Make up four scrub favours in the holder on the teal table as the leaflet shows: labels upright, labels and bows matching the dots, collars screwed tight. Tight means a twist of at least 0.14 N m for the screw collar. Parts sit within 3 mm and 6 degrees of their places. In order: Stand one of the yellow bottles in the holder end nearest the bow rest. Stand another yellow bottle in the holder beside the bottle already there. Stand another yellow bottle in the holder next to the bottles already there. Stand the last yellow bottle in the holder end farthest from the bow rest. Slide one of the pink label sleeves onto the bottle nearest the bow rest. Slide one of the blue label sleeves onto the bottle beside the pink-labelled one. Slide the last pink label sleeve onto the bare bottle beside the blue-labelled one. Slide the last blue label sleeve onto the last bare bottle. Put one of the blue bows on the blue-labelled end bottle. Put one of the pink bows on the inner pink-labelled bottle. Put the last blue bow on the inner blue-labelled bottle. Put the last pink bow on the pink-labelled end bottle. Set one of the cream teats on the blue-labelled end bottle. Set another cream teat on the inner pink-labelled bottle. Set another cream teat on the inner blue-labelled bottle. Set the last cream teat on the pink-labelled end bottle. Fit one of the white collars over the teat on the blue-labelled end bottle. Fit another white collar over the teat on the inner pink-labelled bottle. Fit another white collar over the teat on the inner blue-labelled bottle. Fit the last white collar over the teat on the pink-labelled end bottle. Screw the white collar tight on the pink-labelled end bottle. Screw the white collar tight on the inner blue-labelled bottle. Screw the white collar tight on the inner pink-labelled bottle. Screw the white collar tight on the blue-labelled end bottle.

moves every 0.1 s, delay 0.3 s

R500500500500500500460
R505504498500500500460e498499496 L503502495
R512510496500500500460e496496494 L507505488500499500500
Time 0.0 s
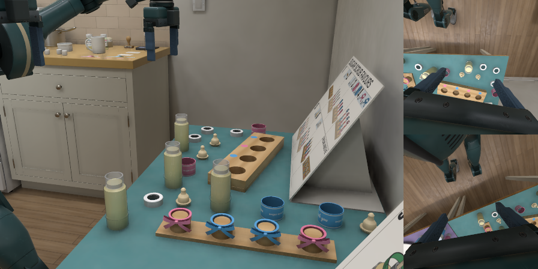C520 R413535423499600500543500590110e399509355 L473541510500600500543500590110e412501551

R522517491500500500460e493493490 L504510484500497500500
R532524488500500500468e492490490 L495514483500495500500
R537529486e492488492 L480517487500493500500
R540531485e496495495 L464517493500492500500
R539530485e502508499 L456515497500492499500e479525521
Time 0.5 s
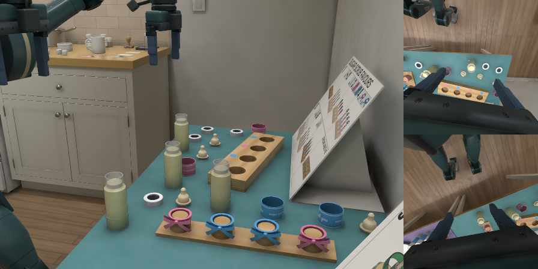C520 R419540421499600500543500590079e398508353 L475544505499600500540500592110e414499548

R538529486500500499500 L456513499499492499500e471510516
R537529486 L461511500499493500500
R538530485 L469508502500495501500
R539532486 L479506501500497501500
R538532487 L488504501
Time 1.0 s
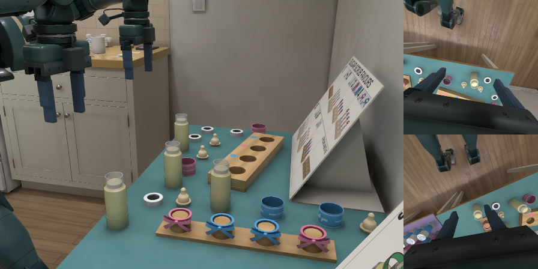C520 R440556413499600500543500590060e397509351 L456552502501600500527500596110e406506556

R531529489 L493502501
R519522493 L496501500
R510517497
R504511499 L499500500
R501507500
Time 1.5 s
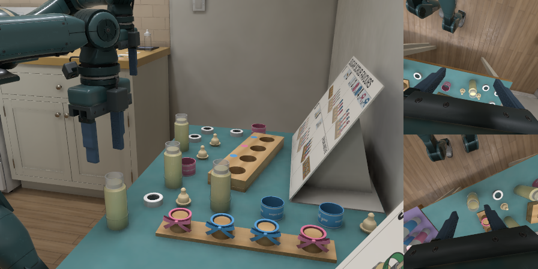C520 R458573407499600500543500590060e402520356 L447555502500600500523500597110e396504558

R500504500
R500502500
hold
hold
R499510503
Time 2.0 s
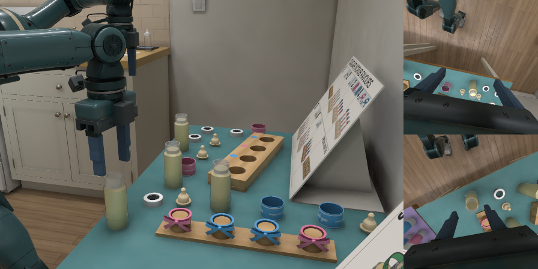C520 R459576406500600500543500590060e402522356 L447555502500600500523500597110e396504558

R499521504
R500530503
R501532502
R500527501
R500518500500500500476
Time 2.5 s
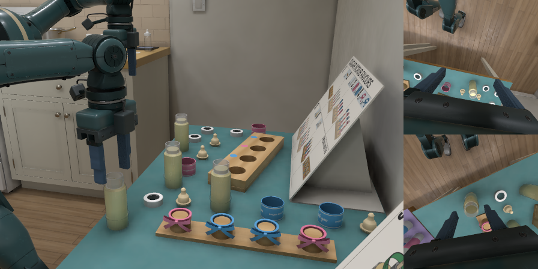C520 R459582407500600500543500590060e403524357 L447555502500600500523500597110e396504558

R500510500
R500505500
R500502500
hold
hold
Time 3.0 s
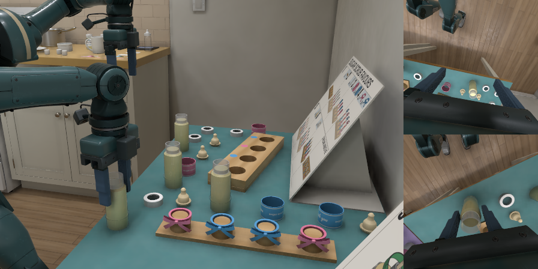C520 R459593408500600500543500590045e403530357 L447555502500600500523500597110e396504558

R500501500500500500494
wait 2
R499494499
R498487497
R494477489
R488471481
R483465472
R480463468
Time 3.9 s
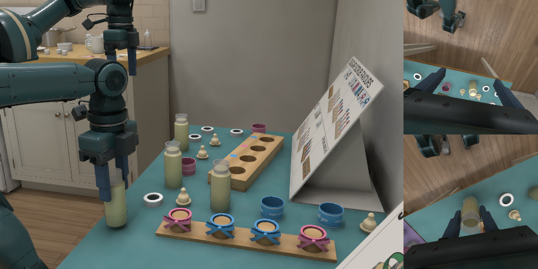C520 R458589407500600500543500590041e403529356 L447555502500600500523500597110e396504558

R479461466
R480463467
R483470473
R487478480
R492486488
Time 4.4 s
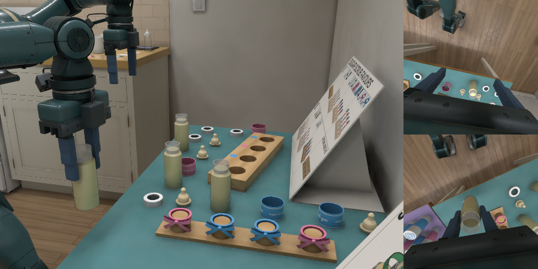C520 R449571391500600500543499590041e394520342 L447555502500600500523500597110e396504558

R496492493
R498496496
R499498498
R500499499
hold
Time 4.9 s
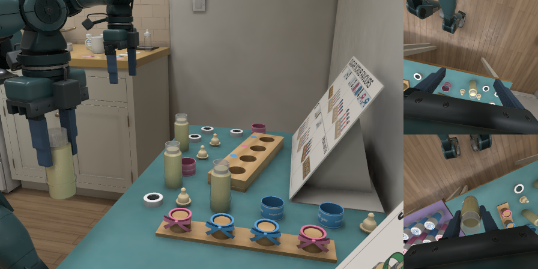C520 R445562383500600500543500590041e388515334 L447555502500600500523500597110e396504558

hold
B501501501
B503504503
B506508507
B509513511
B512518515
B515522518
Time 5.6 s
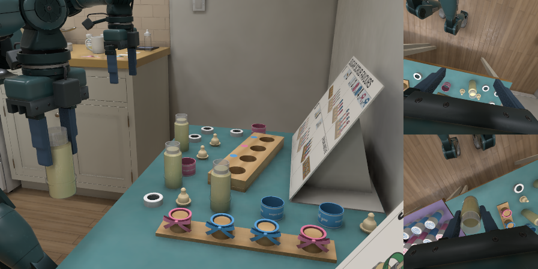C520 R445562383500600500542500591041e389515334 L447555503500600500523500597110e396504558

B518526521
B520529524
R500499500 B522532527
B523534529
B524536530
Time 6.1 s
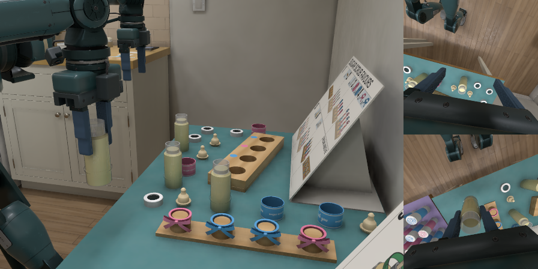C520 R458562395500600500537500593041e404515343 L454555515500600500518500598110e400504567

B526539532
B526539533
B527540534
B527540533
B527540533
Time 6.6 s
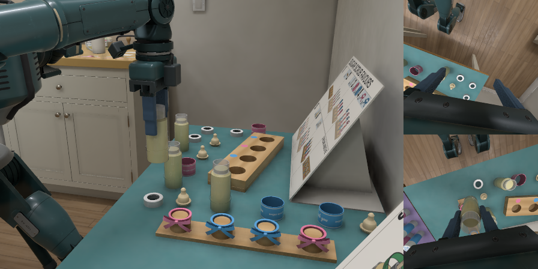C520 R481562419500600500527500596041e433515362 L464555538500600500507500600110e405504584

B526538532
B524537530
B523535529
B521532526
B520528524
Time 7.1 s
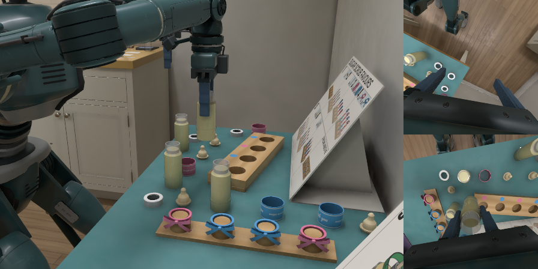C520 R504562450500600500515500599041e463515387 L473555565500600500495500600110e408504604

B518526522
B515522519
B512518515
B509513511
B507509507
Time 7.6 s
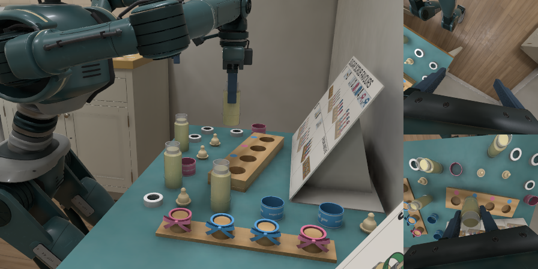C520 R520562478500600500505500600041e487515412 L477555589500600500485500599110e409504622

B503504504
hold
hold
hold
hold
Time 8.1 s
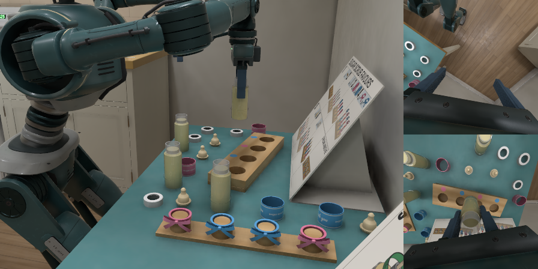C520 R524562486500600500502500600041e492515418 L478555596500600500482500598110e409504626

hold
hold
R499505490 L493500506
R497511478 L486500513
R495518464 L478500520
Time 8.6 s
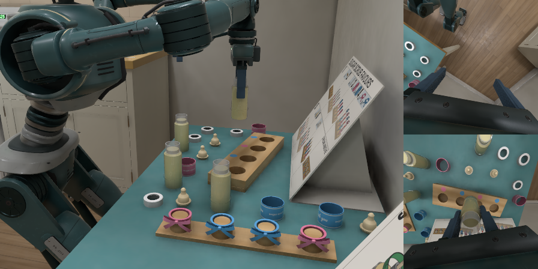C520 R524562486500600500502500600041e492515418 L478555596500600500482500598110e409504626

R494523456 L474500524
R494526452 L477500522
R494525454 L484500515
R495523464 L491500510
R497520477 L495500506
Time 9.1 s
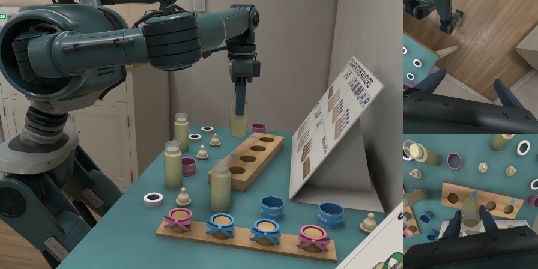C520 R522570470500600500502500600041e488519405 L468555605501600499482501598110e396501622

R499514490 L497500504
R500510497 L498500502
R500505500
R500503500
hold
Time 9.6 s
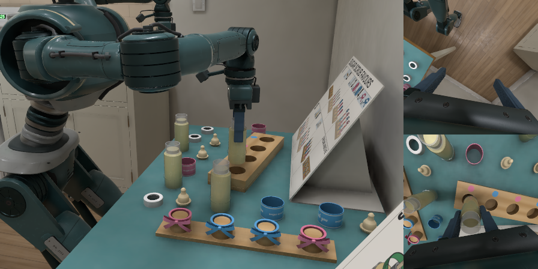C520 R521581457500600500502500600041e481526393 L464555609500600500482500598110e390500618

hold
hold
R500503497
R499508494
R499510495
R500509498
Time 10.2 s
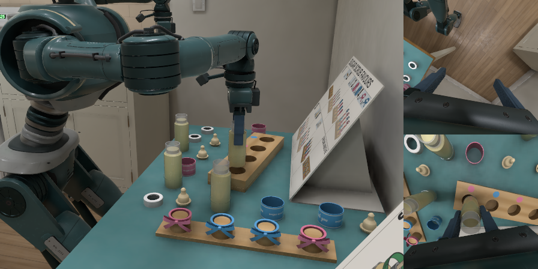C520 R521582457500600500502500600041e481527392 L464555609500600500482500598110e389500618

R500510500
R500512500
R500510500
R500507500
hold
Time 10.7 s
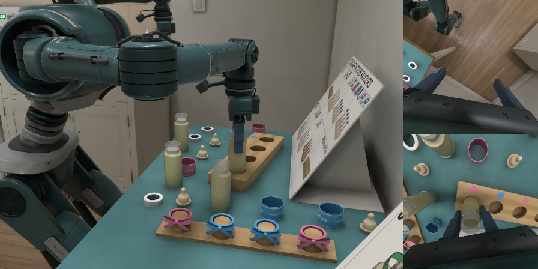C520 R521588455500600500502500600041e480529391 L464555609500600500482500598110e389500618

R500501500
hold
hold
R500501500500500500515
R500501500500500500512
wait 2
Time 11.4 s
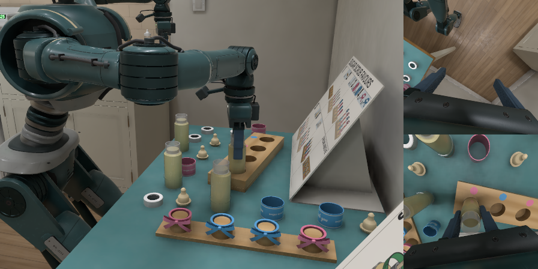C520 R521590455500600500502500600041e480530391 L464555609500600500482500598110e389500618

R500495500
R500486500e499490499
R499476499
R498469496
R495469486500500500507
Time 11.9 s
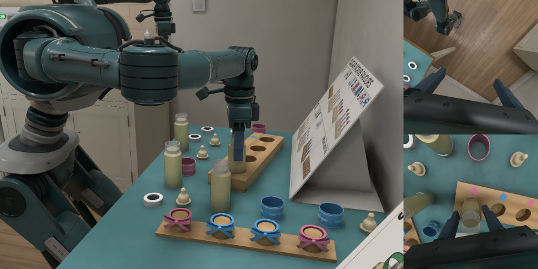C520 R521589455500600500502500600053e480529391 L464555609500600500482500598110e389500618

R490476471
R484486459
R482492453
R482497454
R483500457
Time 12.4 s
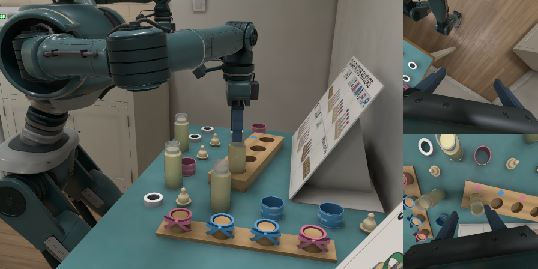C520 R518576449500600500502500600060e475524387 L464555609500600500482500598110e389500618

R487503466
R492507479
R497509491
R499508498
R500506500
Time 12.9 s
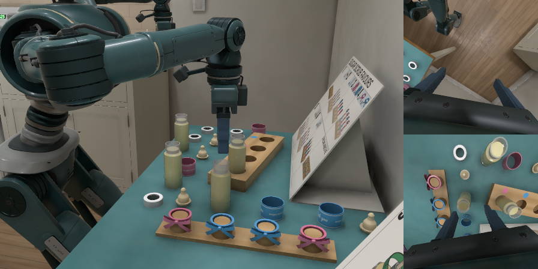C520 R510575425500600500502500600060e456526372 L464555609500600500482500598110e389500618

R500504500
hold
hold
hold
R501509498
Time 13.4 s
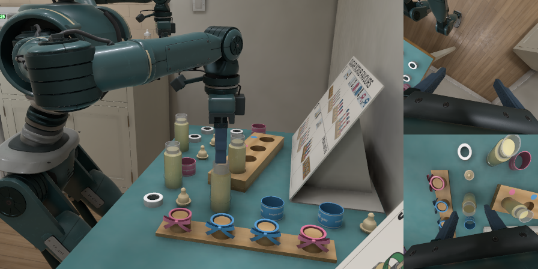C520 R509578424500600500502500600060e455527371 L464555609500600500482500598110e389500618

R502519496
R502527496
R501528498e499505500
R500523499
R500515500500500500476
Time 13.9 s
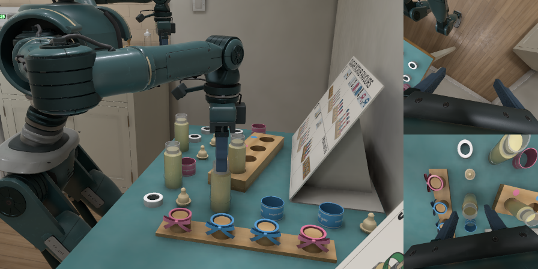C520 R510583423500600500502500600060e455528371 L464555609500600500482500598110e389500618

R500509500
R500504500
hold
hold
hold
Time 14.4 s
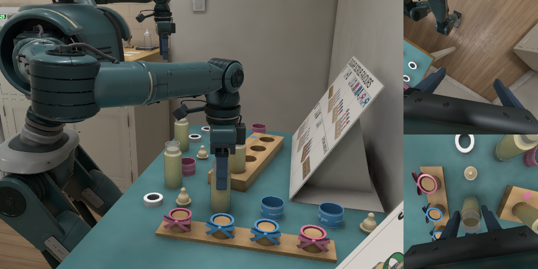C520 R510592423500600500502500600041e455531371 L464555609500600500482500598110e389500618

R500501500500500500494
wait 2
R502491502
R505482505
R518474515
R530473526
R538475533
R540477536
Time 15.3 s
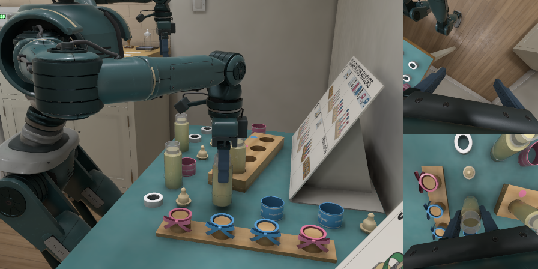C520 R511588424500600500502500600041e456530372 L464555609500600500482500598110e389500618

R539479537e538486537
R536480541
R526485547
R513492551
R497501553
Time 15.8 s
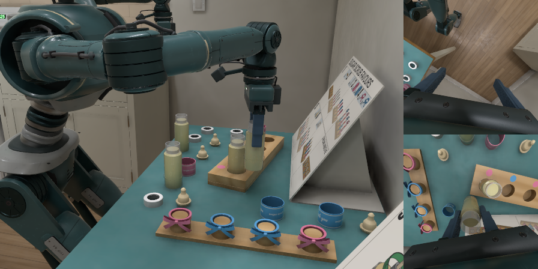C520 R533575445499600500502500600041e480523392 L464555609500600500482500598110e389501618

R485508551
R483515538
R488519524
R494517511
R498511504
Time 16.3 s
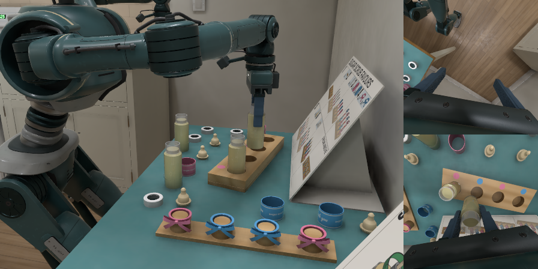C520 R532575469500600500502500600041e488522405 L464555609500600500482500598110e389501618

R499506500
R500503499
hold
R500500500
hold
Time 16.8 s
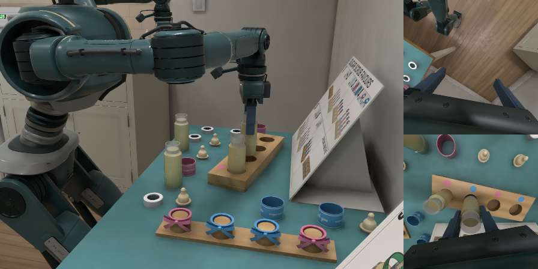C520 R529582473500600500502500600041e490526408 L464555609500600500482500598110e389501618

hold
R501504500
R501508500
R501510500
R500509500
R500510500
R500511499
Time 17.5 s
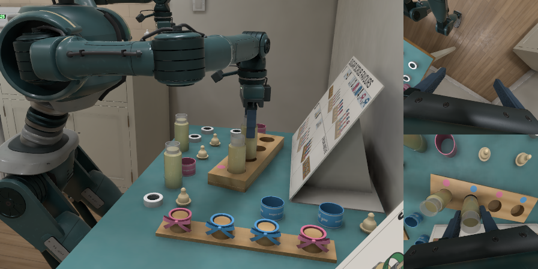C520 R530584473500600500502500600041e490527408 L464555609500600500482500598110e389501618

R500510499
R500507500
hold
hold
hold
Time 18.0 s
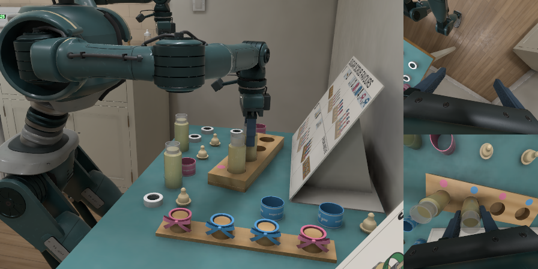C520 R530590473500600500502500600041e490530408 L464555609500600500482500598110e389501618

R500500500500500500514
R500500500500500500512
hold
hold
R500494500
R500484500
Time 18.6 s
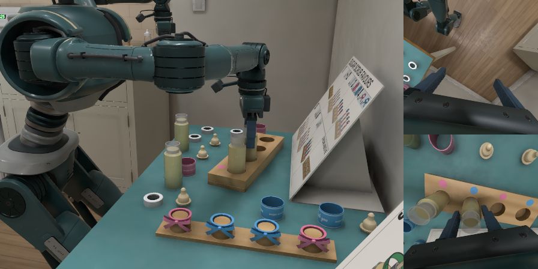C520 R530590473500600500502500600053e490530408 L464555609500600500482500598110e389501618

R498473499
R493468497
R481470491500500500507
R466480484
R455489478e479491466
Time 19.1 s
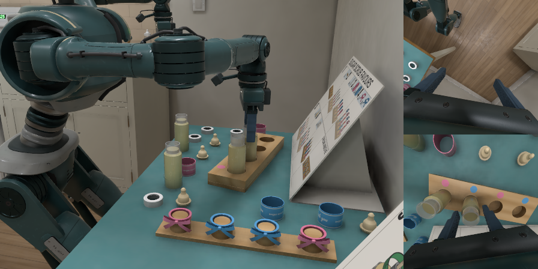C520 R529582473500600500502500600053e490525407 L464555609500600500482500598110e389501618

R450494476
R448497476
R448499476
R450500476 L500500500
R451501477
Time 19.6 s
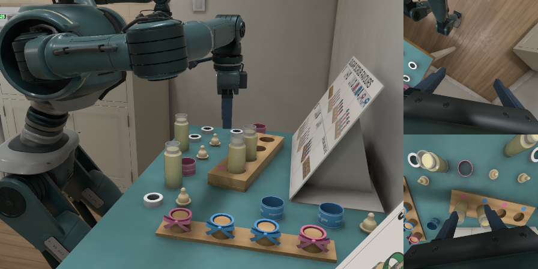C520 R509574463500600500502500600060e479522391 L464555609500600500482500598110e389500618

R459503481
R471506487
R485509493
R494509498
R498507500
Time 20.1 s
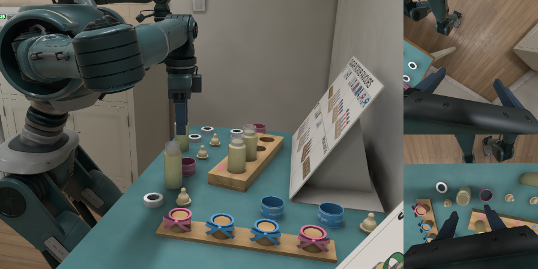C520 R485574451500600500502500600060e465523378 L464555609500600500482500598110e389500618

R500505500e500499500
hold
hold
hold
R501509497
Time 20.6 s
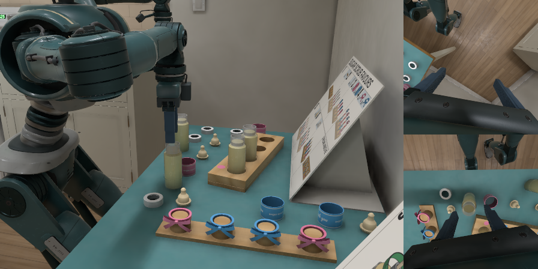C520 R483578450500600500502500600060e464524377 L464555609500600500482500598110e389500618

R502519495
R501528496
R500529499
R500523500
R500515500500500500476
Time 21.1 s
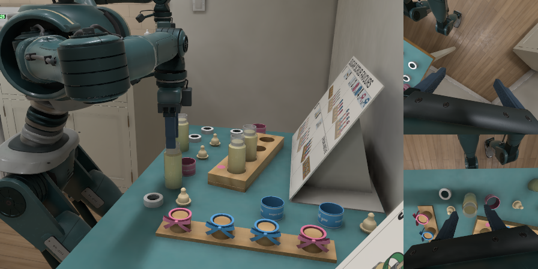C520 R483582449499600500502500600060e463526376 L464555609500600500482500598110e389500618

R500508500
R500505500
hold
hold
hold
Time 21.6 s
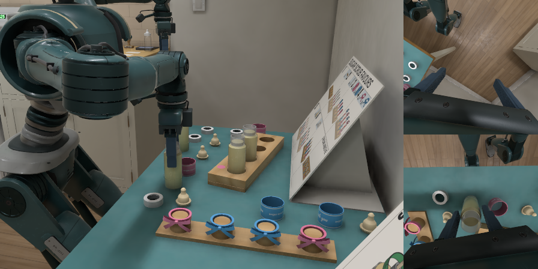C520 R483592449499600500502500600046e464531376 L464555609500600500482500598110e389500618

R500490500500500500494
R501477501
R504461507e506480504
R507452514e514474512
R513453525e524473521
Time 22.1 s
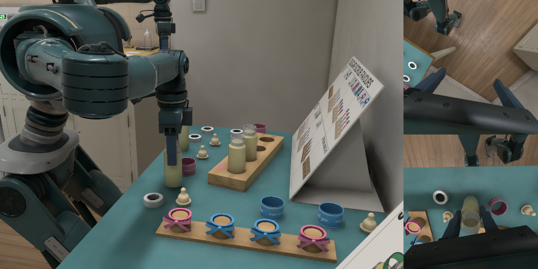C520 R483590449499600500502500600041e464531376 L464555609500600500482500598110e389500618

R518460534
R522469541
R525477545
R532486544
R538493541
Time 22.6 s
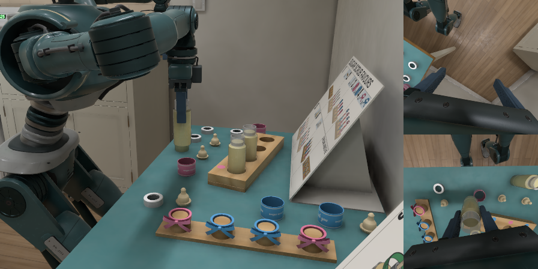C520 R491566463499600500502500600041e476517389 L464555609500600500482500598110e389500618

R544503533
R549510527
R552518520e514508529
R552521515
R552524512
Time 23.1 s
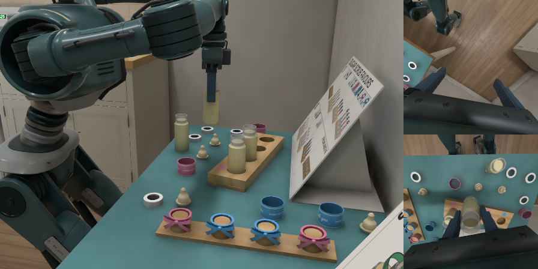C520 R511564483498600500502500600041e490516411 L464555609500600500482500598110e389500618

R549524511
R538524508
R525522505
R513517501
R505512500
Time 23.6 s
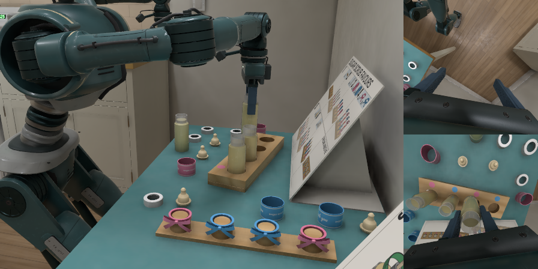C520 R534575490498600500502500600041e495521424 L464555609500600500482500598110e389500618

R501506499
R500503499
hold
hold
R500500500
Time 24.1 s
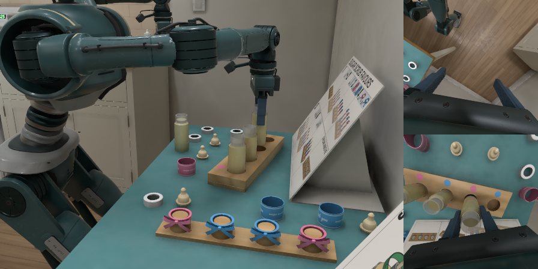C520 R538582491499600500502500600041e496525428 L464555609500600500482500598110e389500618

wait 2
R501504500
R501508500
R501510500
R500509500
R500510500
R500511500
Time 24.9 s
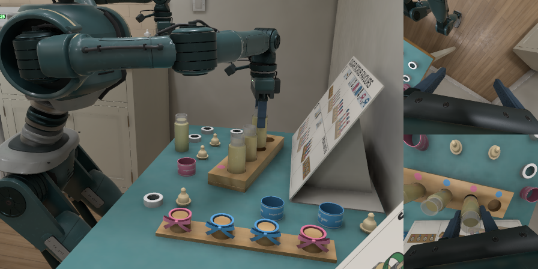C520 R539584491499600500502500600041e496526428 L464555609500600500482500598110e389500618

R500510500
R500507500
hold
hold
hold
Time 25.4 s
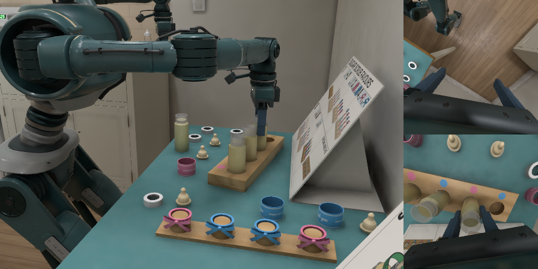C520 R539590491499600500502500600041e496529429 L464555609500600500482500598110e389500618

R500500500500500499514
R500500500500500500512
hold
hold
R500494500
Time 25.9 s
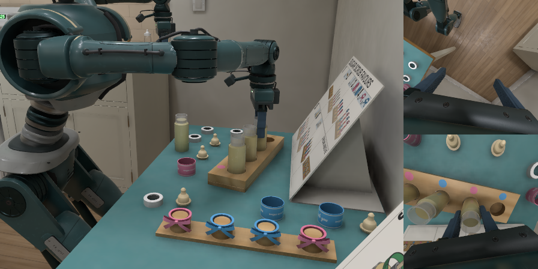C520 R539590491500600500502500600050e496529428 L464555609500600500482500598110e389500618

R500482500
R497472501
R491467503
R478471507500500500507
R461480512
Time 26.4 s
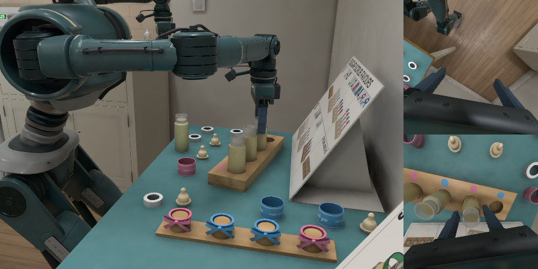C520 R538584491499600500502500600053e496526428 L464555609500600500482500598110e389500618

R450490516
R445495518
R445498518e499492501
R444499518
R444499518
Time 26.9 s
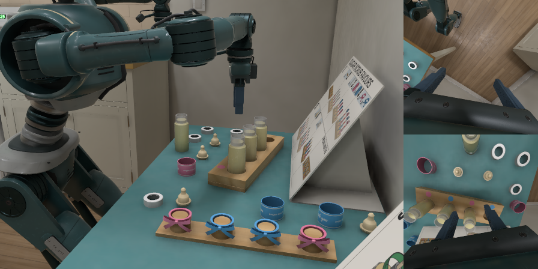C520 R521574496500600500502500600060e495521425 L464555609500600500482500598110e389500618

R446500518
R453503516
R468506511
R481508506
R492509502
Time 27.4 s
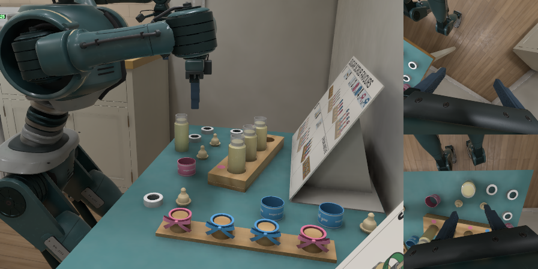C520 R491574506500600500502500600060e495518430 L464555609500600500482500598110e389500618

R498508501
R501505500
R501503500
hold
hold
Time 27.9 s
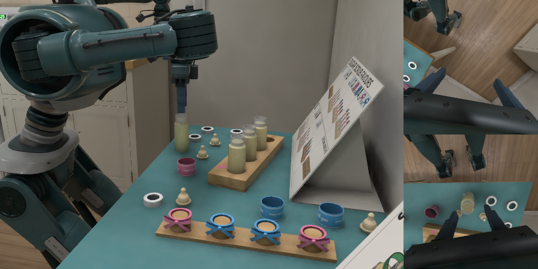C520 R486577507499600500502500600060e496519432 L464555609500600500482500598110e389500618

hold
R499508496
R498518493
R498526494
R499529497
R500524500
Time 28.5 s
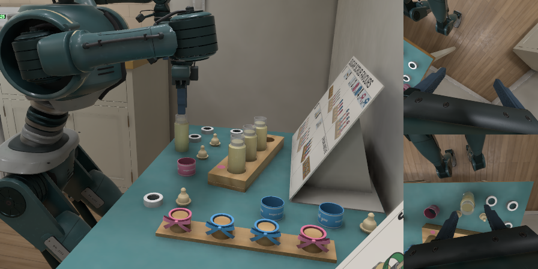C520 R486579507499600500502500600060e496520432 L464555609500600500482500598110e389500618

R500516500500500500476
R500509500
R500504500
hold
hold
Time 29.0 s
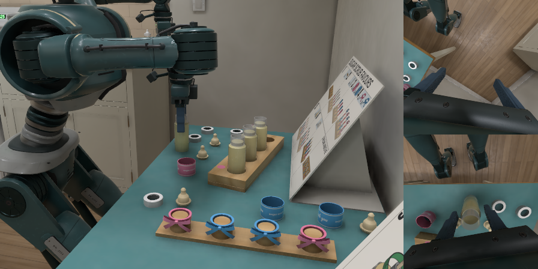C520 R485591505499600500502500600056e496527431 L464555609500600500482500598110e389500618

R501489500
R505478500500500500494
R521470501
R537471502
R549479502
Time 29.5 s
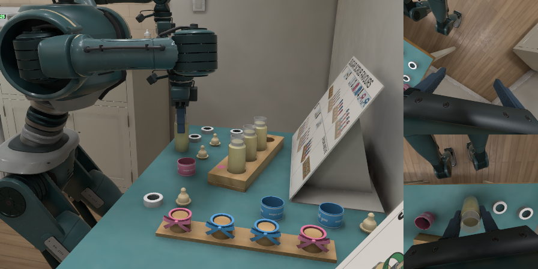C520 R485591505499600500502500600041e496527431 L464555609500600500482500598110e389500618

R554489502
R557495502
R558497503
R558497503
R558497503
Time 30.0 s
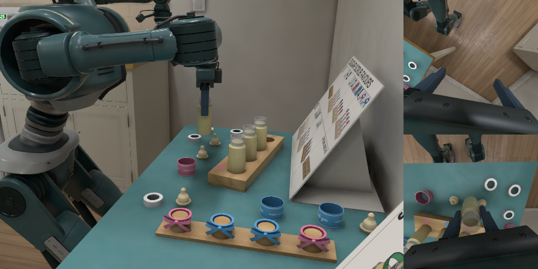C520 R508579506499600500502500600041e496522432 L464555609500600500482500598110e389500618

R557498503
R554499503
R540503502
R526507501
R513509501
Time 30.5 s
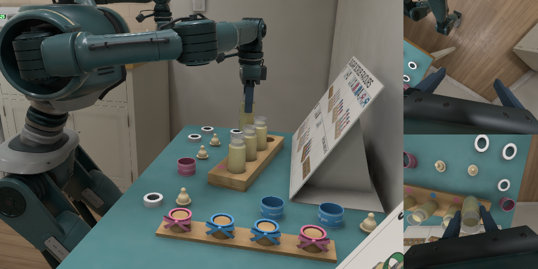C520 R535578508498600500502500600041e497523443 L464555609500600500482500598110e389500618

R504508501
R500506501500500499500
R500503500
R500501500
hold
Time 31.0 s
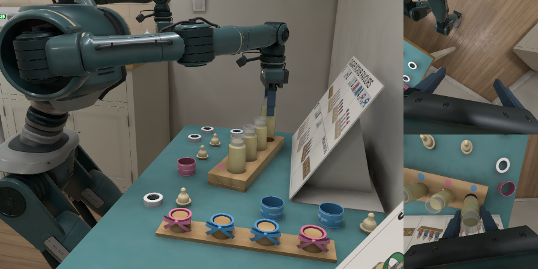C520 R547581509499600500502500600041e496526454 L464555609500600500482500598110e389500618

hold
R500504500
R500509500
R500510500
R500509500
R500510500
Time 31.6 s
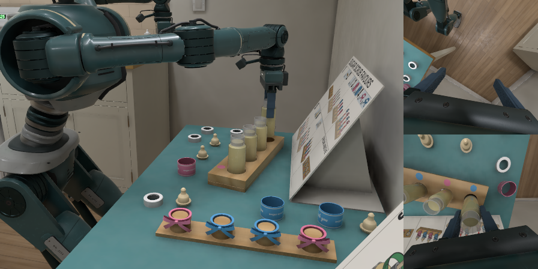C520 R547583509500600500502500600041e496527453 L464555609500600500482500598110e389500618

R500511500
R500509500
R500506500
R500503500
hold
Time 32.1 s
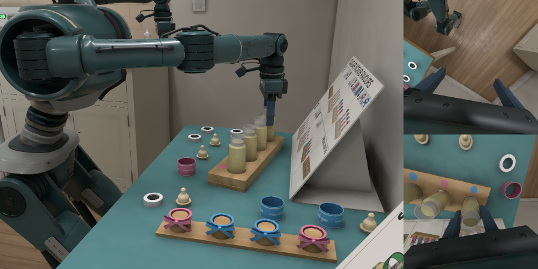C520 R547589509500600500502500600041e496530453 L464555609500600500482500598110e389500618

hold
R500500500500500500514
R500500500500500500512
hold
hold
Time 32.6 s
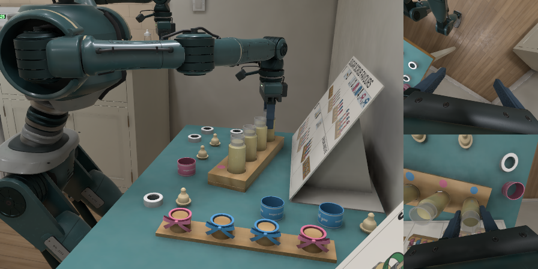C520 R547590509500600500502500600041e496531453 L464555609500600500482500598110e389500618

R500498500
R500490500
R499479500
R496467498
R491462494500500500510
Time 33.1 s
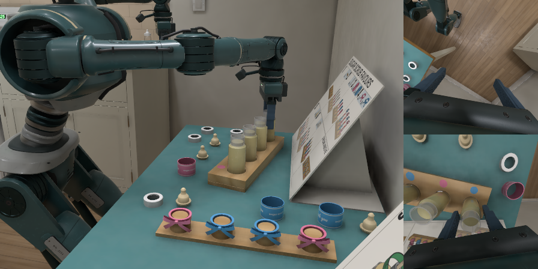C520 R547588509500600500502500600053e496530453 L464555609500600500482500598110e389500618

R479472485
R466486476
R458500470e499493445
R456507468
R455511468
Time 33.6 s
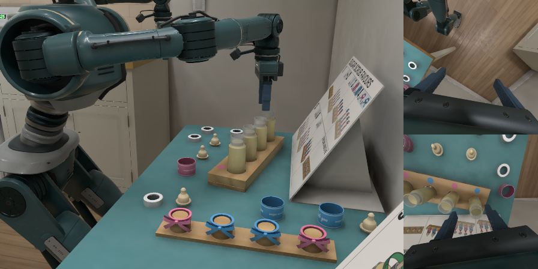C520 R539574503500600500502500600063e497522440 L464555609500600500482500598110e389500618

R455512469
R455513469
R456513469
R456512469
R456513469
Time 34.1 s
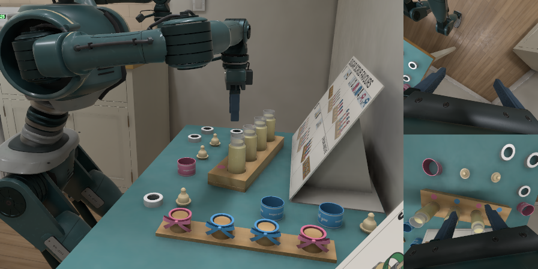C520 R519578488501600500502500600063e494521419 L464555609500600500482500598110e389500618

R456516470
R460519473
R470521480e486506479
R484521489e493507490
R494516496
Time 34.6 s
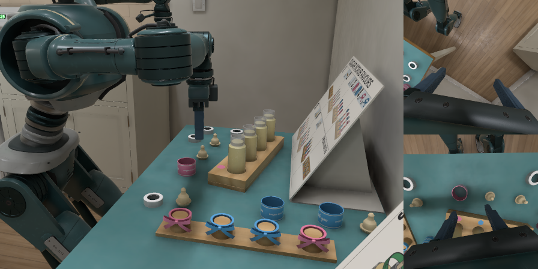C520 R494586471501600500502500600063e483526396 L464555609500600500482500598110e389500618

R498511499
R500506500
R500504500
hold
hold
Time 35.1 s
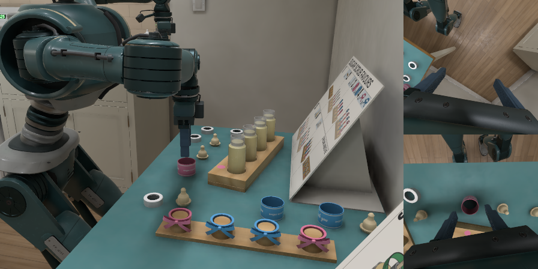C520 R490593468500600500502500600063e481528393 L464555609500600500482500598110e389500618

hold
R501508499
R502516498
R501521498
R501521499
R500517500
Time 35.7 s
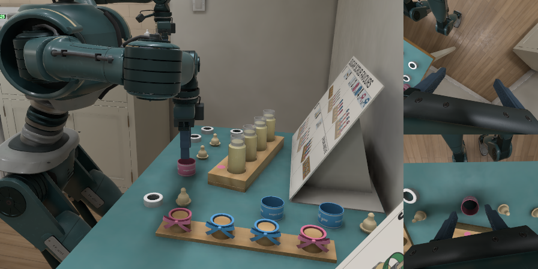C520 R490595468500600500502500600063e481529393 L464555609500600500482500598110e389500618

R500511500500500500478
R500505500
R500502500
R500501500
hold
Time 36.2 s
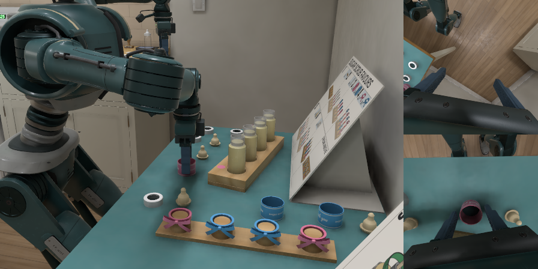C520 R490604467500600500502500600053e481534393 L464555609500600500482500598110e389500618

hold
R500490500500500500495
R501477500500501500500
R505462498500503500500
R510453495500505500500
R520451492500506500500e494474494
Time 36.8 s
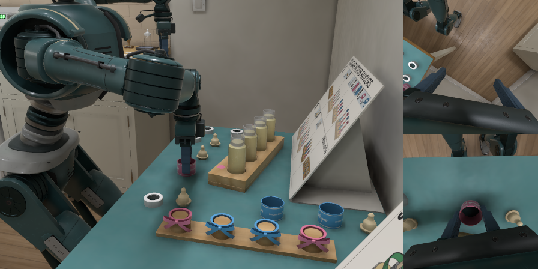C520 R490602467500600500502500600045e481532393 L464555609500600500482500598110e389500618

R528454489500507500500e494475496
R536461486500507500500
R541467483500507500500
R543473482500507500500
R540477484500506500500
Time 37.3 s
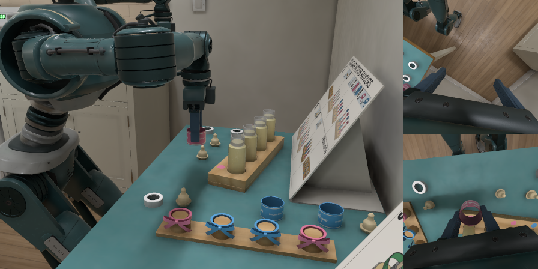C520 R500578463500600501512500599045e478521390 L464555609500600500482500598110e389500618

R530487488499504500500
R518496492
R508504497
R503507499
R501506500
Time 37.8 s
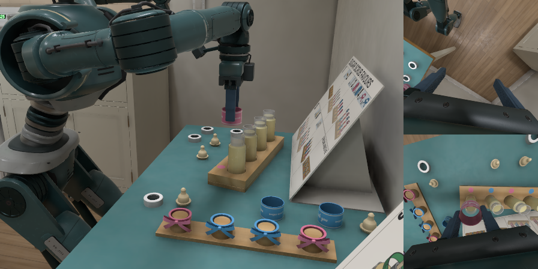C520 R518567456499600500522500598045e479518392 L464555609500600500482500598110e389500618

R500504500
hold
hold
hold
R500509500
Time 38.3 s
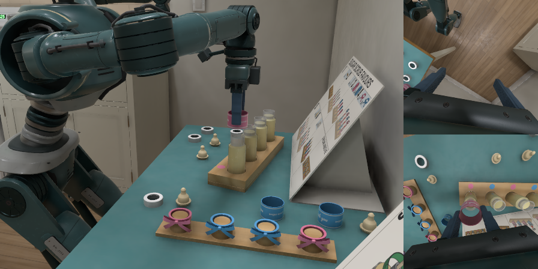C520 R520570455500600500522500598045e479519392 L464555609500600500482500598110e389500618

R501518499
R501524499
R500523500
R500521500
R500519500e500506499
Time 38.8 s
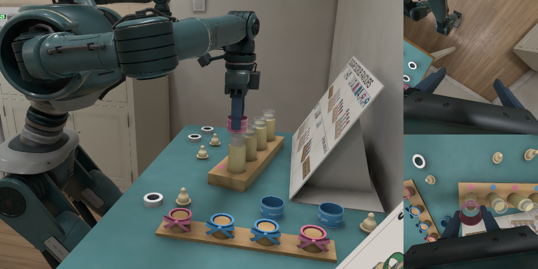C520 R521574455500600500522500598045e480522392 L464555609500600500482500598110e389500618

R500522500e500507499
R500526500e500509499
R500526500
R501523500
R500517500
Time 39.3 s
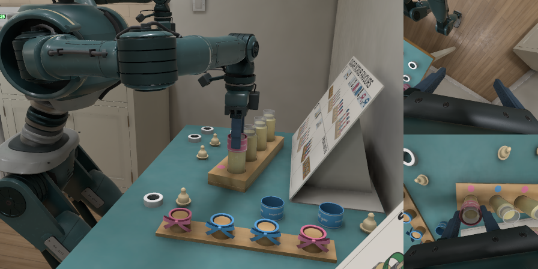C520 R521585455500600500522500598045e480525391 L464555609500600500482500598110e389500618

R500510500
R500504501
hold
hold
hold
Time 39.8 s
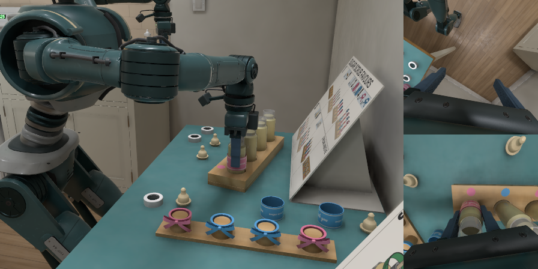C520 R521595455500600500522500598045e480530392 L464555609500600500482500598110e389501618

R500500500
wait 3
R500500500500500500514
R500500500500500500513
hold
hold
R500496500
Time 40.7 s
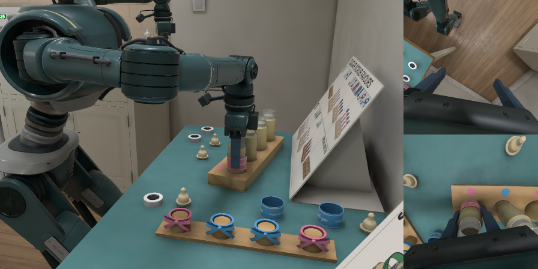C520 R521595455500600500522500598053e480530392 L464555609500600500482500598110e389501618

R500487500
R500474499
R500459499
R501454495
R506463484
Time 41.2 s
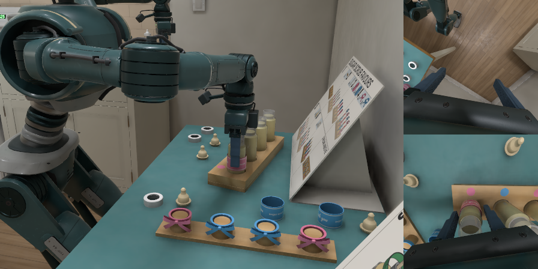C520 R521593455500600500522500598058e480529392 L464555609500600500482500598110e389501618

R511479471500501500505
R515500460
R517515454
R518523451
R517524453e488508488
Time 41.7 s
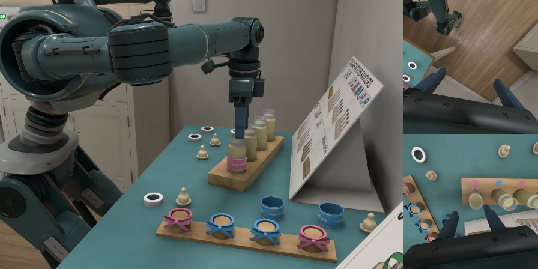C520 R523575449500600500522500597061e477522389 L464555609500600500482500598110e389501618

R517525455e489507490
R515525461
R510522472
R506516484
R502512494
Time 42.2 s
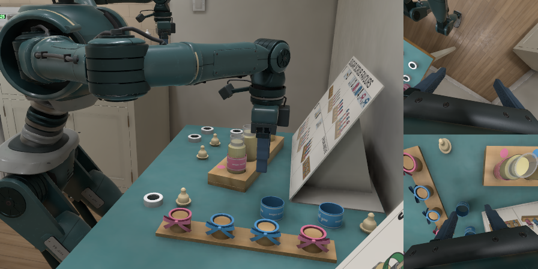C520 R533587422499600500523500597063e470528381 L464555609500600500482500598110e389501618

R501508499
R500505500
R500503500
hold
hold
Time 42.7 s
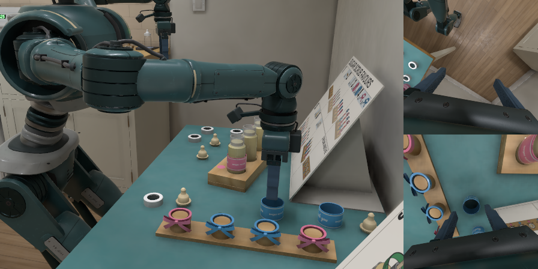C520 R535593417500600500523500597063e469530380 L464555609500600500482500598110e389501618

hold
R502508500
R503516500
R503522500
R501523500
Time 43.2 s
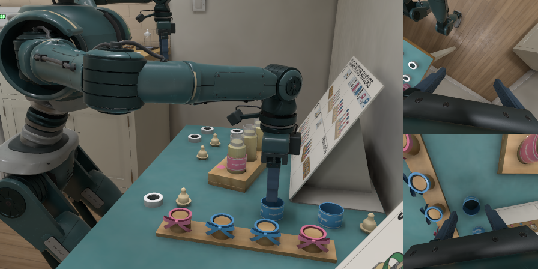C520 R535594417500600500523500597063e469530380 L464555609500600500482500598110e389501618

R500518500
R500512500500501500478
R501506500
R500503500
R500501500
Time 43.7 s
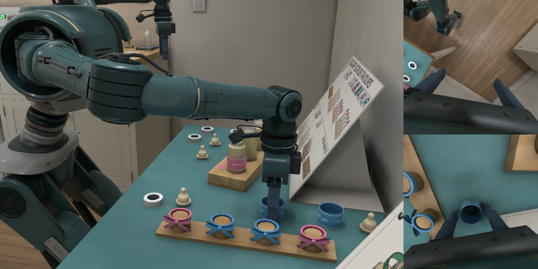C520 R536605417500600500523500597063e471534382 L464555609500600500482500598110e389501618

hold
hold
R500501500500500500495
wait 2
R500494501
R500487504
R501480514
R501477527
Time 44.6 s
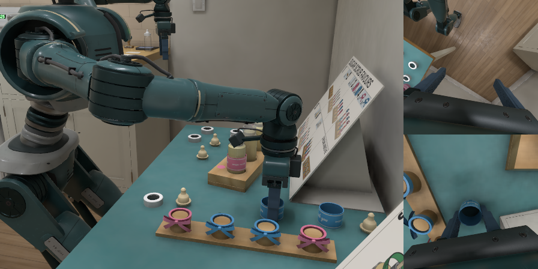C520 R536605417500600500523500597045e471535382 L464555609500600500482500598110e389501618

R501473538500501500500
R501471544500502500500e518486518
R501470546500502500500e518484520
R500470548500502500500
R497471547501503500500
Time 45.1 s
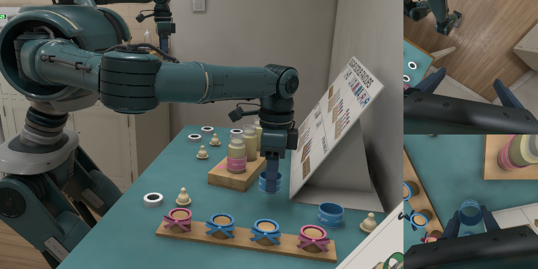C520 R536594429500600500524500597045e474531385 L464555609500600500482500598110e389501618

R495470546
R492470545500502500500
R489470545500502501500
R488472543500502500500
R488477538500502500500
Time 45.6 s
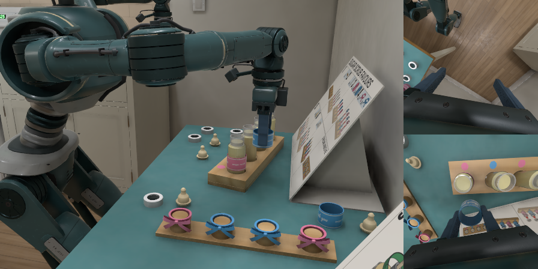C520 R535578453500600500528500596045e483524396 L464555609500600500482500598110e389501618

R491486528
R495497516
R499504507
R500507502
R500506500
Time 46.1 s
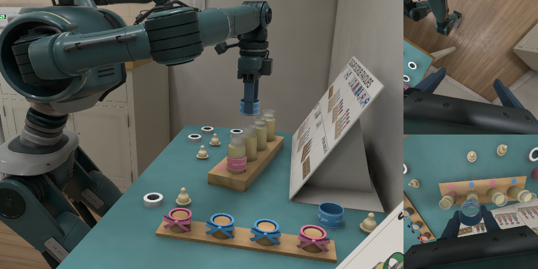C520 R529567472500600500531500595045e489518409 L464555609500600500482500598110e389501618

R500504499
hold
hold
hold
R502509500
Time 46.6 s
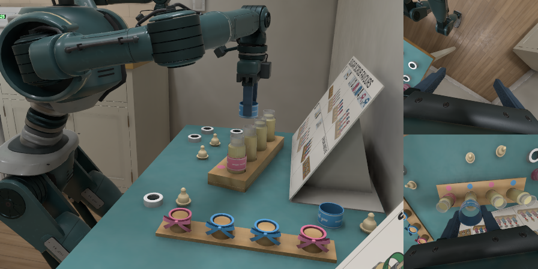C520 R529570473500600500531500595045e489519409 L464555609500600500482500598110e389501618

R503518499
R503524499
R502524499
R500522500
R500520500
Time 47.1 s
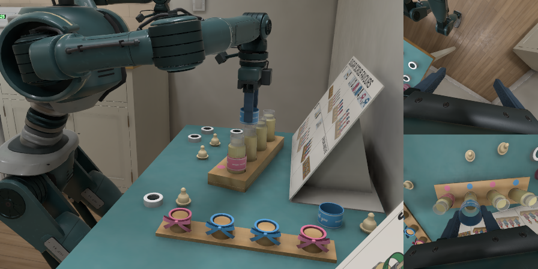C520 R530576473500600500531500595045e490522409 L464555609500600500482500598110e389501618

R500522500e501507500
R500526500
R500527501
R500526500
R500517500
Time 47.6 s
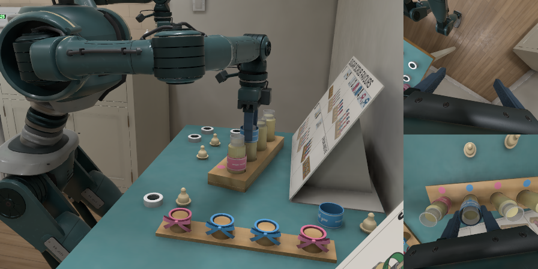C520 R530588473500600500531500595045e490527409 L464555609500600500482500598110e389501618

R500510500
R500504500
R500502500
hold
hold
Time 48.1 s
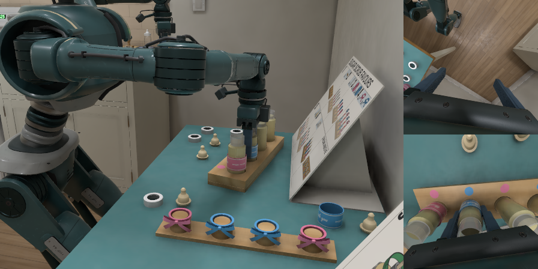C520 R530596473500600500531500595045e491531409 L464555609500600500482500598110e389501618

R500501500500500500514
R500501500500500500513
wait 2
R500495500
R500486500
R500474500
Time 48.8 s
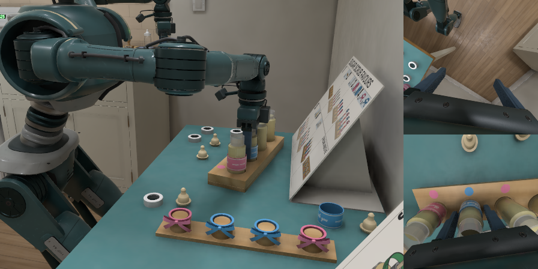C520 R530596473500600500531500595058e491531409 L464555609500600500482500598110e389501618

R500463500
R502458501
R506458502
R509466504500500500505
R510477505
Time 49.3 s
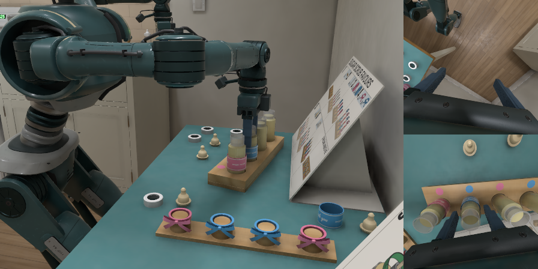C520 R530587473500600500531500595058e490526408 L464555609500600500482500598110e389501618

R509488504
R507495503
R505498502
R503499501
R502499500
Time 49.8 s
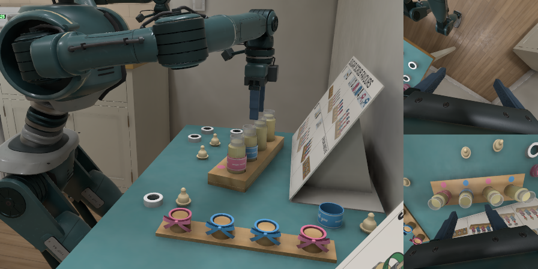C520 R534571474500600500531500595063e491520412 L464555609500600500482500598110e389501618

hold
hold
hold
B500500504
B500500515
B500500532
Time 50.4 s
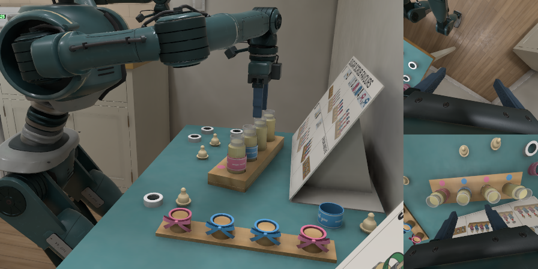C520 R536571475500600500531500595063e492519414 L464555609500600500482500598110e389501618

B500500548
B500500561
B500500569
B500499572
B500499570
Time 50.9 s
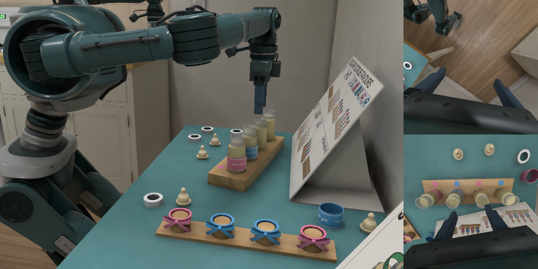C520 R537571485500600500524500597063e498519421 L455555613500600500474500597110e380501616

B500500564
R500500500 B500500554
B500500540
B500500522
hold
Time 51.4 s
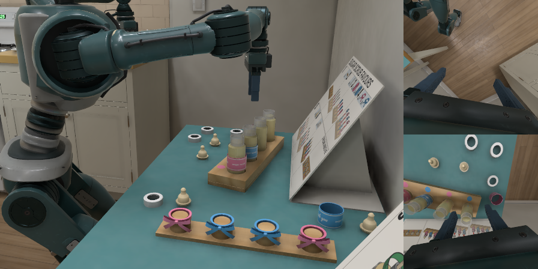C520 R536571520500600500497500600063e516519449 L422555621501600500449500586110e347501603

hold
hold
hold
hold
R505507505
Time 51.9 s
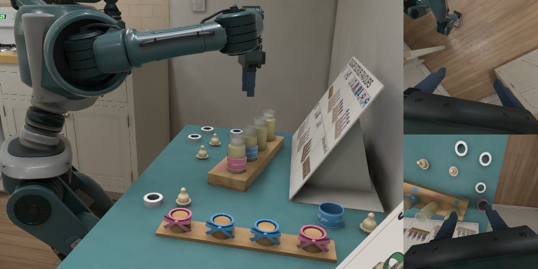C520 R534571527500600500491500600063e518519454 L416555622501600500444500583110e343501601

R510515511
R516525518
R520531524
R522535525
R520534523
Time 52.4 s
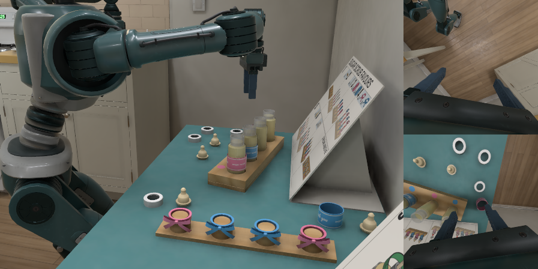C520 R537575530500600500491500600063e518522459 L416555622500600500444500583110e343501601

R515528516
R508520509
R504513504
R501508501
R500505500
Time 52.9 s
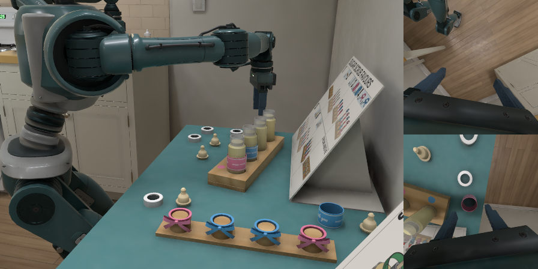C520 R546590541499600500491500600063e516530471 L416555622500600500444500583110e343501601

hold
R501501500
hold
hold
hold
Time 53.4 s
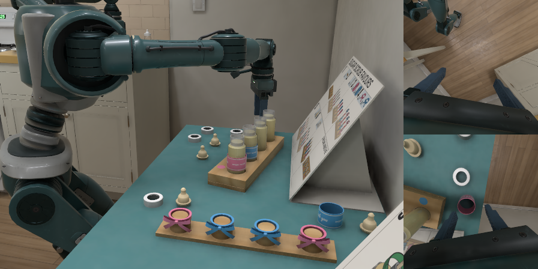C520 R546594542500600500491500600063e515532473 L416555622500600500444500583110e343501601

R498506496
R497513492
R498520492
R499522496
R500518499
R501511500500501500477
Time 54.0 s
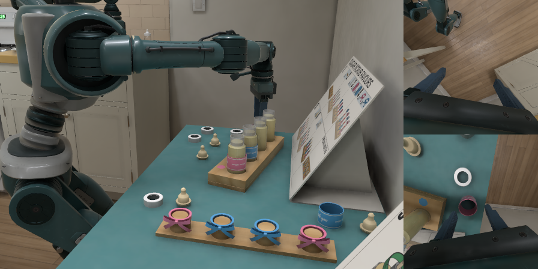C520 R546597540500600500491500600063e516533471 L416555622500600500444500583110e343501601

R500506500
R500503500500500500500
hold
hold
hold
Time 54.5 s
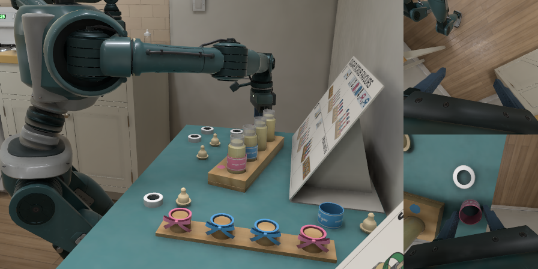C520 R546605539500600500492500600051e516537471 L416555622500600500444500583110e343501601

hold
R499490498
R496479495
R488467487500502500500
R479462478500504500500
R475459471500505500500
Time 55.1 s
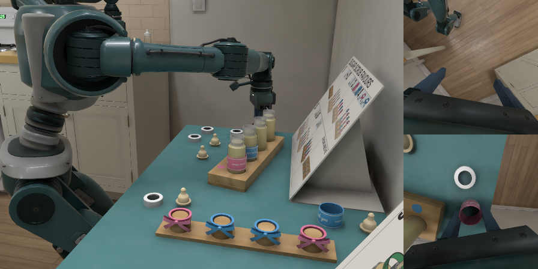C520 R545601538500600500492500600045e516535469 L416555622500600500444500583110e343501601

R475461466500505501500
R480464461500505501500
R487466456499505501500
R496469451499505501500
R504474449499506501500
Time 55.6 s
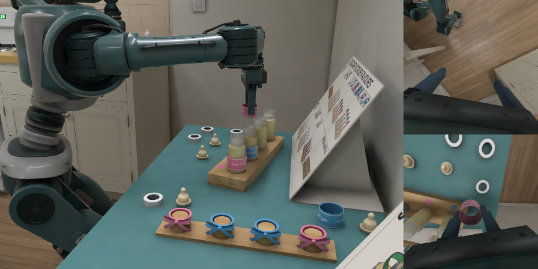C520 R535583525501600501499499600045e519526453 L416555622500600500444500583110e343501601

R509480449500506501500e489491456
R511483452500505501500
R509491463
R506499476499501500500
R503505489
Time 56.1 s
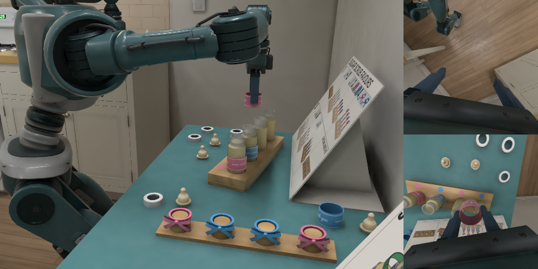C520 R537568497500600501509499600045e514519425 L416555622500600500444500583110e343501601

R501507497
R500507500
R500504500
hold
hold
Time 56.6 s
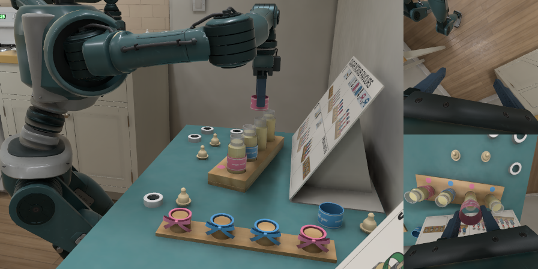C520 R538569491500600500510500599045e513520420 L416555622500600500444500583110e343501601

R502509499
R504518499
R503524499
R501524499
R500521500
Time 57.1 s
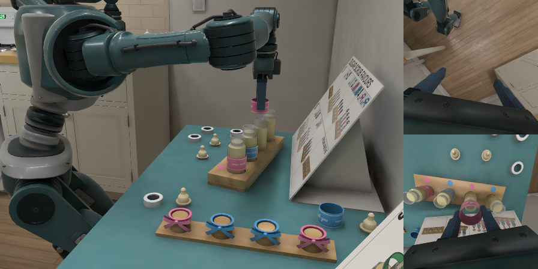C520 R539573491500600500510500599045e513522420 L416555622500600500444500583110e343501601

R500520500
R500522500
R500526500
R500526500
R500524500
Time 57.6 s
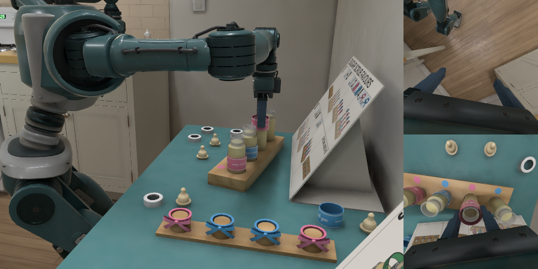C520 R539584491500600500510500599045e513526420 L416555622500600500444500583110e343501601

R500517500e499502501
R500510501e501501501
R501504501
R500503500
hold
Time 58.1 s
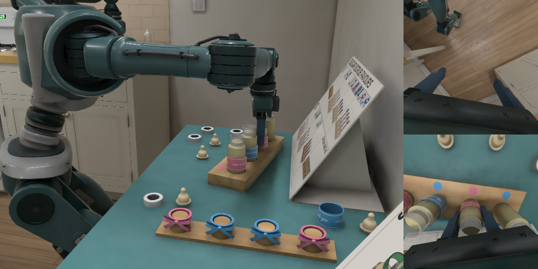C520 R539595490500600500510500599045e513531420 L416555622500600500444500583110e343501601

hold
R500500500
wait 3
R500500500500500500515
R501500500500500500513
hold
R500500500
R499497500
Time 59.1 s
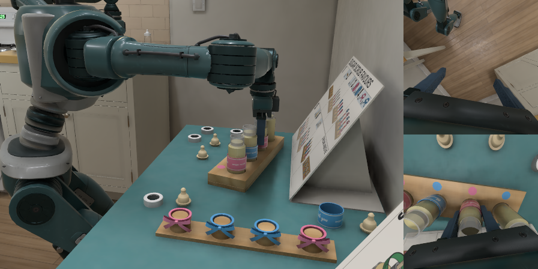C520 R539595491500600500510500599052e513531420 L416555622500600500444500583110e343501601

R500488500
R500475499
R500460499
R501454493500502500500
R506458479500505500500
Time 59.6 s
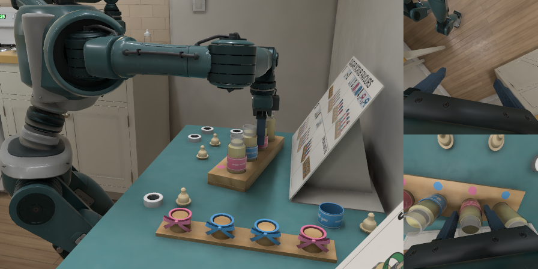C520 R539593491500600500510500599058e513530420 L416555622500600500444500583110e343501601

R510467464500509501505
R513477453500514501500
R514485448500517500500
R515490447500517500500e479498469
R516491447500517500500
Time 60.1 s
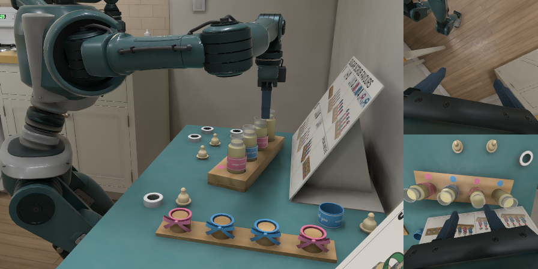C520 R542573483500600500517500599058e510523414 L416555622500600500444500583110e343501601

R516491447500517500500
R515491447499517500500
R515492447499517500500
R515492447500517500500
R515491447500517500500
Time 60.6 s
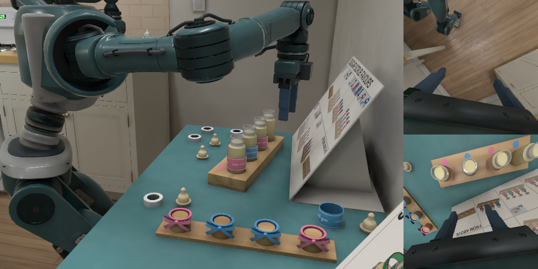C520 R551566452500600501549499587063e498523397 L416555622500600500444500583110e343501601

R515494448500517500500
R515502449499517500500
R514515453499517500500
R510533466500517500500
R506546480500517500500
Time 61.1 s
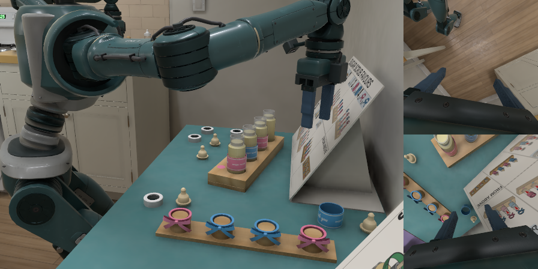C520 R559562425500600501573500568063e493525391 L416555622500600500444500583110e343501601

R503553491499516500500e496509497
R501550498499513499500e498506498
R500540500500507499500
R500527500501503500500
R500517500500501500500
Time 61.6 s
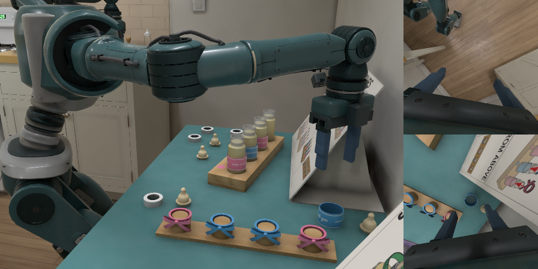C520 R563580412499600500589501545063e491528389 L416555622500600500444500583110e343501601

R501509501
R500505501
hold
R500501500
hold
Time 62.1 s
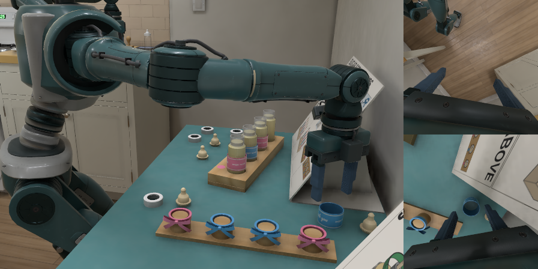C520 R563594412500600500592500539063e491531389 L416555622500600500444500583110e343501601

hold
R501507496
R502515493
R502521494
R501522497
R500518499
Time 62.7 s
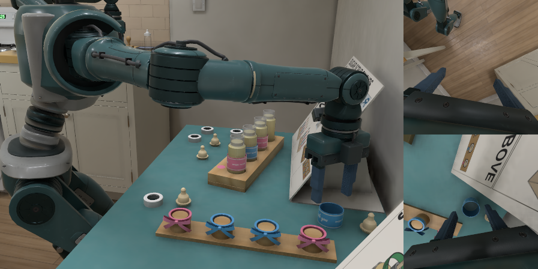C520 R563595411500600500592500539063e491531389 L416555622500600500444500583110e343501601

R500511500500500500478
R500506500
R500503500
hold
hold
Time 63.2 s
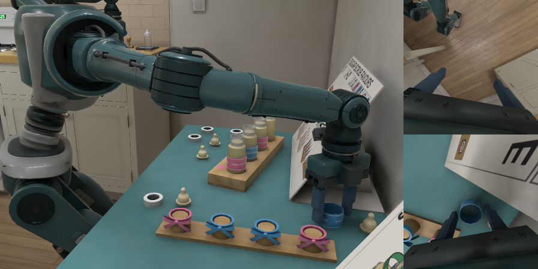C520 R564605410500600500592500539052e492533391 L416555622500600500444500583110e343501601

R500490500
R500477500500501500500
R500462500500502500500
R499451500500503500500
R499446501500505500500
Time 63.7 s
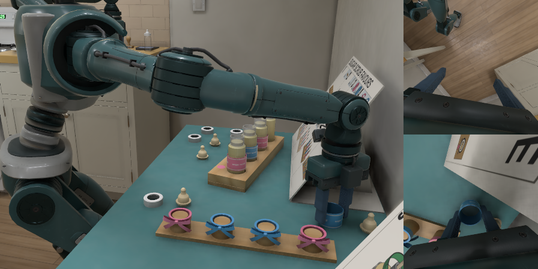C520 R564603410500600500592500539044e492532390 L416555622500600500444500583110e343501601

R499445502500507500500
R499447509500508500500
R497452518500508501500e507486507
R495462533500508501500
R493474545500507500500
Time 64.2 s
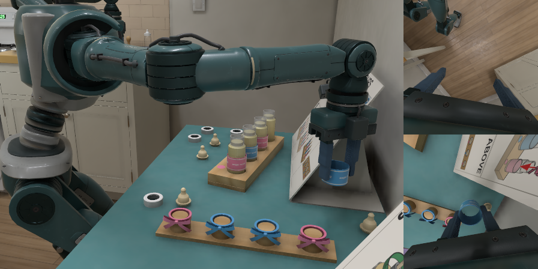C520 R563576410501600500595500531044e491527389 L416555622500600500444500583110e343501601

R492488552500507500500
R492496555500508500500
R492500555501508501500
R492500556501507500500
R491500556501507500500e517493521
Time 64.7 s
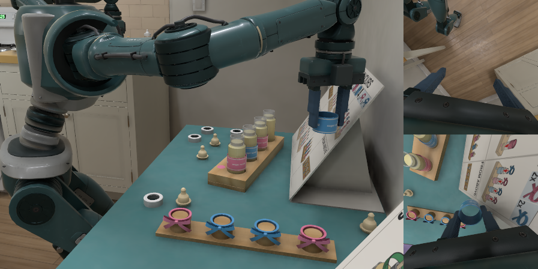C520 R560562428501600500598500518044e495523393 L416555622500600500444500583110e343501601

R491500555500508500500e517492523
R492499555500508500500e518492527
R492500554500508500500
R492500555501507500500
R492500555501507500500
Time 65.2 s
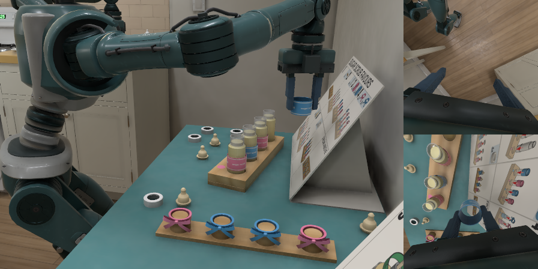C520 R555562460500600499600500503044e506520407 L415555622500600500444500583110e343500601

R492500555501508500500
R492500555500508500500
R492503555500507500500
R492507551500505500500
R494513538501503500500e506500529
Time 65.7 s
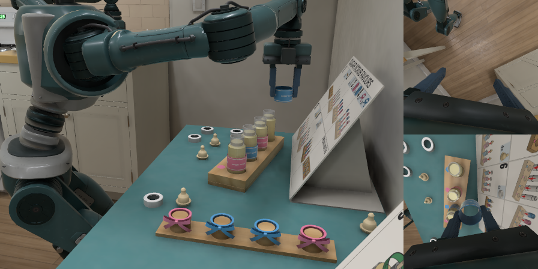C520 R551562489500600500599500489044e514518426 L416555622500600500444500583110e343501601

R497517522
R499515508
R500511502
R500506500
R500503499
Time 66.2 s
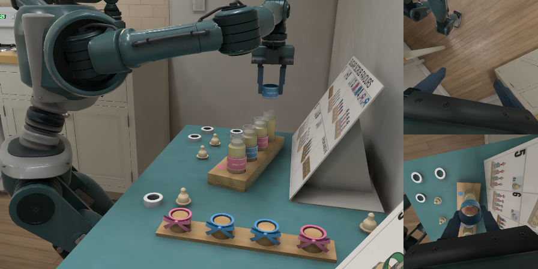C520 R547567508500600500598500482044e517518439 L416555622500600500444500583110e343501601

hold
hold
hold
R500509499500502500500
R501518497
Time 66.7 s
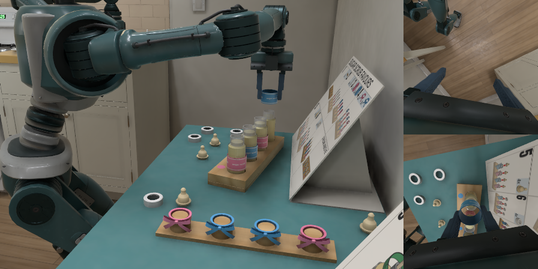C520 R547570508500600500598500482044e517519439 L416555622500600500444500583110e343501601

R501524497500502500500
R500524499
R500522500
R500520500
R500522500
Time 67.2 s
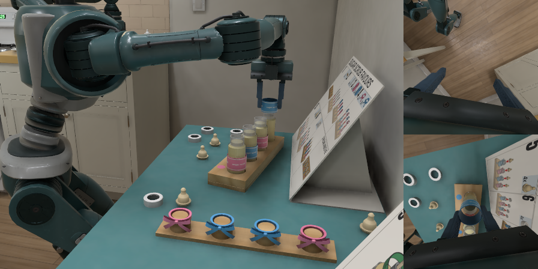C520 R547579507500600500598500480044e518523438 L416555622500600500444500583110e343501601

R500526500
R500527500
R500524500
R501516500
R500510500
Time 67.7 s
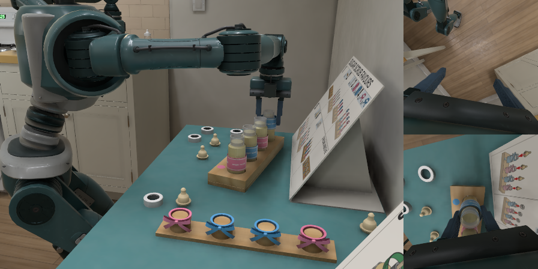C520 R547591507500600500598500480044e518529438 L416555622500600500444500583110e343501601

R500505501
hold
R500501500
hold
R500501500500501500514
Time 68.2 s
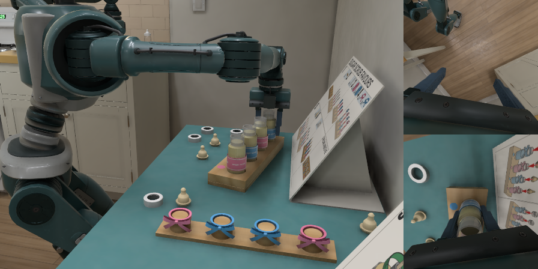C520 R547596508500600500598500480044e518531438 L415555622500600500444500583110e343501601

hold
hold
hold
R500498500
R500489500
R500477500
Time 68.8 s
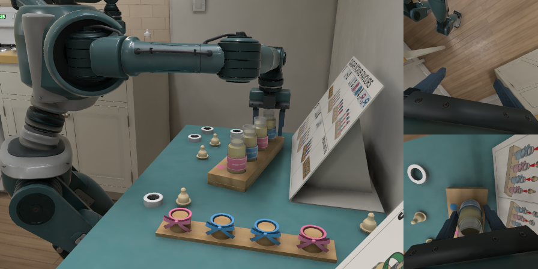C520 R547596508500600500598500479058e518531438 L416555622500600500444500583110e343501601

R500462499
R499452497
R497453485
R494463470
R492480456e488489459
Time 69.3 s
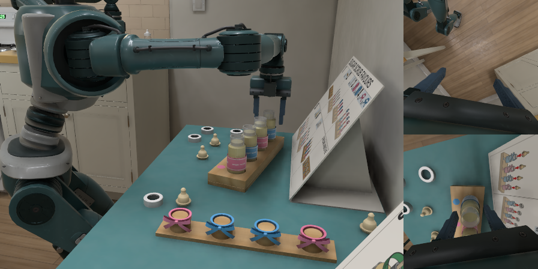C520 R547585507500600500598500479058e518528438 L416555622500600500444500583110e343501601

R491494449
R490504446
R490507445
R490508445
R490507445
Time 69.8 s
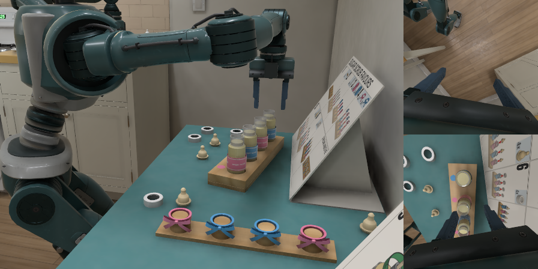C520 R544572488500600500598500479058e513521422 L416555622500600500444500583110e343501601

R490507446499501500500
R490507446
R490508445
R491508445
R490508445500501501500
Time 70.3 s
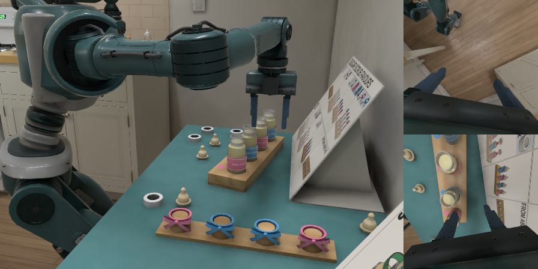C520 R539576456501600500598499478058e496526394 L416555622500600500444500583110e343501601

R490507446
R491507446
R491507446
R490508446
R490508446e465507489
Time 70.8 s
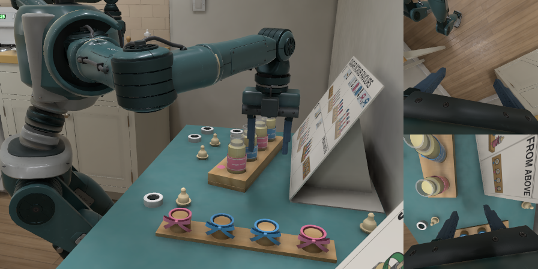C520 R534579430500600500597500477058e480530382 L416555622500600500444500583110e343501601

R491511447e469509492
R491514450
R494518465500501500500
R496520479
R499516491
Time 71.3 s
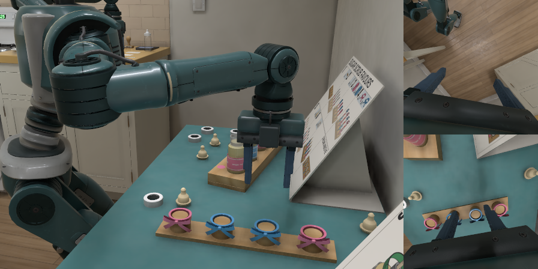C520 R530584402500600500597500477058e461533374 L416555622500600500444500583110e343501601

R500510497
R500506500
R500503501
hold
hold
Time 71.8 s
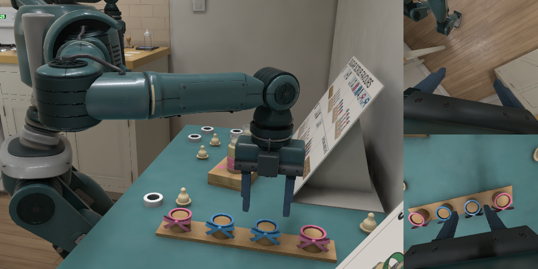C520 R528592394500600500597500476058e456534373 L416555622500600500444500583110e343501601

R501509498
R502517497
R502519497
R501514499500499500479
R500508500
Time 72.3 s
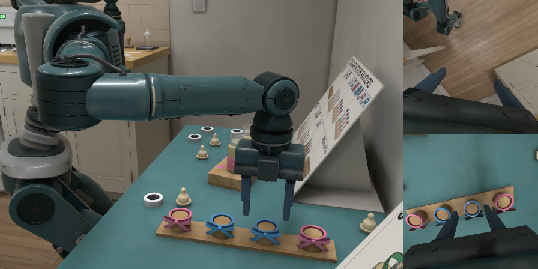C520 R529595394500600500597500476058e456534373 L415555622500600500444500583110e343501601

R500504500
hold
hold
R500491500
R500480502500501500495
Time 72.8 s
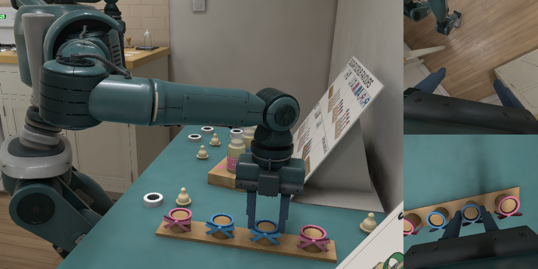C520 R529600393500600500597500477042e457533373 L415555622500600500444500583110e343501601

R500472511500503499500
R501471523501505500500
R502471538502512500500
R503473548503520499500
R503475552503524499500
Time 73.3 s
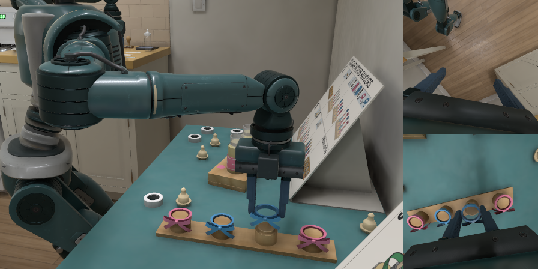C520 R529591396501600500597499474041e456533373 L416555622500600500444500583110e343501601

R503475554504526499500
R505477555503527498500
R505479554503527498500
R507483554503527497500
R509486556503527497500
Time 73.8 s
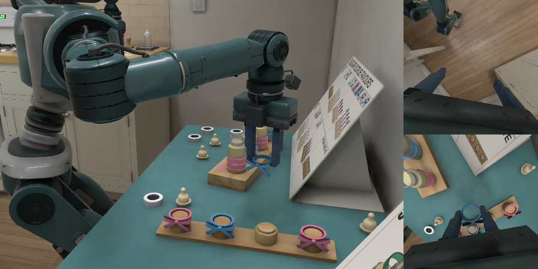C520 R530577422504600504580500440041e466532375 L416555622500600500444500583110e343501601

R511491557503527497500e540488525
R512494556502527497500e541486529
R514496556502527496500e541486534
R514498556502527496500e540487539
R514498555501527496500e539489544
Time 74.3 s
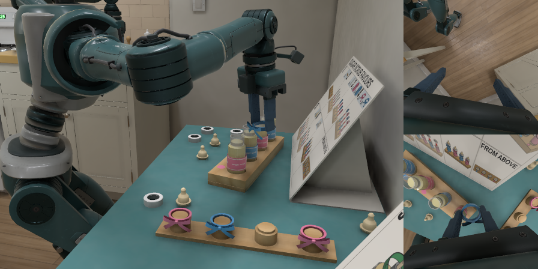C520 R535570454512599504538499408041e489526388 L416555622500600500444500583110e343500601

R514498555501527496500e537489550
R514498556501527496500
R514498555500527496500
R513500554500525496500
R513501553500521497500
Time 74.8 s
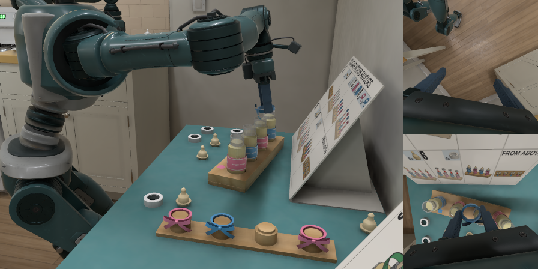C520 R542569481519598499495500400041e506521407 L416555622500600500444500583110e343501601

R510504541500514498500
R506507527500507499500
R503509513
R502509504
R501506500
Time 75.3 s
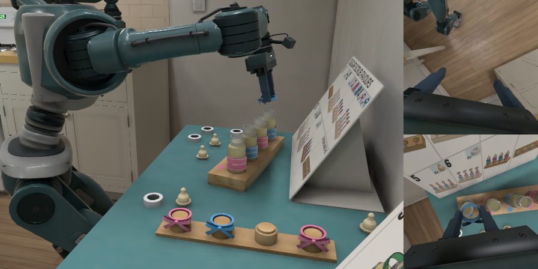C520 R547570507522597490460500408041e517518439 L416555622500600500444500583110e343500601

R500503499
hold
R500501500
hold
hold
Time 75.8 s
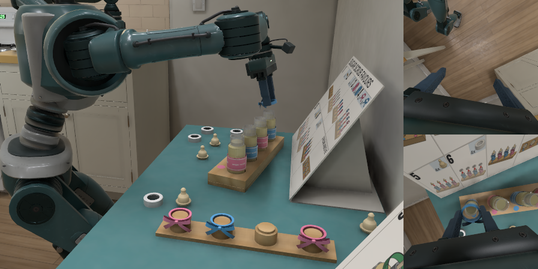C520 R548573508522597490460500409041e518520440 L416555622500600500444500583110e343500601

hold
R499507501
R499513502
R500513501
R502508499501500501500
R502505498502501504500
R502504499503500507500
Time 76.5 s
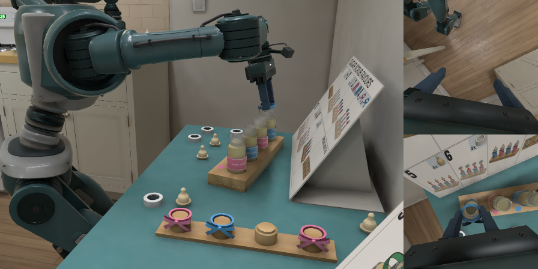C520 R547577508522597490460500408041e518521440 L416555622500600500444500583110e343500601

R501504500504500508500
R500504500504500509500
R500506500505500510500
R499509500505500510500
R499510500503500507500
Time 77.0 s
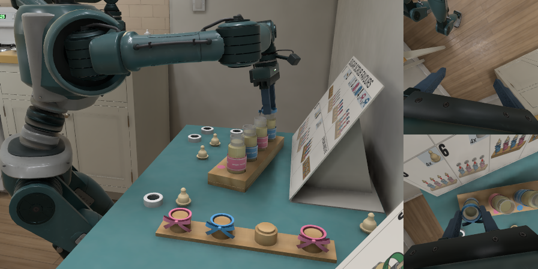C520 R548580508510599496459500409041e518524439 L416555622500600500444500583110e343500601

R500508500
hold
R500501500
hold
hold
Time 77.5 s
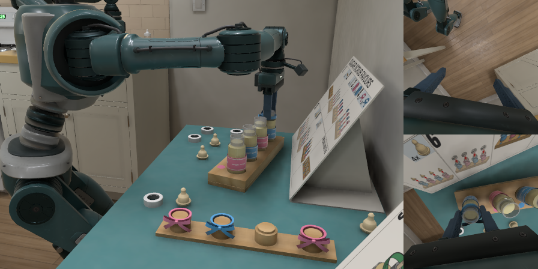C520 R548583508500600500459500409041e518527438 L416555622500600500444500583110e343500601

R500500500500500500515
R500500500500500500513
hold
hold
R500498500
R500489500
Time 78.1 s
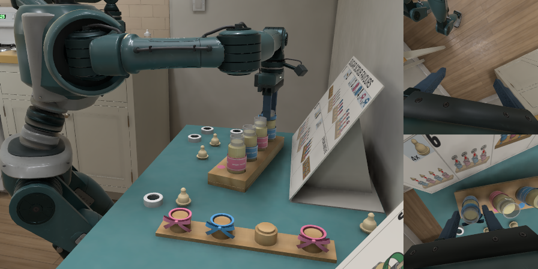C520 R548583508500600500460500409056e518527438 L416555622500600500444500583110e343500601

R500479497500500500504
R500477484500497500500
R499480469500493500500e493489471
R499490455500485500500
R500499447500478500500
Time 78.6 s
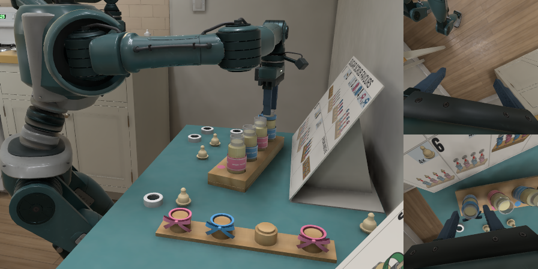C520 R548578507500600500460500408058e518525438 L416555622500600500444500583110e343500601

R500506443500475501500
R500507443500474501500
R499508442499473500500
R499507443499474500500
R499508443499474500500
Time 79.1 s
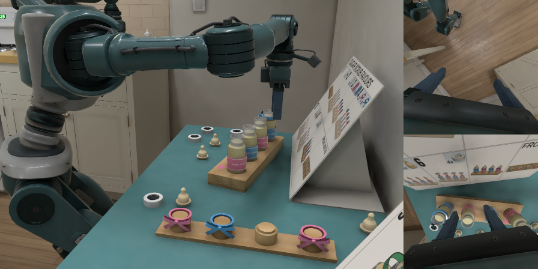C520 R548575482500600500492500400058e512524418 L416555622500600500444500583110e343501601

R500507444500474500500
R500507444500473500500
R500507443499473500500
R499508443499473500500
R499508443499473500500
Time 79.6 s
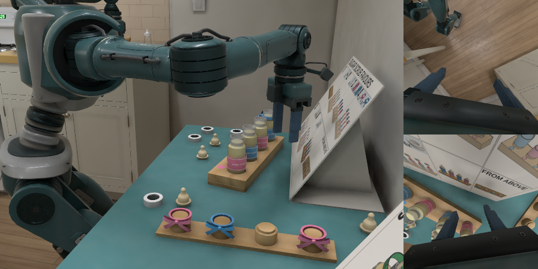C520 R548579452500600501539500408058e499528397 L416555622500600500444500583110e343501601

R500508443500474500500
R500507443500473500500
R500507443500473500500
R500507442499474500500
R500508445499477500500
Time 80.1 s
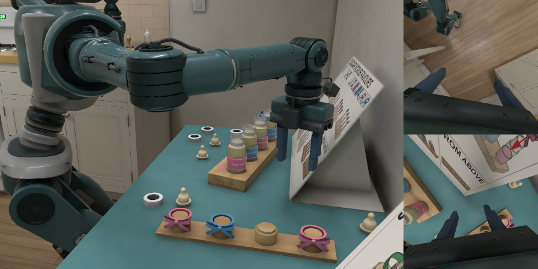C520 R548583419500600501580500440058e482531383 L416555622500600500444500583110e343501601

R499509447499479500500
R499510460500486500500
R500511474500493500500
R501511489
R500509496
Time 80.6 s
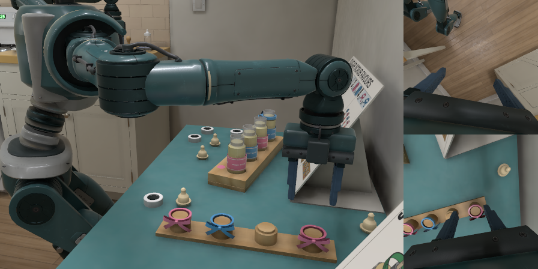C520 R548588391500600500597501475058e474531379 L416555622500600500444500583110e343501601

R500506500
R500504501
R500502501
hold
hold
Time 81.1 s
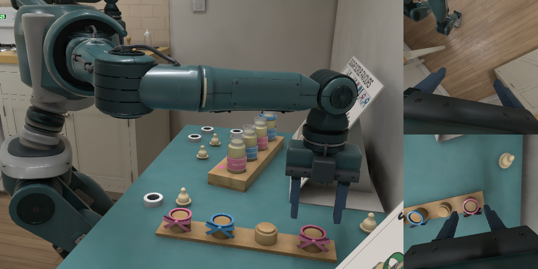C520 R548592388500600500597500477058e474531378 L416555622500600500444500583110e343501601

R500509500
R500518500
R500519500
R500514500500500499479
R500509501
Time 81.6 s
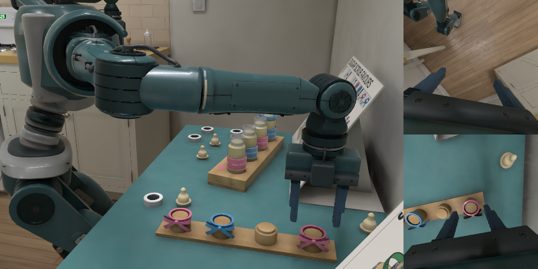C520 R548595389500600500597500477058e474531378 L415555622500600500444500583110e343501601

R500505500500500500500
hold
hold
R500501500
R500501500500500500495
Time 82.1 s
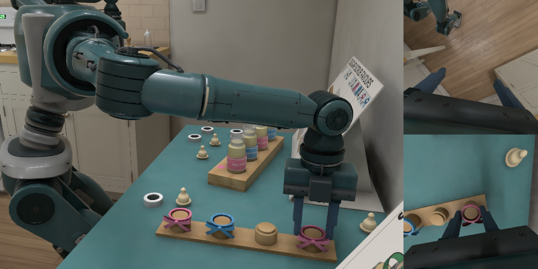C520 R548600389500600500597500477042e474532379 L415555622500600500444500583110e343501601

R500499500
R500490500
R500480502500501500500
R500473512500503500500
R500472525501507500500
R500475539502515499500
R500479549503523499500
R500481555504528499500
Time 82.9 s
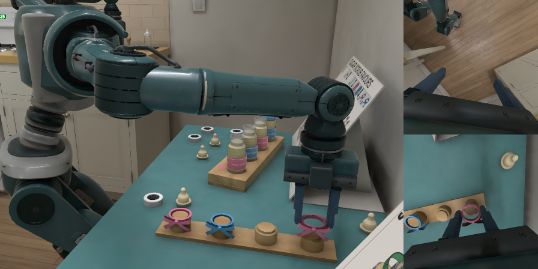C520 R548592392500600500596500474041e474531379 L416555622500600500444500583110e343501601

R500483556504529498500
R500485555504530498500
R500485555504530497500
R500485555503530497500
R499485555503530497500
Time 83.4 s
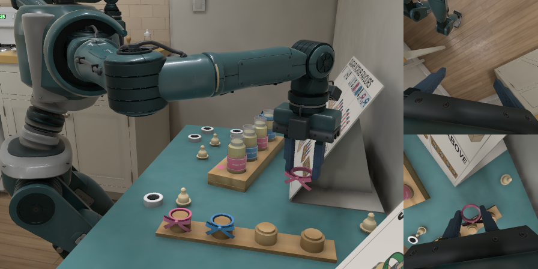C520 R548581418505600504576499435041e479531381 L416555622500600500444500583110e343501601

R497487555503530496500e524495517 Le500500500
R495489555502530496500
R493491554501530496500
R492492555501530496500
R491493555501530496500
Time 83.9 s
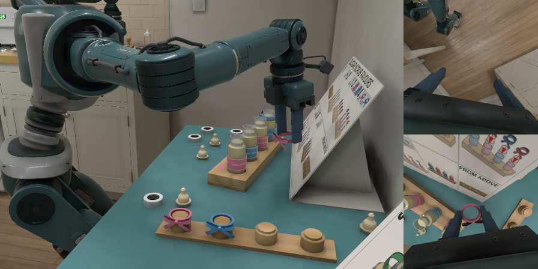C520 R547574444513599505536500407041e489530387 L416555622500600500444500583110e343501601

R490493555501530496500
R490495553500528497500e531492546
R490497549500524497500e527490549
R492502538499516498500e519496538
R495506525500508499500e511501525
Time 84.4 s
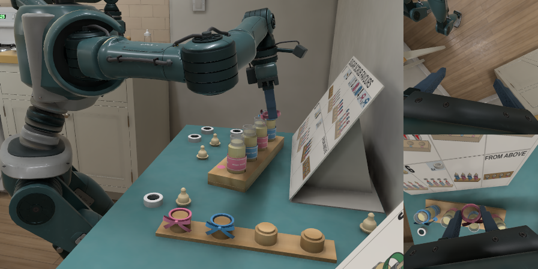C520 R542570473521598497484500401041e505528405 L416555622500600500444500583110e343501601

R498508511
R499508503
R500506500
R500504500
R500502500
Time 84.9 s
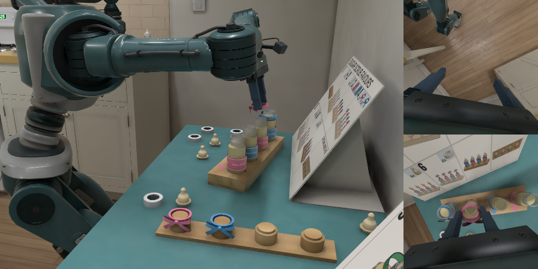C520 R539571490522597490460500408041e514526421 L416555622500600500444500583110e343501601

R500501500500501500500
hold
hold
R500507501
R500513501
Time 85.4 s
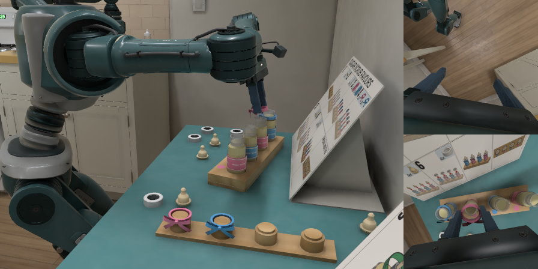C520 R539573490522597490459500409041e514527421 L416555622500600500444500583110e343501601

R501512500
R502507499501500502500
R502504499502500504500
R502504499503500506500
R502504499504500508500
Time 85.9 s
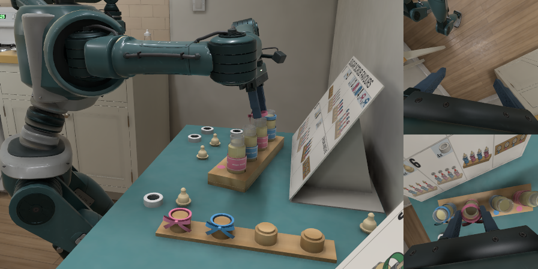C520 R539577491522597490459500409041e514529421 L416555622500600500444500583110e343501601

R500504500505500510500
R499507500505500511500
R499510500504500510500
R500509500503500506500
R500507500
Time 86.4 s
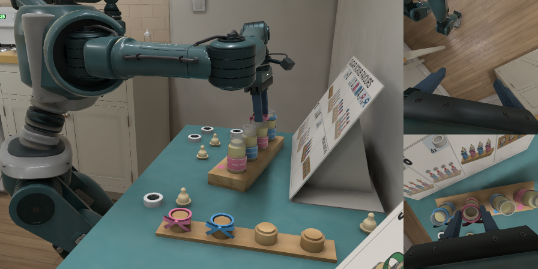C520 R540579490508600497459500409041e513531420 L416555622500600500444500583110e343501601

R500504500
hold
hold
hold
R500500500500500500514
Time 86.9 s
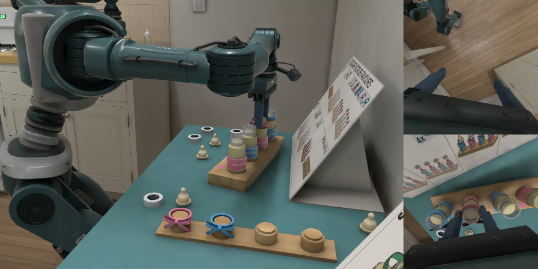C520 R539583490500600500459500409041e513533419 L416555622500600500444500583110e343501601

R500500500500500500513
hold
hold
R500495500
R500487500
R499481495500499500500
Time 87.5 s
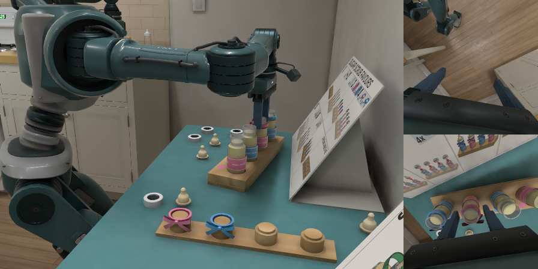C520 R539583490500600500459500409054e513533419 L416555622500600500444500583110e343501601

R497480485500497500500
R494483471500491501504
R492486457500482500500
R490489449499475500500
R489492447499471500500
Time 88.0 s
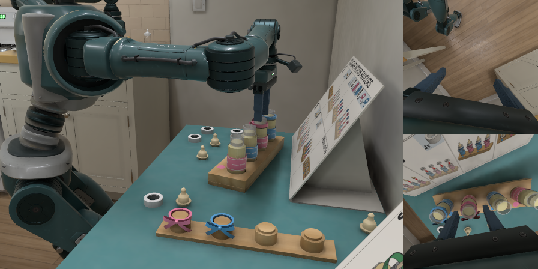C520 R539576486500600500462501407054e511530414 L416555622500600500444500583110e343501601

R488496448500470500500
R485500448500470501500
R483504447499469501500
R483508449499469500500
R481511449499469500500
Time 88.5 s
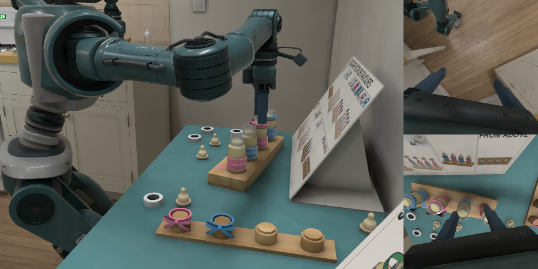C520 R534571463501600501503501400058e499530397 L416555622500600500444500583110e343501601

R480513450499469500500
R479514451500469500500
R480515453500469500500
R480515452499469500500e451499485
R480515452499470500500e452502489
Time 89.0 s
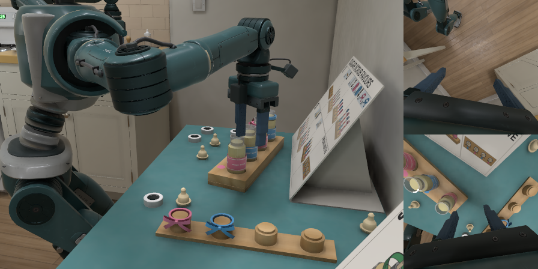C520 R524576433500600500560500420058e470530377 L416555622500600500444500583110e343501601

R480515453500471500500
R480516453500473500500
R484516461499480500500
R489516474499489500500
R495514487500495501500
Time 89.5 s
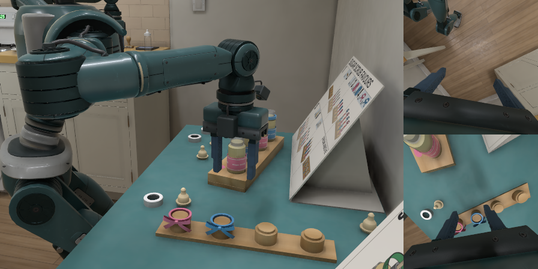C520 R513584408500600500593500462058e444529371 L416555622500600500444500583110e343501601

R498511495
R500507499
R500504500
R500502501
hold
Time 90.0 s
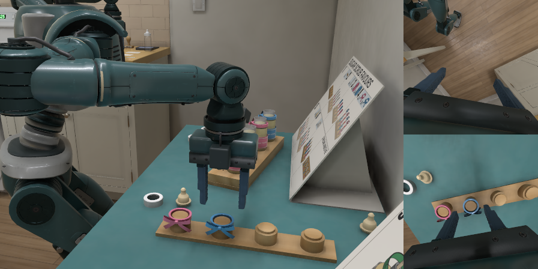C520 R510591398500600501597500477058e439528371 L416555622500600500444500583110e343501601

R500500500
hold
hold
R500509500
R500517499500499500500
R500519499
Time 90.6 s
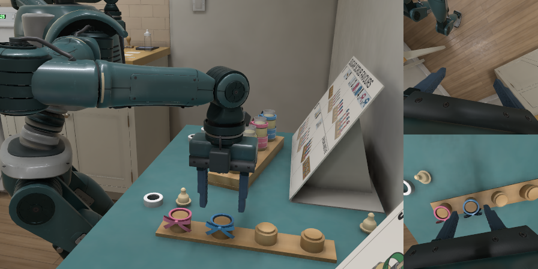C520 R509592398500600500597501477058e439528371 L416555622500600500444500583110e343501601

R500514500500500499479
R500508501
R500504500
hold
hold
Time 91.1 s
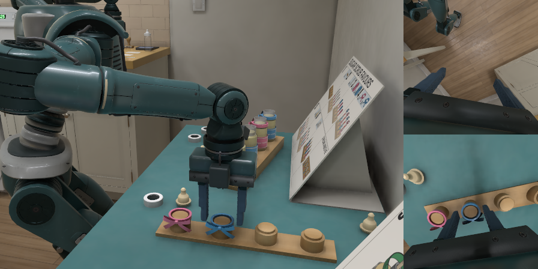C520 R509599398500600500597500477045e440528371 L416555622500600500444500583110e343501601

R500491500e498504500
R500479502500500500495e496505500
R501470510500504500500
R501466521501511500500
R503464533503522499500
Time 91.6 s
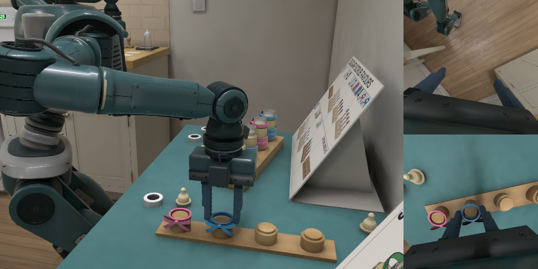C520 R510595398500600500597500477041e439529371 L416555622500600500444500583110e343500601

R504464542505532498500
R506467548505537498500
R509471551505538497500e534504503
R512478552504538497500e542504505
R515484553504538496500e549502509
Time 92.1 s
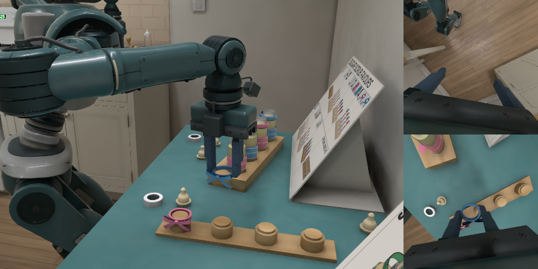C520 R511579413503600504583499444041e443529371 L416555622500600500444500583110e343500601

R518489555503539495500
R520494554502539495500
R521497554502539495500
R522498552501538494500
R521499552500537494500
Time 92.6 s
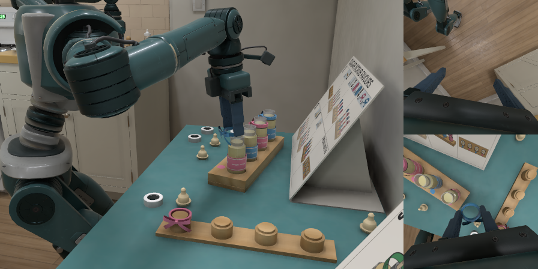C520 R519569444515599503522499402041e473530378 L416555622500600500444500583110e343501601

R519500549500534495500
R515504539500524497500
R509507526500513498500
R504509512500505499500
R502508503
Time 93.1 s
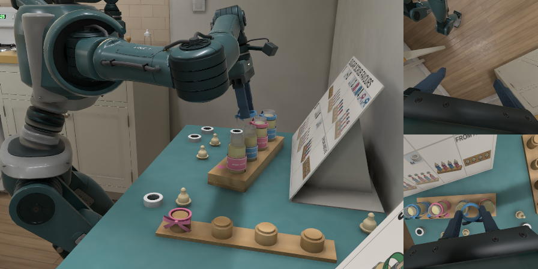C520 R529569469522597491463500407041e502530401 L416555622500600500444500583110e343501601

R501506500
R500504500
hold
hold
hold
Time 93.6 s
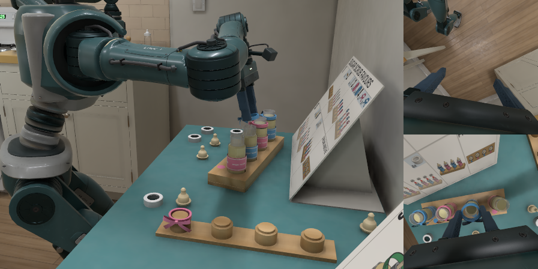C520 R530573472522597490459500409041e505531404 L416555622500600500444500583110e343501601

R498507501
R497513502
R498513501500500501500e500501500
R501508500501500502500
R503505499502500504500
R502504499503500506500
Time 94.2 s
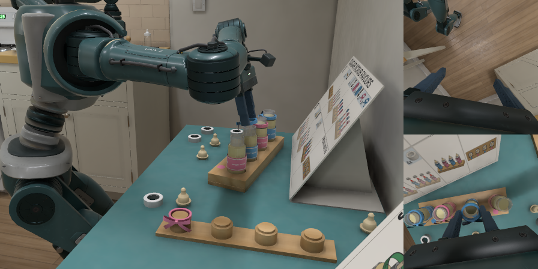C520 R529576473522597490459500409041e505532404 L416555622500600500444500583110e343501601

R501504499504500508500
R500504500505500509500
R500506500505500510500
R499509500505500510500
R499510500503500507500
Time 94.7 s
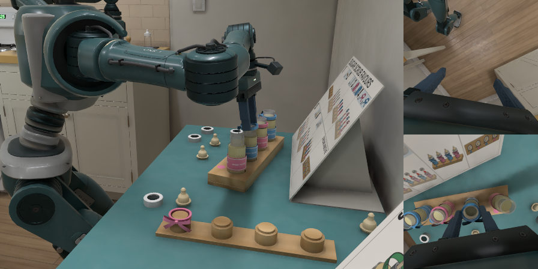C520 R530579473510599496459500409041e504533403 L416555622500600500444500583110e343501601

R500508500
R500504500
hold
hold
R500500500
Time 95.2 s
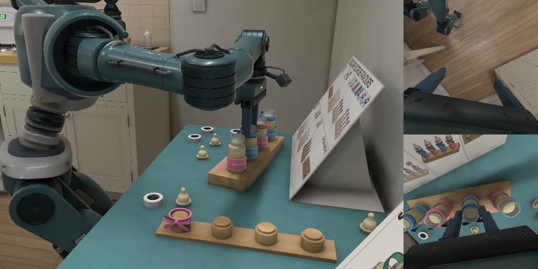C520 R530583473500600500459500409041e503535402 L415555622500600500444500583110e343501601

hold
hold
hold
R500500500500500500514
R500500500500500500513
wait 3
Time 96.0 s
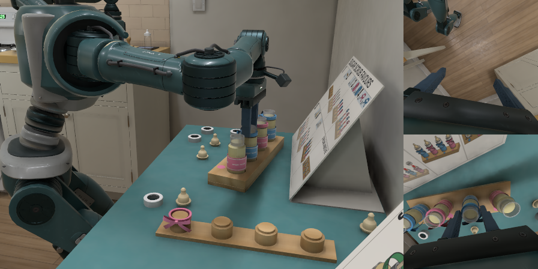C520 R530583473500600500459500409048e503535402 L416555622500600500444500583110e343501601

R500493500
R500485500500499500504
R494481492500496500500
R485484481500492500500
R476490468500482500500
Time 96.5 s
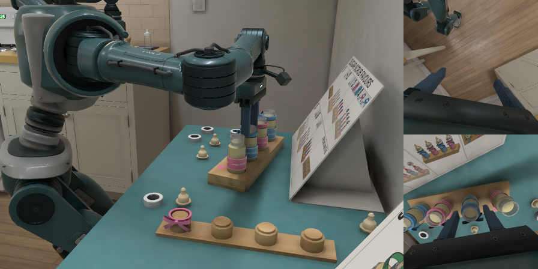C520 R530581472500600500459500409054e503534402 L416555622500600500444500583110e343501601

R470495459500471500500
R467498454499464501500
R466500454499462501500
R467503454499462501500
R468505452500462500500
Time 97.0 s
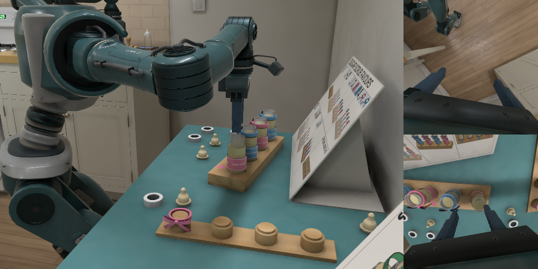C520 R519575458501600500490500400058e493532391 L416555622500600500444500583110e343501601

R471507451500462500500
R473510451499462500500e430495484
R476513451499462501500e431499490
R478515451500461501500
R479517451500462500500
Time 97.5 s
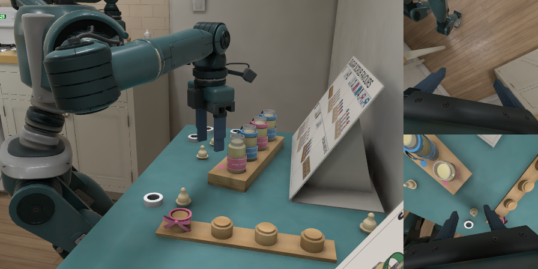C520 R503577433500600500556500417058e460528374 L415555622500600500444500583110e343501601

R479518451499464500500
R484518461499474500500
R489518474499485500500e477501506
R495515487500493500500
R499510495
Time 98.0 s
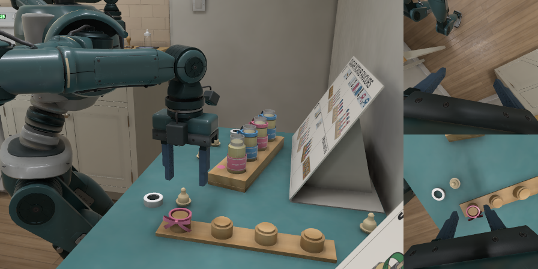C520 R491586406500600500596500471058e423526374 L415555622500600500444500583110e343501601

R500506499
R500504501
R500502501
hold
hold
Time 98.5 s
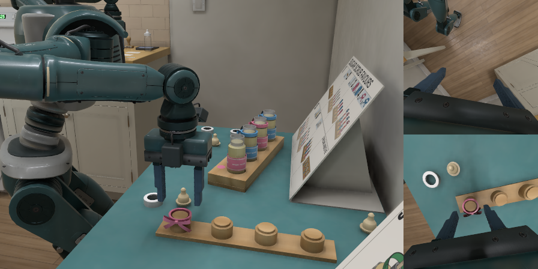C520 R490592402500600500597500477058e420527374 L416555622500600500444500583110e343501601

R500509501
R500518501
R500519501
R500514500500500500479
R500509500
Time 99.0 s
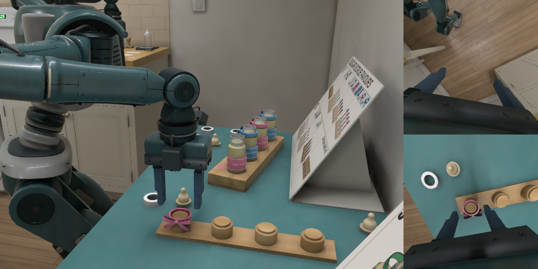C520 R490594402500600500597500477058e421526374 L416555622500600500444500583110e343501601

R500505500
hold
hold
R500491500e498502501
R501480501500501500495e496502501
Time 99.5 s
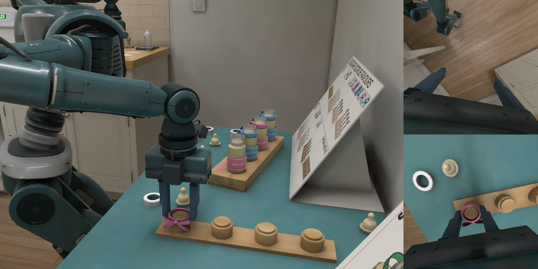C520 R490600403500600500597500477042e422526374 L415555622500600500444500583110e343501601

R505473509500505500500e503503499
R510472519502513499500
R517474530504525499500
R523476539505537498500
R525479542505542497500e541504494
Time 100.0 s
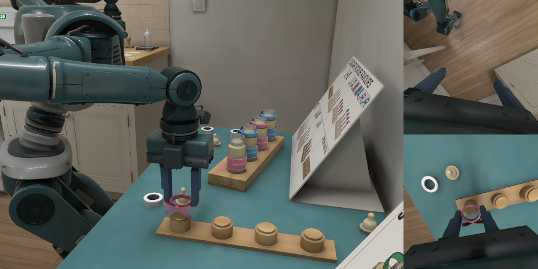C520 R491591405500600500596500472041e422527374 L415555622500600500444500583110e343501601

R526479543505545496500e546506497
R526479542504544495500e550504500
R526479543503545494500e557502504
R526479542502545494500e563502510
R526479541502545493500
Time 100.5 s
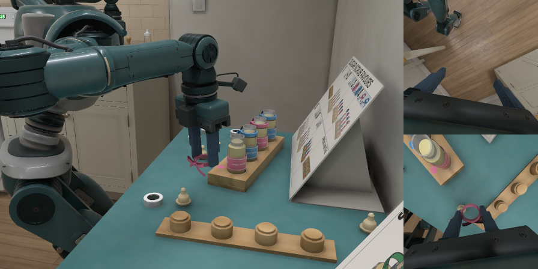C520 R505578428510599505550500413041e446529372 L415555622500600500444500583110e343501601

R526483540501544494500
R525486539500542494500
R519497531500530496500
R512508520500517497500
R505512508500507499500
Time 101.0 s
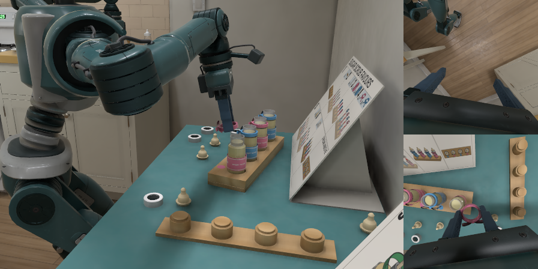C520 R518569449521598494474500403041e481530383 L416555622500600500444500583110e343501601

R502509503
R500506500
R500503500
R500502500
hold
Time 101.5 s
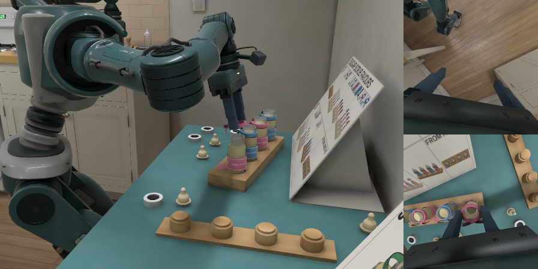C520 R521572454522597490459500409041e489531388 L416555622500600500444500583110e343501601

hold
hold
R499507501
R499513501
R500512500
R502507499501501502500
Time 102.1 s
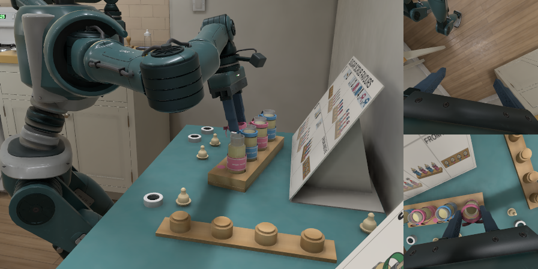C520 R521573455522597490460500409041e489532388 L416555622500600500444500583110e343501601

R503505499502500504500
R502504499503500507500
R501504499504500508500
R500504500505500509500
R499507501505500510500
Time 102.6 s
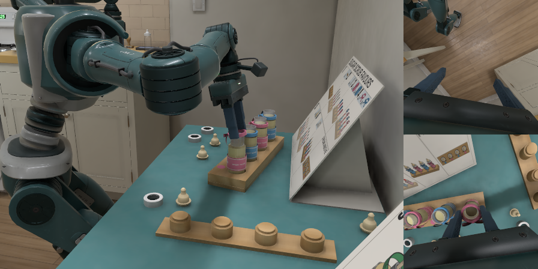C520 R521578455519598492459500409041e489532387 L416555622500600500444500583110e343501601

R499509501504500510500
R500509501503500507500
R500508500
hold
hold
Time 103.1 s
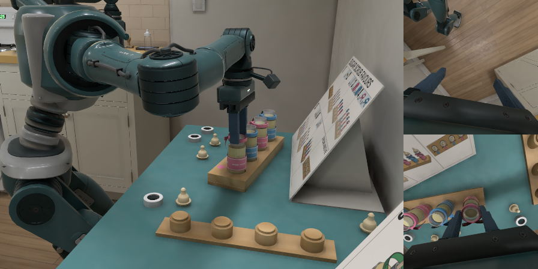C520 R521582455501600500459500409041e488533387 L416555622500600500444500583110e343501601

hold
R500500500500500500514
R500500500500500500513
hold
hold
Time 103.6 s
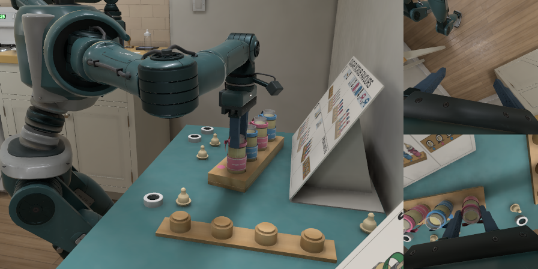C520 R521583455500600500459500409041e488533387 L416555622500600500444500583110e343501601

R500495500
R500485500
R499479506500498500490e507494504
R496480517500496500500e515494512
R494488531499492500500e525497520
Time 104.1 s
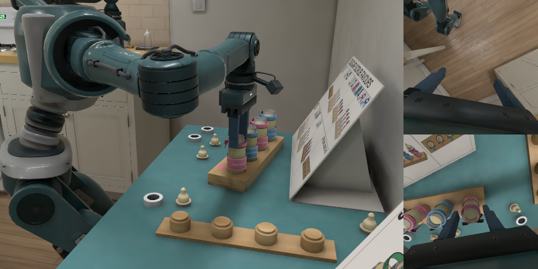C520 R521582455500600500459500409054e488533387 L416555622500600500444500583110e343501601

R492500543499486500500
R491508550500482500500
R491513552500481500500
R491514551500482500500
R491514550500482500500
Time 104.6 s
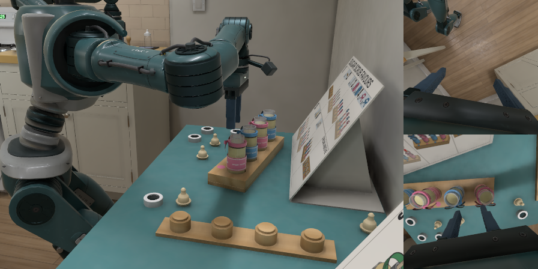C520 R518576469500600499473499404044e497532395 L416555622500600500444500583110e343501601

R490515551501482500500
R491515551501482500500e520505547
R491515549501482500500
R491514547500483500500
R493515538500487500500
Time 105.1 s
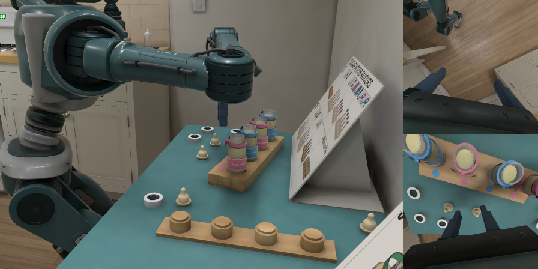C520 R513583496500600500507500400044e512536418 L416555622500600500444500583110e343501601

R496514524501493500500
R499512511
R500509504
R500507501500500499500
hold
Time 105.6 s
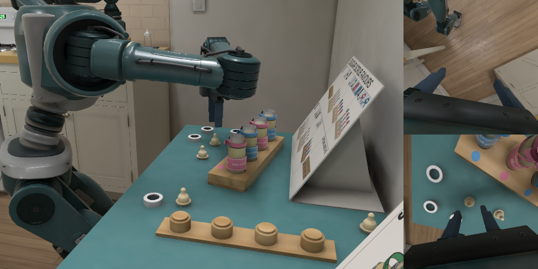C520 R509592515499600500529500404044e518540440 L416555622500600500444500583110e343501601

R499502499
R500501499
hold
hold
hold
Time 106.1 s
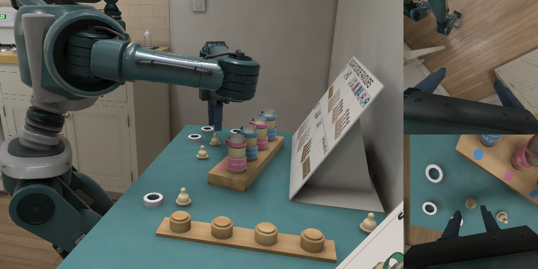C520 R509594515500600500529500404044e518541440 L416555622500600500444500583110e343501601

R500508500
R501517500
R501523500
R500522500
R499518500
R500511500500500500475
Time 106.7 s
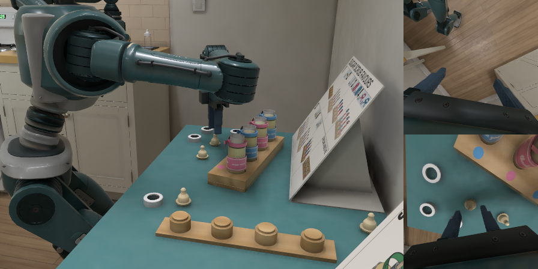C520 R509597515500600500529500404044e518543440 L416555622500600500444500583110e343501601

R500506500
R500503500
hold
hold
R501494500
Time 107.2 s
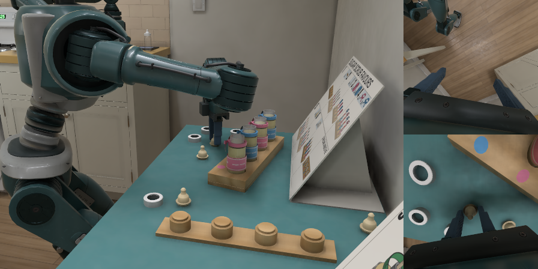C520 R509605515500600500529500404029e517547440 L416555622500600500444500583110e343501601

R503486500500498500496
R512477499499489502500
R521472498498479504500
R528468497497469506500
R531467497496461506500
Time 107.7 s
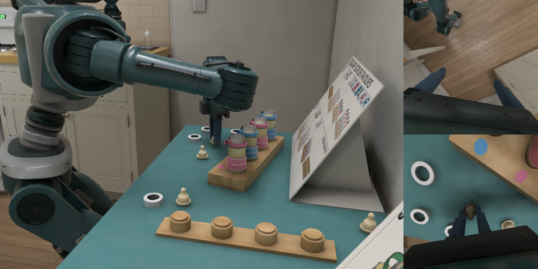C520 R510603515500600500530500404023e517545439 L416555622500600500444500583110e343501601

R534465496494457506500
R534466496493456505500e503471519
R534466496492456504500e501463521
R536465495492456502500e498453521
R536467495492459501500e495458518
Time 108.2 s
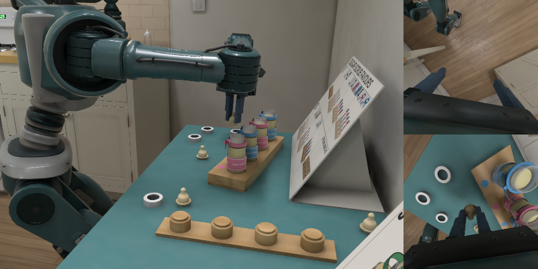C520 R524586513493599491577500436023e519536443 L416555622500600500444500583110e343501601

R535469496493462500500e493463516
R526481497495473500500e495477512
R517492498497485500500
R508502500499494500500
R503507500
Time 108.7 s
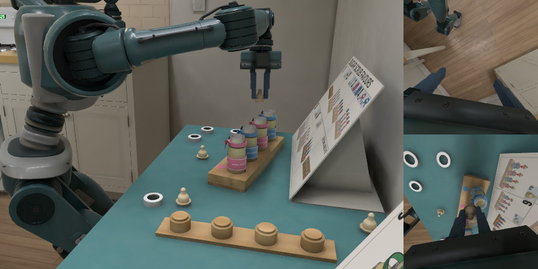C520 R543569511501597475600500505023e517516453 L416555622500600500444500583110e343501601

R500506500
R500503500
R500501500
R500501500
hold
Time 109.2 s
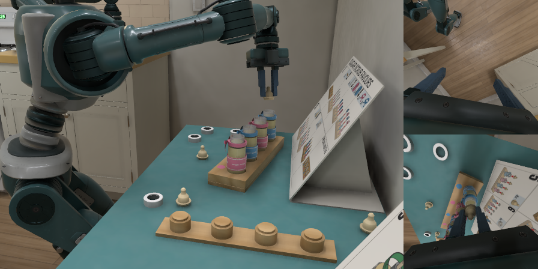C520 R547569511505596473598500519023e517514455 L416555622500600500444500583110e343501601

hold
R501508496
R501515492
R501515493
R500511497
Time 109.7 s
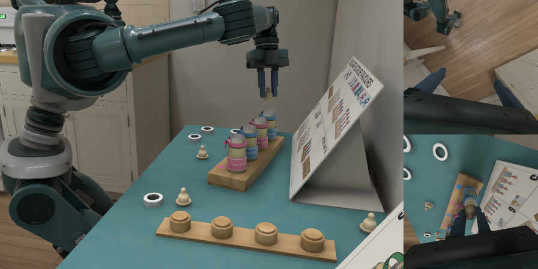C520 R547569511505596473598500519023e517514455 L416555622500600500444500583110e343501601

R500507501502500500500
R500504503505500501500
R500502502507500501500
R499502500508500501500
R500502499508500501500
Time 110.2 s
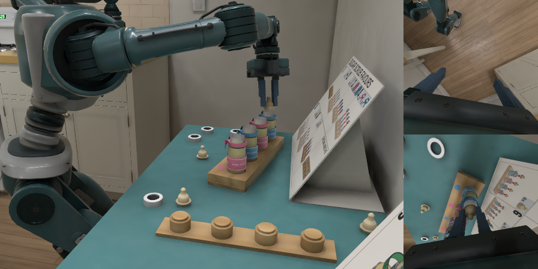C520 R548576509505597475598500518023e518517453 L416555622500600500444500583110e343501601

R500502499508500502500
R500502499508500502500
R500502499508500501500
R500501498508500501500
R500501498508500501500
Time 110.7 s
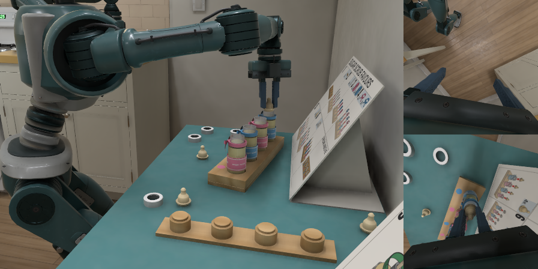C520 R547576509502599488598500518023e518519446 L416555622500600500444500583110e343501601

R501502499505500501500
R500501500
hold
hold
R500500500500500500515
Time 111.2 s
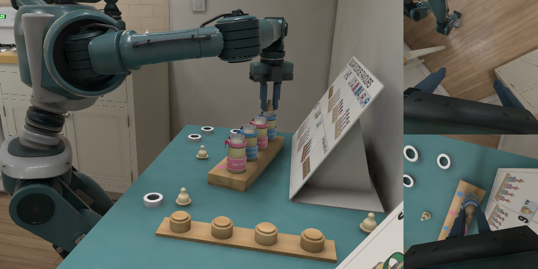C520 R548577508500600500598500518023e518521439 L416555622500600500444500583110e343501601

R500500500500500500513
hold
hold
R500498500
R500489500
R499478500500500500508
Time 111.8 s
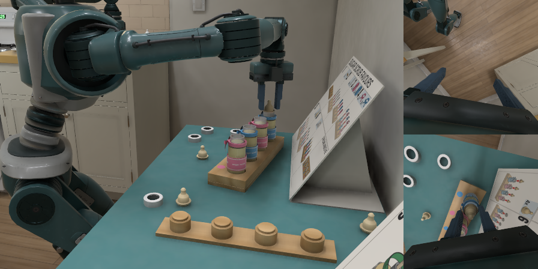C520 R547577508500600500598500518036e518521439 L416555622500600500444500583110e343501601

R490473498
R479475495
R465491489
R456509485
R453523482e494506473
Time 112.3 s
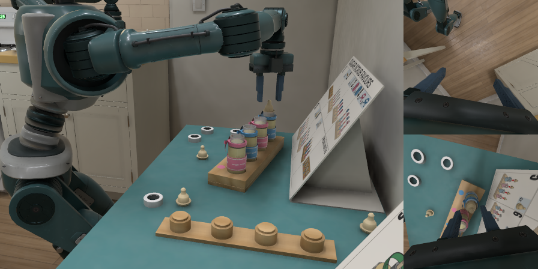C520 R546570508500600500598500518044e517518438 L416555622500600500444500583110e343501601

R453527482e493506473
R453529481
R453530481
R454531481
R457530482
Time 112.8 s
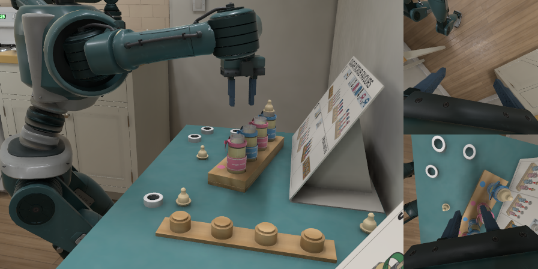C520 R522575499501600500598499518044e513519423 L416555622500600500444500583110e343501601

R468525486
R479521491
R490515497
R497511499
R500507499
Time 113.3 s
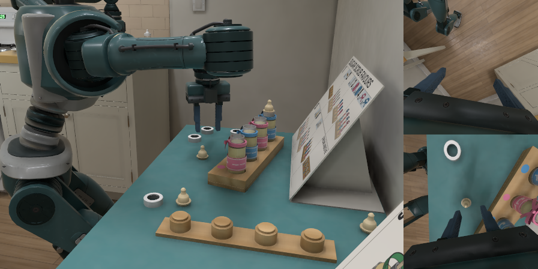C520 R502589491501600500598499518044e511525416 L416555622500600500444500583110e343501601

hold
R500501500
hold
hold
R500508501
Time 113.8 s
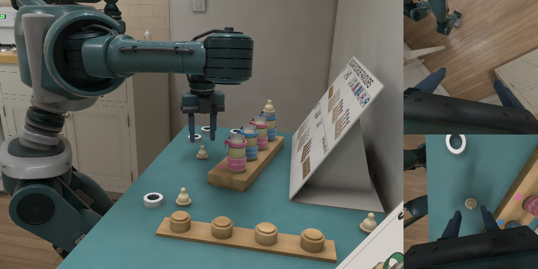C520 R500594490500600500598500518044e511528416 L416555622500600500444500583110e343501601

R500516501
R500521501e502506504
R501521500
R501516500
R500510500500500500475
R500505500
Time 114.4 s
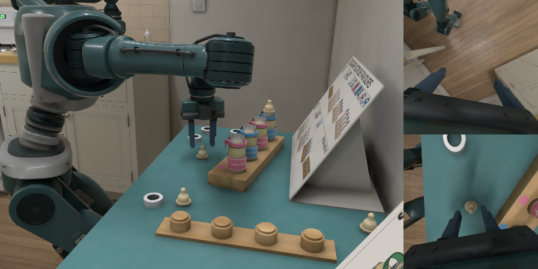C520 R500599490500600500598500518044e512530417 L416555622500600500444500583110e343501601

R500502500
R500501500
hold
hold
hold
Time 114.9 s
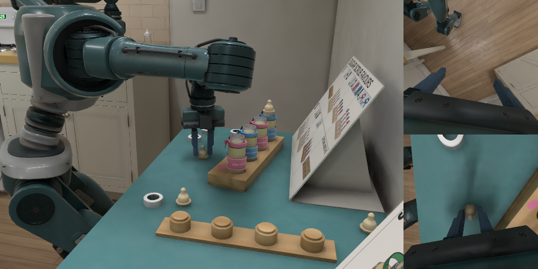C520 R500605490500600500598500518024e512532417 L416555622500600500444500583110e343501601

hold
R501489500
R503477500499500500500
R513464501496500499500
R524457501493500499500
R534456502491500499500
R540461503491500499500
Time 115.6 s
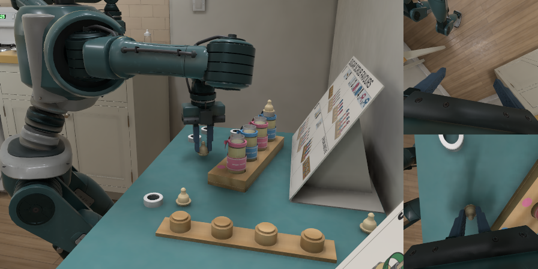C520 R501600490500600500598500518023e512530417 L416555622500600500444500583110e343501601

R545463504491500498500e505479522
R546465504491500498500e504478522
R545467503491500498500
R542471503491500498500
R532481502494499498500
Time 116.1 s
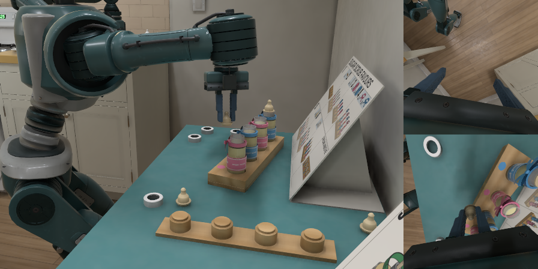C520 R519579492502599485598501518023e514519424 L416555622500600500444500583110e343501601

R520493502497499498500
R510503500499500499500
R503507500
R500506500
R500504500
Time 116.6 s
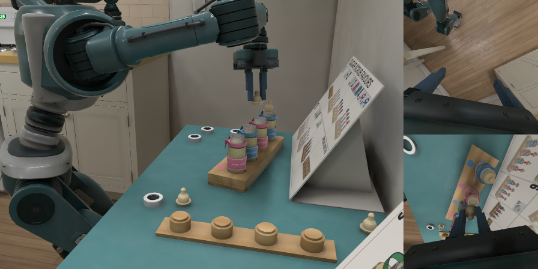C520 R537567493505596473598500519023e515513434 L416555622500600500444500583110e343501601

R500502500
hold
hold
R501508496
R502515493
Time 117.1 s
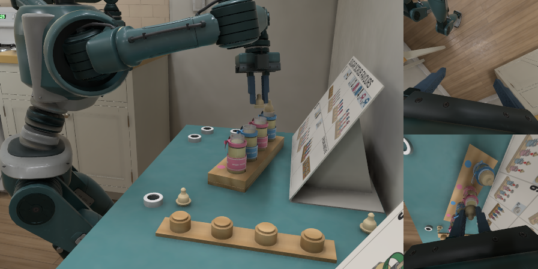C520 R538569493505596473598500519023e516514435 L416555622500600500444500583110e343501601

R502515494
R501510498
R500506501502500500500
R500504503505500500500
R500502502507500501500
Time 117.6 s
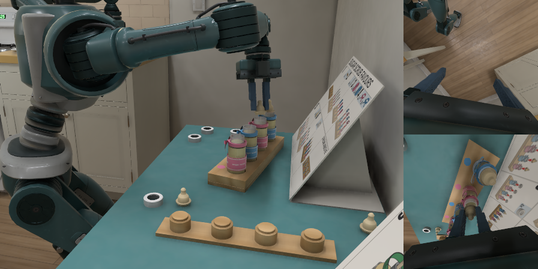C520 R539574491505596473598500519023e516516433 L416555622500600500444500583110e343501601

R500502501508500502500
R500502500508500502500
R500501499508500501500
R500501498508500501500
R500502498508500501500
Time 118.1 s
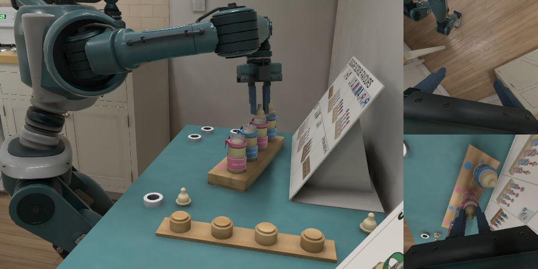C520 R539576492503598483598500519023e515519428 L416555622500600500444500583110e343501601

R500502499508500502500
R501502499507500502500
R501501499505500501500
hold
hold
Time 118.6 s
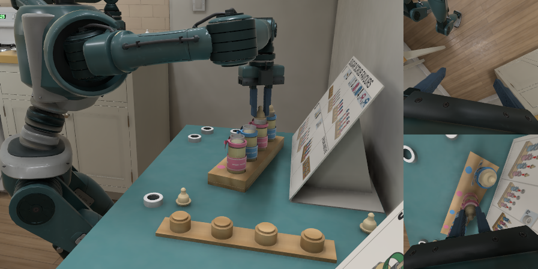C520 R539577491500600497598500518023e513521421 L416555622500600500444500583110e343501601

hold
R500501500499500500515
R500501500500500500513
R500500500500500500500
hold
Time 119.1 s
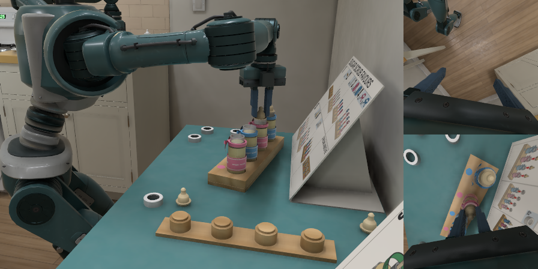C520 R539577491500600500598500518023e513522420 L416555622500600500444500583110e343501601

R500494500
R500485500
R502477495
R506475485501501500500
R512476472501504500508
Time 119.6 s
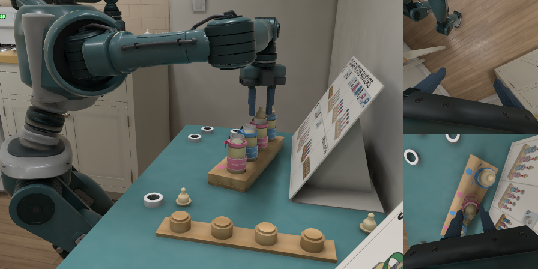C520 R539576491500600500598500518036e513521420 L416555622500600500444500583110e343501601

R518479460502508501500e486494475
R522481453503510501500
R523483450503511500500
R523484449503512500500
R523484450503512500500
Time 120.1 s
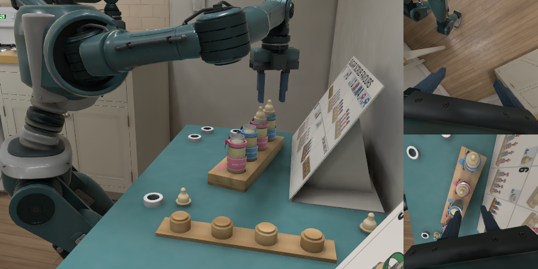C520 R545563478500600502599500511044e509518413 L416555622500600500444500583110e343501601

R523484450503512500500
R522485451503511500500
R523485450503511499500
R523484450502512499500
R524484450502512499500e495495497
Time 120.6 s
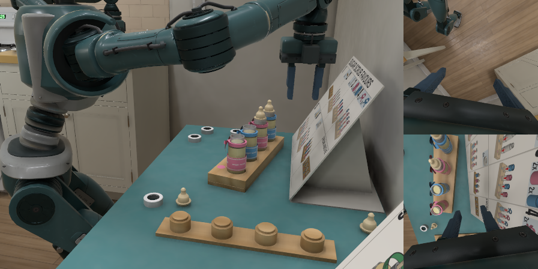C520 R558554449501600509599501488044e500519400 L416555622500600500444500583110e343501601

R523484451503512499500e499492501
R523484450503512499500
R524485450502511499500
R522487456501509499500
R518489465501506499500
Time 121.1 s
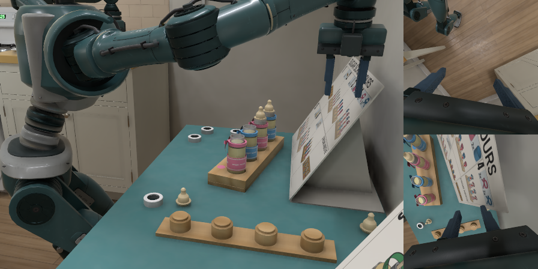C520 R570546426504599514595501469044e498517398 L416555622500600500444500583110e343501601

R512491476500503499500
R508494485
R505497492
R503499496
hold
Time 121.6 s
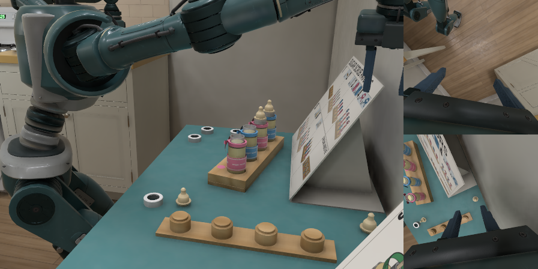C520 R579540406507598517591501458044e505511409 L416555622500600500444500583110e343501601

hold
hold
R497500510500497500500
R492499521499492500500
R487499532497478501500
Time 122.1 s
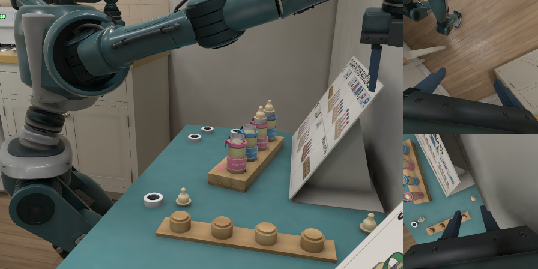C520 R579540405507599516591500458044e506510411 L416555622500600500444500583110e343501601

R485498538495466501500
R484499540494459501500
R484499539494457500500
R485498538494456499500
R486498538494457498500e500496502
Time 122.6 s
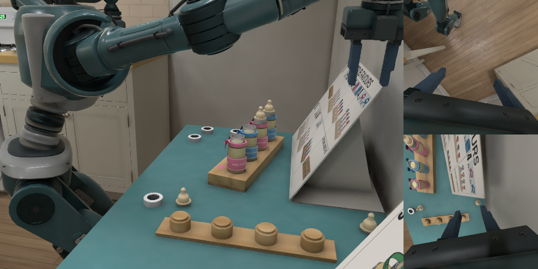C520 R574540419501599512600500493044e503512406 L416555622500600500444500583110e343501601

R487499539494457497500
R487498540495456496500
R487499540496456496500
R487498540497456495500
R488498540498457494500
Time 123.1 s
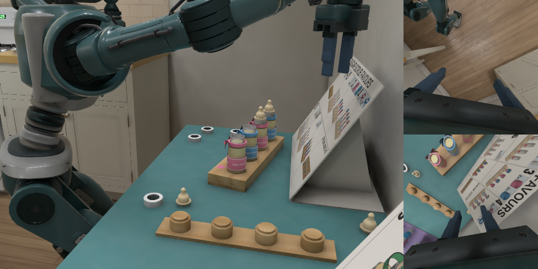C520 R566539440500600500575500567044e503511407 L415555622500600500444500583110e343501601

R488498541499457494500
R487498542499457494500
R488499540500460494500e502498505
R489499535501468496500e502496506
R491499528501479497500
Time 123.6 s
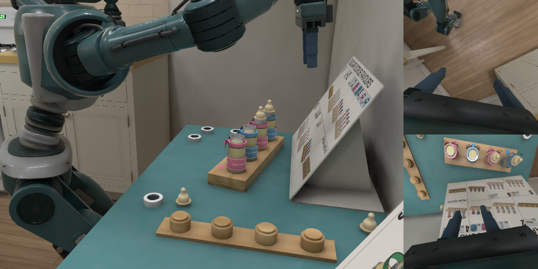C520 R558538463512599500496500600044e506511410 L416555622500600500444500583110e343501601

R494499520501489499500
R496499512
R498500506
R499500503500500500500
hold
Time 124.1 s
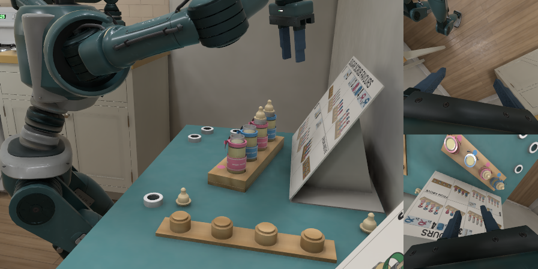C520 R554537476516599507462500592044e507510413 L416555622500600500444500583110e343501601

hold
hold
B501499496
B503495485
B506490468
B509484452
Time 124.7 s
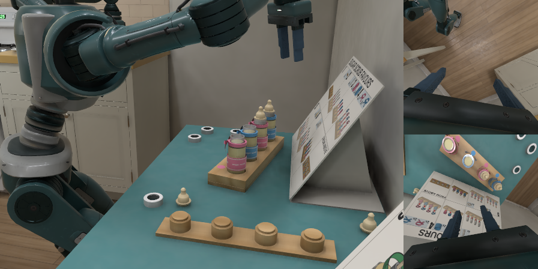C520 R554537477516599507462500592044e507510414 L416555622500600500444500583110e343501601

B512480440
B514478432
B514477429
B513478431
B512479436
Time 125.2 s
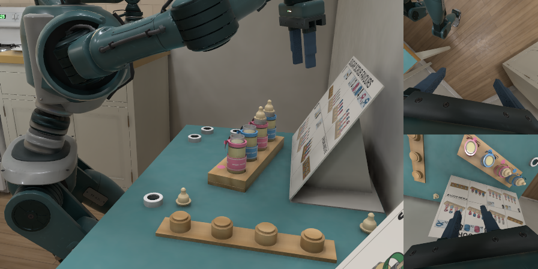C520 R556537450517599504477500597044e501510397 L441555614500600500458500591110e362501604

B510483446
B508487459
B505492476
hold
hold
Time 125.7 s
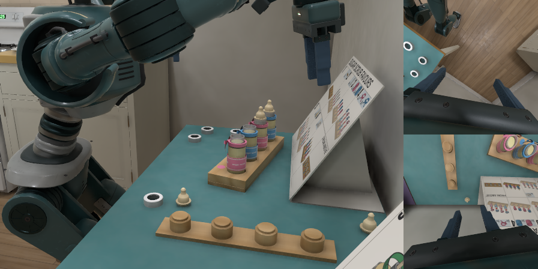C520 R551538409517599501499500600044e485510370 L476555595500600500479500598110e399501603

hold
hold
hold
hold
hold
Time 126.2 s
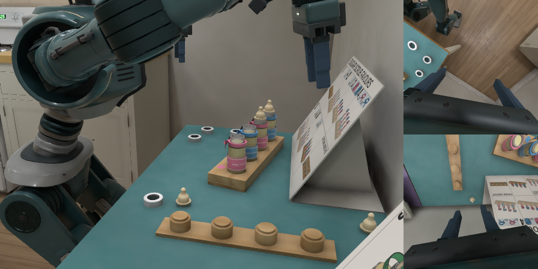C520 R549537405517599500502500600044e481510365 L480555593500600500482500598110e405501602

B499500503
B497499512
B494496528
B491494544
B488492558
B486491566
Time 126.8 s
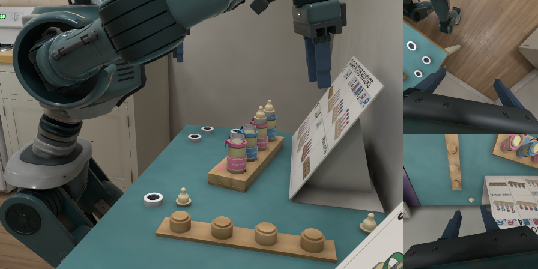C520 R550537408517599500500500600044e482510366 L477555594500600500480500598110e403501602

B484490571
B484490571
B486491567
B488492558
B490494546
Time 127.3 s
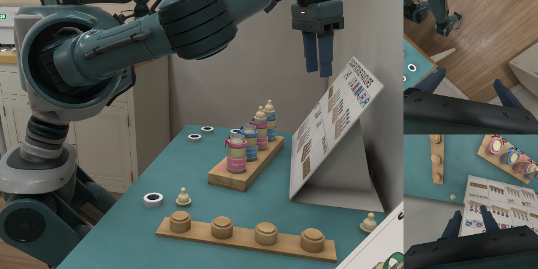C520 R557537433516599504477500597044e498510376 L444555598500600500458500591110e373501591

B494496530
B497499514
hold
hold
hold
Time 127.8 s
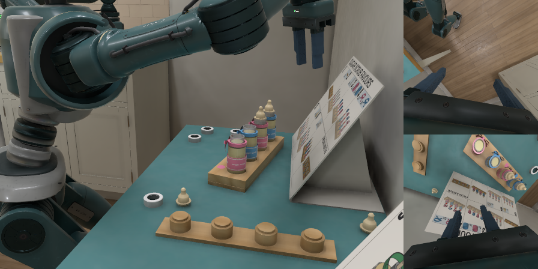C520 R558537453516599507461500592044e511510389 L418555596501600500444500583110e347501575

hold
hold
R504500491500501500500
R509501480500503501500
R514503467499508503500
R518503458498513504500
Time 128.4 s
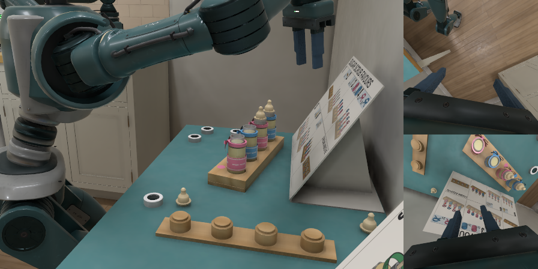C520 R558537453516599507461500592044e512510389 L418555597500600500444500583110e346501575

R520503453499516505500
R521503452499516505500
R521503452499516506500
R521503452499517506500
R520503453499516505500
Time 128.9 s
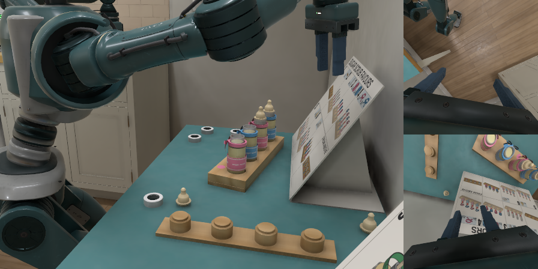C520 R567539433510599503480499598044e509512384 L418555597500600500444500583110e346501575

R519503457500514504500
R515502466500511503500
R511501477499507502500
R507500485
R504500492
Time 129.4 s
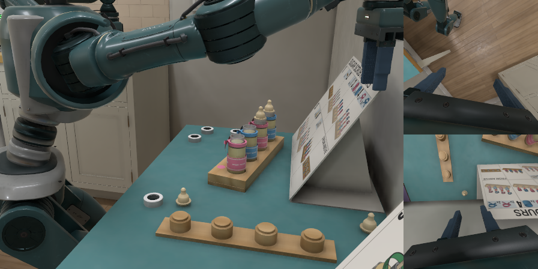C520 R576540411501600501506499600044e510512385 L418555597500600500444500583110e346501575

R502500495
R502500498
R501500499
hold
hold
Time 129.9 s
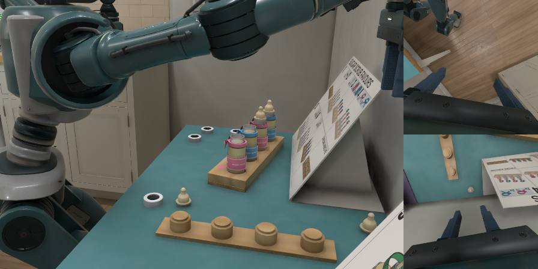C520 R580540403499600500512500599044e511512387 L418555597500600500444500583110e346501575

R499511500
R499524501
R499536500e495513486
R499542500
R499546501
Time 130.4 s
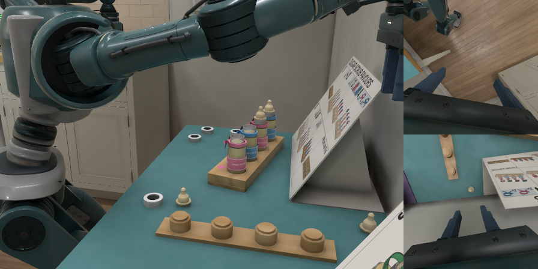C520 R580543403500600500512500599044e511513387 L418555597500600500444500583110e346501575

R500546501
R500546500
R500546500
R500547500
R500546500
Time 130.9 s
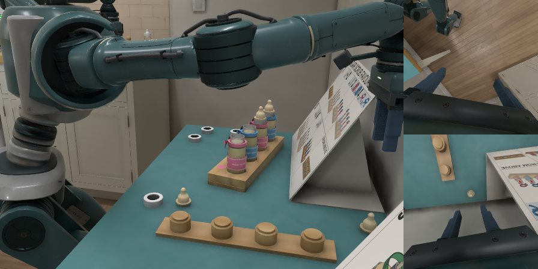C520 R580569403499600500512501599044e509523380 L418555597500600500444500583110e346501575

R500540500
R500532500
R500521500
R500512500
R500506500
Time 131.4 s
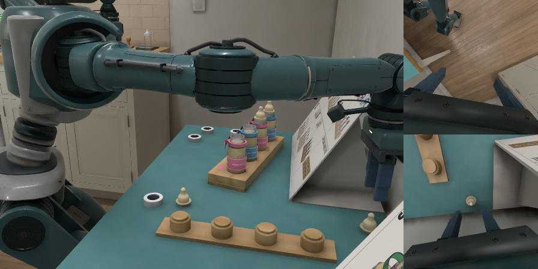C520 R579589403499600500512500599044e508529378 L418555597500600500444500583110e346501575

R500503500
hold
hold
hold
R500508500
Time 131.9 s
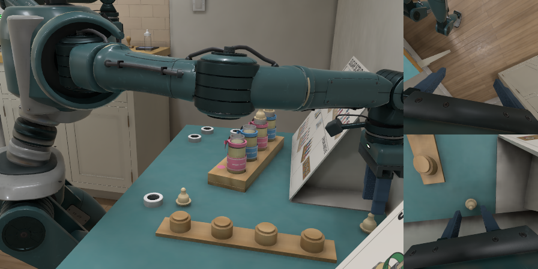C520 R579594403500600500512500599044e508532379 L418555597500600500444500583110e346501575

R501516500
R501521501
R500520501
R500516500
R500510500500501500475
R500505501
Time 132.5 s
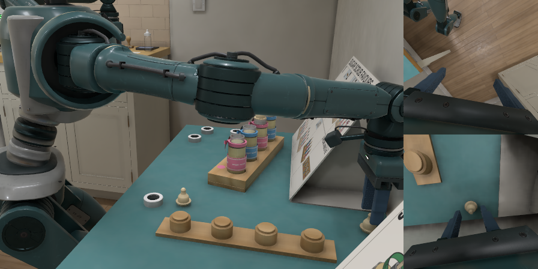C520 R579602403499600500512500599044e509534380 L418555597500600500444500583110e346501575

R500503501
hold
hold
hold
hold
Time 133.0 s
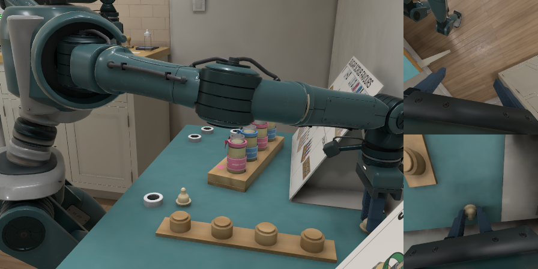C520 R579605404499600500513500599023e509535380 L418555597500600500444500583110e346501575

hold
R500490499
R500479499
R500466500e498486496
R500459500e498483498
R500454500
R499453500
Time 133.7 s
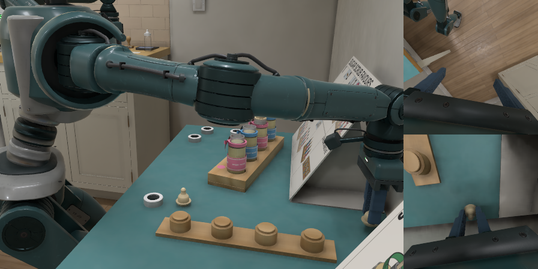C520 R579597403500600500513500599023e509532379 L418555597500600500444500583110e346501575

R500453500
R500453500
R500453500
R500452500
R500454500
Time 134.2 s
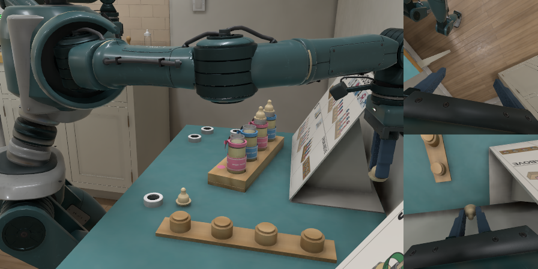C520 R580575403500600500513500599023e508526379 L418555597500600500444500583110e346501575

R500454500
R500454500
R500455501
R499467503
R497481506500499500500
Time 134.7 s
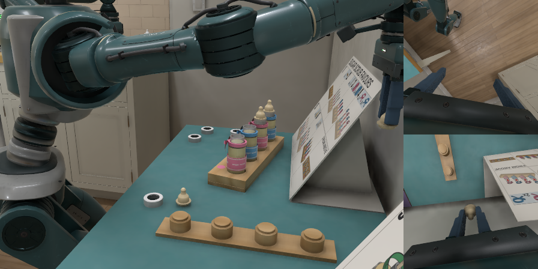C520 R580548403500600500513500599023e510515384 L418555597500600500444500583110e346501575

R492490516500500499500
R488493527500500497500e494497492
R484494535500500496500
R483495536500500496500
R487496529
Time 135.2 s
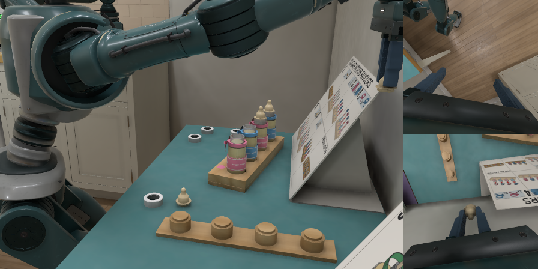C520 R577537408501600500513500599023e511511387 L418555597500600500444500583110e346501575

R491497520500500499500
R494499513
R496500508
R499500504
R500500502
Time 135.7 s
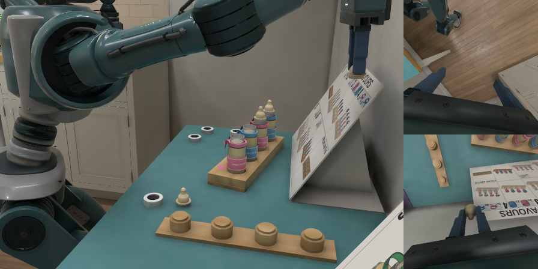C520 R570535423506600499513500599023e509510385 L418555597500600500444500583110e346501575

R500500501500500499500
hold
hold
hold
B500502498
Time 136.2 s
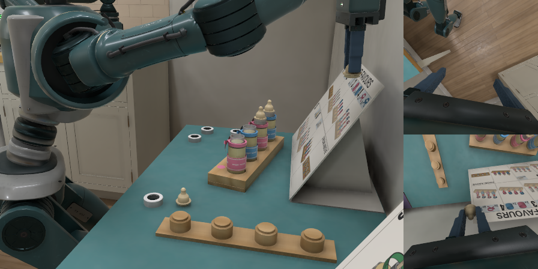C520 R570535425507600499512500599023e509510385 L418555597500600500444500583110e346501575

B500506492
B500512483
B500518473
B500524465
B501529458
B501533454
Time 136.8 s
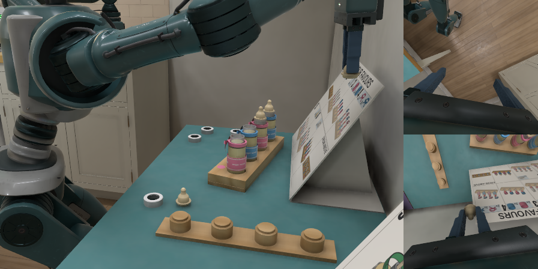C520 R568535423507600499515500599023e506510385 L420555598500600500445500584110e347501579

B501535450
B501536448
B501536448
B501535449
B501533453
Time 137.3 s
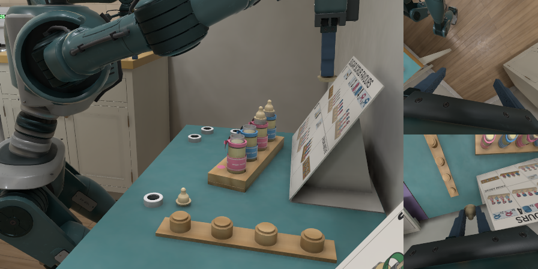C520 R553535414507600498530500595023e487510386 L434555610500600500459500591110e359501602

B501529459
B501524465
B500519472
B500513481
B500506491
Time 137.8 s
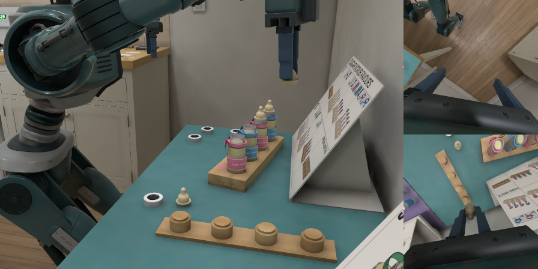C520 R534535407506600497547500588023e462510392 L454555622500600500477500597110e380501629

hold
hold
hold
hold
hold
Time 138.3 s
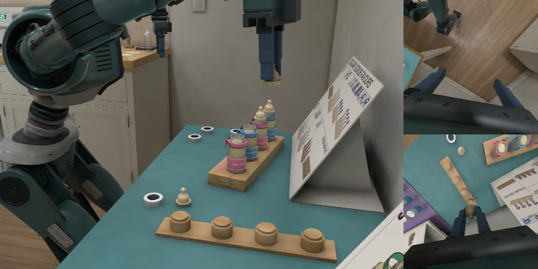C520 R529535405506600496551500586023e458510393 L460555624500600500482500598110e385501633

hold
R500504510
R499509521
R499515534499500498500
R499518543498500497500
R499521549498500496500
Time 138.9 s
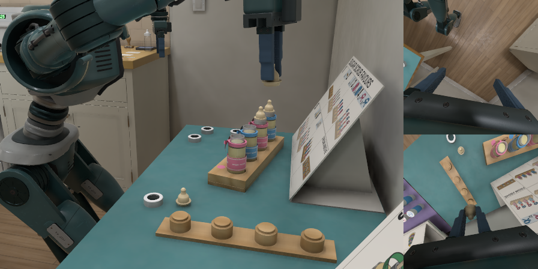C520 R529536408506600496551500586023e458511393 L460555624500600500481500598110e385501633

R500522550498500496500
R500522550498500496500
R499521549498500496500e514500511
R499521550498500496500e516498514
R499521550498500496500
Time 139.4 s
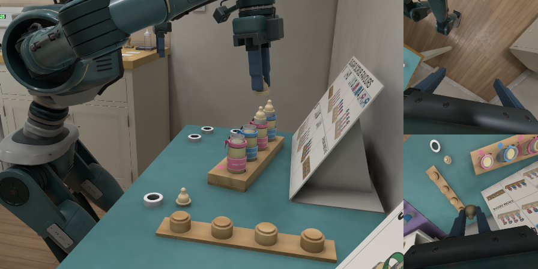C520 R528545428511599493552500586023e461513394 L460555624500600500481500598110e385501633

R500521550498500496500
R500521549498500496500
R499522547498500496500
R499521544498500497500
R500519532499500498500
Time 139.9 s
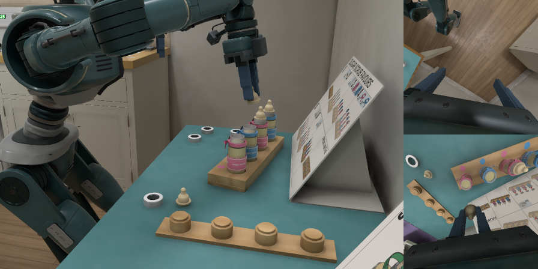C520 R528556455519598488552500586023e470513403 L460555624500600500481500598110e385501633

R500516518
R499513507
R500509502
R500505501
R500503500
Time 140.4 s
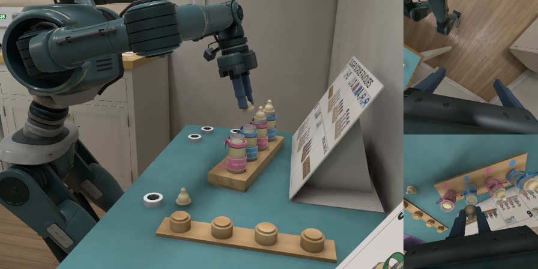C520 R527567474523596486552500585023e480516414 L460555624500600500481500598110e385501633

hold
hold
hold
R504507498
R507514496
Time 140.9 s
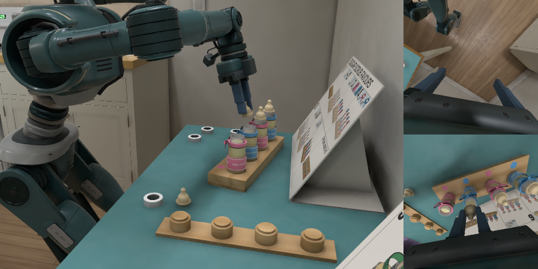C520 R527569474523596486552500585023e480517414 L460555624500600500481500598110e385501633

R506514496
R503510499
R499506501501500502500
R498504502503500504500
R498503501504500505500
R500502500504500506500
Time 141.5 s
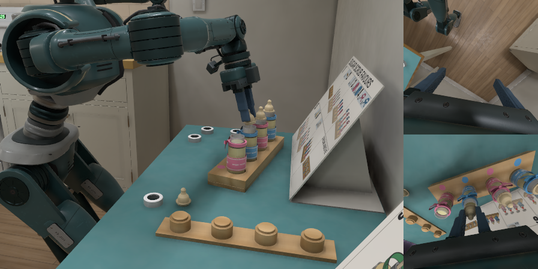C520 R529574473523596486552500585023e480519414 L460555624500600500481500598110e385501633

R500502500504500507500
R501501500504500507500
R501501499504500507500
R501501499504500506500
R501502499504500507500
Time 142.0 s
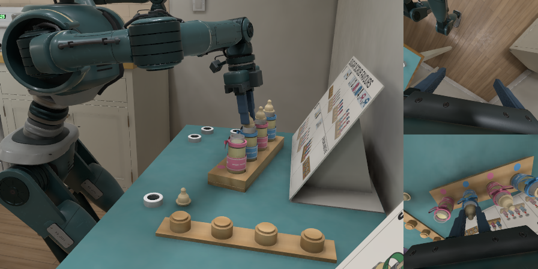C520 R529576473514599492552500585023e481521414 L460555624500600500481500598110e385501633

R502503499504500507500
R501502500503500504500
hold
hold
R500500500500500500515
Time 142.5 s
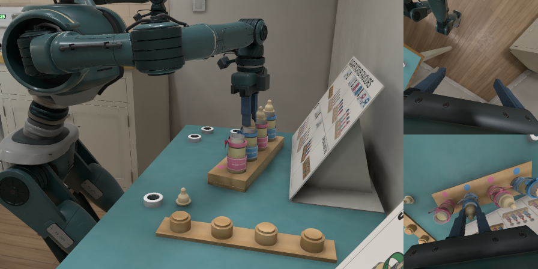C520 R529577473501600499552500585023e481523415 L460555624500600500481500598110e385501633

R500500500500500500513
hold
hold
R500495499
R500485499e499488501
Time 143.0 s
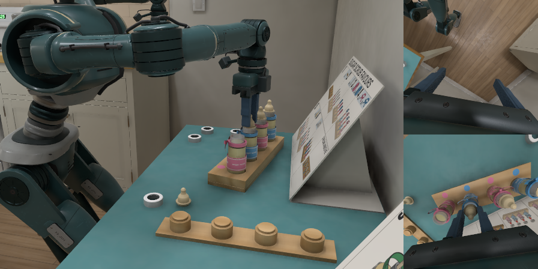C520 R529577473500600500552500585036e481524415 L460555624500600500481500598110e385501633

R498478495e496486497
R493478487
R486485475500500500508
R478495463
R471506458
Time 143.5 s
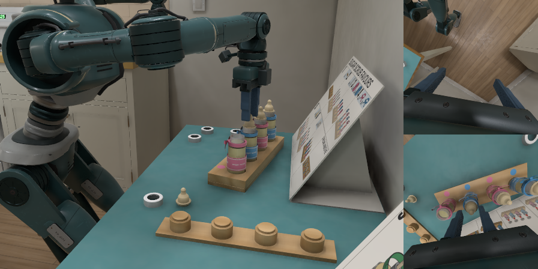C520 R529572472500600500552500585036e480520414 L460555624500600500481500598110e385501633

R467514459
R466519462
R464523465
R463524467
R463525469
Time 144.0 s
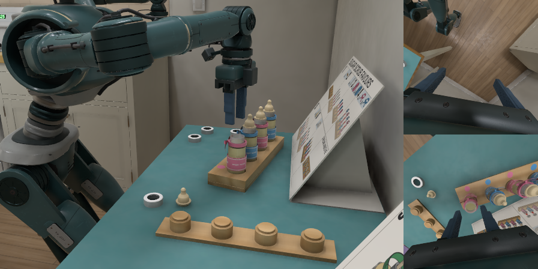C520 R516572452501600500552499585044e463523394 L460555624500600500481500598110e385501633

R464525469
R465525470
R471524475
R482521484
R490517491
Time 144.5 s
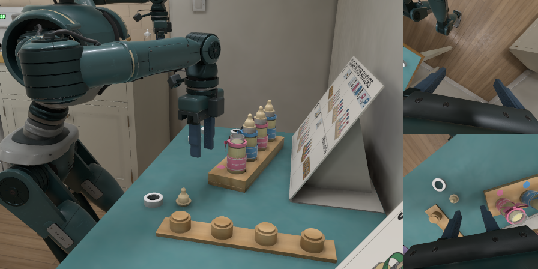C520 R498583437501600500552499585044e445528383 L460555624500600500481500598110e385501633

R496511497
R499507499
R501504500
R501502500
hold
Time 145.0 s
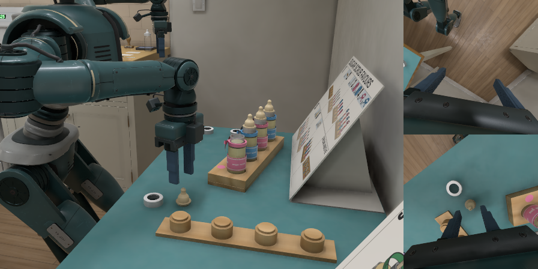C520 R489593429500600500552500585044e433531379 L460555624500600500481500598110e385501633

hold
R501508499
R502515497
R502520498
R501520499
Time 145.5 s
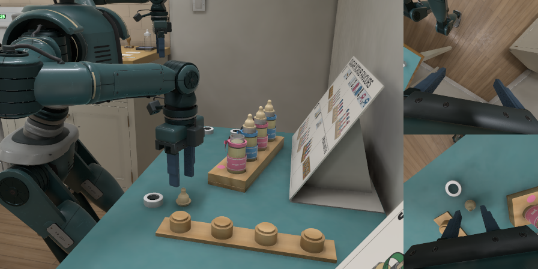C520 R490594429500600500552500585044e433532379 L460555624500600500481500598110e385501633

R500516500
R500510500500500500475
R500505500
R500503500
hold
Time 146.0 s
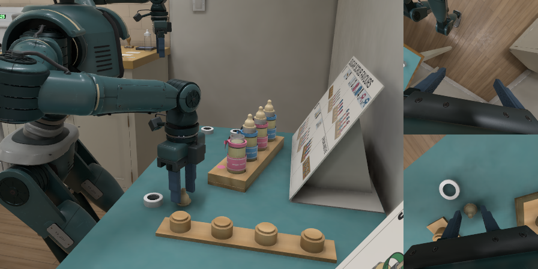C520 R490603428500600500552500585044e434533379 L460555624500600500481500598110e385501633

hold
hold
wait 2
R501489501
R504477504499500499500e504493500
R513466513498500497500e515491504
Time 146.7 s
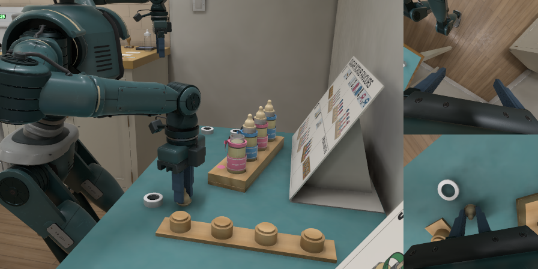C520 R490604428500600500552500585023e434534379 L460555624500600500481500598110e385501633

R522461522496500494500e527489509
R529461528495500493500
R531462530495500492500
R532463532495500492500
R532464531495500492500
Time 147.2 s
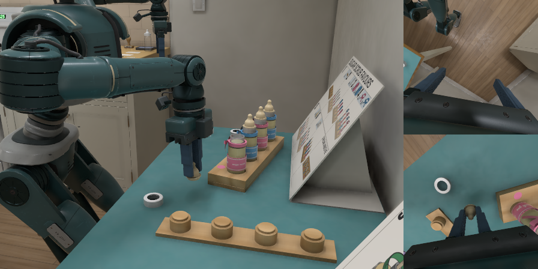C520 R498588436507600495552500585023e444529382 L460555624500600500481500598110e385501633

R532465531496500492500
R529468529496500493500
R522480522497500495500e523484521
R514492514e514491514
R507501506
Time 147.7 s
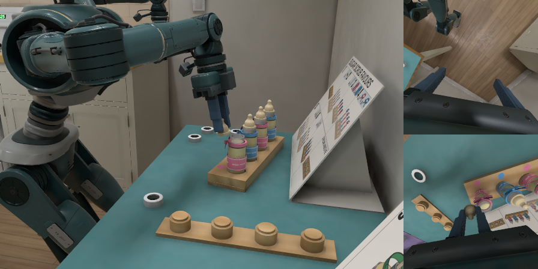C520 R515569453521597487552500585023e464521395 L460555624500600500481500598110e385501633

R502506502500500499500
R500507500
R500504500
hold
hold
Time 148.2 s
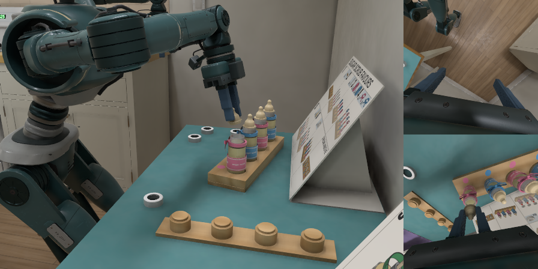C520 R518569456523596486552500585023e468519399 L460555624500600500481500598110e385501633

hold
R503508498
R506514496
R505515496
R502510498
R499506500501500502500
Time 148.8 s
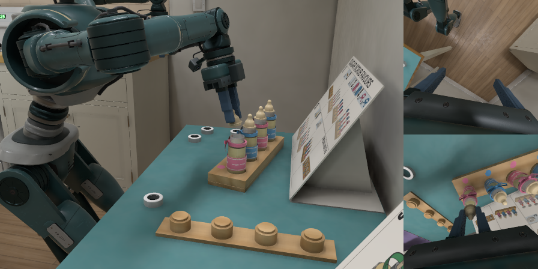C520 R519571456523596486552500585023e468521399 L460555624500600500481500598110e385501633

R498504502503500504500
R499503502504500506500
R499502500504499506500
R500502499504499507500
R501501499504500507500
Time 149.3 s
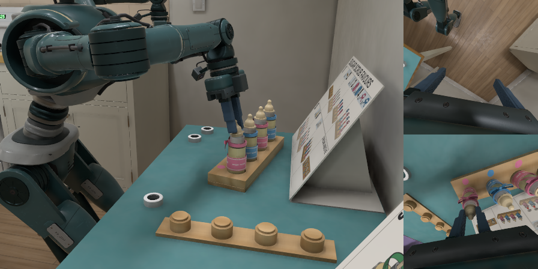C520 R520575456521597488552500585023e468523398 L460555624500600500481500598110e385501633

R502501500504500507500
R501501500504500506500
R501502499504500507500
R501502499504500507500
R501502500503500504500
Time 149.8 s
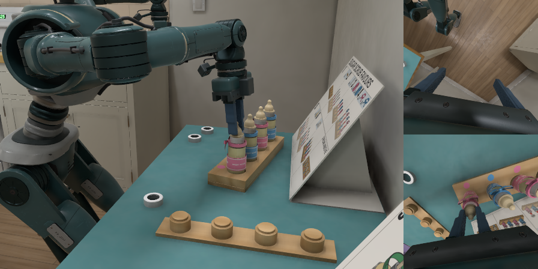C520 R520576455508600495552500586023e469524399 L460555624500600500481500598110e385501633

hold
hold
R500501500500500500515
R500501500500500500513
hold
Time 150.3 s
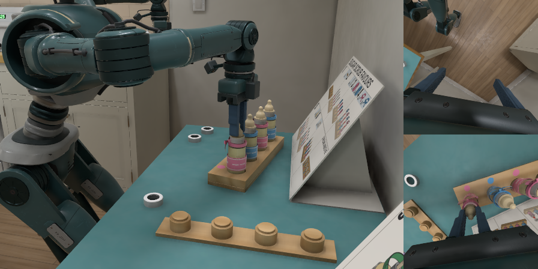C520 R520577455500600500552500586023e469525399 L459555624500600500481500598110e385501633

hold
R500494499
R500484499
R501477506500499500500
R502475517500498500500
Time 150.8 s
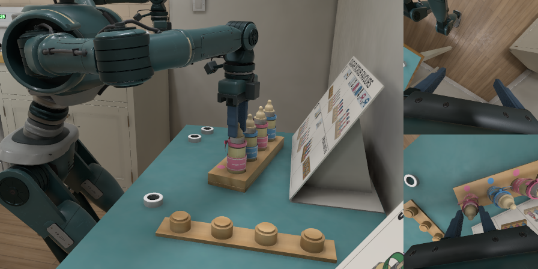C520 R520577455500600500552500586036e469525399 L460555624500600500481500598110e385501633

R505480531500494500522
R507490544500489500500e524491530
R508500552500485500500e527493537
R507508554500484500500
R506512554500484500500
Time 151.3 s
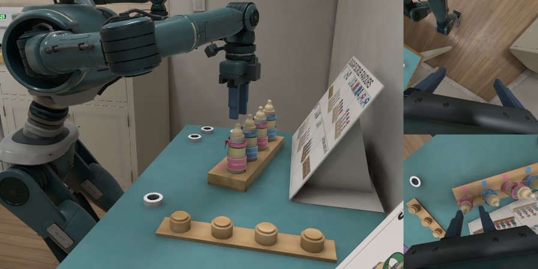C520 R521567462500600500548500588039e473521404 L460555624500600500481500598110e385501633

R506516553500484500500
R505519552500484500500
R504522551500484500500
R504522550500484499500
R504522550500484499500
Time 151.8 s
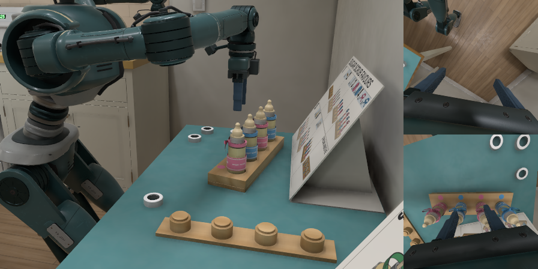C520 R525572492499600500519500598058e488522429 L460555624500600500481500598110e385501633

R504522549500484500500
R505522550501484500500
R504523550501484499500
R504522547500486499500
R503522539500489499500
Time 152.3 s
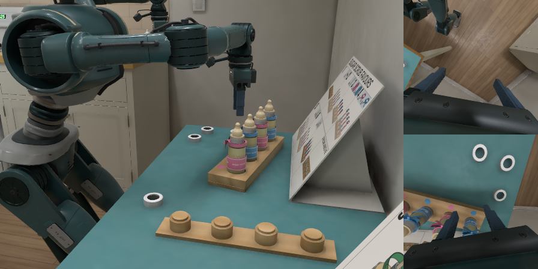C520 R526582516499600499493501600058e492526449 L460555624500600500481500598110e385501633

R502518525
R502514512501498499500
R502511504
R501508501500500500500
R500504500
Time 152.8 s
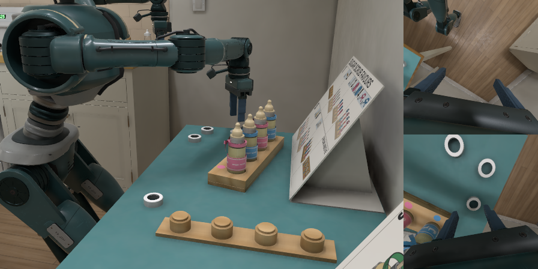C520 R528594538500600500472500596058e491534473 L460555624500600500481500598110e385501633

hold
R500501500
hold
hold
hold
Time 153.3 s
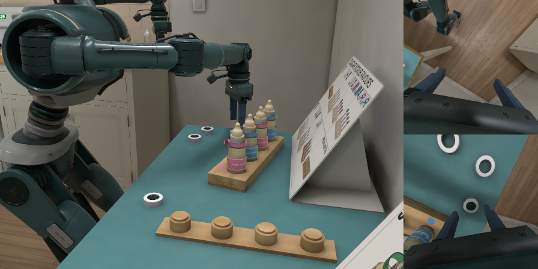C520 R528597539500600500471500596058e490535473 L460555624500600500481500598110e385501633

R500507500
R500515501
R499520501
R500520500
R501516499
R500510500500500500474
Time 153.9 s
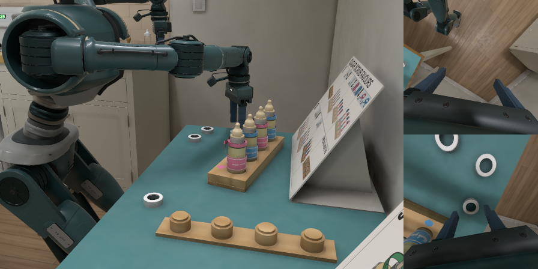C520 R528600539500600500471500596058e490537474 L460555624500600500481500598110e385501633

R500505501
hold
R500501500
hold
hold
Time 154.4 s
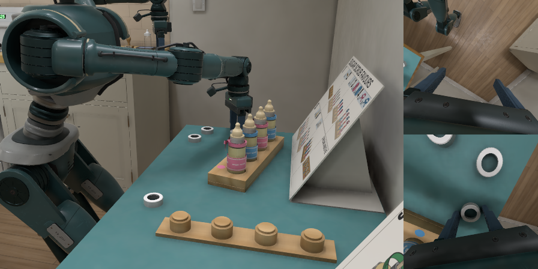C520 R528607539500600500471500596043e489540475 L460555624500600500481500598110e385501633

hold
R500500500500500500490
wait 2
R500490500
R500477500
R500461500501498498500
R502452498501496496500
R506447493502495494500
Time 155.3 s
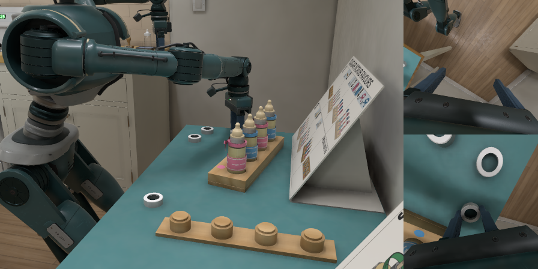C520 R528606539500600500471500596040e490540475 L460555624500600500481500598110e385501633

R509450486502495494500
R514455477502495494500
R519461468502495495500
R524468462502495495500
R526475459502495494500
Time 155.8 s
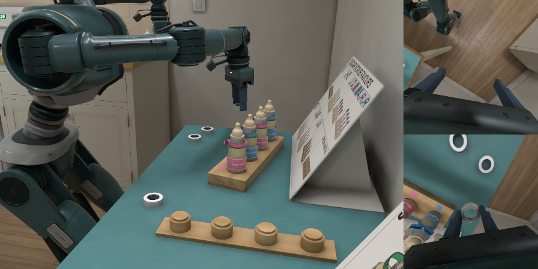C520 R530582536508600503465500594040e492527467 L460555624500600500481500598110e385501633

R525480459502496494500
R523484462502496495500
R517492472
R510501483501499499500
R504506494
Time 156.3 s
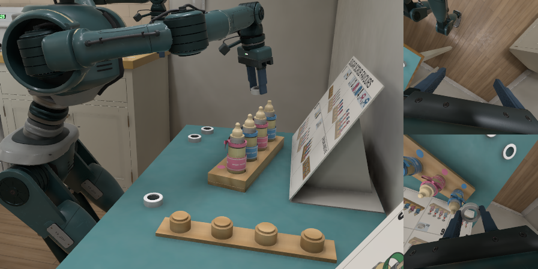C520 R542566517518598508457500590040e492519449 L460555624500600500481500598110e385501633

R501507498
R500505500
R500504500
hold
hold
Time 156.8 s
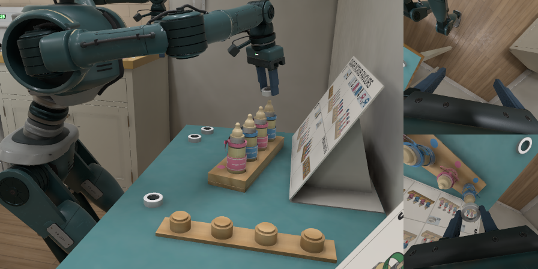C520 R547566509520597510455500589040e491520443 L460555624500600500481500598110e385501633

hold
R499509499
R498518498
R499523498
R500522499
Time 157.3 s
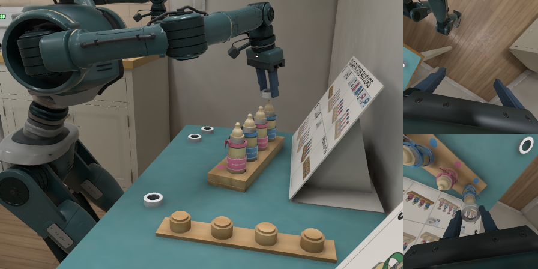C520 R547567509520597510455500589040e491520443 L460555624500600500481500598110e385501633

R500515501
R502508501499500501500
R503503501498500503500
R502503501497500505500
R501502501497500506500
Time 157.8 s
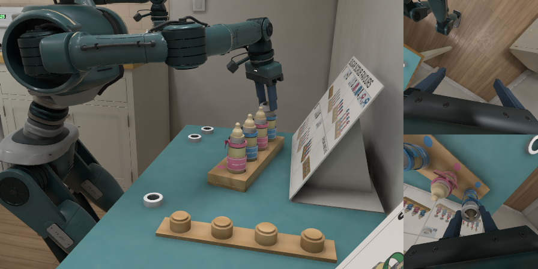C520 R547577508520597510455500589040e491525442 L460555624500600500481500598110e385501633

R500502500496500507500
R500502500496500508500
R500503500496500508500
R500503500497500507500
R499503500498500505500
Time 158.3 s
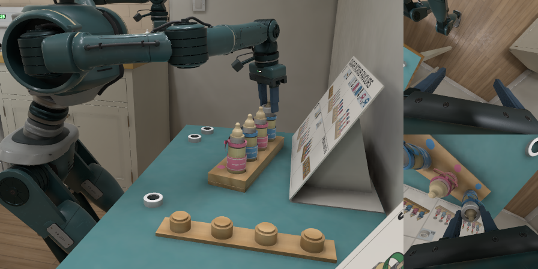C520 R548578509511599505455500589040e492525448 L460555624500600500481500598110e385501633

R499502500498500503500
hold
hold
hold
hold
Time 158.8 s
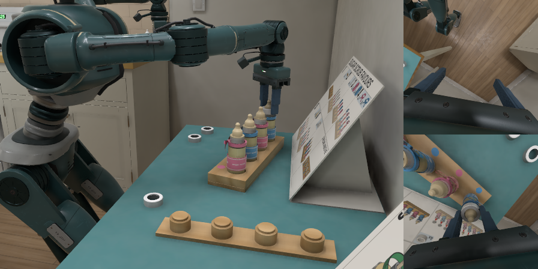C520 R547579509500600500455500589040e493526457 L460555624500600500481500598110e385501633

R500504499
R500507499500502500500
R500507500500511500500
R500507500500523500500
R500507500500539500500
R500507499500550501500
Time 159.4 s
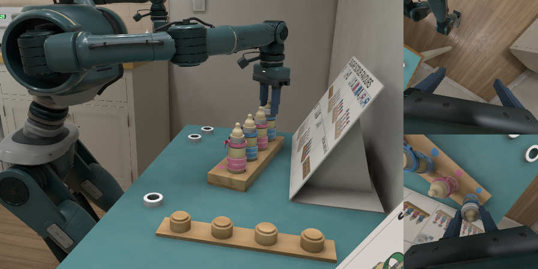C520 R547579509500600500460500592040e493526457 L459555624500600500481500598110e385501633

R500507500500556501500
R500507500500557500500
R500507500501558500500
R500507500501557500500
R500507500501557500500
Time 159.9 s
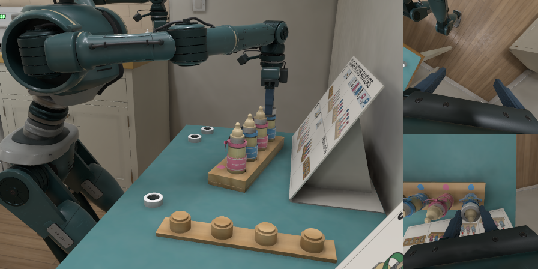C520 R547580508500600499543501590040e493526457 L459555624500600500481500598110e385501633

R500507501501557500500
R500507501501557500500
R500507501501558500500
R500507501501557499500
R500507501500558500500
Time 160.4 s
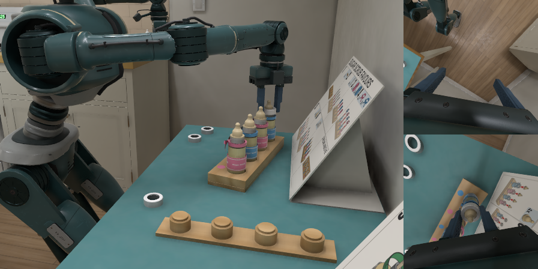C520 R547580508500600500599501510040e493526457 L459555624500600500481500598110e385501633

R501507501500558500500
R501507501500556500500
R501507500501557499500e501499498
R501507501500558499500e499499498
R501507501500558500500e499500500
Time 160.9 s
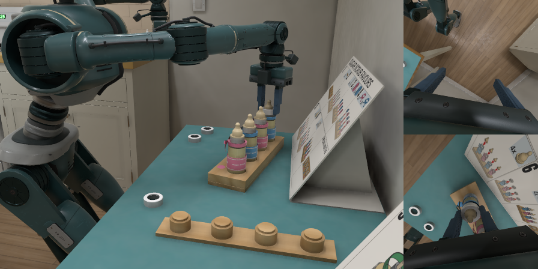C520 R547580509499600500561500421040e493526457 L459555624500600500481500598110e385501633

R501507501500557500500
R501507500501557500500
R501507500501557500500
R501507500500558500500
R501507500500558500500
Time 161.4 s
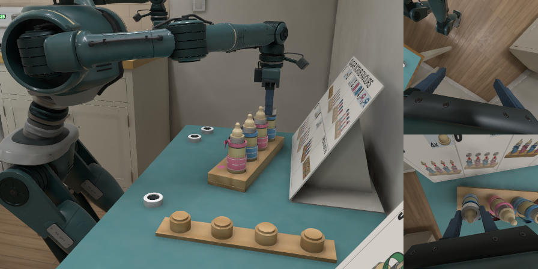C520 R547580509500600500464500407040e492524457 L459555624500600500481500598110e385501633

R501507500501558500500
R501507500501557500500
R501507500500556500500
R501507500500555500500
R501507500500546499500
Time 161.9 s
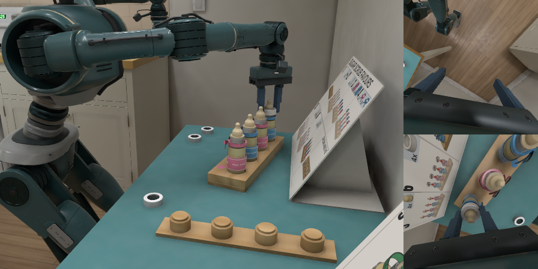C520 R547580509500600500404500473040e492524457 L459555624500600500481500598110e385501633

R501507500500534499500
R501504499500519500500
R501502499
hold
hold
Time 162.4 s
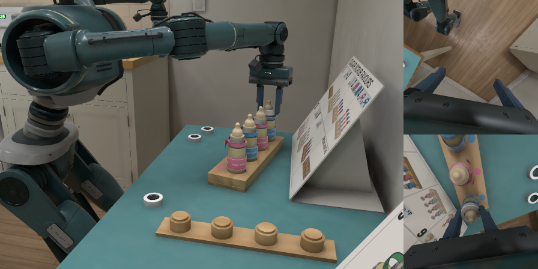C520 R547580509500600500413500549040e492523458 L459555624500600500481500598110e385501633

R500500500500500500500
hold
hold
hold
R500500500500500500514
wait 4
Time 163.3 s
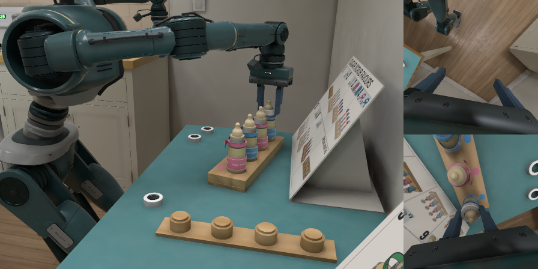C520 R547580509499600500414499551047e492523457 L460555624500600500481500598110e385501633

R500492500
R500481500500500499500
R497471503500496499500
R492467507500489500504
R485475516500477500500
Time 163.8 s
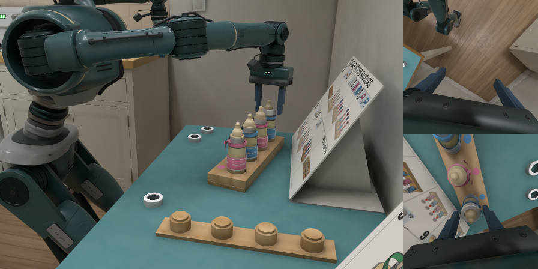C520 R547578509499600500414500551054e492521457 L460555624500600500481500598110e385501633

R479492522500466500500
R475507524500459500500
R474513524500456500500
R473517523500456500500
R473518523499457501500
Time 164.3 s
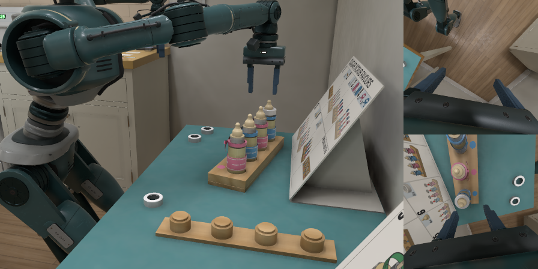C520 R542567514500600500403500523058e491516458 L459555624500600500481500598110e385501633

R474519522499457500500
R474520521500456500500
R474520520500456500500
R474520521500456500500
R473520522500456500500
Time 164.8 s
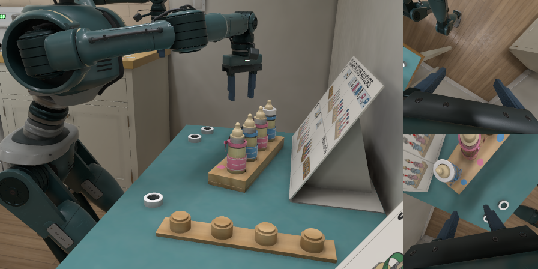C520 R528575526500600500416500446058e492520460 L460555624500600500481500598110e385501633

R474520521500456500500
R474520520499457500500
R474521520499458500500
R479521517500468500500
R486519512500481500500
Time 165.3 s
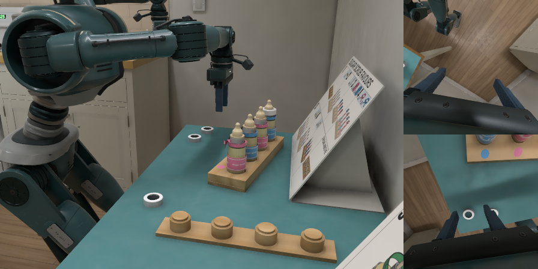C520 R514586537500600500480500402058e492526465 L460555624500600500481500598110e385501633

R492515506500491500500
R497510503
R500507500
hold
R500502500
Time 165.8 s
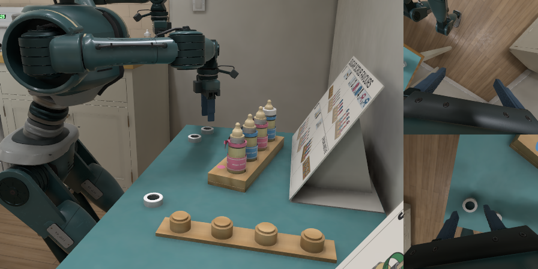C520 R504596545500600500529500404058e491531471 L460555624500600500481500598110e385501633

hold
hold
hold
R500511500
R500521500
R500523500
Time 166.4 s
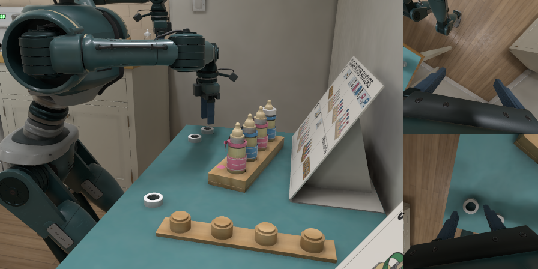C520 R504598545500600500529500404058e491532471 L460555624500600500481500598110e385501633

R500517500500500500474
R500510500
R500506500
hold
hold
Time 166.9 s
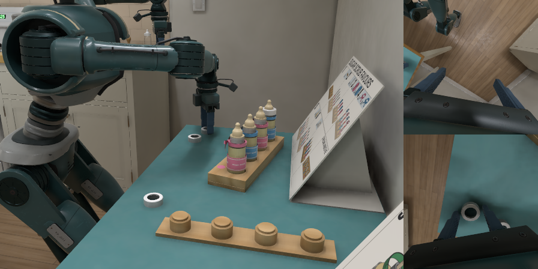C520 R504606545500600500529500404049e491536472 L460555624500600500481500598110e385501633

R500495499
R502488497500498501500
R507481489500490501500
R511479481500480501500
R512479477499469502500
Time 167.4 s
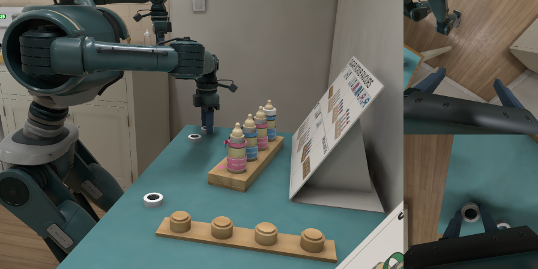C520 R504605545500600500529500404041e491537472 L460555624500600500481500598110e385501633

R512480477498460502500
R513481477497456502500
R513482477497456502500
R513482477497456502500
R513482477497456501500
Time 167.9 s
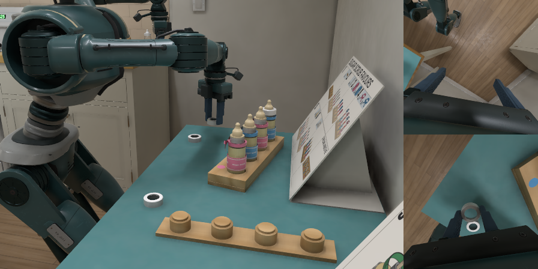C520 R510594533498600497577500436041e492530462 L460555624500600500481500598110e385501633

R514482477496456500500
R514483477496456500500
R514483477496456500500
R514482477497455500500
R514482478497456499500
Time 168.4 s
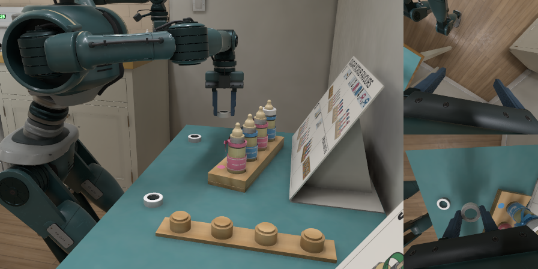C520 R517586523501600491600500502041e493526456 L460555624500600500481500598110e385501633

R514482479497456498500
R514482479497456498500
R515482478498456498500
R515482478498456498500
R514483479499456497500
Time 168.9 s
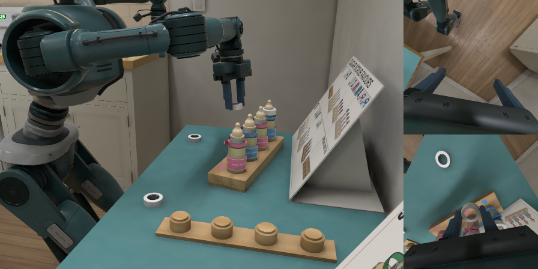C520 R524576511510599491568500574041e492520447 L460555624500600500481500598110e385501633

R514483481499456497500
R514483479499456497500
R514484479500457497500
R514487478500460498500
R512497482500471498500
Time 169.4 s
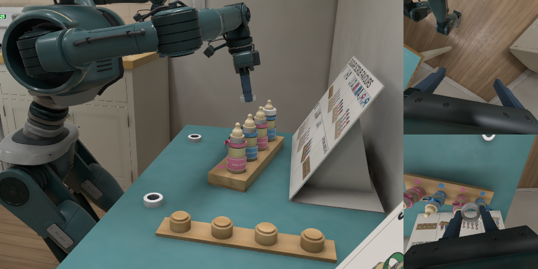C520 R532567500519598501495500600041e488518433 L460555624500600500481500598110e385501633

R508506487500483499500
R504510493500492499500
R502508498
R500506500
R500504500
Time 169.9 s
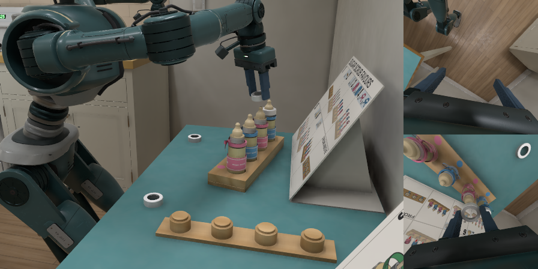C520 R538565491519598512446500584041e485520423 L460555624500600500481500598110e385501633

hold
hold
hold
R500509499
R500518498
R500523499
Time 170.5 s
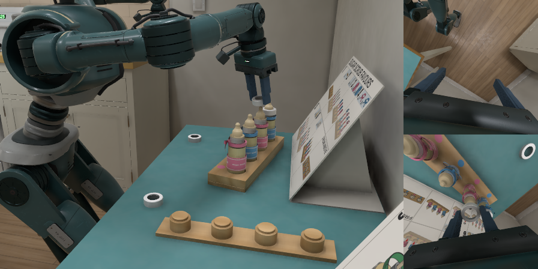C520 R538567491519597512445500583041e485521422 L460555624500600500481500598110e385501633

R501521499
R501514500500500501500
R502508501499500502500
R502504502498500503500
R502503502497500505500
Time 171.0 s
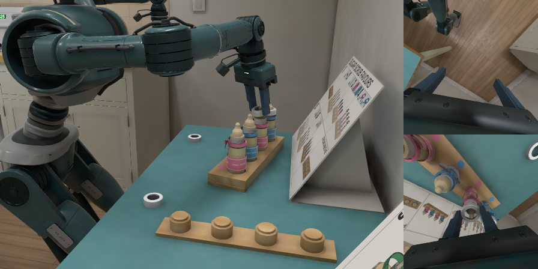C520 R538575490519597512445500583041e485525421 L460555624500600500481500598110e385501633

R502503501496500506500
R501502500495500507500
R500502500495500507500
R500502500496500507500
R499503500496500506500
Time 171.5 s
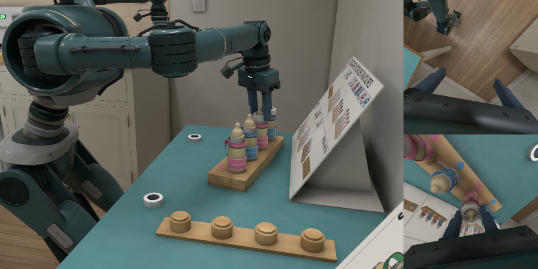C520 R539578491511599507445500583041e488526428 L460555624500600500481500598110e385501633

R499504499497500504500
R500503499498500502500
R500503499
hold
hold
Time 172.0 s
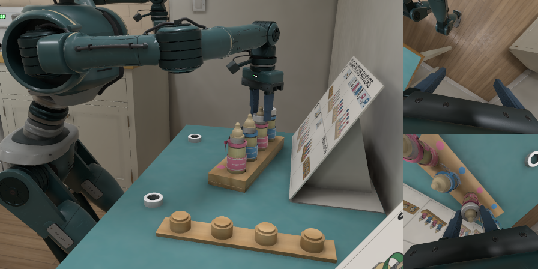C520 R539579491501600501445500583041e489525433 L459555624500600500481500598110e385501633

R500505499
R500507499499502500500
R500508499499511500500
R500508499500524501500
R500508498500539501500e500499500
R500508498500550501500
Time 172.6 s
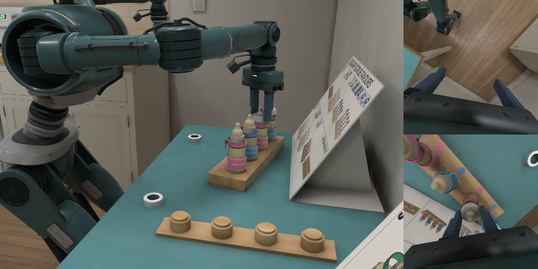C520 R539579491501600500447500585040e490525433 L459555624500600500481500598110e385501633

R500508498500556501500
R500508498500557501500
R500508499500557500500
R500508499500557500500
R500508499501558500500
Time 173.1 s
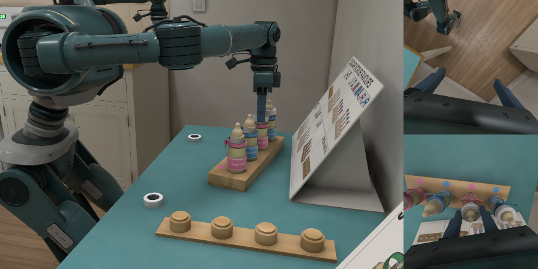C520 R539579491500600500533500594040e489524434 L459555624500600500481500598110e385501633

R500508498501558500500
R499508499501558500500
R499508499501557500500
R499508499501558500500e500497499
R500508499500557500500
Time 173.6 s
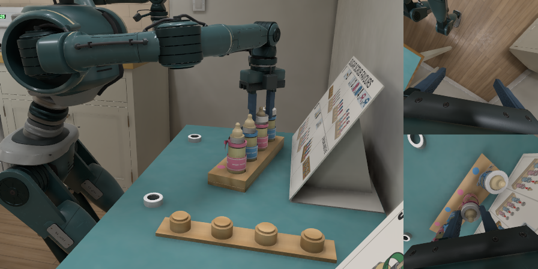C520 R539579491500600500598500521040e489524434 L459555624500600500481500598110e385501633

R499508499500558500500
R499508499500558500500
R499508499501557500500
R500508499501558501500
R499508500500557501500
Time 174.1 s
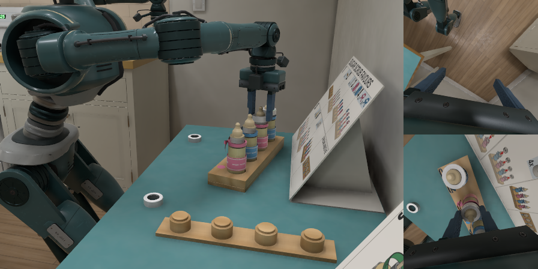C520 R539579491501600500569500428040e489522433 L459555624500600500481500598110e385501633

R499508500500557501500
R499508500500557500500
R500508500501558500500
R500508500501557500500
R500508500501558501500
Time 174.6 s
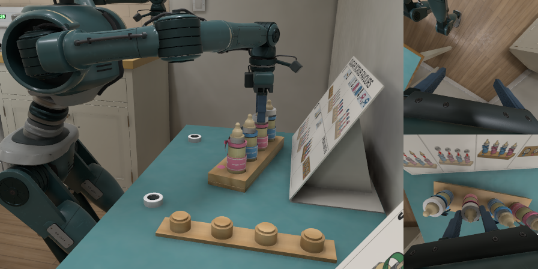C520 R539579491501600500474500404040e489521434 L459555624500600500481500598110e385501633

R500508500501557500500e500496501
R500508500501557500500
R500508500501558500500
R500508500501556500500
R500508500500545500500
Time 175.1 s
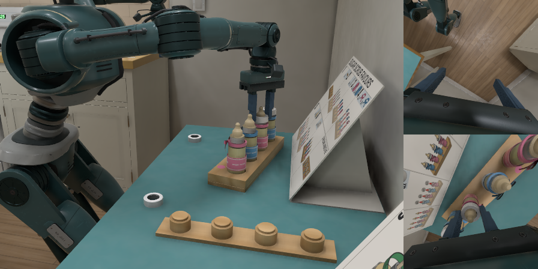C520 R539580491500600500404500472040e489518434 L459555624500600500481500598110e385501633

R500507500500534500500
R500505500500519500500
R500502499
hold
hold
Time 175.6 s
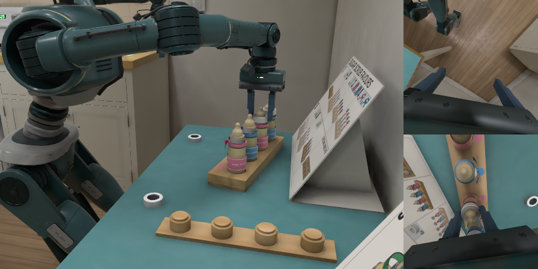C520 R539580491500600500409500542040e489517435 L459555624500600500481500598110e385501633

R500502500500500500514
R500502500500500500513
hold
hold
R500498500
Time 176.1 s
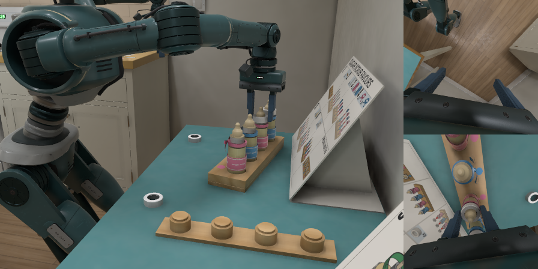C520 R539580491500600500409500542052e489517435 L460555624500600500481500598110e385501633

R500489500
R499478501500499500500
R496468504500494500500
R491467509500487500504
R483479516500475500500
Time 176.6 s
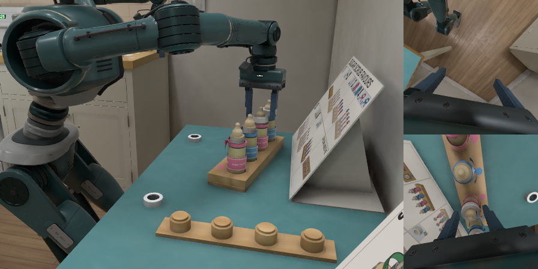C520 R539576491500600500409500542053e488515435 L460555624500600500481500598110e385501633

R476496521500464500500
R474509523500458500500
R473515523499456500500
R472517522499456500500
R472518522500457500500
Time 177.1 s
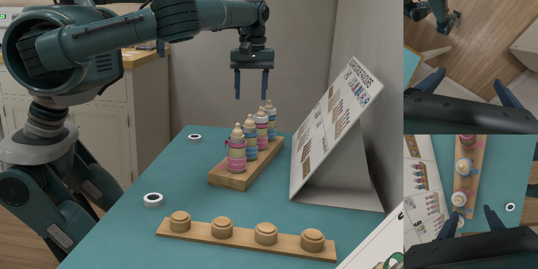C520 R531567498500600500400500502057e488511435 L460555624500600500481500598110e385501633

R473520521500456501500
R473520520500456501500
R472520520500456500500
R473520520500457500500
R473520520500456500500
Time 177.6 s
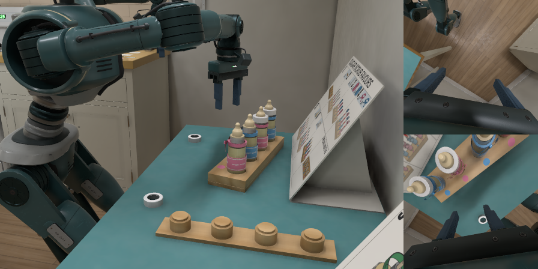C520 R515578510500600500435500424057e490517439 L460555624500600500481500598110e385501633

R473520520500456500500e503507514
R473520519500457500500e503507516
R475521518499460500500
R480520515500471500500
R486519511500483500500
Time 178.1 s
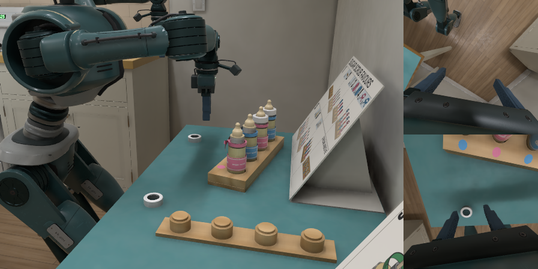C520 R500588521500600500510500400057e492522446 L460555624500600500481500598110e385501633

R493515505500492500500
R498510502
R500505500
R500503500
R500502500
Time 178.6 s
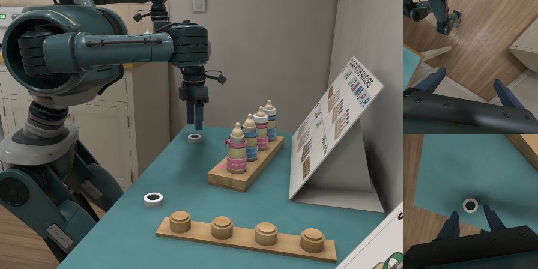C520 R494596525500600500539500408057e493527451 L460555624500600500481500598110e385501633

hold
hold
hold
R500510500
R500520500
R500522500
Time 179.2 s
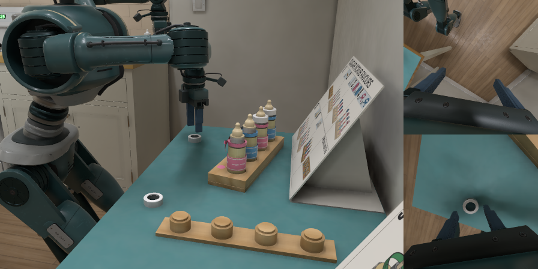C520 R494598526500600500539500408057e493528451 L460555624500600500481500598110e385501633

R500517500500500500474
R501511500
R500506500
hold
hold
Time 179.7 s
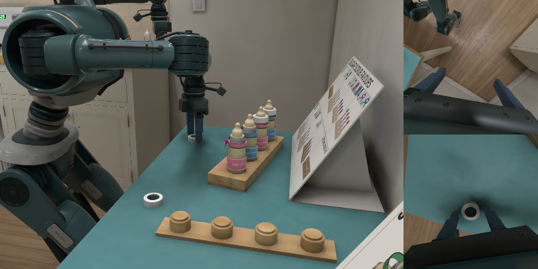C520 R494605525500600500539500408055e493532452 L460555624500600500481500598110e385501633

R500501500
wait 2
R500495499
R502488497500499500500
R506481490500491500500
R511478482500481501500
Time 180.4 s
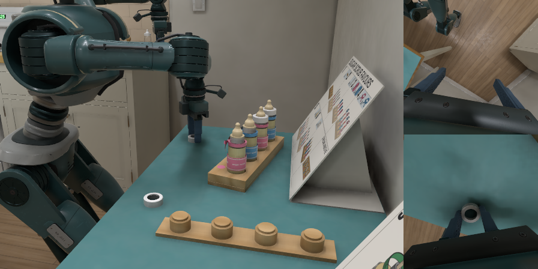C520 R494607526500600500539500408040e493533452 L460555624500600500481500598110e385501633

R513479477499469502500
R513480477498461503500
R513481478497458502500
R514482478497457501500
R514482477497456501500
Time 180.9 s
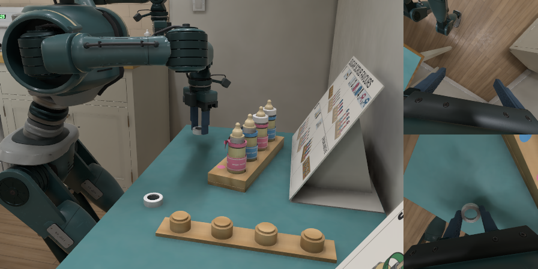C520 R498597518498600499567500426040e492528445 L460555624500600500481500598110e385501633

R514482477496457501500
R514483478496457500500
R514482478497457500500
R514482478497456500500
R515482477497456499500
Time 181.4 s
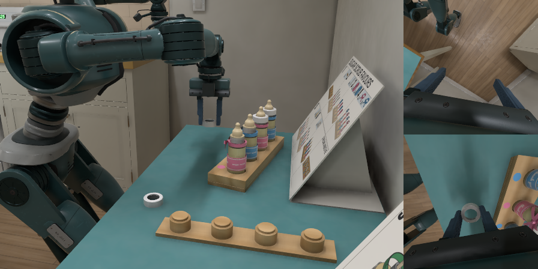C520 R507587505500600492600500502040e490522436 L460555624500600500481500598110e385501633

R515483478497457498500e492489482
R515482478497457498500
R515482479497457498500
R515482479498456498500
R515482480498457497500
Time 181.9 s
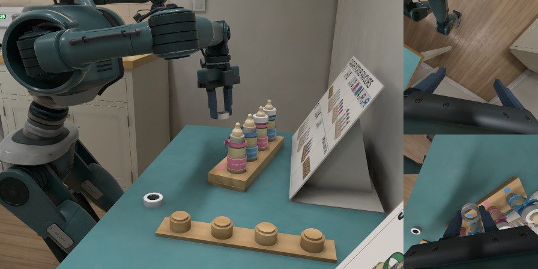C520 R514577493510599491569500572040e486517426 L460555624500600500481500598110e385501633

R514482480499457497500
R514483481499457497500
R514484480499457497500
R515485479500458497500
R514488479501463497500e487502482
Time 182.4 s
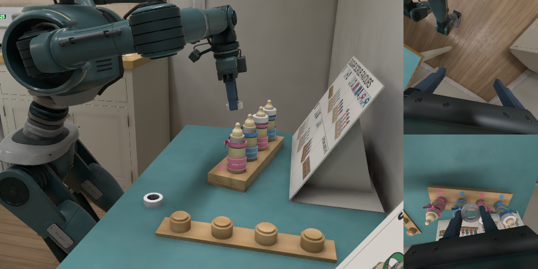C520 R522568483518598501498500600040e480516414 L460555624500600500481500598110e385501633

R512497482500473498500
R508507488500484499500
R504511494
R502509498
R500506500
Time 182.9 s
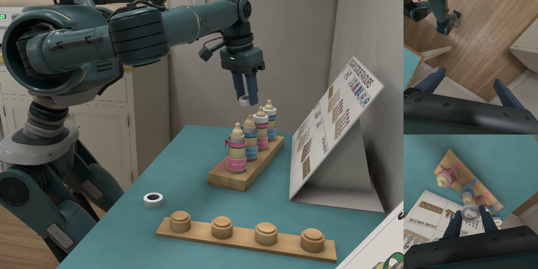C520 R529564474519597512447500585040e474518407 L460555624500600500481500598110e385501633

R500503500500500500500
R500501500
hold
hold
R498509499
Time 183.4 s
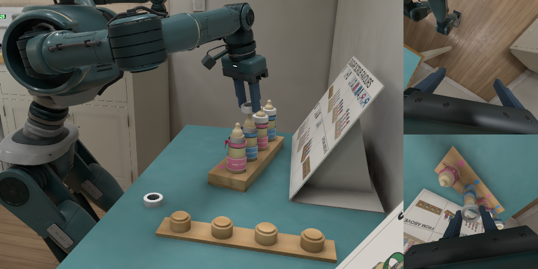C520 R529567473519597513444500583040e474520405 L460555624500600500481500598110e385501633

R497518498
R498522498
R500519499500499500500
R501514501499499501500
R502508501499500502500
R502503502498500503500
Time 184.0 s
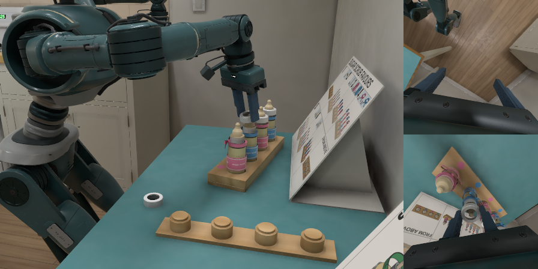C520 R529575472518597513444500583040e474523404 L460555624500600500481500598110e385501633

R502502501497500504500
R501502501496500505500
R501502500495500507500
R500502500495500507500
R500502500495500507500
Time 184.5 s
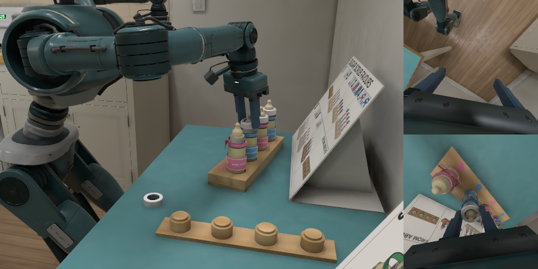C520 R529577473513599509443500582040e476524407 L460555624500600500481500598110e385501633

R499503500496500506500
R499503500497500505500
R499503499
hold
R500501500
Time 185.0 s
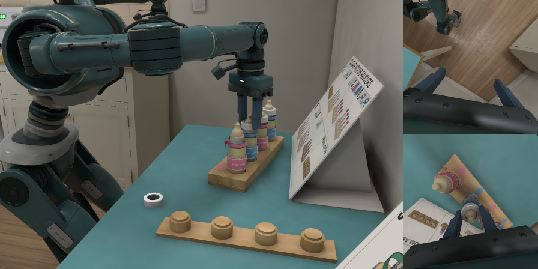C520 R529579473501600501443500582040e481523414 L460555624500600500481500598110e385501633

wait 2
R500504500
R500506500500502500500
R500507500500511500500
R500507500500524500500
R500507500500539500500e499498499
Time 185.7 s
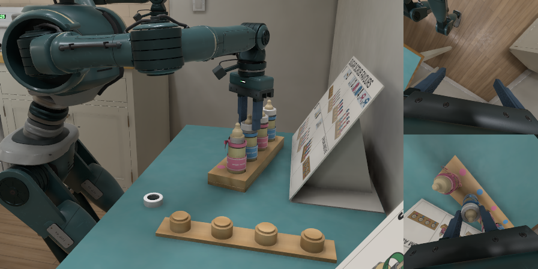C520 R529579473500600500444500583040e481523414 L459555624500600500481500598110e385501633

R500507499500550500500e500496501
R500507499500556500500
R500507499500557500500
R499507499500557500500
R499507499500557500500
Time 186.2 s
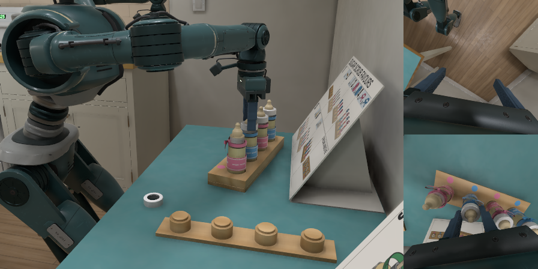C520 R529579473500600500512500599040e481522415 L459555624500600500481500598110e385501633

R499507499500557501500
R500507499501557501500
R499507499500557501500e500496501
R499507499500558501500
R499507500500558501500
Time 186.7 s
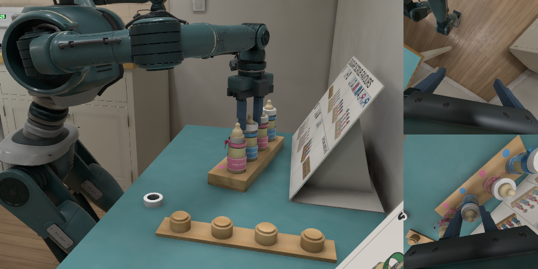C520 R530579473500600500586500551040e481521415 L459555624500600500481500598110e385501633

R499507499500557501500
R499507499501557500500
R499507499501558500500
R499507500501558501500
R499507500501557501500e500496501
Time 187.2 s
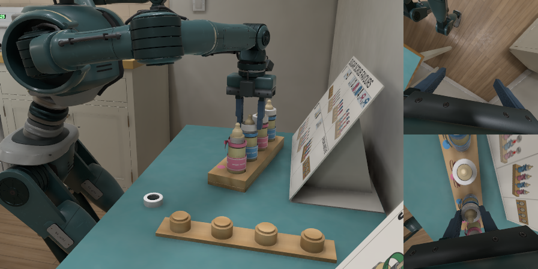C520 R530579473501600500583500445040e481519415 L459555624500600500481500598110e385501633

R499507500500556501500
R499507500501556501500
R499507500501558500500
R499507500501557500500
R499507500501558500500
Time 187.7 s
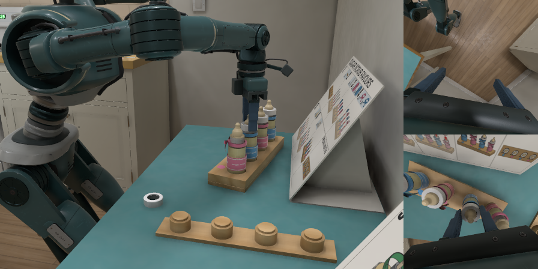C520 R530579473500600500506500400040e481517415 L459555624500600500481500598110e385501633

R499507500501558501500e500497501
R499507500501558501500e499494501
R499507500501556500500e500497501
R499507500501557500500e500498501
R500507500501555500500
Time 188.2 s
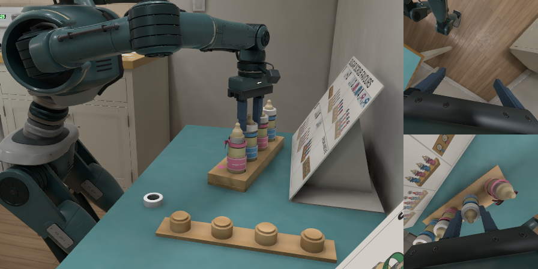C520 R529580473500600500418500443040e480516416 L459555624500600500481500598110e385501633

R500507500501546501500
R500507500500534500500
R499504500500519500500
R499502500
R500501500
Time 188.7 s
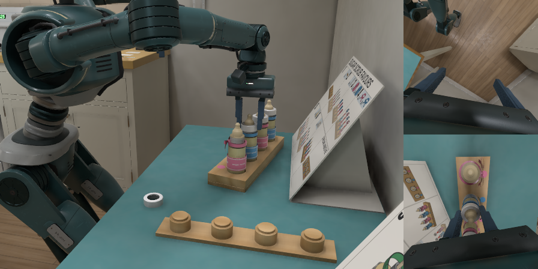C520 R529580473500600500406500534040e480513417 L459555624500600500481500598110e385501633

hold
hold
R500501500500500500514
hold
hold
hold
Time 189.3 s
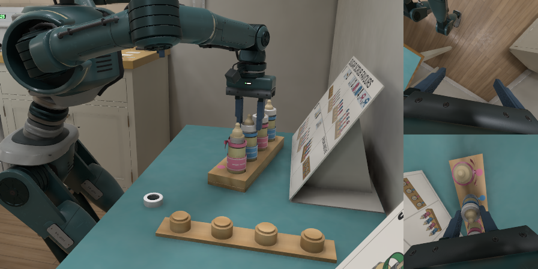C520 R529580473500600500409500540040e480512417 L460555624500600500481500598110e385501633

R500494500
R500483500
R496472498500497500500
R489466494500491500500
R481473488500480500504
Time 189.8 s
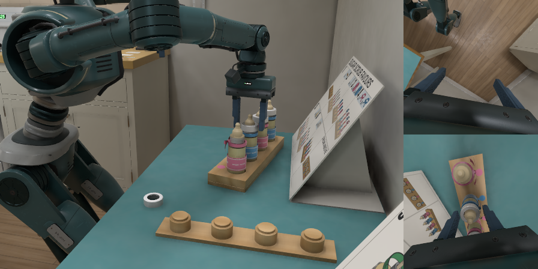C520 R529578473500600500409500540054e480511417 L460555624500600500481500598110e385501633

R473487482500468500500
R468500478500459500500
R468507477500456500500
R469511477499455501500e477510472
R469514477499454501500e476510474
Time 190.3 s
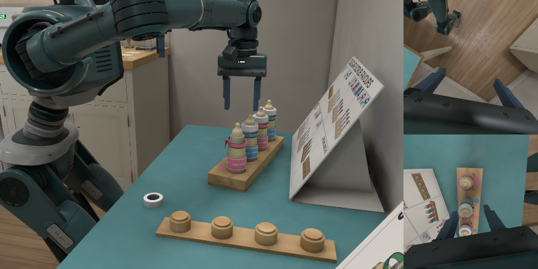C520 R520566467500600500400500506058e471509406 L460555624500600500481500598110e385501633

R470516478499454500500e475512475
R471517478500455500500e473514476
R471518478500455501500
R472518477499455500500
R472518478499455500500
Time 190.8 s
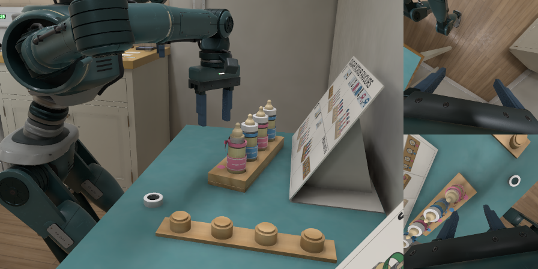C520 R506572456500600500422500437058e461514395 L460555624500600500481500598110e385501633

R472518478500455500500
R472518478500455501500
R472518477499455500500
R472519477499455500500
R472520478500456500500
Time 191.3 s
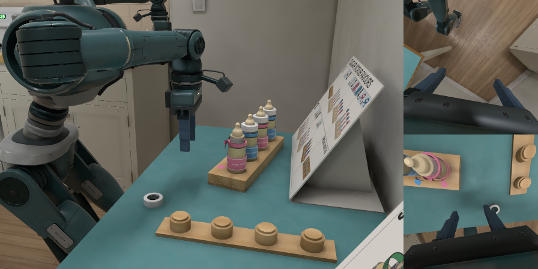C520 R491581444500600500493500400058e445522384 L460555624500600500481500598110e385501633

R475520480500463500500
R480519484499476500500
R488516491499488500500
R495512496500495500500
R499508499
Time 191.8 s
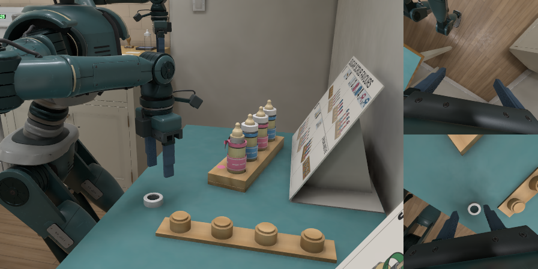C520 R476591432500600501565500424058e424530378 L460555624500600500481500598110e385501633

R501505500
hold
R500501500
hold
hold
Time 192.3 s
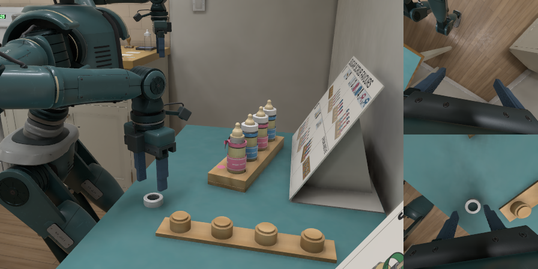C520 R473597430500600500573500432058e420532377 L460555624500600500481500598110e385501633

R501507497
R502514495
R502519496
R501519499
R500514500
R500509500500500500474
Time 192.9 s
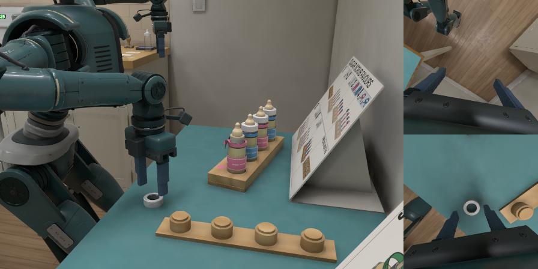C520 R474600429500600500573500432058e420532377 L460555624500600500481500598110e385501633

R500505500
hold
hold
R500500500
hold
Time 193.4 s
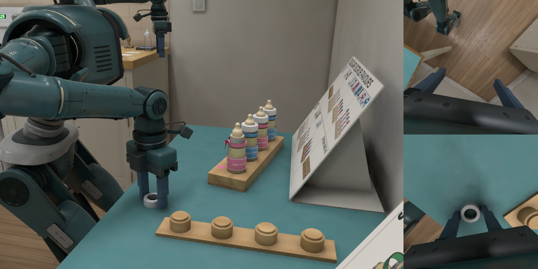C520 R474607428500600500573500432045e421533377 L460555624500600500481500598110e385501633

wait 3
R500490500500499500500
R502478501499495500500
R507471504498482501500
R512470507498469502500
R517472508497460502500e526488503 Le499500500
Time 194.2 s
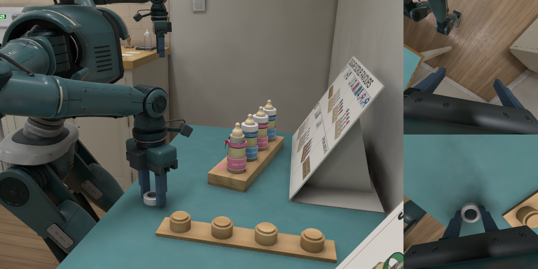C520 R474604428500600500574500432040e421533377 L460555624500600500481500598110e385501633

R519476510497458501500
R522478511496457500500
R522482511496457500500
R525482512496456499500
R525482513496456499500e525486509
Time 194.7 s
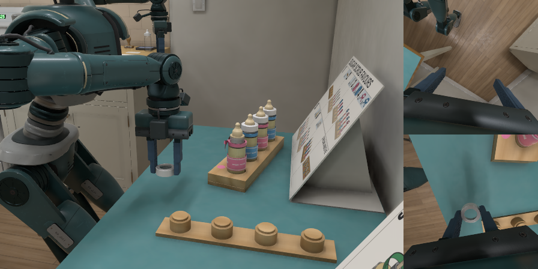C520 R482590432499600495599500487040e430528379 L460555624500600500481500598110e385501633

R525482513497456499500e522485510
R526483513497456498500
R526483514497456497500
R526483514498456497500
R525483515498456497500
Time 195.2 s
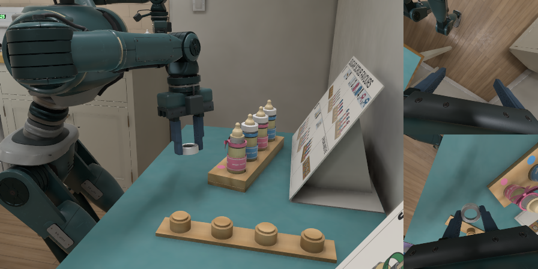C520 R496580440508599491574500568040e446521384 L460555624500600500481500598110e385501633

R525483515499456496500
R525483515499456496500e509494505
R524483515500457496500e510493507
R525483515500459496500e511494508
R524484515501462497500e513497509
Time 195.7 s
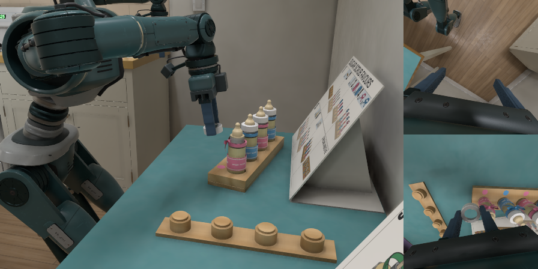C520 R508572447517598498510500599040e452518387 L460555624500600500481500598110e385501633

R519491512500474498500e512498508
R514498509500485498500
R507504505500494499500
R502506501
R500506499
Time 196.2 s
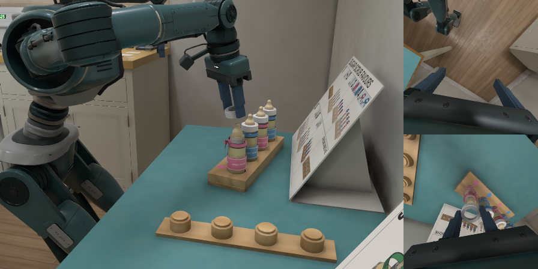C520 R520565455519597511450500586040e459516392 L460555624500600500481500598110e385501633

R500504500
hold
hold
hold
R499509499
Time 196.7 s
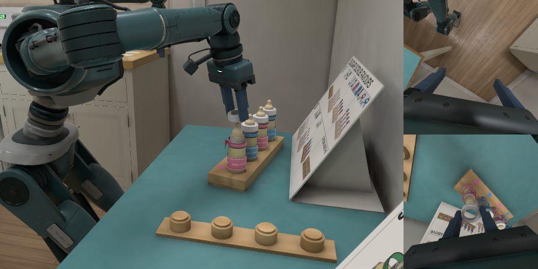C520 R520567455519597512448500586040e459517392 L460555624500600500481500598110e385501633

R499518499
R499524499
R500522500
R501516500500500501500
R502508501499500502500
R502504501498499503500
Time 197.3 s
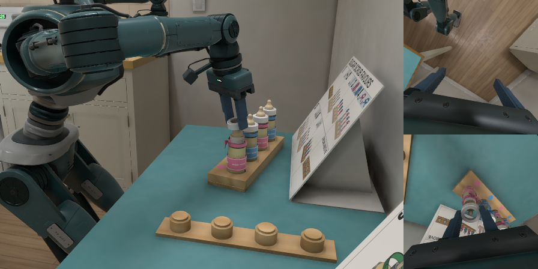C520 R520574455519597512448500586040e459520392 L460555624500600500481500598110e385501633

R502502501497499504500
R502502501496500506500
R500502501496501507500
R500502500496500507500
R499503499496500507500
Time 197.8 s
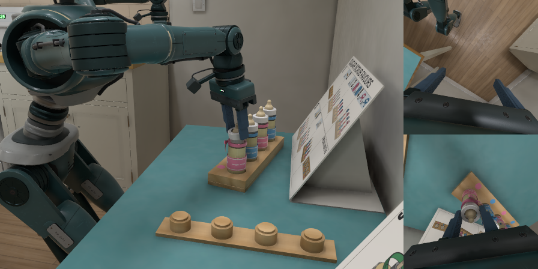C520 R521578455514599509448500585040e463520395 L460555624500600500481500598110e385501633

R499504499496500507500
R499504500497500505500
R500503500498500503500
hold
R499503499
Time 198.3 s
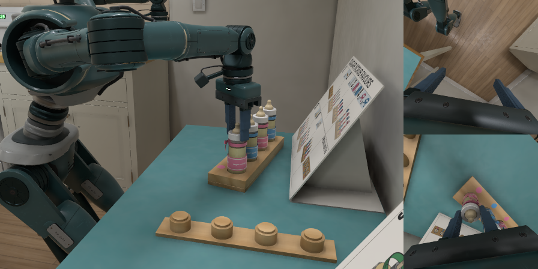C520 R521579455502600501448500585040e469519400 L460555624500600500481500598110e385501633

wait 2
R499506500
R499508500500502500500
R499508499500511501500e500500500
R499508499500524501500e500497501
R499508499500539501500
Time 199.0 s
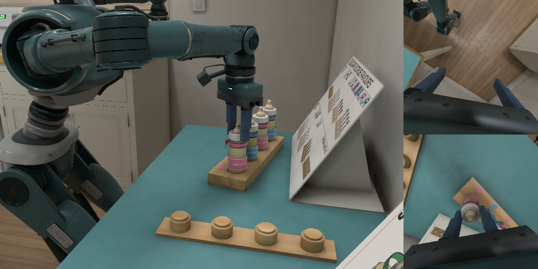C520 R521579455500600500448500585040e469519400 L459555624500600500481500598110e385501633

R499508499500550501500
R499508499500555501500
R499508499501558501500
R498508499501558501500e499499499
R498508499501558501500e499496500
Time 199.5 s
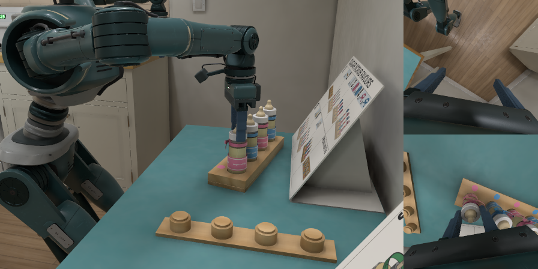C520 R521579455501600500496500600040e469517400 L459555624500600500481500598110e385501633

R498508499500557501500e499496500
R498508499501557501500e500500500
R498508499501558501500e499500499
R498508499501557501500e500500500
R498508500500557501500e500500500
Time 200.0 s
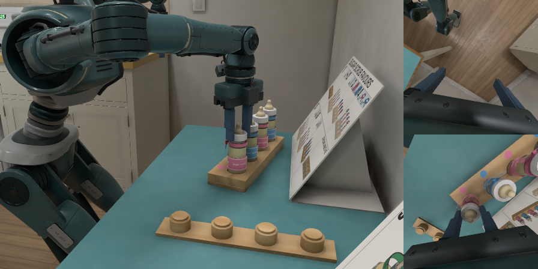C520 R521580455501600500583500555040e469515401 L459555624500600500481500598110e385501633

R498508500500558501500e500497501
R498508500501558501500
R498508500501558500500
R498508500501557501500
R498508500501558501500e500497501
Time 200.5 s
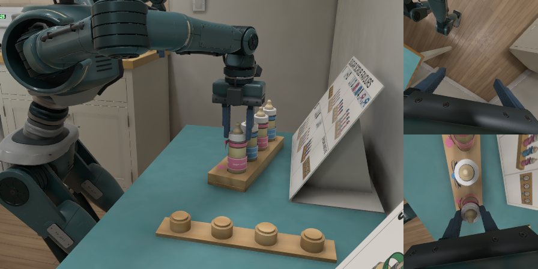C520 R521580455500600500586499448040e468513401 L459555624500600500481500598110e385501633

R498508500501558501500e500497501
R498508500501557501500e500497501
R498508500501558501500e501497502
R498508501501558501500e501497502
R498508501501558501500e501498502
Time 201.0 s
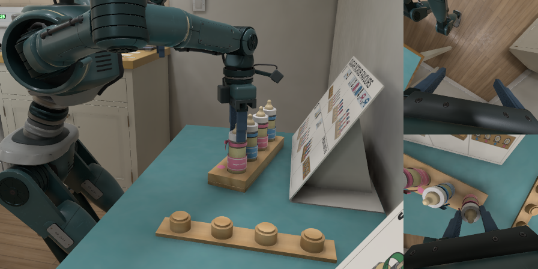C520 R521580455501600500500500400040e468511402 L459555624500600500481500598110e385501633

R499508501501557501500e501498502
R499508501502557501500e501497502
R499508500502557501500e501497502
R499508500501557501500e501498502
R499508500501556501500e501497503
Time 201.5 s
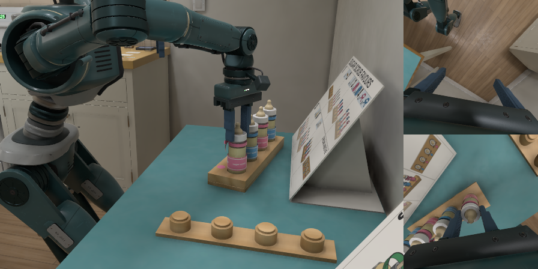C520 R521580455501600499415500448040e468508403 L459555624500600500481500598110e385501633

R499508500501546501500
R499508500501533501500
R499505500501519501500
R499503500
hold
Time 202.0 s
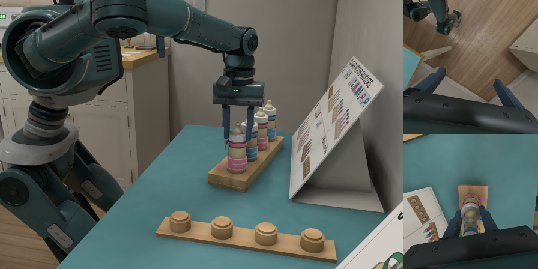C520 R521580455500600500405501530040e468506404 L459555624500600500481500598110e385501633

R498502501500501500500
hold
R499502500
R500502500501500501515 L501501498500501500460
R500502500501500501513 L508505490498507499460
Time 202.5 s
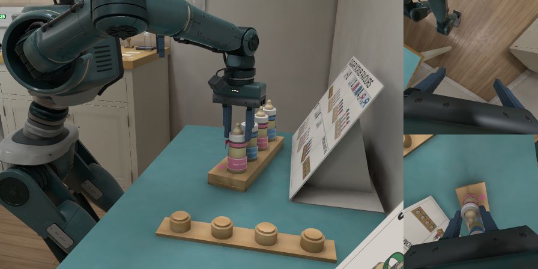C520 R521580455500600500411500546040e468505404 L460555624500600500481500598110e385501633

R500501500500499500514 L516509479497515498460
R500497500500494499500 L523514467497525497464
R500495500500486500500 L528518459498531496500
R500495500500472500500 L530519455500535496500
R500497500500460500500 L528518456503535496500
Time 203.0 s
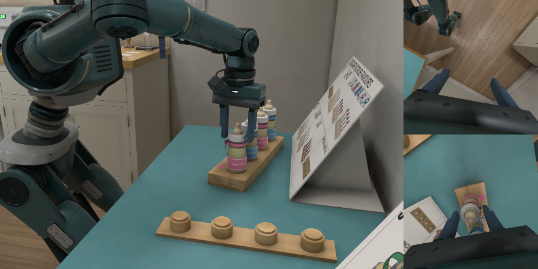C520 R521580455500600500411500545056e468506404 L464557618502600497496503600084e391505637

R500498500500458500500 L524515461504532496500
R500498500499461500500e500501499 L520513466505528496500
R500498500499461499500 L519512468506527495500e562564497
R500498500500455500500 L522513462507530493500e567556484
R500498499500449500500 L525513455510535492500e568538478
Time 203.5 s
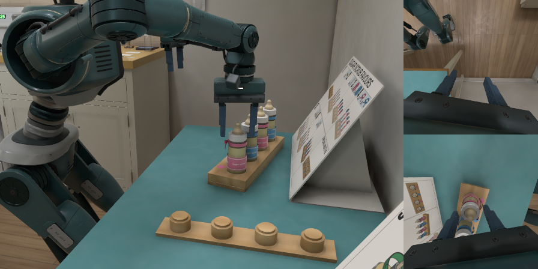C520 R520578455500600500400500495056e468507403 L477565598506600497550500587061e416521646

R501497499500446500500 L525513451511537491500e563518473
R500498500500446500500 L523512451512536490500e556502472
R500497500500447500500 L520511450512535489500e550492472
R500498500500446499500 L520511447512536488500e548485469
R500497500500446499500 L518510446511535488500e544488464
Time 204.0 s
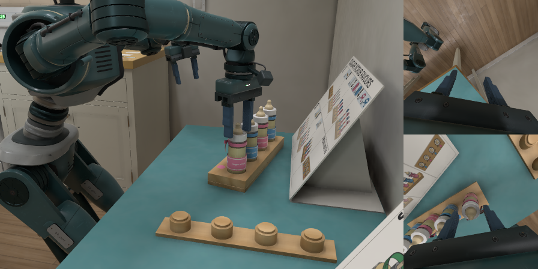C520 R521577455500600500445500417056e468509402 L490573575521598506590478538061e455545635

R499498500499447500500 L516511446511533488500e540503460
R500497500499447500500 L513511445511532487500
R500498500500446500500 L511511443511531487500
R500497499500446500500 L510511442511531486500
R500497499500446500500e500501500 L509511441510530485500
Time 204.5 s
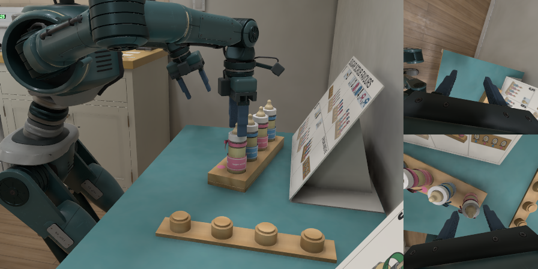C520 R521575455500600500538500407056e468511401 L500578547546589506586457472061e479543615

R500497500500446500500 L507512440510529485500
R500498501500446500500 L505512440511528484500
R500498500500446500500 L504511439511527483500
R500497500500446499500 L504511440511526482500
R500497500499446499500e500500500 L504511440511525481500
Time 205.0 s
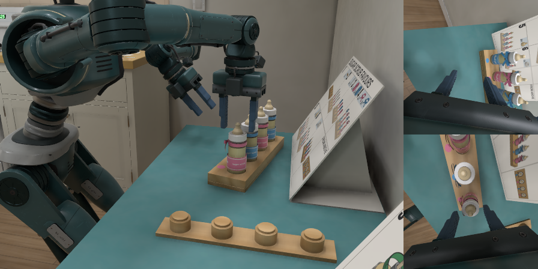C520 R521574455500600500595500470056e468513401 L504583519566575494550450429061e489544595

R500497500499446500500 L504511440512524479500
R500498500500447500500 L504510440513522478500e499493446
R500498500500450500500 L504510442514521477500e495493446
R500498500500458500500 L504508449513517478500
R500497500499468500500 L504508458512514481500e491505464
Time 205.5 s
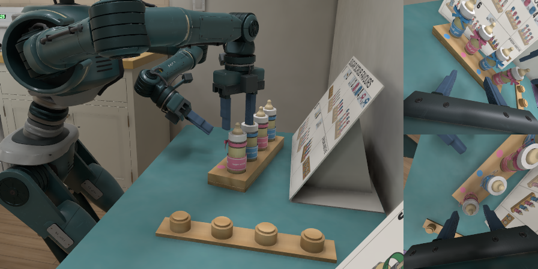C520 R521572455500600500572500569056e468515400 L507589485582550471489465407061e494541562

R500498500499480500500 L505506470510510486500e493513481
R500498501500489500500 L504506480507507490500e495517492
R500499501500494500500 L503504488504504494500e497514498
R500499500500497500500 L502503494502501497500e498509499
L501501498501500499500e499505500
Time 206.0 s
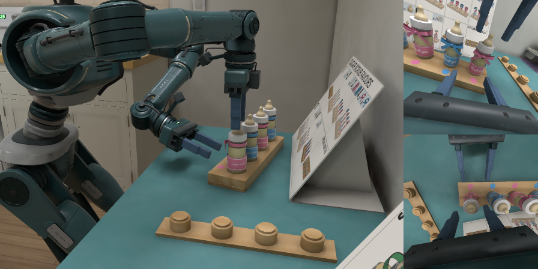C520 R521571455500600500523500597056e468515400 L508592464586529459459493409061e491542547

hold
hold
L502501500
L509504496e499509503
R500502500 L517508492e498515504
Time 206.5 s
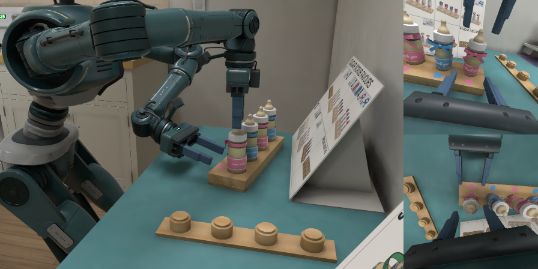C520 R521571455500600500517500599056e468515400 L509593460586525457455500411061e490546546

R500510500 L524509489e497513501
R500518500 L527506487
R500520500 L521504489
R500516500500500500477 L513503493500500500475
R500509500 L507501496
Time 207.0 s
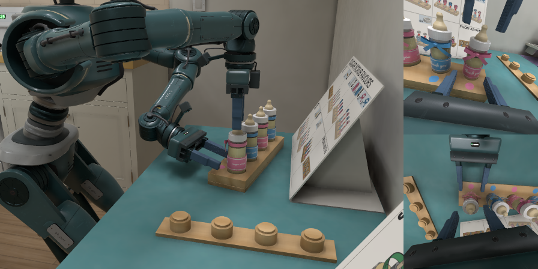C520 R521573455500600500517500599056e468516400 L516596457587526457455500410061e489550546

R499505500
L501500499
hold
hold
R500501500500500500492
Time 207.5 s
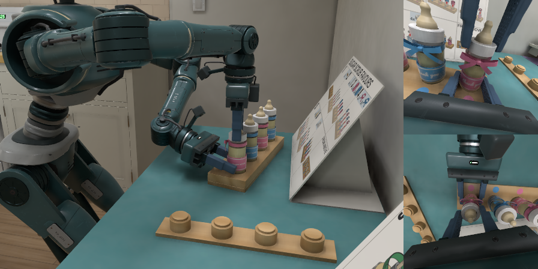C520 R521579455500600500517500599040e469519400 L522597454587526457455500411046e488551544

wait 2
R500502500500511500500
R500502500500524500500
R500502500501538500500e500496501
R500502499501549500500
R500502500501554501500
R500502500501556501500
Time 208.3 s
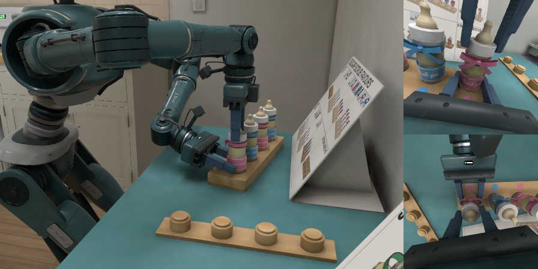C520 R521579455500600500532500595040e469519400 L522597454586526457455500411046e488551544

R500502500500555500500
R500502499500555500500e499494501
R500502499500555500500
R500502499500556500500
R499502500500555500500
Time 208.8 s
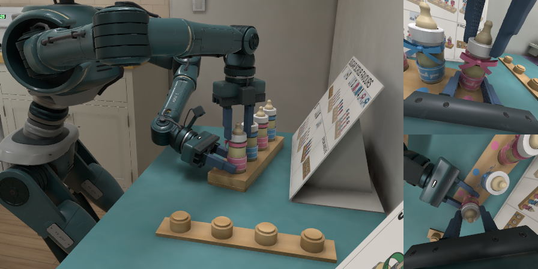C520 R521579455500600500595500530040e469517400 L522597454586526457455500411046e488551544

R499502500500556500500
R499502500501556500500e499496500
R500502500501556501500
R499502500501556501500
R499502500500556501500e499494501
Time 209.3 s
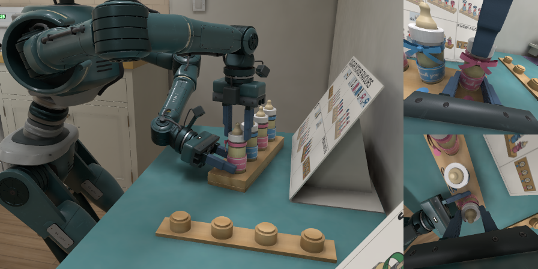C520 R521579455500600500578500437040e469515401 L522597454586525457455500411046e488551544

R499502500501555501500
R499502500501555501500
R499502500501556500500
R499502500501553500500
R500502500501545500500e500495502
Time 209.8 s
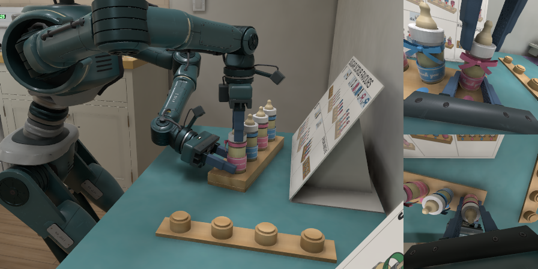C520 R521580455500600500479500402040e469512402 L522597454586525457455500411046e488551544

R500502500501534501500
R500502501500525500500
R500502500500520500500
R500502500500517500500
R500502500501517500500
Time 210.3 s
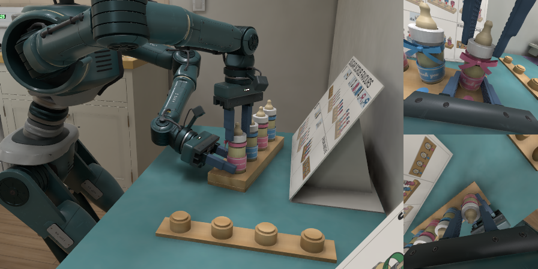C520 R521580455500600500416500445040e468510402 L522597454586525457455500411046e488551544

R500502500500516500500 L501500501500500500500
R500502500500516500500
R500502500500511500500
hold
hold
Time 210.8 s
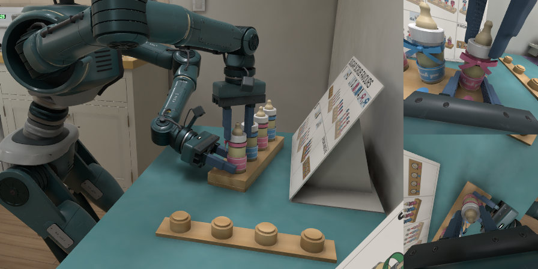C520 R521580455500600500404500472040e468510402 L522597454586525456455500411046e488551545

R500502501 L502500501
R501502501 L503500501
hold
hold
hold
R500500500500500500500 L500500500500500500500
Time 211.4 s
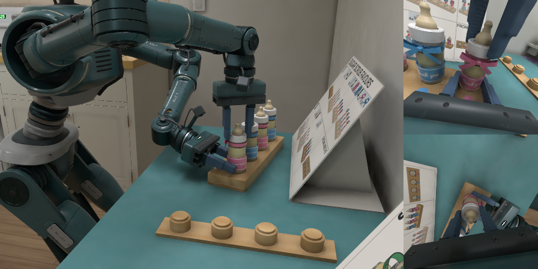C520 R521580455500600500402500479040e469510403 L522597454586525456454500411046e488551545

hold
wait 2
R501500500500500500514 L501500500500500500516
R501500500500500500513
hold
hold
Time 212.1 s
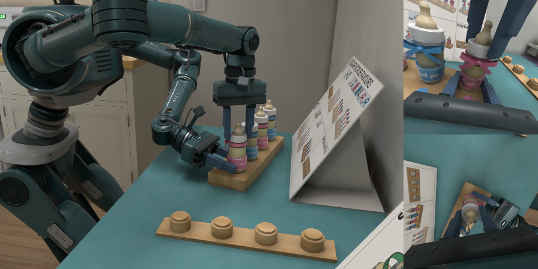C520 R521580455499600500402499479041e469510403 L522597454586526456454500411046e488551545

R500496500 L496500502
R500487501 L489499507500499500500
R500479501500498499500 L481497514
R500478501500494499500 L475495521
R500482502500484500500 L479495528
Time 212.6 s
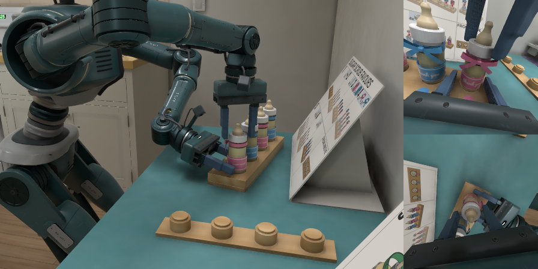C520 R521577455499600500402499479053e468509403 L521597455586526456455500411062e489551546

R502488504500468501500 L496496536
R503492505500454500500 L511496539
R504495506500448500500 L516497533
R503496506499445500503e505501505 L512497524e505489521
R504497507499444500500e505500506 L507499514e502491511
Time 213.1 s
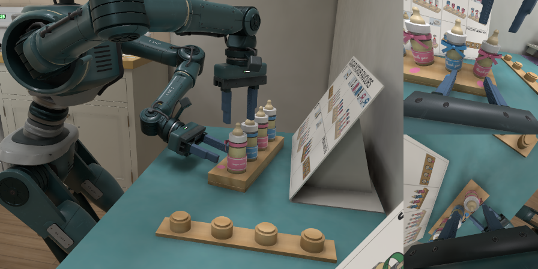C520 R521569457500600500415500448053e468507403 L514595468586526456455500411062e491550554

R504497508500442499500e506502505 L505500508e501496507
R504498508500443500500e505503504 L503500504
R504499508500444500500
R504498508500443500500
R504499508500444500500
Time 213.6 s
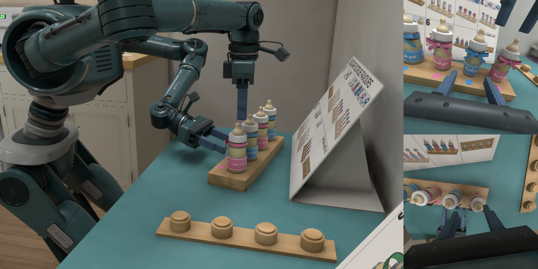C520 R524567461500600500508500400056e471509406 L519594478586526456455500411062e493545566

R504500508500444499500 L500500500
R505500508500444499500
R505500508499443500500e506502507
R504500508499443500500e506500508
R504500508500443500500
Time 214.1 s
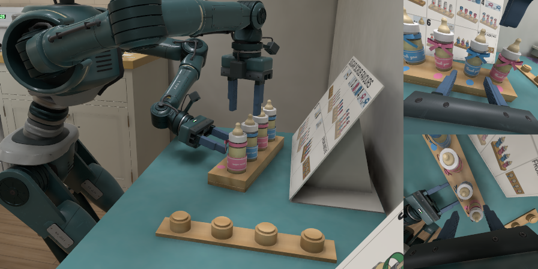C520 R526567465500600500589500455056e475512409 L519594478586526456455500411062e493545566

R504500508500444500500
R504500508500444500500
R504501508500443500500
R504501508500444500500
R504502507499448499500e505501507
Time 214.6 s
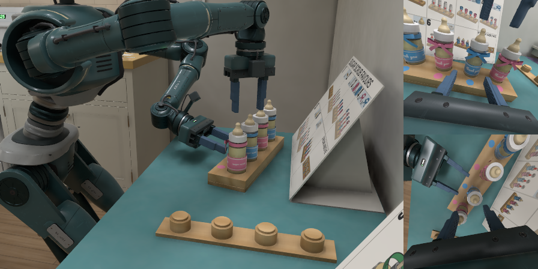C520 R528567469500600500590500544056e477514412 L519594478586526456455500411062e493545566

R503504506499457499500
R502505504500469500500
R501507502500483500500
R501507500500493500500
R500505500500498500500
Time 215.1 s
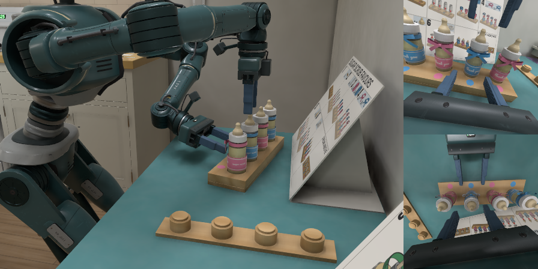C520 R529568473500600500522500598056e480516415 L519594478586526456455500411062e493545566

R500503499
hold
R500500500
hold
hold
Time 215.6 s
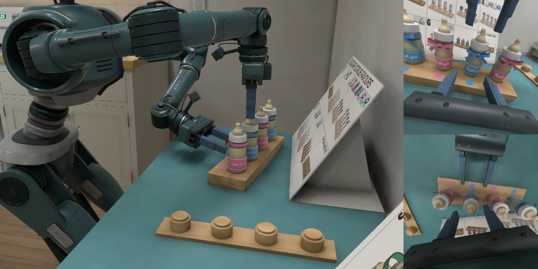C520 R530571473500600500511500599056e480517415 L519594478586526456455500411062e493545566

L507503495
R500502500 L516506490
R500511500 L523507486
R500519500 L525505486
R500520500 L519503489
R500516500500500500477 L512502494500500500475
R500510501 L506501497
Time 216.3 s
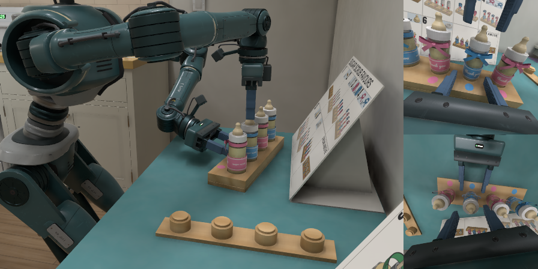C520 R530572473500600500511500599056e481518415 L525596475586526457455500411062e493546563

R500505501 L503500498
hold
R499501500 L501500499
hold
R499501500500500500491
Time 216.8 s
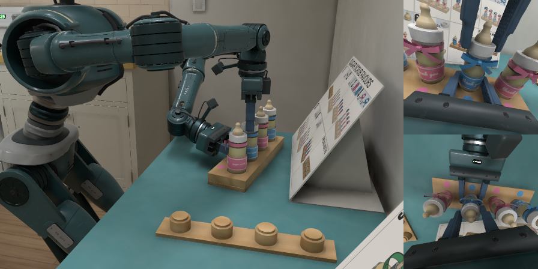C520 R530579473500600500511500599041e481521415 L531597471586526457455500411046e493547561

hold
hold
R500501500500511501500
R500501500501524501500
R499501501501538501500 L501500500
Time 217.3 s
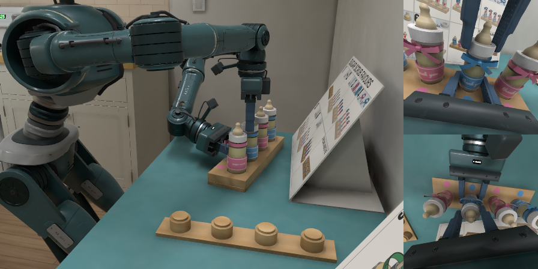C520 R530579473501600500511500599041e481521415 L531597471586525457455500411046e493547561

R499501501501548500500
R499501501501554500500e500495501 L500500500500500500500
R499501500501555500500
R499501501501555500500
R499501501501555501500
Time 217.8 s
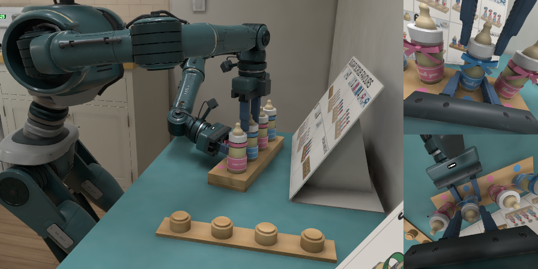C520 R530579473500600500565500576041e481521415 L531597471586525456455500411046e493547561

R499501501501555501500
R499501500501555500500e499495500
R499501500501556500500
R499501501501555501500
R499501501501555501500
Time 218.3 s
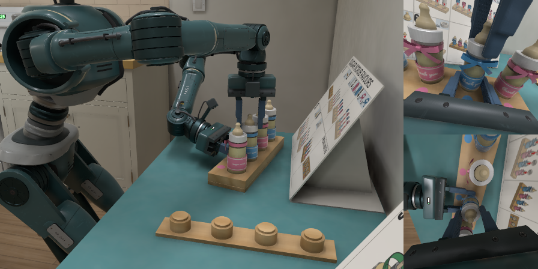C520 R530580473500600500599500487041e481519415 L531597471586525456455500411046e493547561

R499501501501555501500
R499501501501554501500e499493501
R499501501501554501500 L501500500
R499501501501555500500
R499501501501555500500
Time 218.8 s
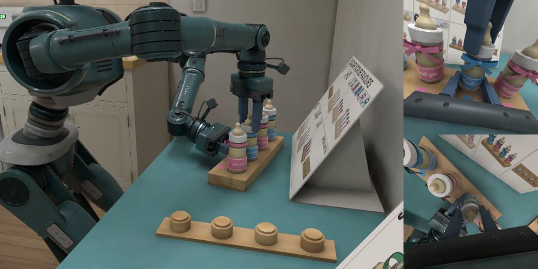C520 R530580473500600500534500406041e481517416 L531597471586525456455500411046e493547561

R499501501501556501500
R499501501501553501500
R499501501501543500500
R499501501501533500500
R499501501501524500500
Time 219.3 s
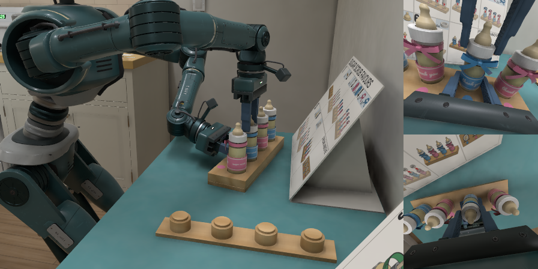C520 R530580473500600500440500420041e480514416 L531597471586525456455500411046e493547561

R499501501500519501500
R499501501500516501500
R499501501501516500500e500495502
R499501501501516500500
R500501501501515501500
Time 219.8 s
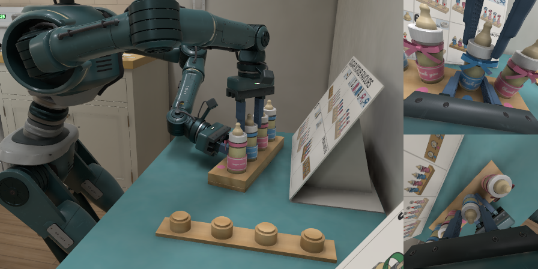C520 R529580473500600500411500455041e480513416 L531597471586525456455499411046e493547561

R500501501500510501500
hold
R499501501
hold
R500500500500500500500
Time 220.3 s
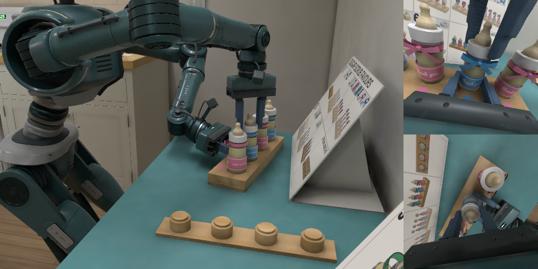C520 R529580473500600500404500473041e480512417 L531597471586526456455499411046e493547561

hold
hold
hold
R500500500
hold
hold
hold
R500500500500500500514 L500500500501500500516
R500500500500500500512
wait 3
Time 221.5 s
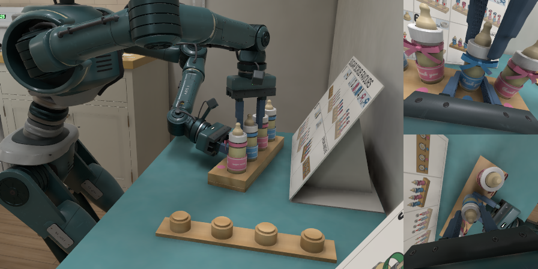C520 R530580473500600500404500473045e480512417 L531596471586526456455500411053e493547561

R500494500 L494499503
R499484501 L485498508
R499478502500497500500 L477496515
R500478501500492500500 L474495523
R501483502500479500500 L485495532
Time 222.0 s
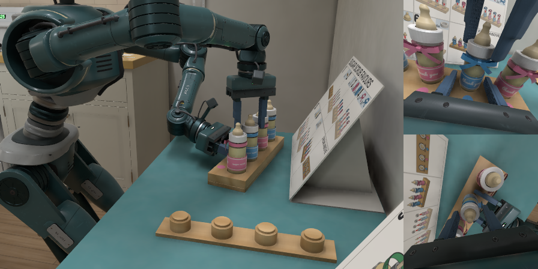C520 R529579473500600500404500473053e480512417 L530596472586526456455500411062e493547561

R502489504500463500500 L504495540
R503493506500452500500 L516496539e500487536
R504495507499447500503 L516498532e499488530
R504496507499445500500 L511498521e499490520
R504497508499445500500 L507499513
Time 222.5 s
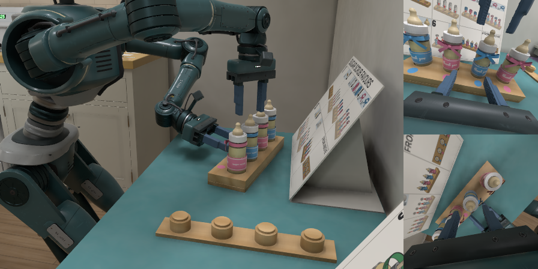C520 R530570474500600500416500446053e479509417 L522594485586526456455500411062e494544573

R504497508500445500500 L503499507
R504499508500444500500 L502500504
R505499508500445500500e505502508
R504499508500444500500
R504499508500444500500
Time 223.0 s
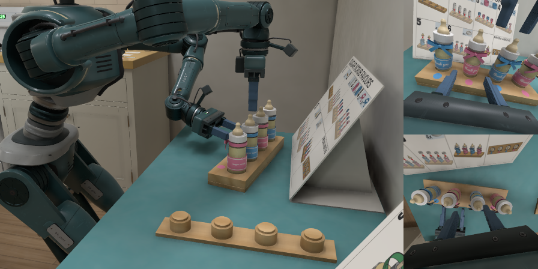C520 R532567478500600500499500400056e482512421 L528593496586526456455500411062e493540583

R504500508500444500500
R505500509500445499500
R505500509499445499500
R504500508499445500500
R504500508500444500500
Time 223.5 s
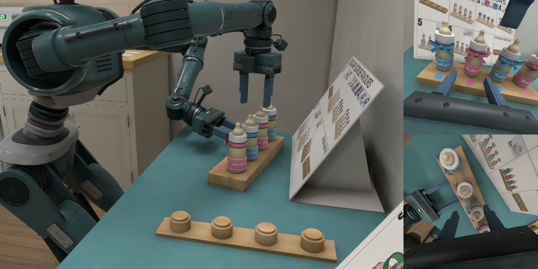C520 R534567483500600500589501455056e485515426 L528593496586526456455500411062e493540583

R504500508500444500500
R505500508500445500500
R505501508500445500500e503501509
R505502508500445500500
R504502507499452499500
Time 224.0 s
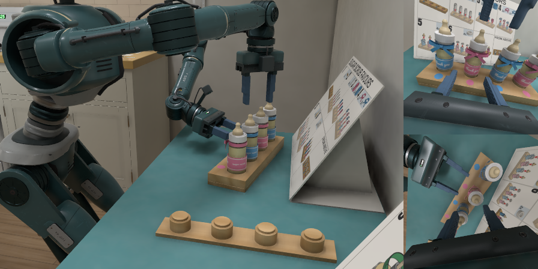C520 R536567487500600500586500551056e487517430 L528593496586526456455500411062e493540583

R502504506499461499500
R501506503500475500500
R501507501500487500500
R501506500500495500500
R500504500
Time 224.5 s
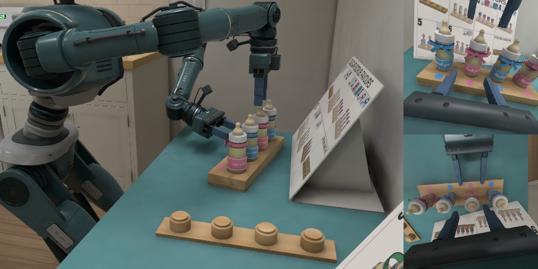C520 R538568491500600500525500597056e489518433 L528593496586526456455500411062e493540583

R500502500
R500501500
hold
hold
L508504496
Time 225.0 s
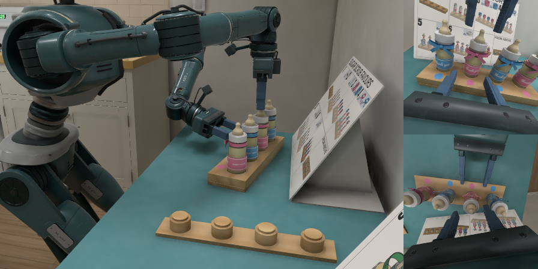C520 R538571491500600500512500599056e489520434 L528593496586526456455500411062e493540584

R500502500 L516508490
R501511500 L524509486
R501520500 L526507486
R501521501 L521504489
R501516500500500500478 L513502493500500500475
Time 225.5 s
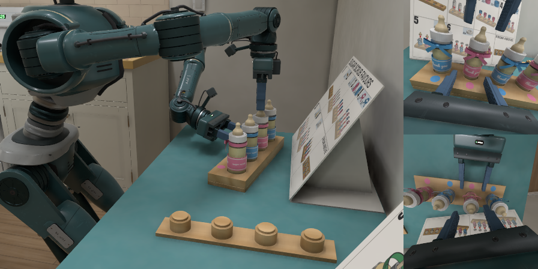C520 R539572491500600500513500599056e489520434 L534596493586526456455500411062e493542580

R500510500 L507500496
R500505500 L504500498
hold
hold
hold
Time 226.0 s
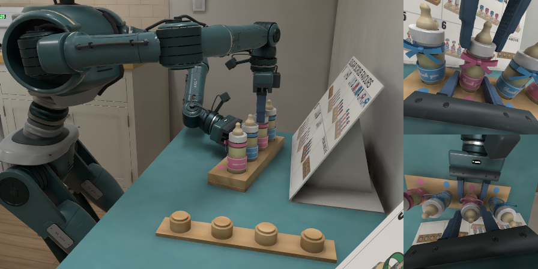C520 R539580491500600500513500599041e489524434 L541597489586526456455500411047e494543577

R500502500500500500492
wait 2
R500502500500511500500
R499502500500524500500
R499502500500539500500 L500500500
R499502500500549500500
R499502499501554501500
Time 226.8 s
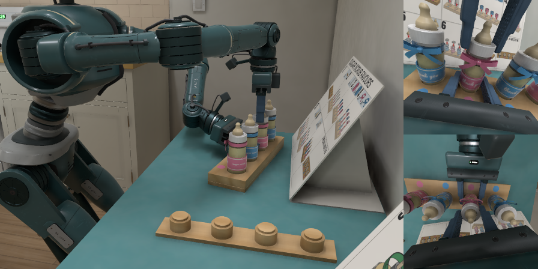C520 R539580491500600500523500597040e489524434 L541597489586526456455500411046e494543577

R499502499501556501500e499495499
R499502499501556500500
R499502500500556500500 L500500500
R499502499500555501500
R499502499500555501500
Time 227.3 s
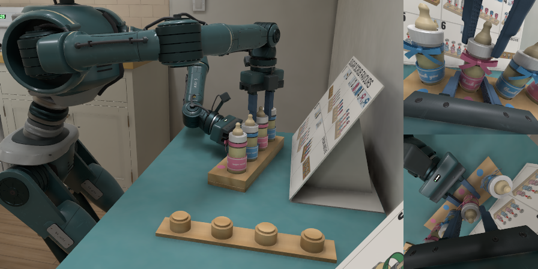C520 R539580491500600500594499534040e489522433 L541597489586526456455501411046e494543577

R499502499500556500500 L500500500
R499502499500556500500
R499502499500556501500
R499502499501556501500
R499502500500556500500
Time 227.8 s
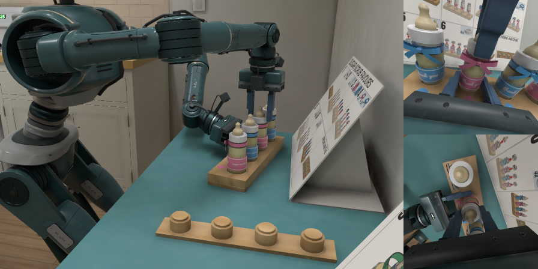C520 R539580491500600500586500449040e489521433 L540597489586525456455501411046e494543577

R499502500500555500500
R499502500500556501500
R499502500501556501500e499495500
R499502500501555500500
R499502500500553500500
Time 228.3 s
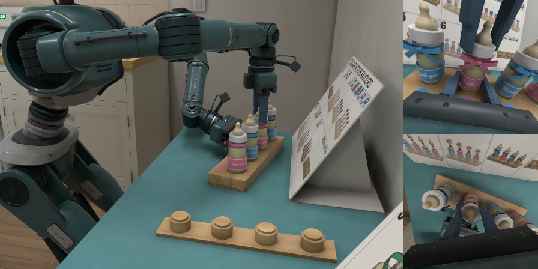C520 R539580491500600500503500400040e489520434 L540597489586525456455501411046e494543577

R499502500500545501500
R499502500501535501500
R499502500501525500500
R499502500500520500500
R499502500500518501500
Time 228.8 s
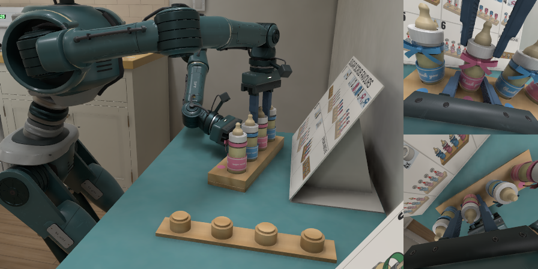C520 R539580491500600500424500434040e489518434 L540597489586526456455500411046e494543577

R500502500500517501500
R499502500500517500500
R499502500500516500500
R499502500500510500500
hold
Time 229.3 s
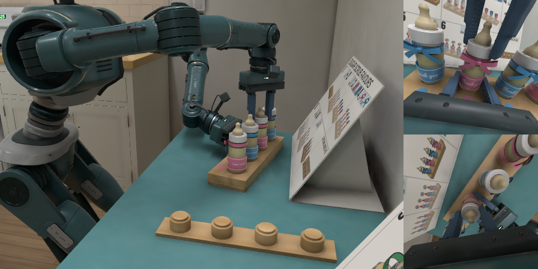C520 R538580491500600500406500466040e489517434 L540597489586526456455500411046e494543577

hold
R500500500500500500500
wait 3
R500500500500500500515 L500500500500500501516
R500500500500500500513
L500501499
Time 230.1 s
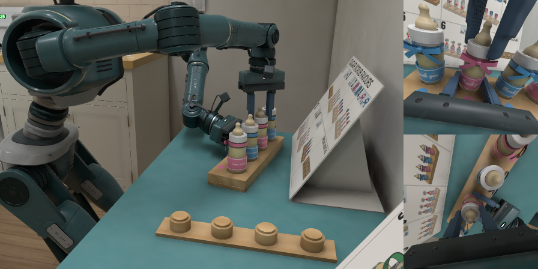C520 R538580491500600500404500474040e489517434 L540597489586526456455500411046e494543577

hold
L499500500
R500492500500502500500 L492499504
R499482500 L484497509
R500477500500497500500 L476495516
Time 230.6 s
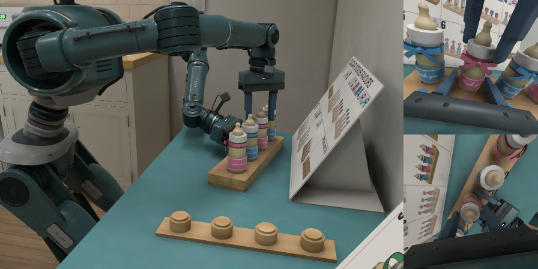C520 R538580491500600500404500474053e489517434 L541597489586526456455500411062e494543577

R500480500500491501500 L473493523
R501485502500477501500 L487493533
R502489505500463500500 L506495540e493487534
R503493506499452500500 L515497537
R503496506499448500503 L513498528
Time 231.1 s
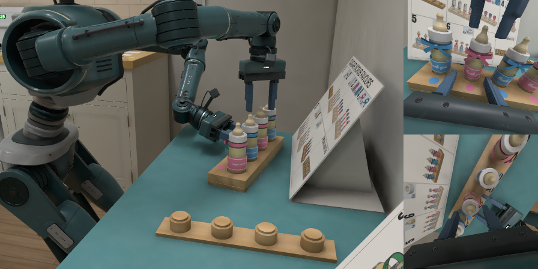C520 R538572491500600500405500470053e488514434 L532595495586526456455500411062e493541583

R504497507500445500500 L509498518
R504497507500445500500 L506499511
R504497507500445499500 L503500506
R504498508500445500500 L502500503
R504499508500446500500 L501500501
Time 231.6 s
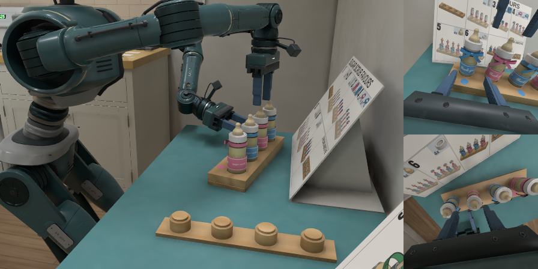C520 R540568494499600500459500409056e489515438 L536593511586526456455500411062e489536598

R505499508500446500500
R505499508500444499500
R504500508500444499500
R504500508499445500500
R504499508499445500500
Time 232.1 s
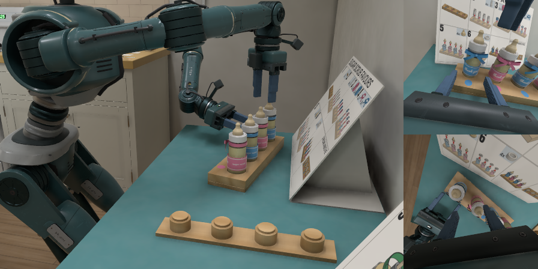C520 R542567498500600500554500416056e490517443 L537593513586526456455500411062e489536599

R504499508500445500500
R504500508500445500500
R505501508500445500500
R505501508500444500500
R504501508500445500500
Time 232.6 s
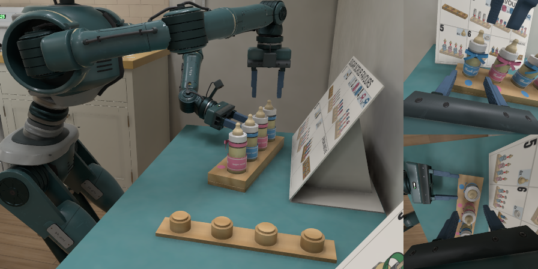C520 R544567502500600500600500500056e491518449 L537593513586526456455500411062e489536599

R504501508500446499500
R504503507500454499500
R503504504499466500500
R501506502499479500500
R500507501500490500500
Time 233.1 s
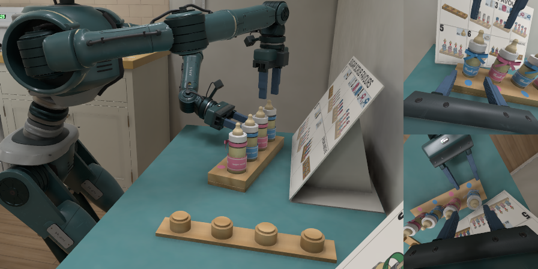C520 R546567506500600500555500584056e492520455 L537593513586526456455500411062e489536599

R500506500500496500500
R500504500500499500500
hold
hold
hold
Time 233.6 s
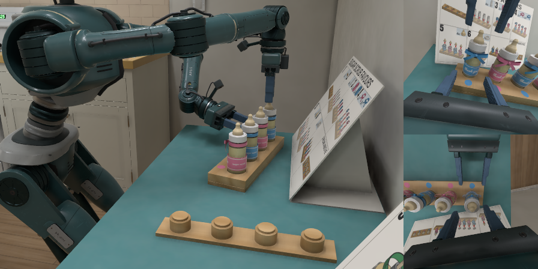C520 R547570508500600500522500598056e492521456 L537593513586526456455500411062e489536599

R501507502 L508504496
R501514503 L516508492
R501519502 L523510488
R500518500 L526507487
R500514500 L521504489
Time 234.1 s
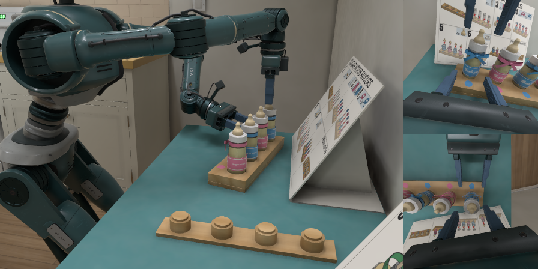C520 R547573508500600500522500598056e492522457 L539594512586526456455500411062e489536599

R500509500500500500477 L513502493500500500475
R500505501 L507501496
L504500498
R500501500
hold
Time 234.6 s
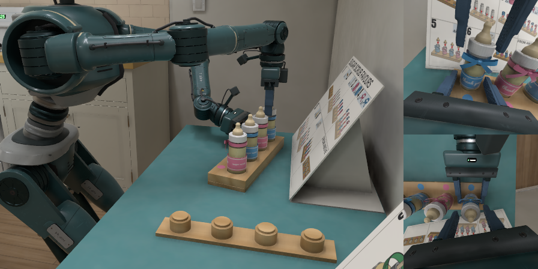C520 R547580509500600500522500598046e493526457 L549597507586526456455500411051e491539592

hold
R500500500500500500491
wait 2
R500500500500511500500
R500501500500524500500
R500501500500538500500
R500501500501549500500
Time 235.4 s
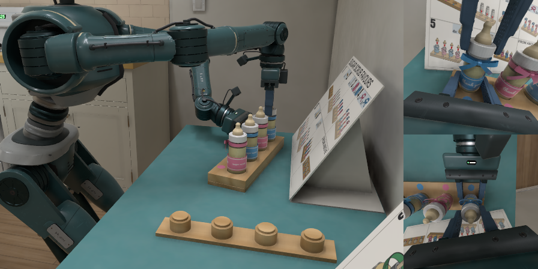C520 R547580509500600500523500597041e493526457 L550597507586526456455500411046e491539591

R500501500501554500500
R500501500500555500500
R500501500500555500500
R500501500501556500500e499496497
R500501500501555500500
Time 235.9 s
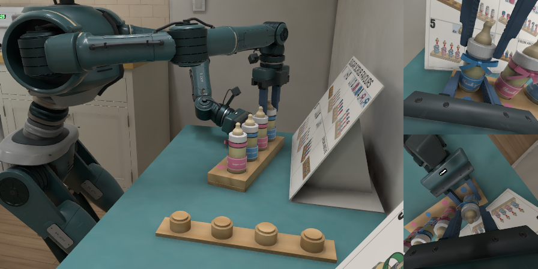C520 R547580509500600500580500560041e493526457 L550597506586526456455500411046e491539591

R500501500500556500500
R500501500500555500500
R499501500500555500500
R499501500500555500500
R500501500500555500500
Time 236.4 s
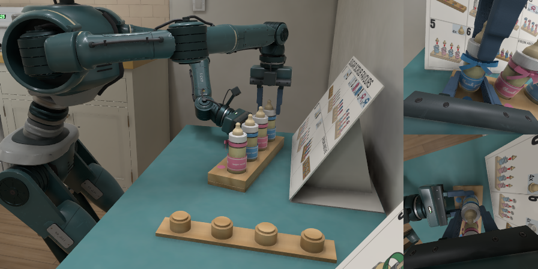C520 R547580509500600500594500465041e492525457 L550597507586526456455500411046e491539591

R500501500500556500500
R500501500500555500500
R499501500500555500500
R499501500500555500500
R500501500500555500500
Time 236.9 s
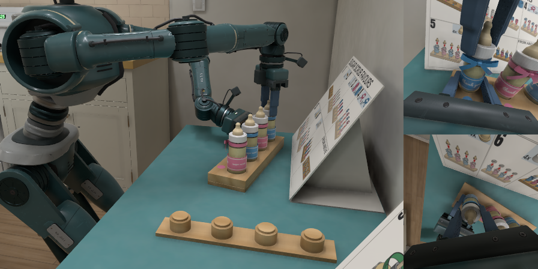C520 R547580509500600500521500402041e492524457 L549597507586526456455500411046e491539591

R500501500500553500500
R500501500500544500500
R500501500500534500500
R500501500500524500500
R500501500500519500500
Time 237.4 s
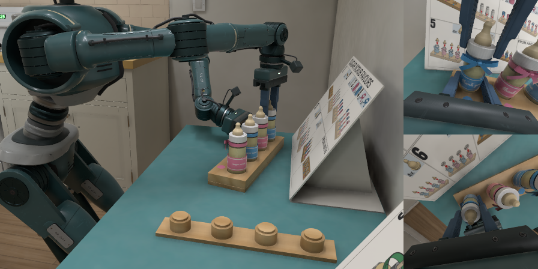C520 R547581509500600500425500434041e492524457 L549597507586526456455500411046e491539591

R500501500500517500500
R500501500500516500500
R500501500500516500500
R500501500500515500500
R500501500500510500500
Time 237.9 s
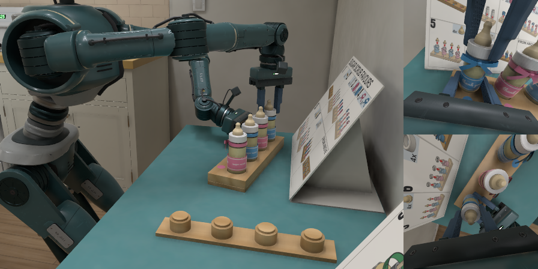C520 R547581509500600500406500467041e492524457 L549597507586526456455500411046e491539591

hold
hold
R500501500500501500514 L501500500500499500516
R500501500500501500512
hold
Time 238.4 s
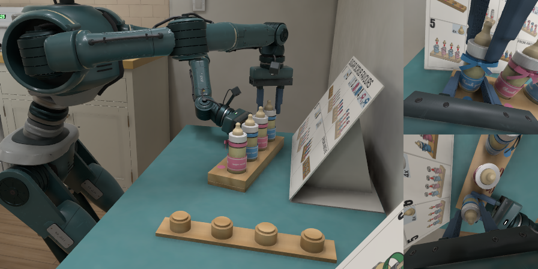C520 R547581509500600500401500486041e492523457 L549597507586526456454500411046e491539592

R500499500
R500498500 L498500501
R500490500 L491499504e499498504
R500481500 L481498510e498494508
R499468501 L469494516e495493516
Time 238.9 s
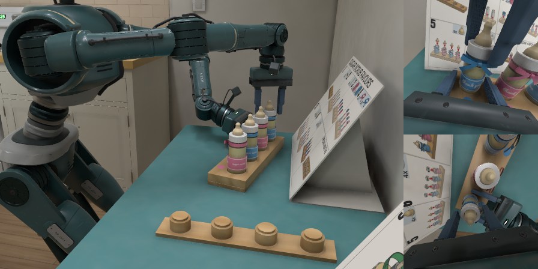C520 R547581509500600500401500487053e492524457 L550597507586526456455500411062e491539591

R496459502 L461490520e491497524
R492453504 L458486522e486503532
R489455506 L459483521e484503534
R489465506 L466483517e487499525
R490477505 L475487512e491498515
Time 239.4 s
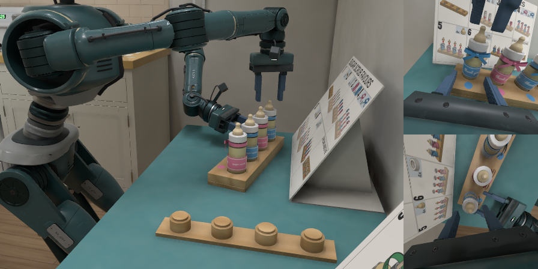C520 R547569509500600500401500487053e491517458 L538594513586526456455500411062e489537598

R494488503 L486492507e495497509
R497493502 L493496503e498498503
L498499501
hold
hold
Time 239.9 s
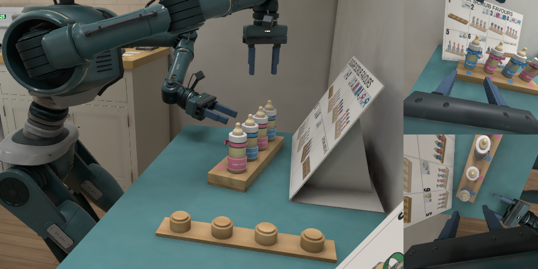C520 R542552511500600500401500487053e489509458 L522587521586526456455500411062e483536610

hold
hold
hold
hold
hold
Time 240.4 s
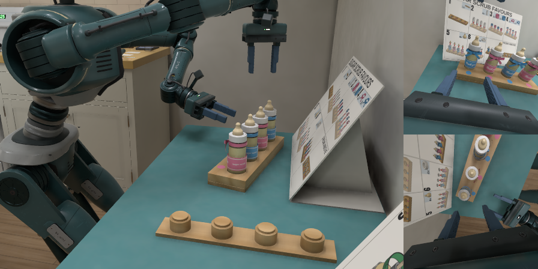C520 R542552512500600500401500487053e489509459 L522587521586526456455500411062e483536610

hold
hold
hold
hold
hold
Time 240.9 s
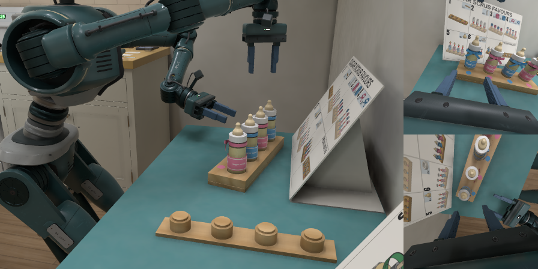C520 R542552512500600500401500487053e489509459 L522587521586526456455500411062e483536610

done
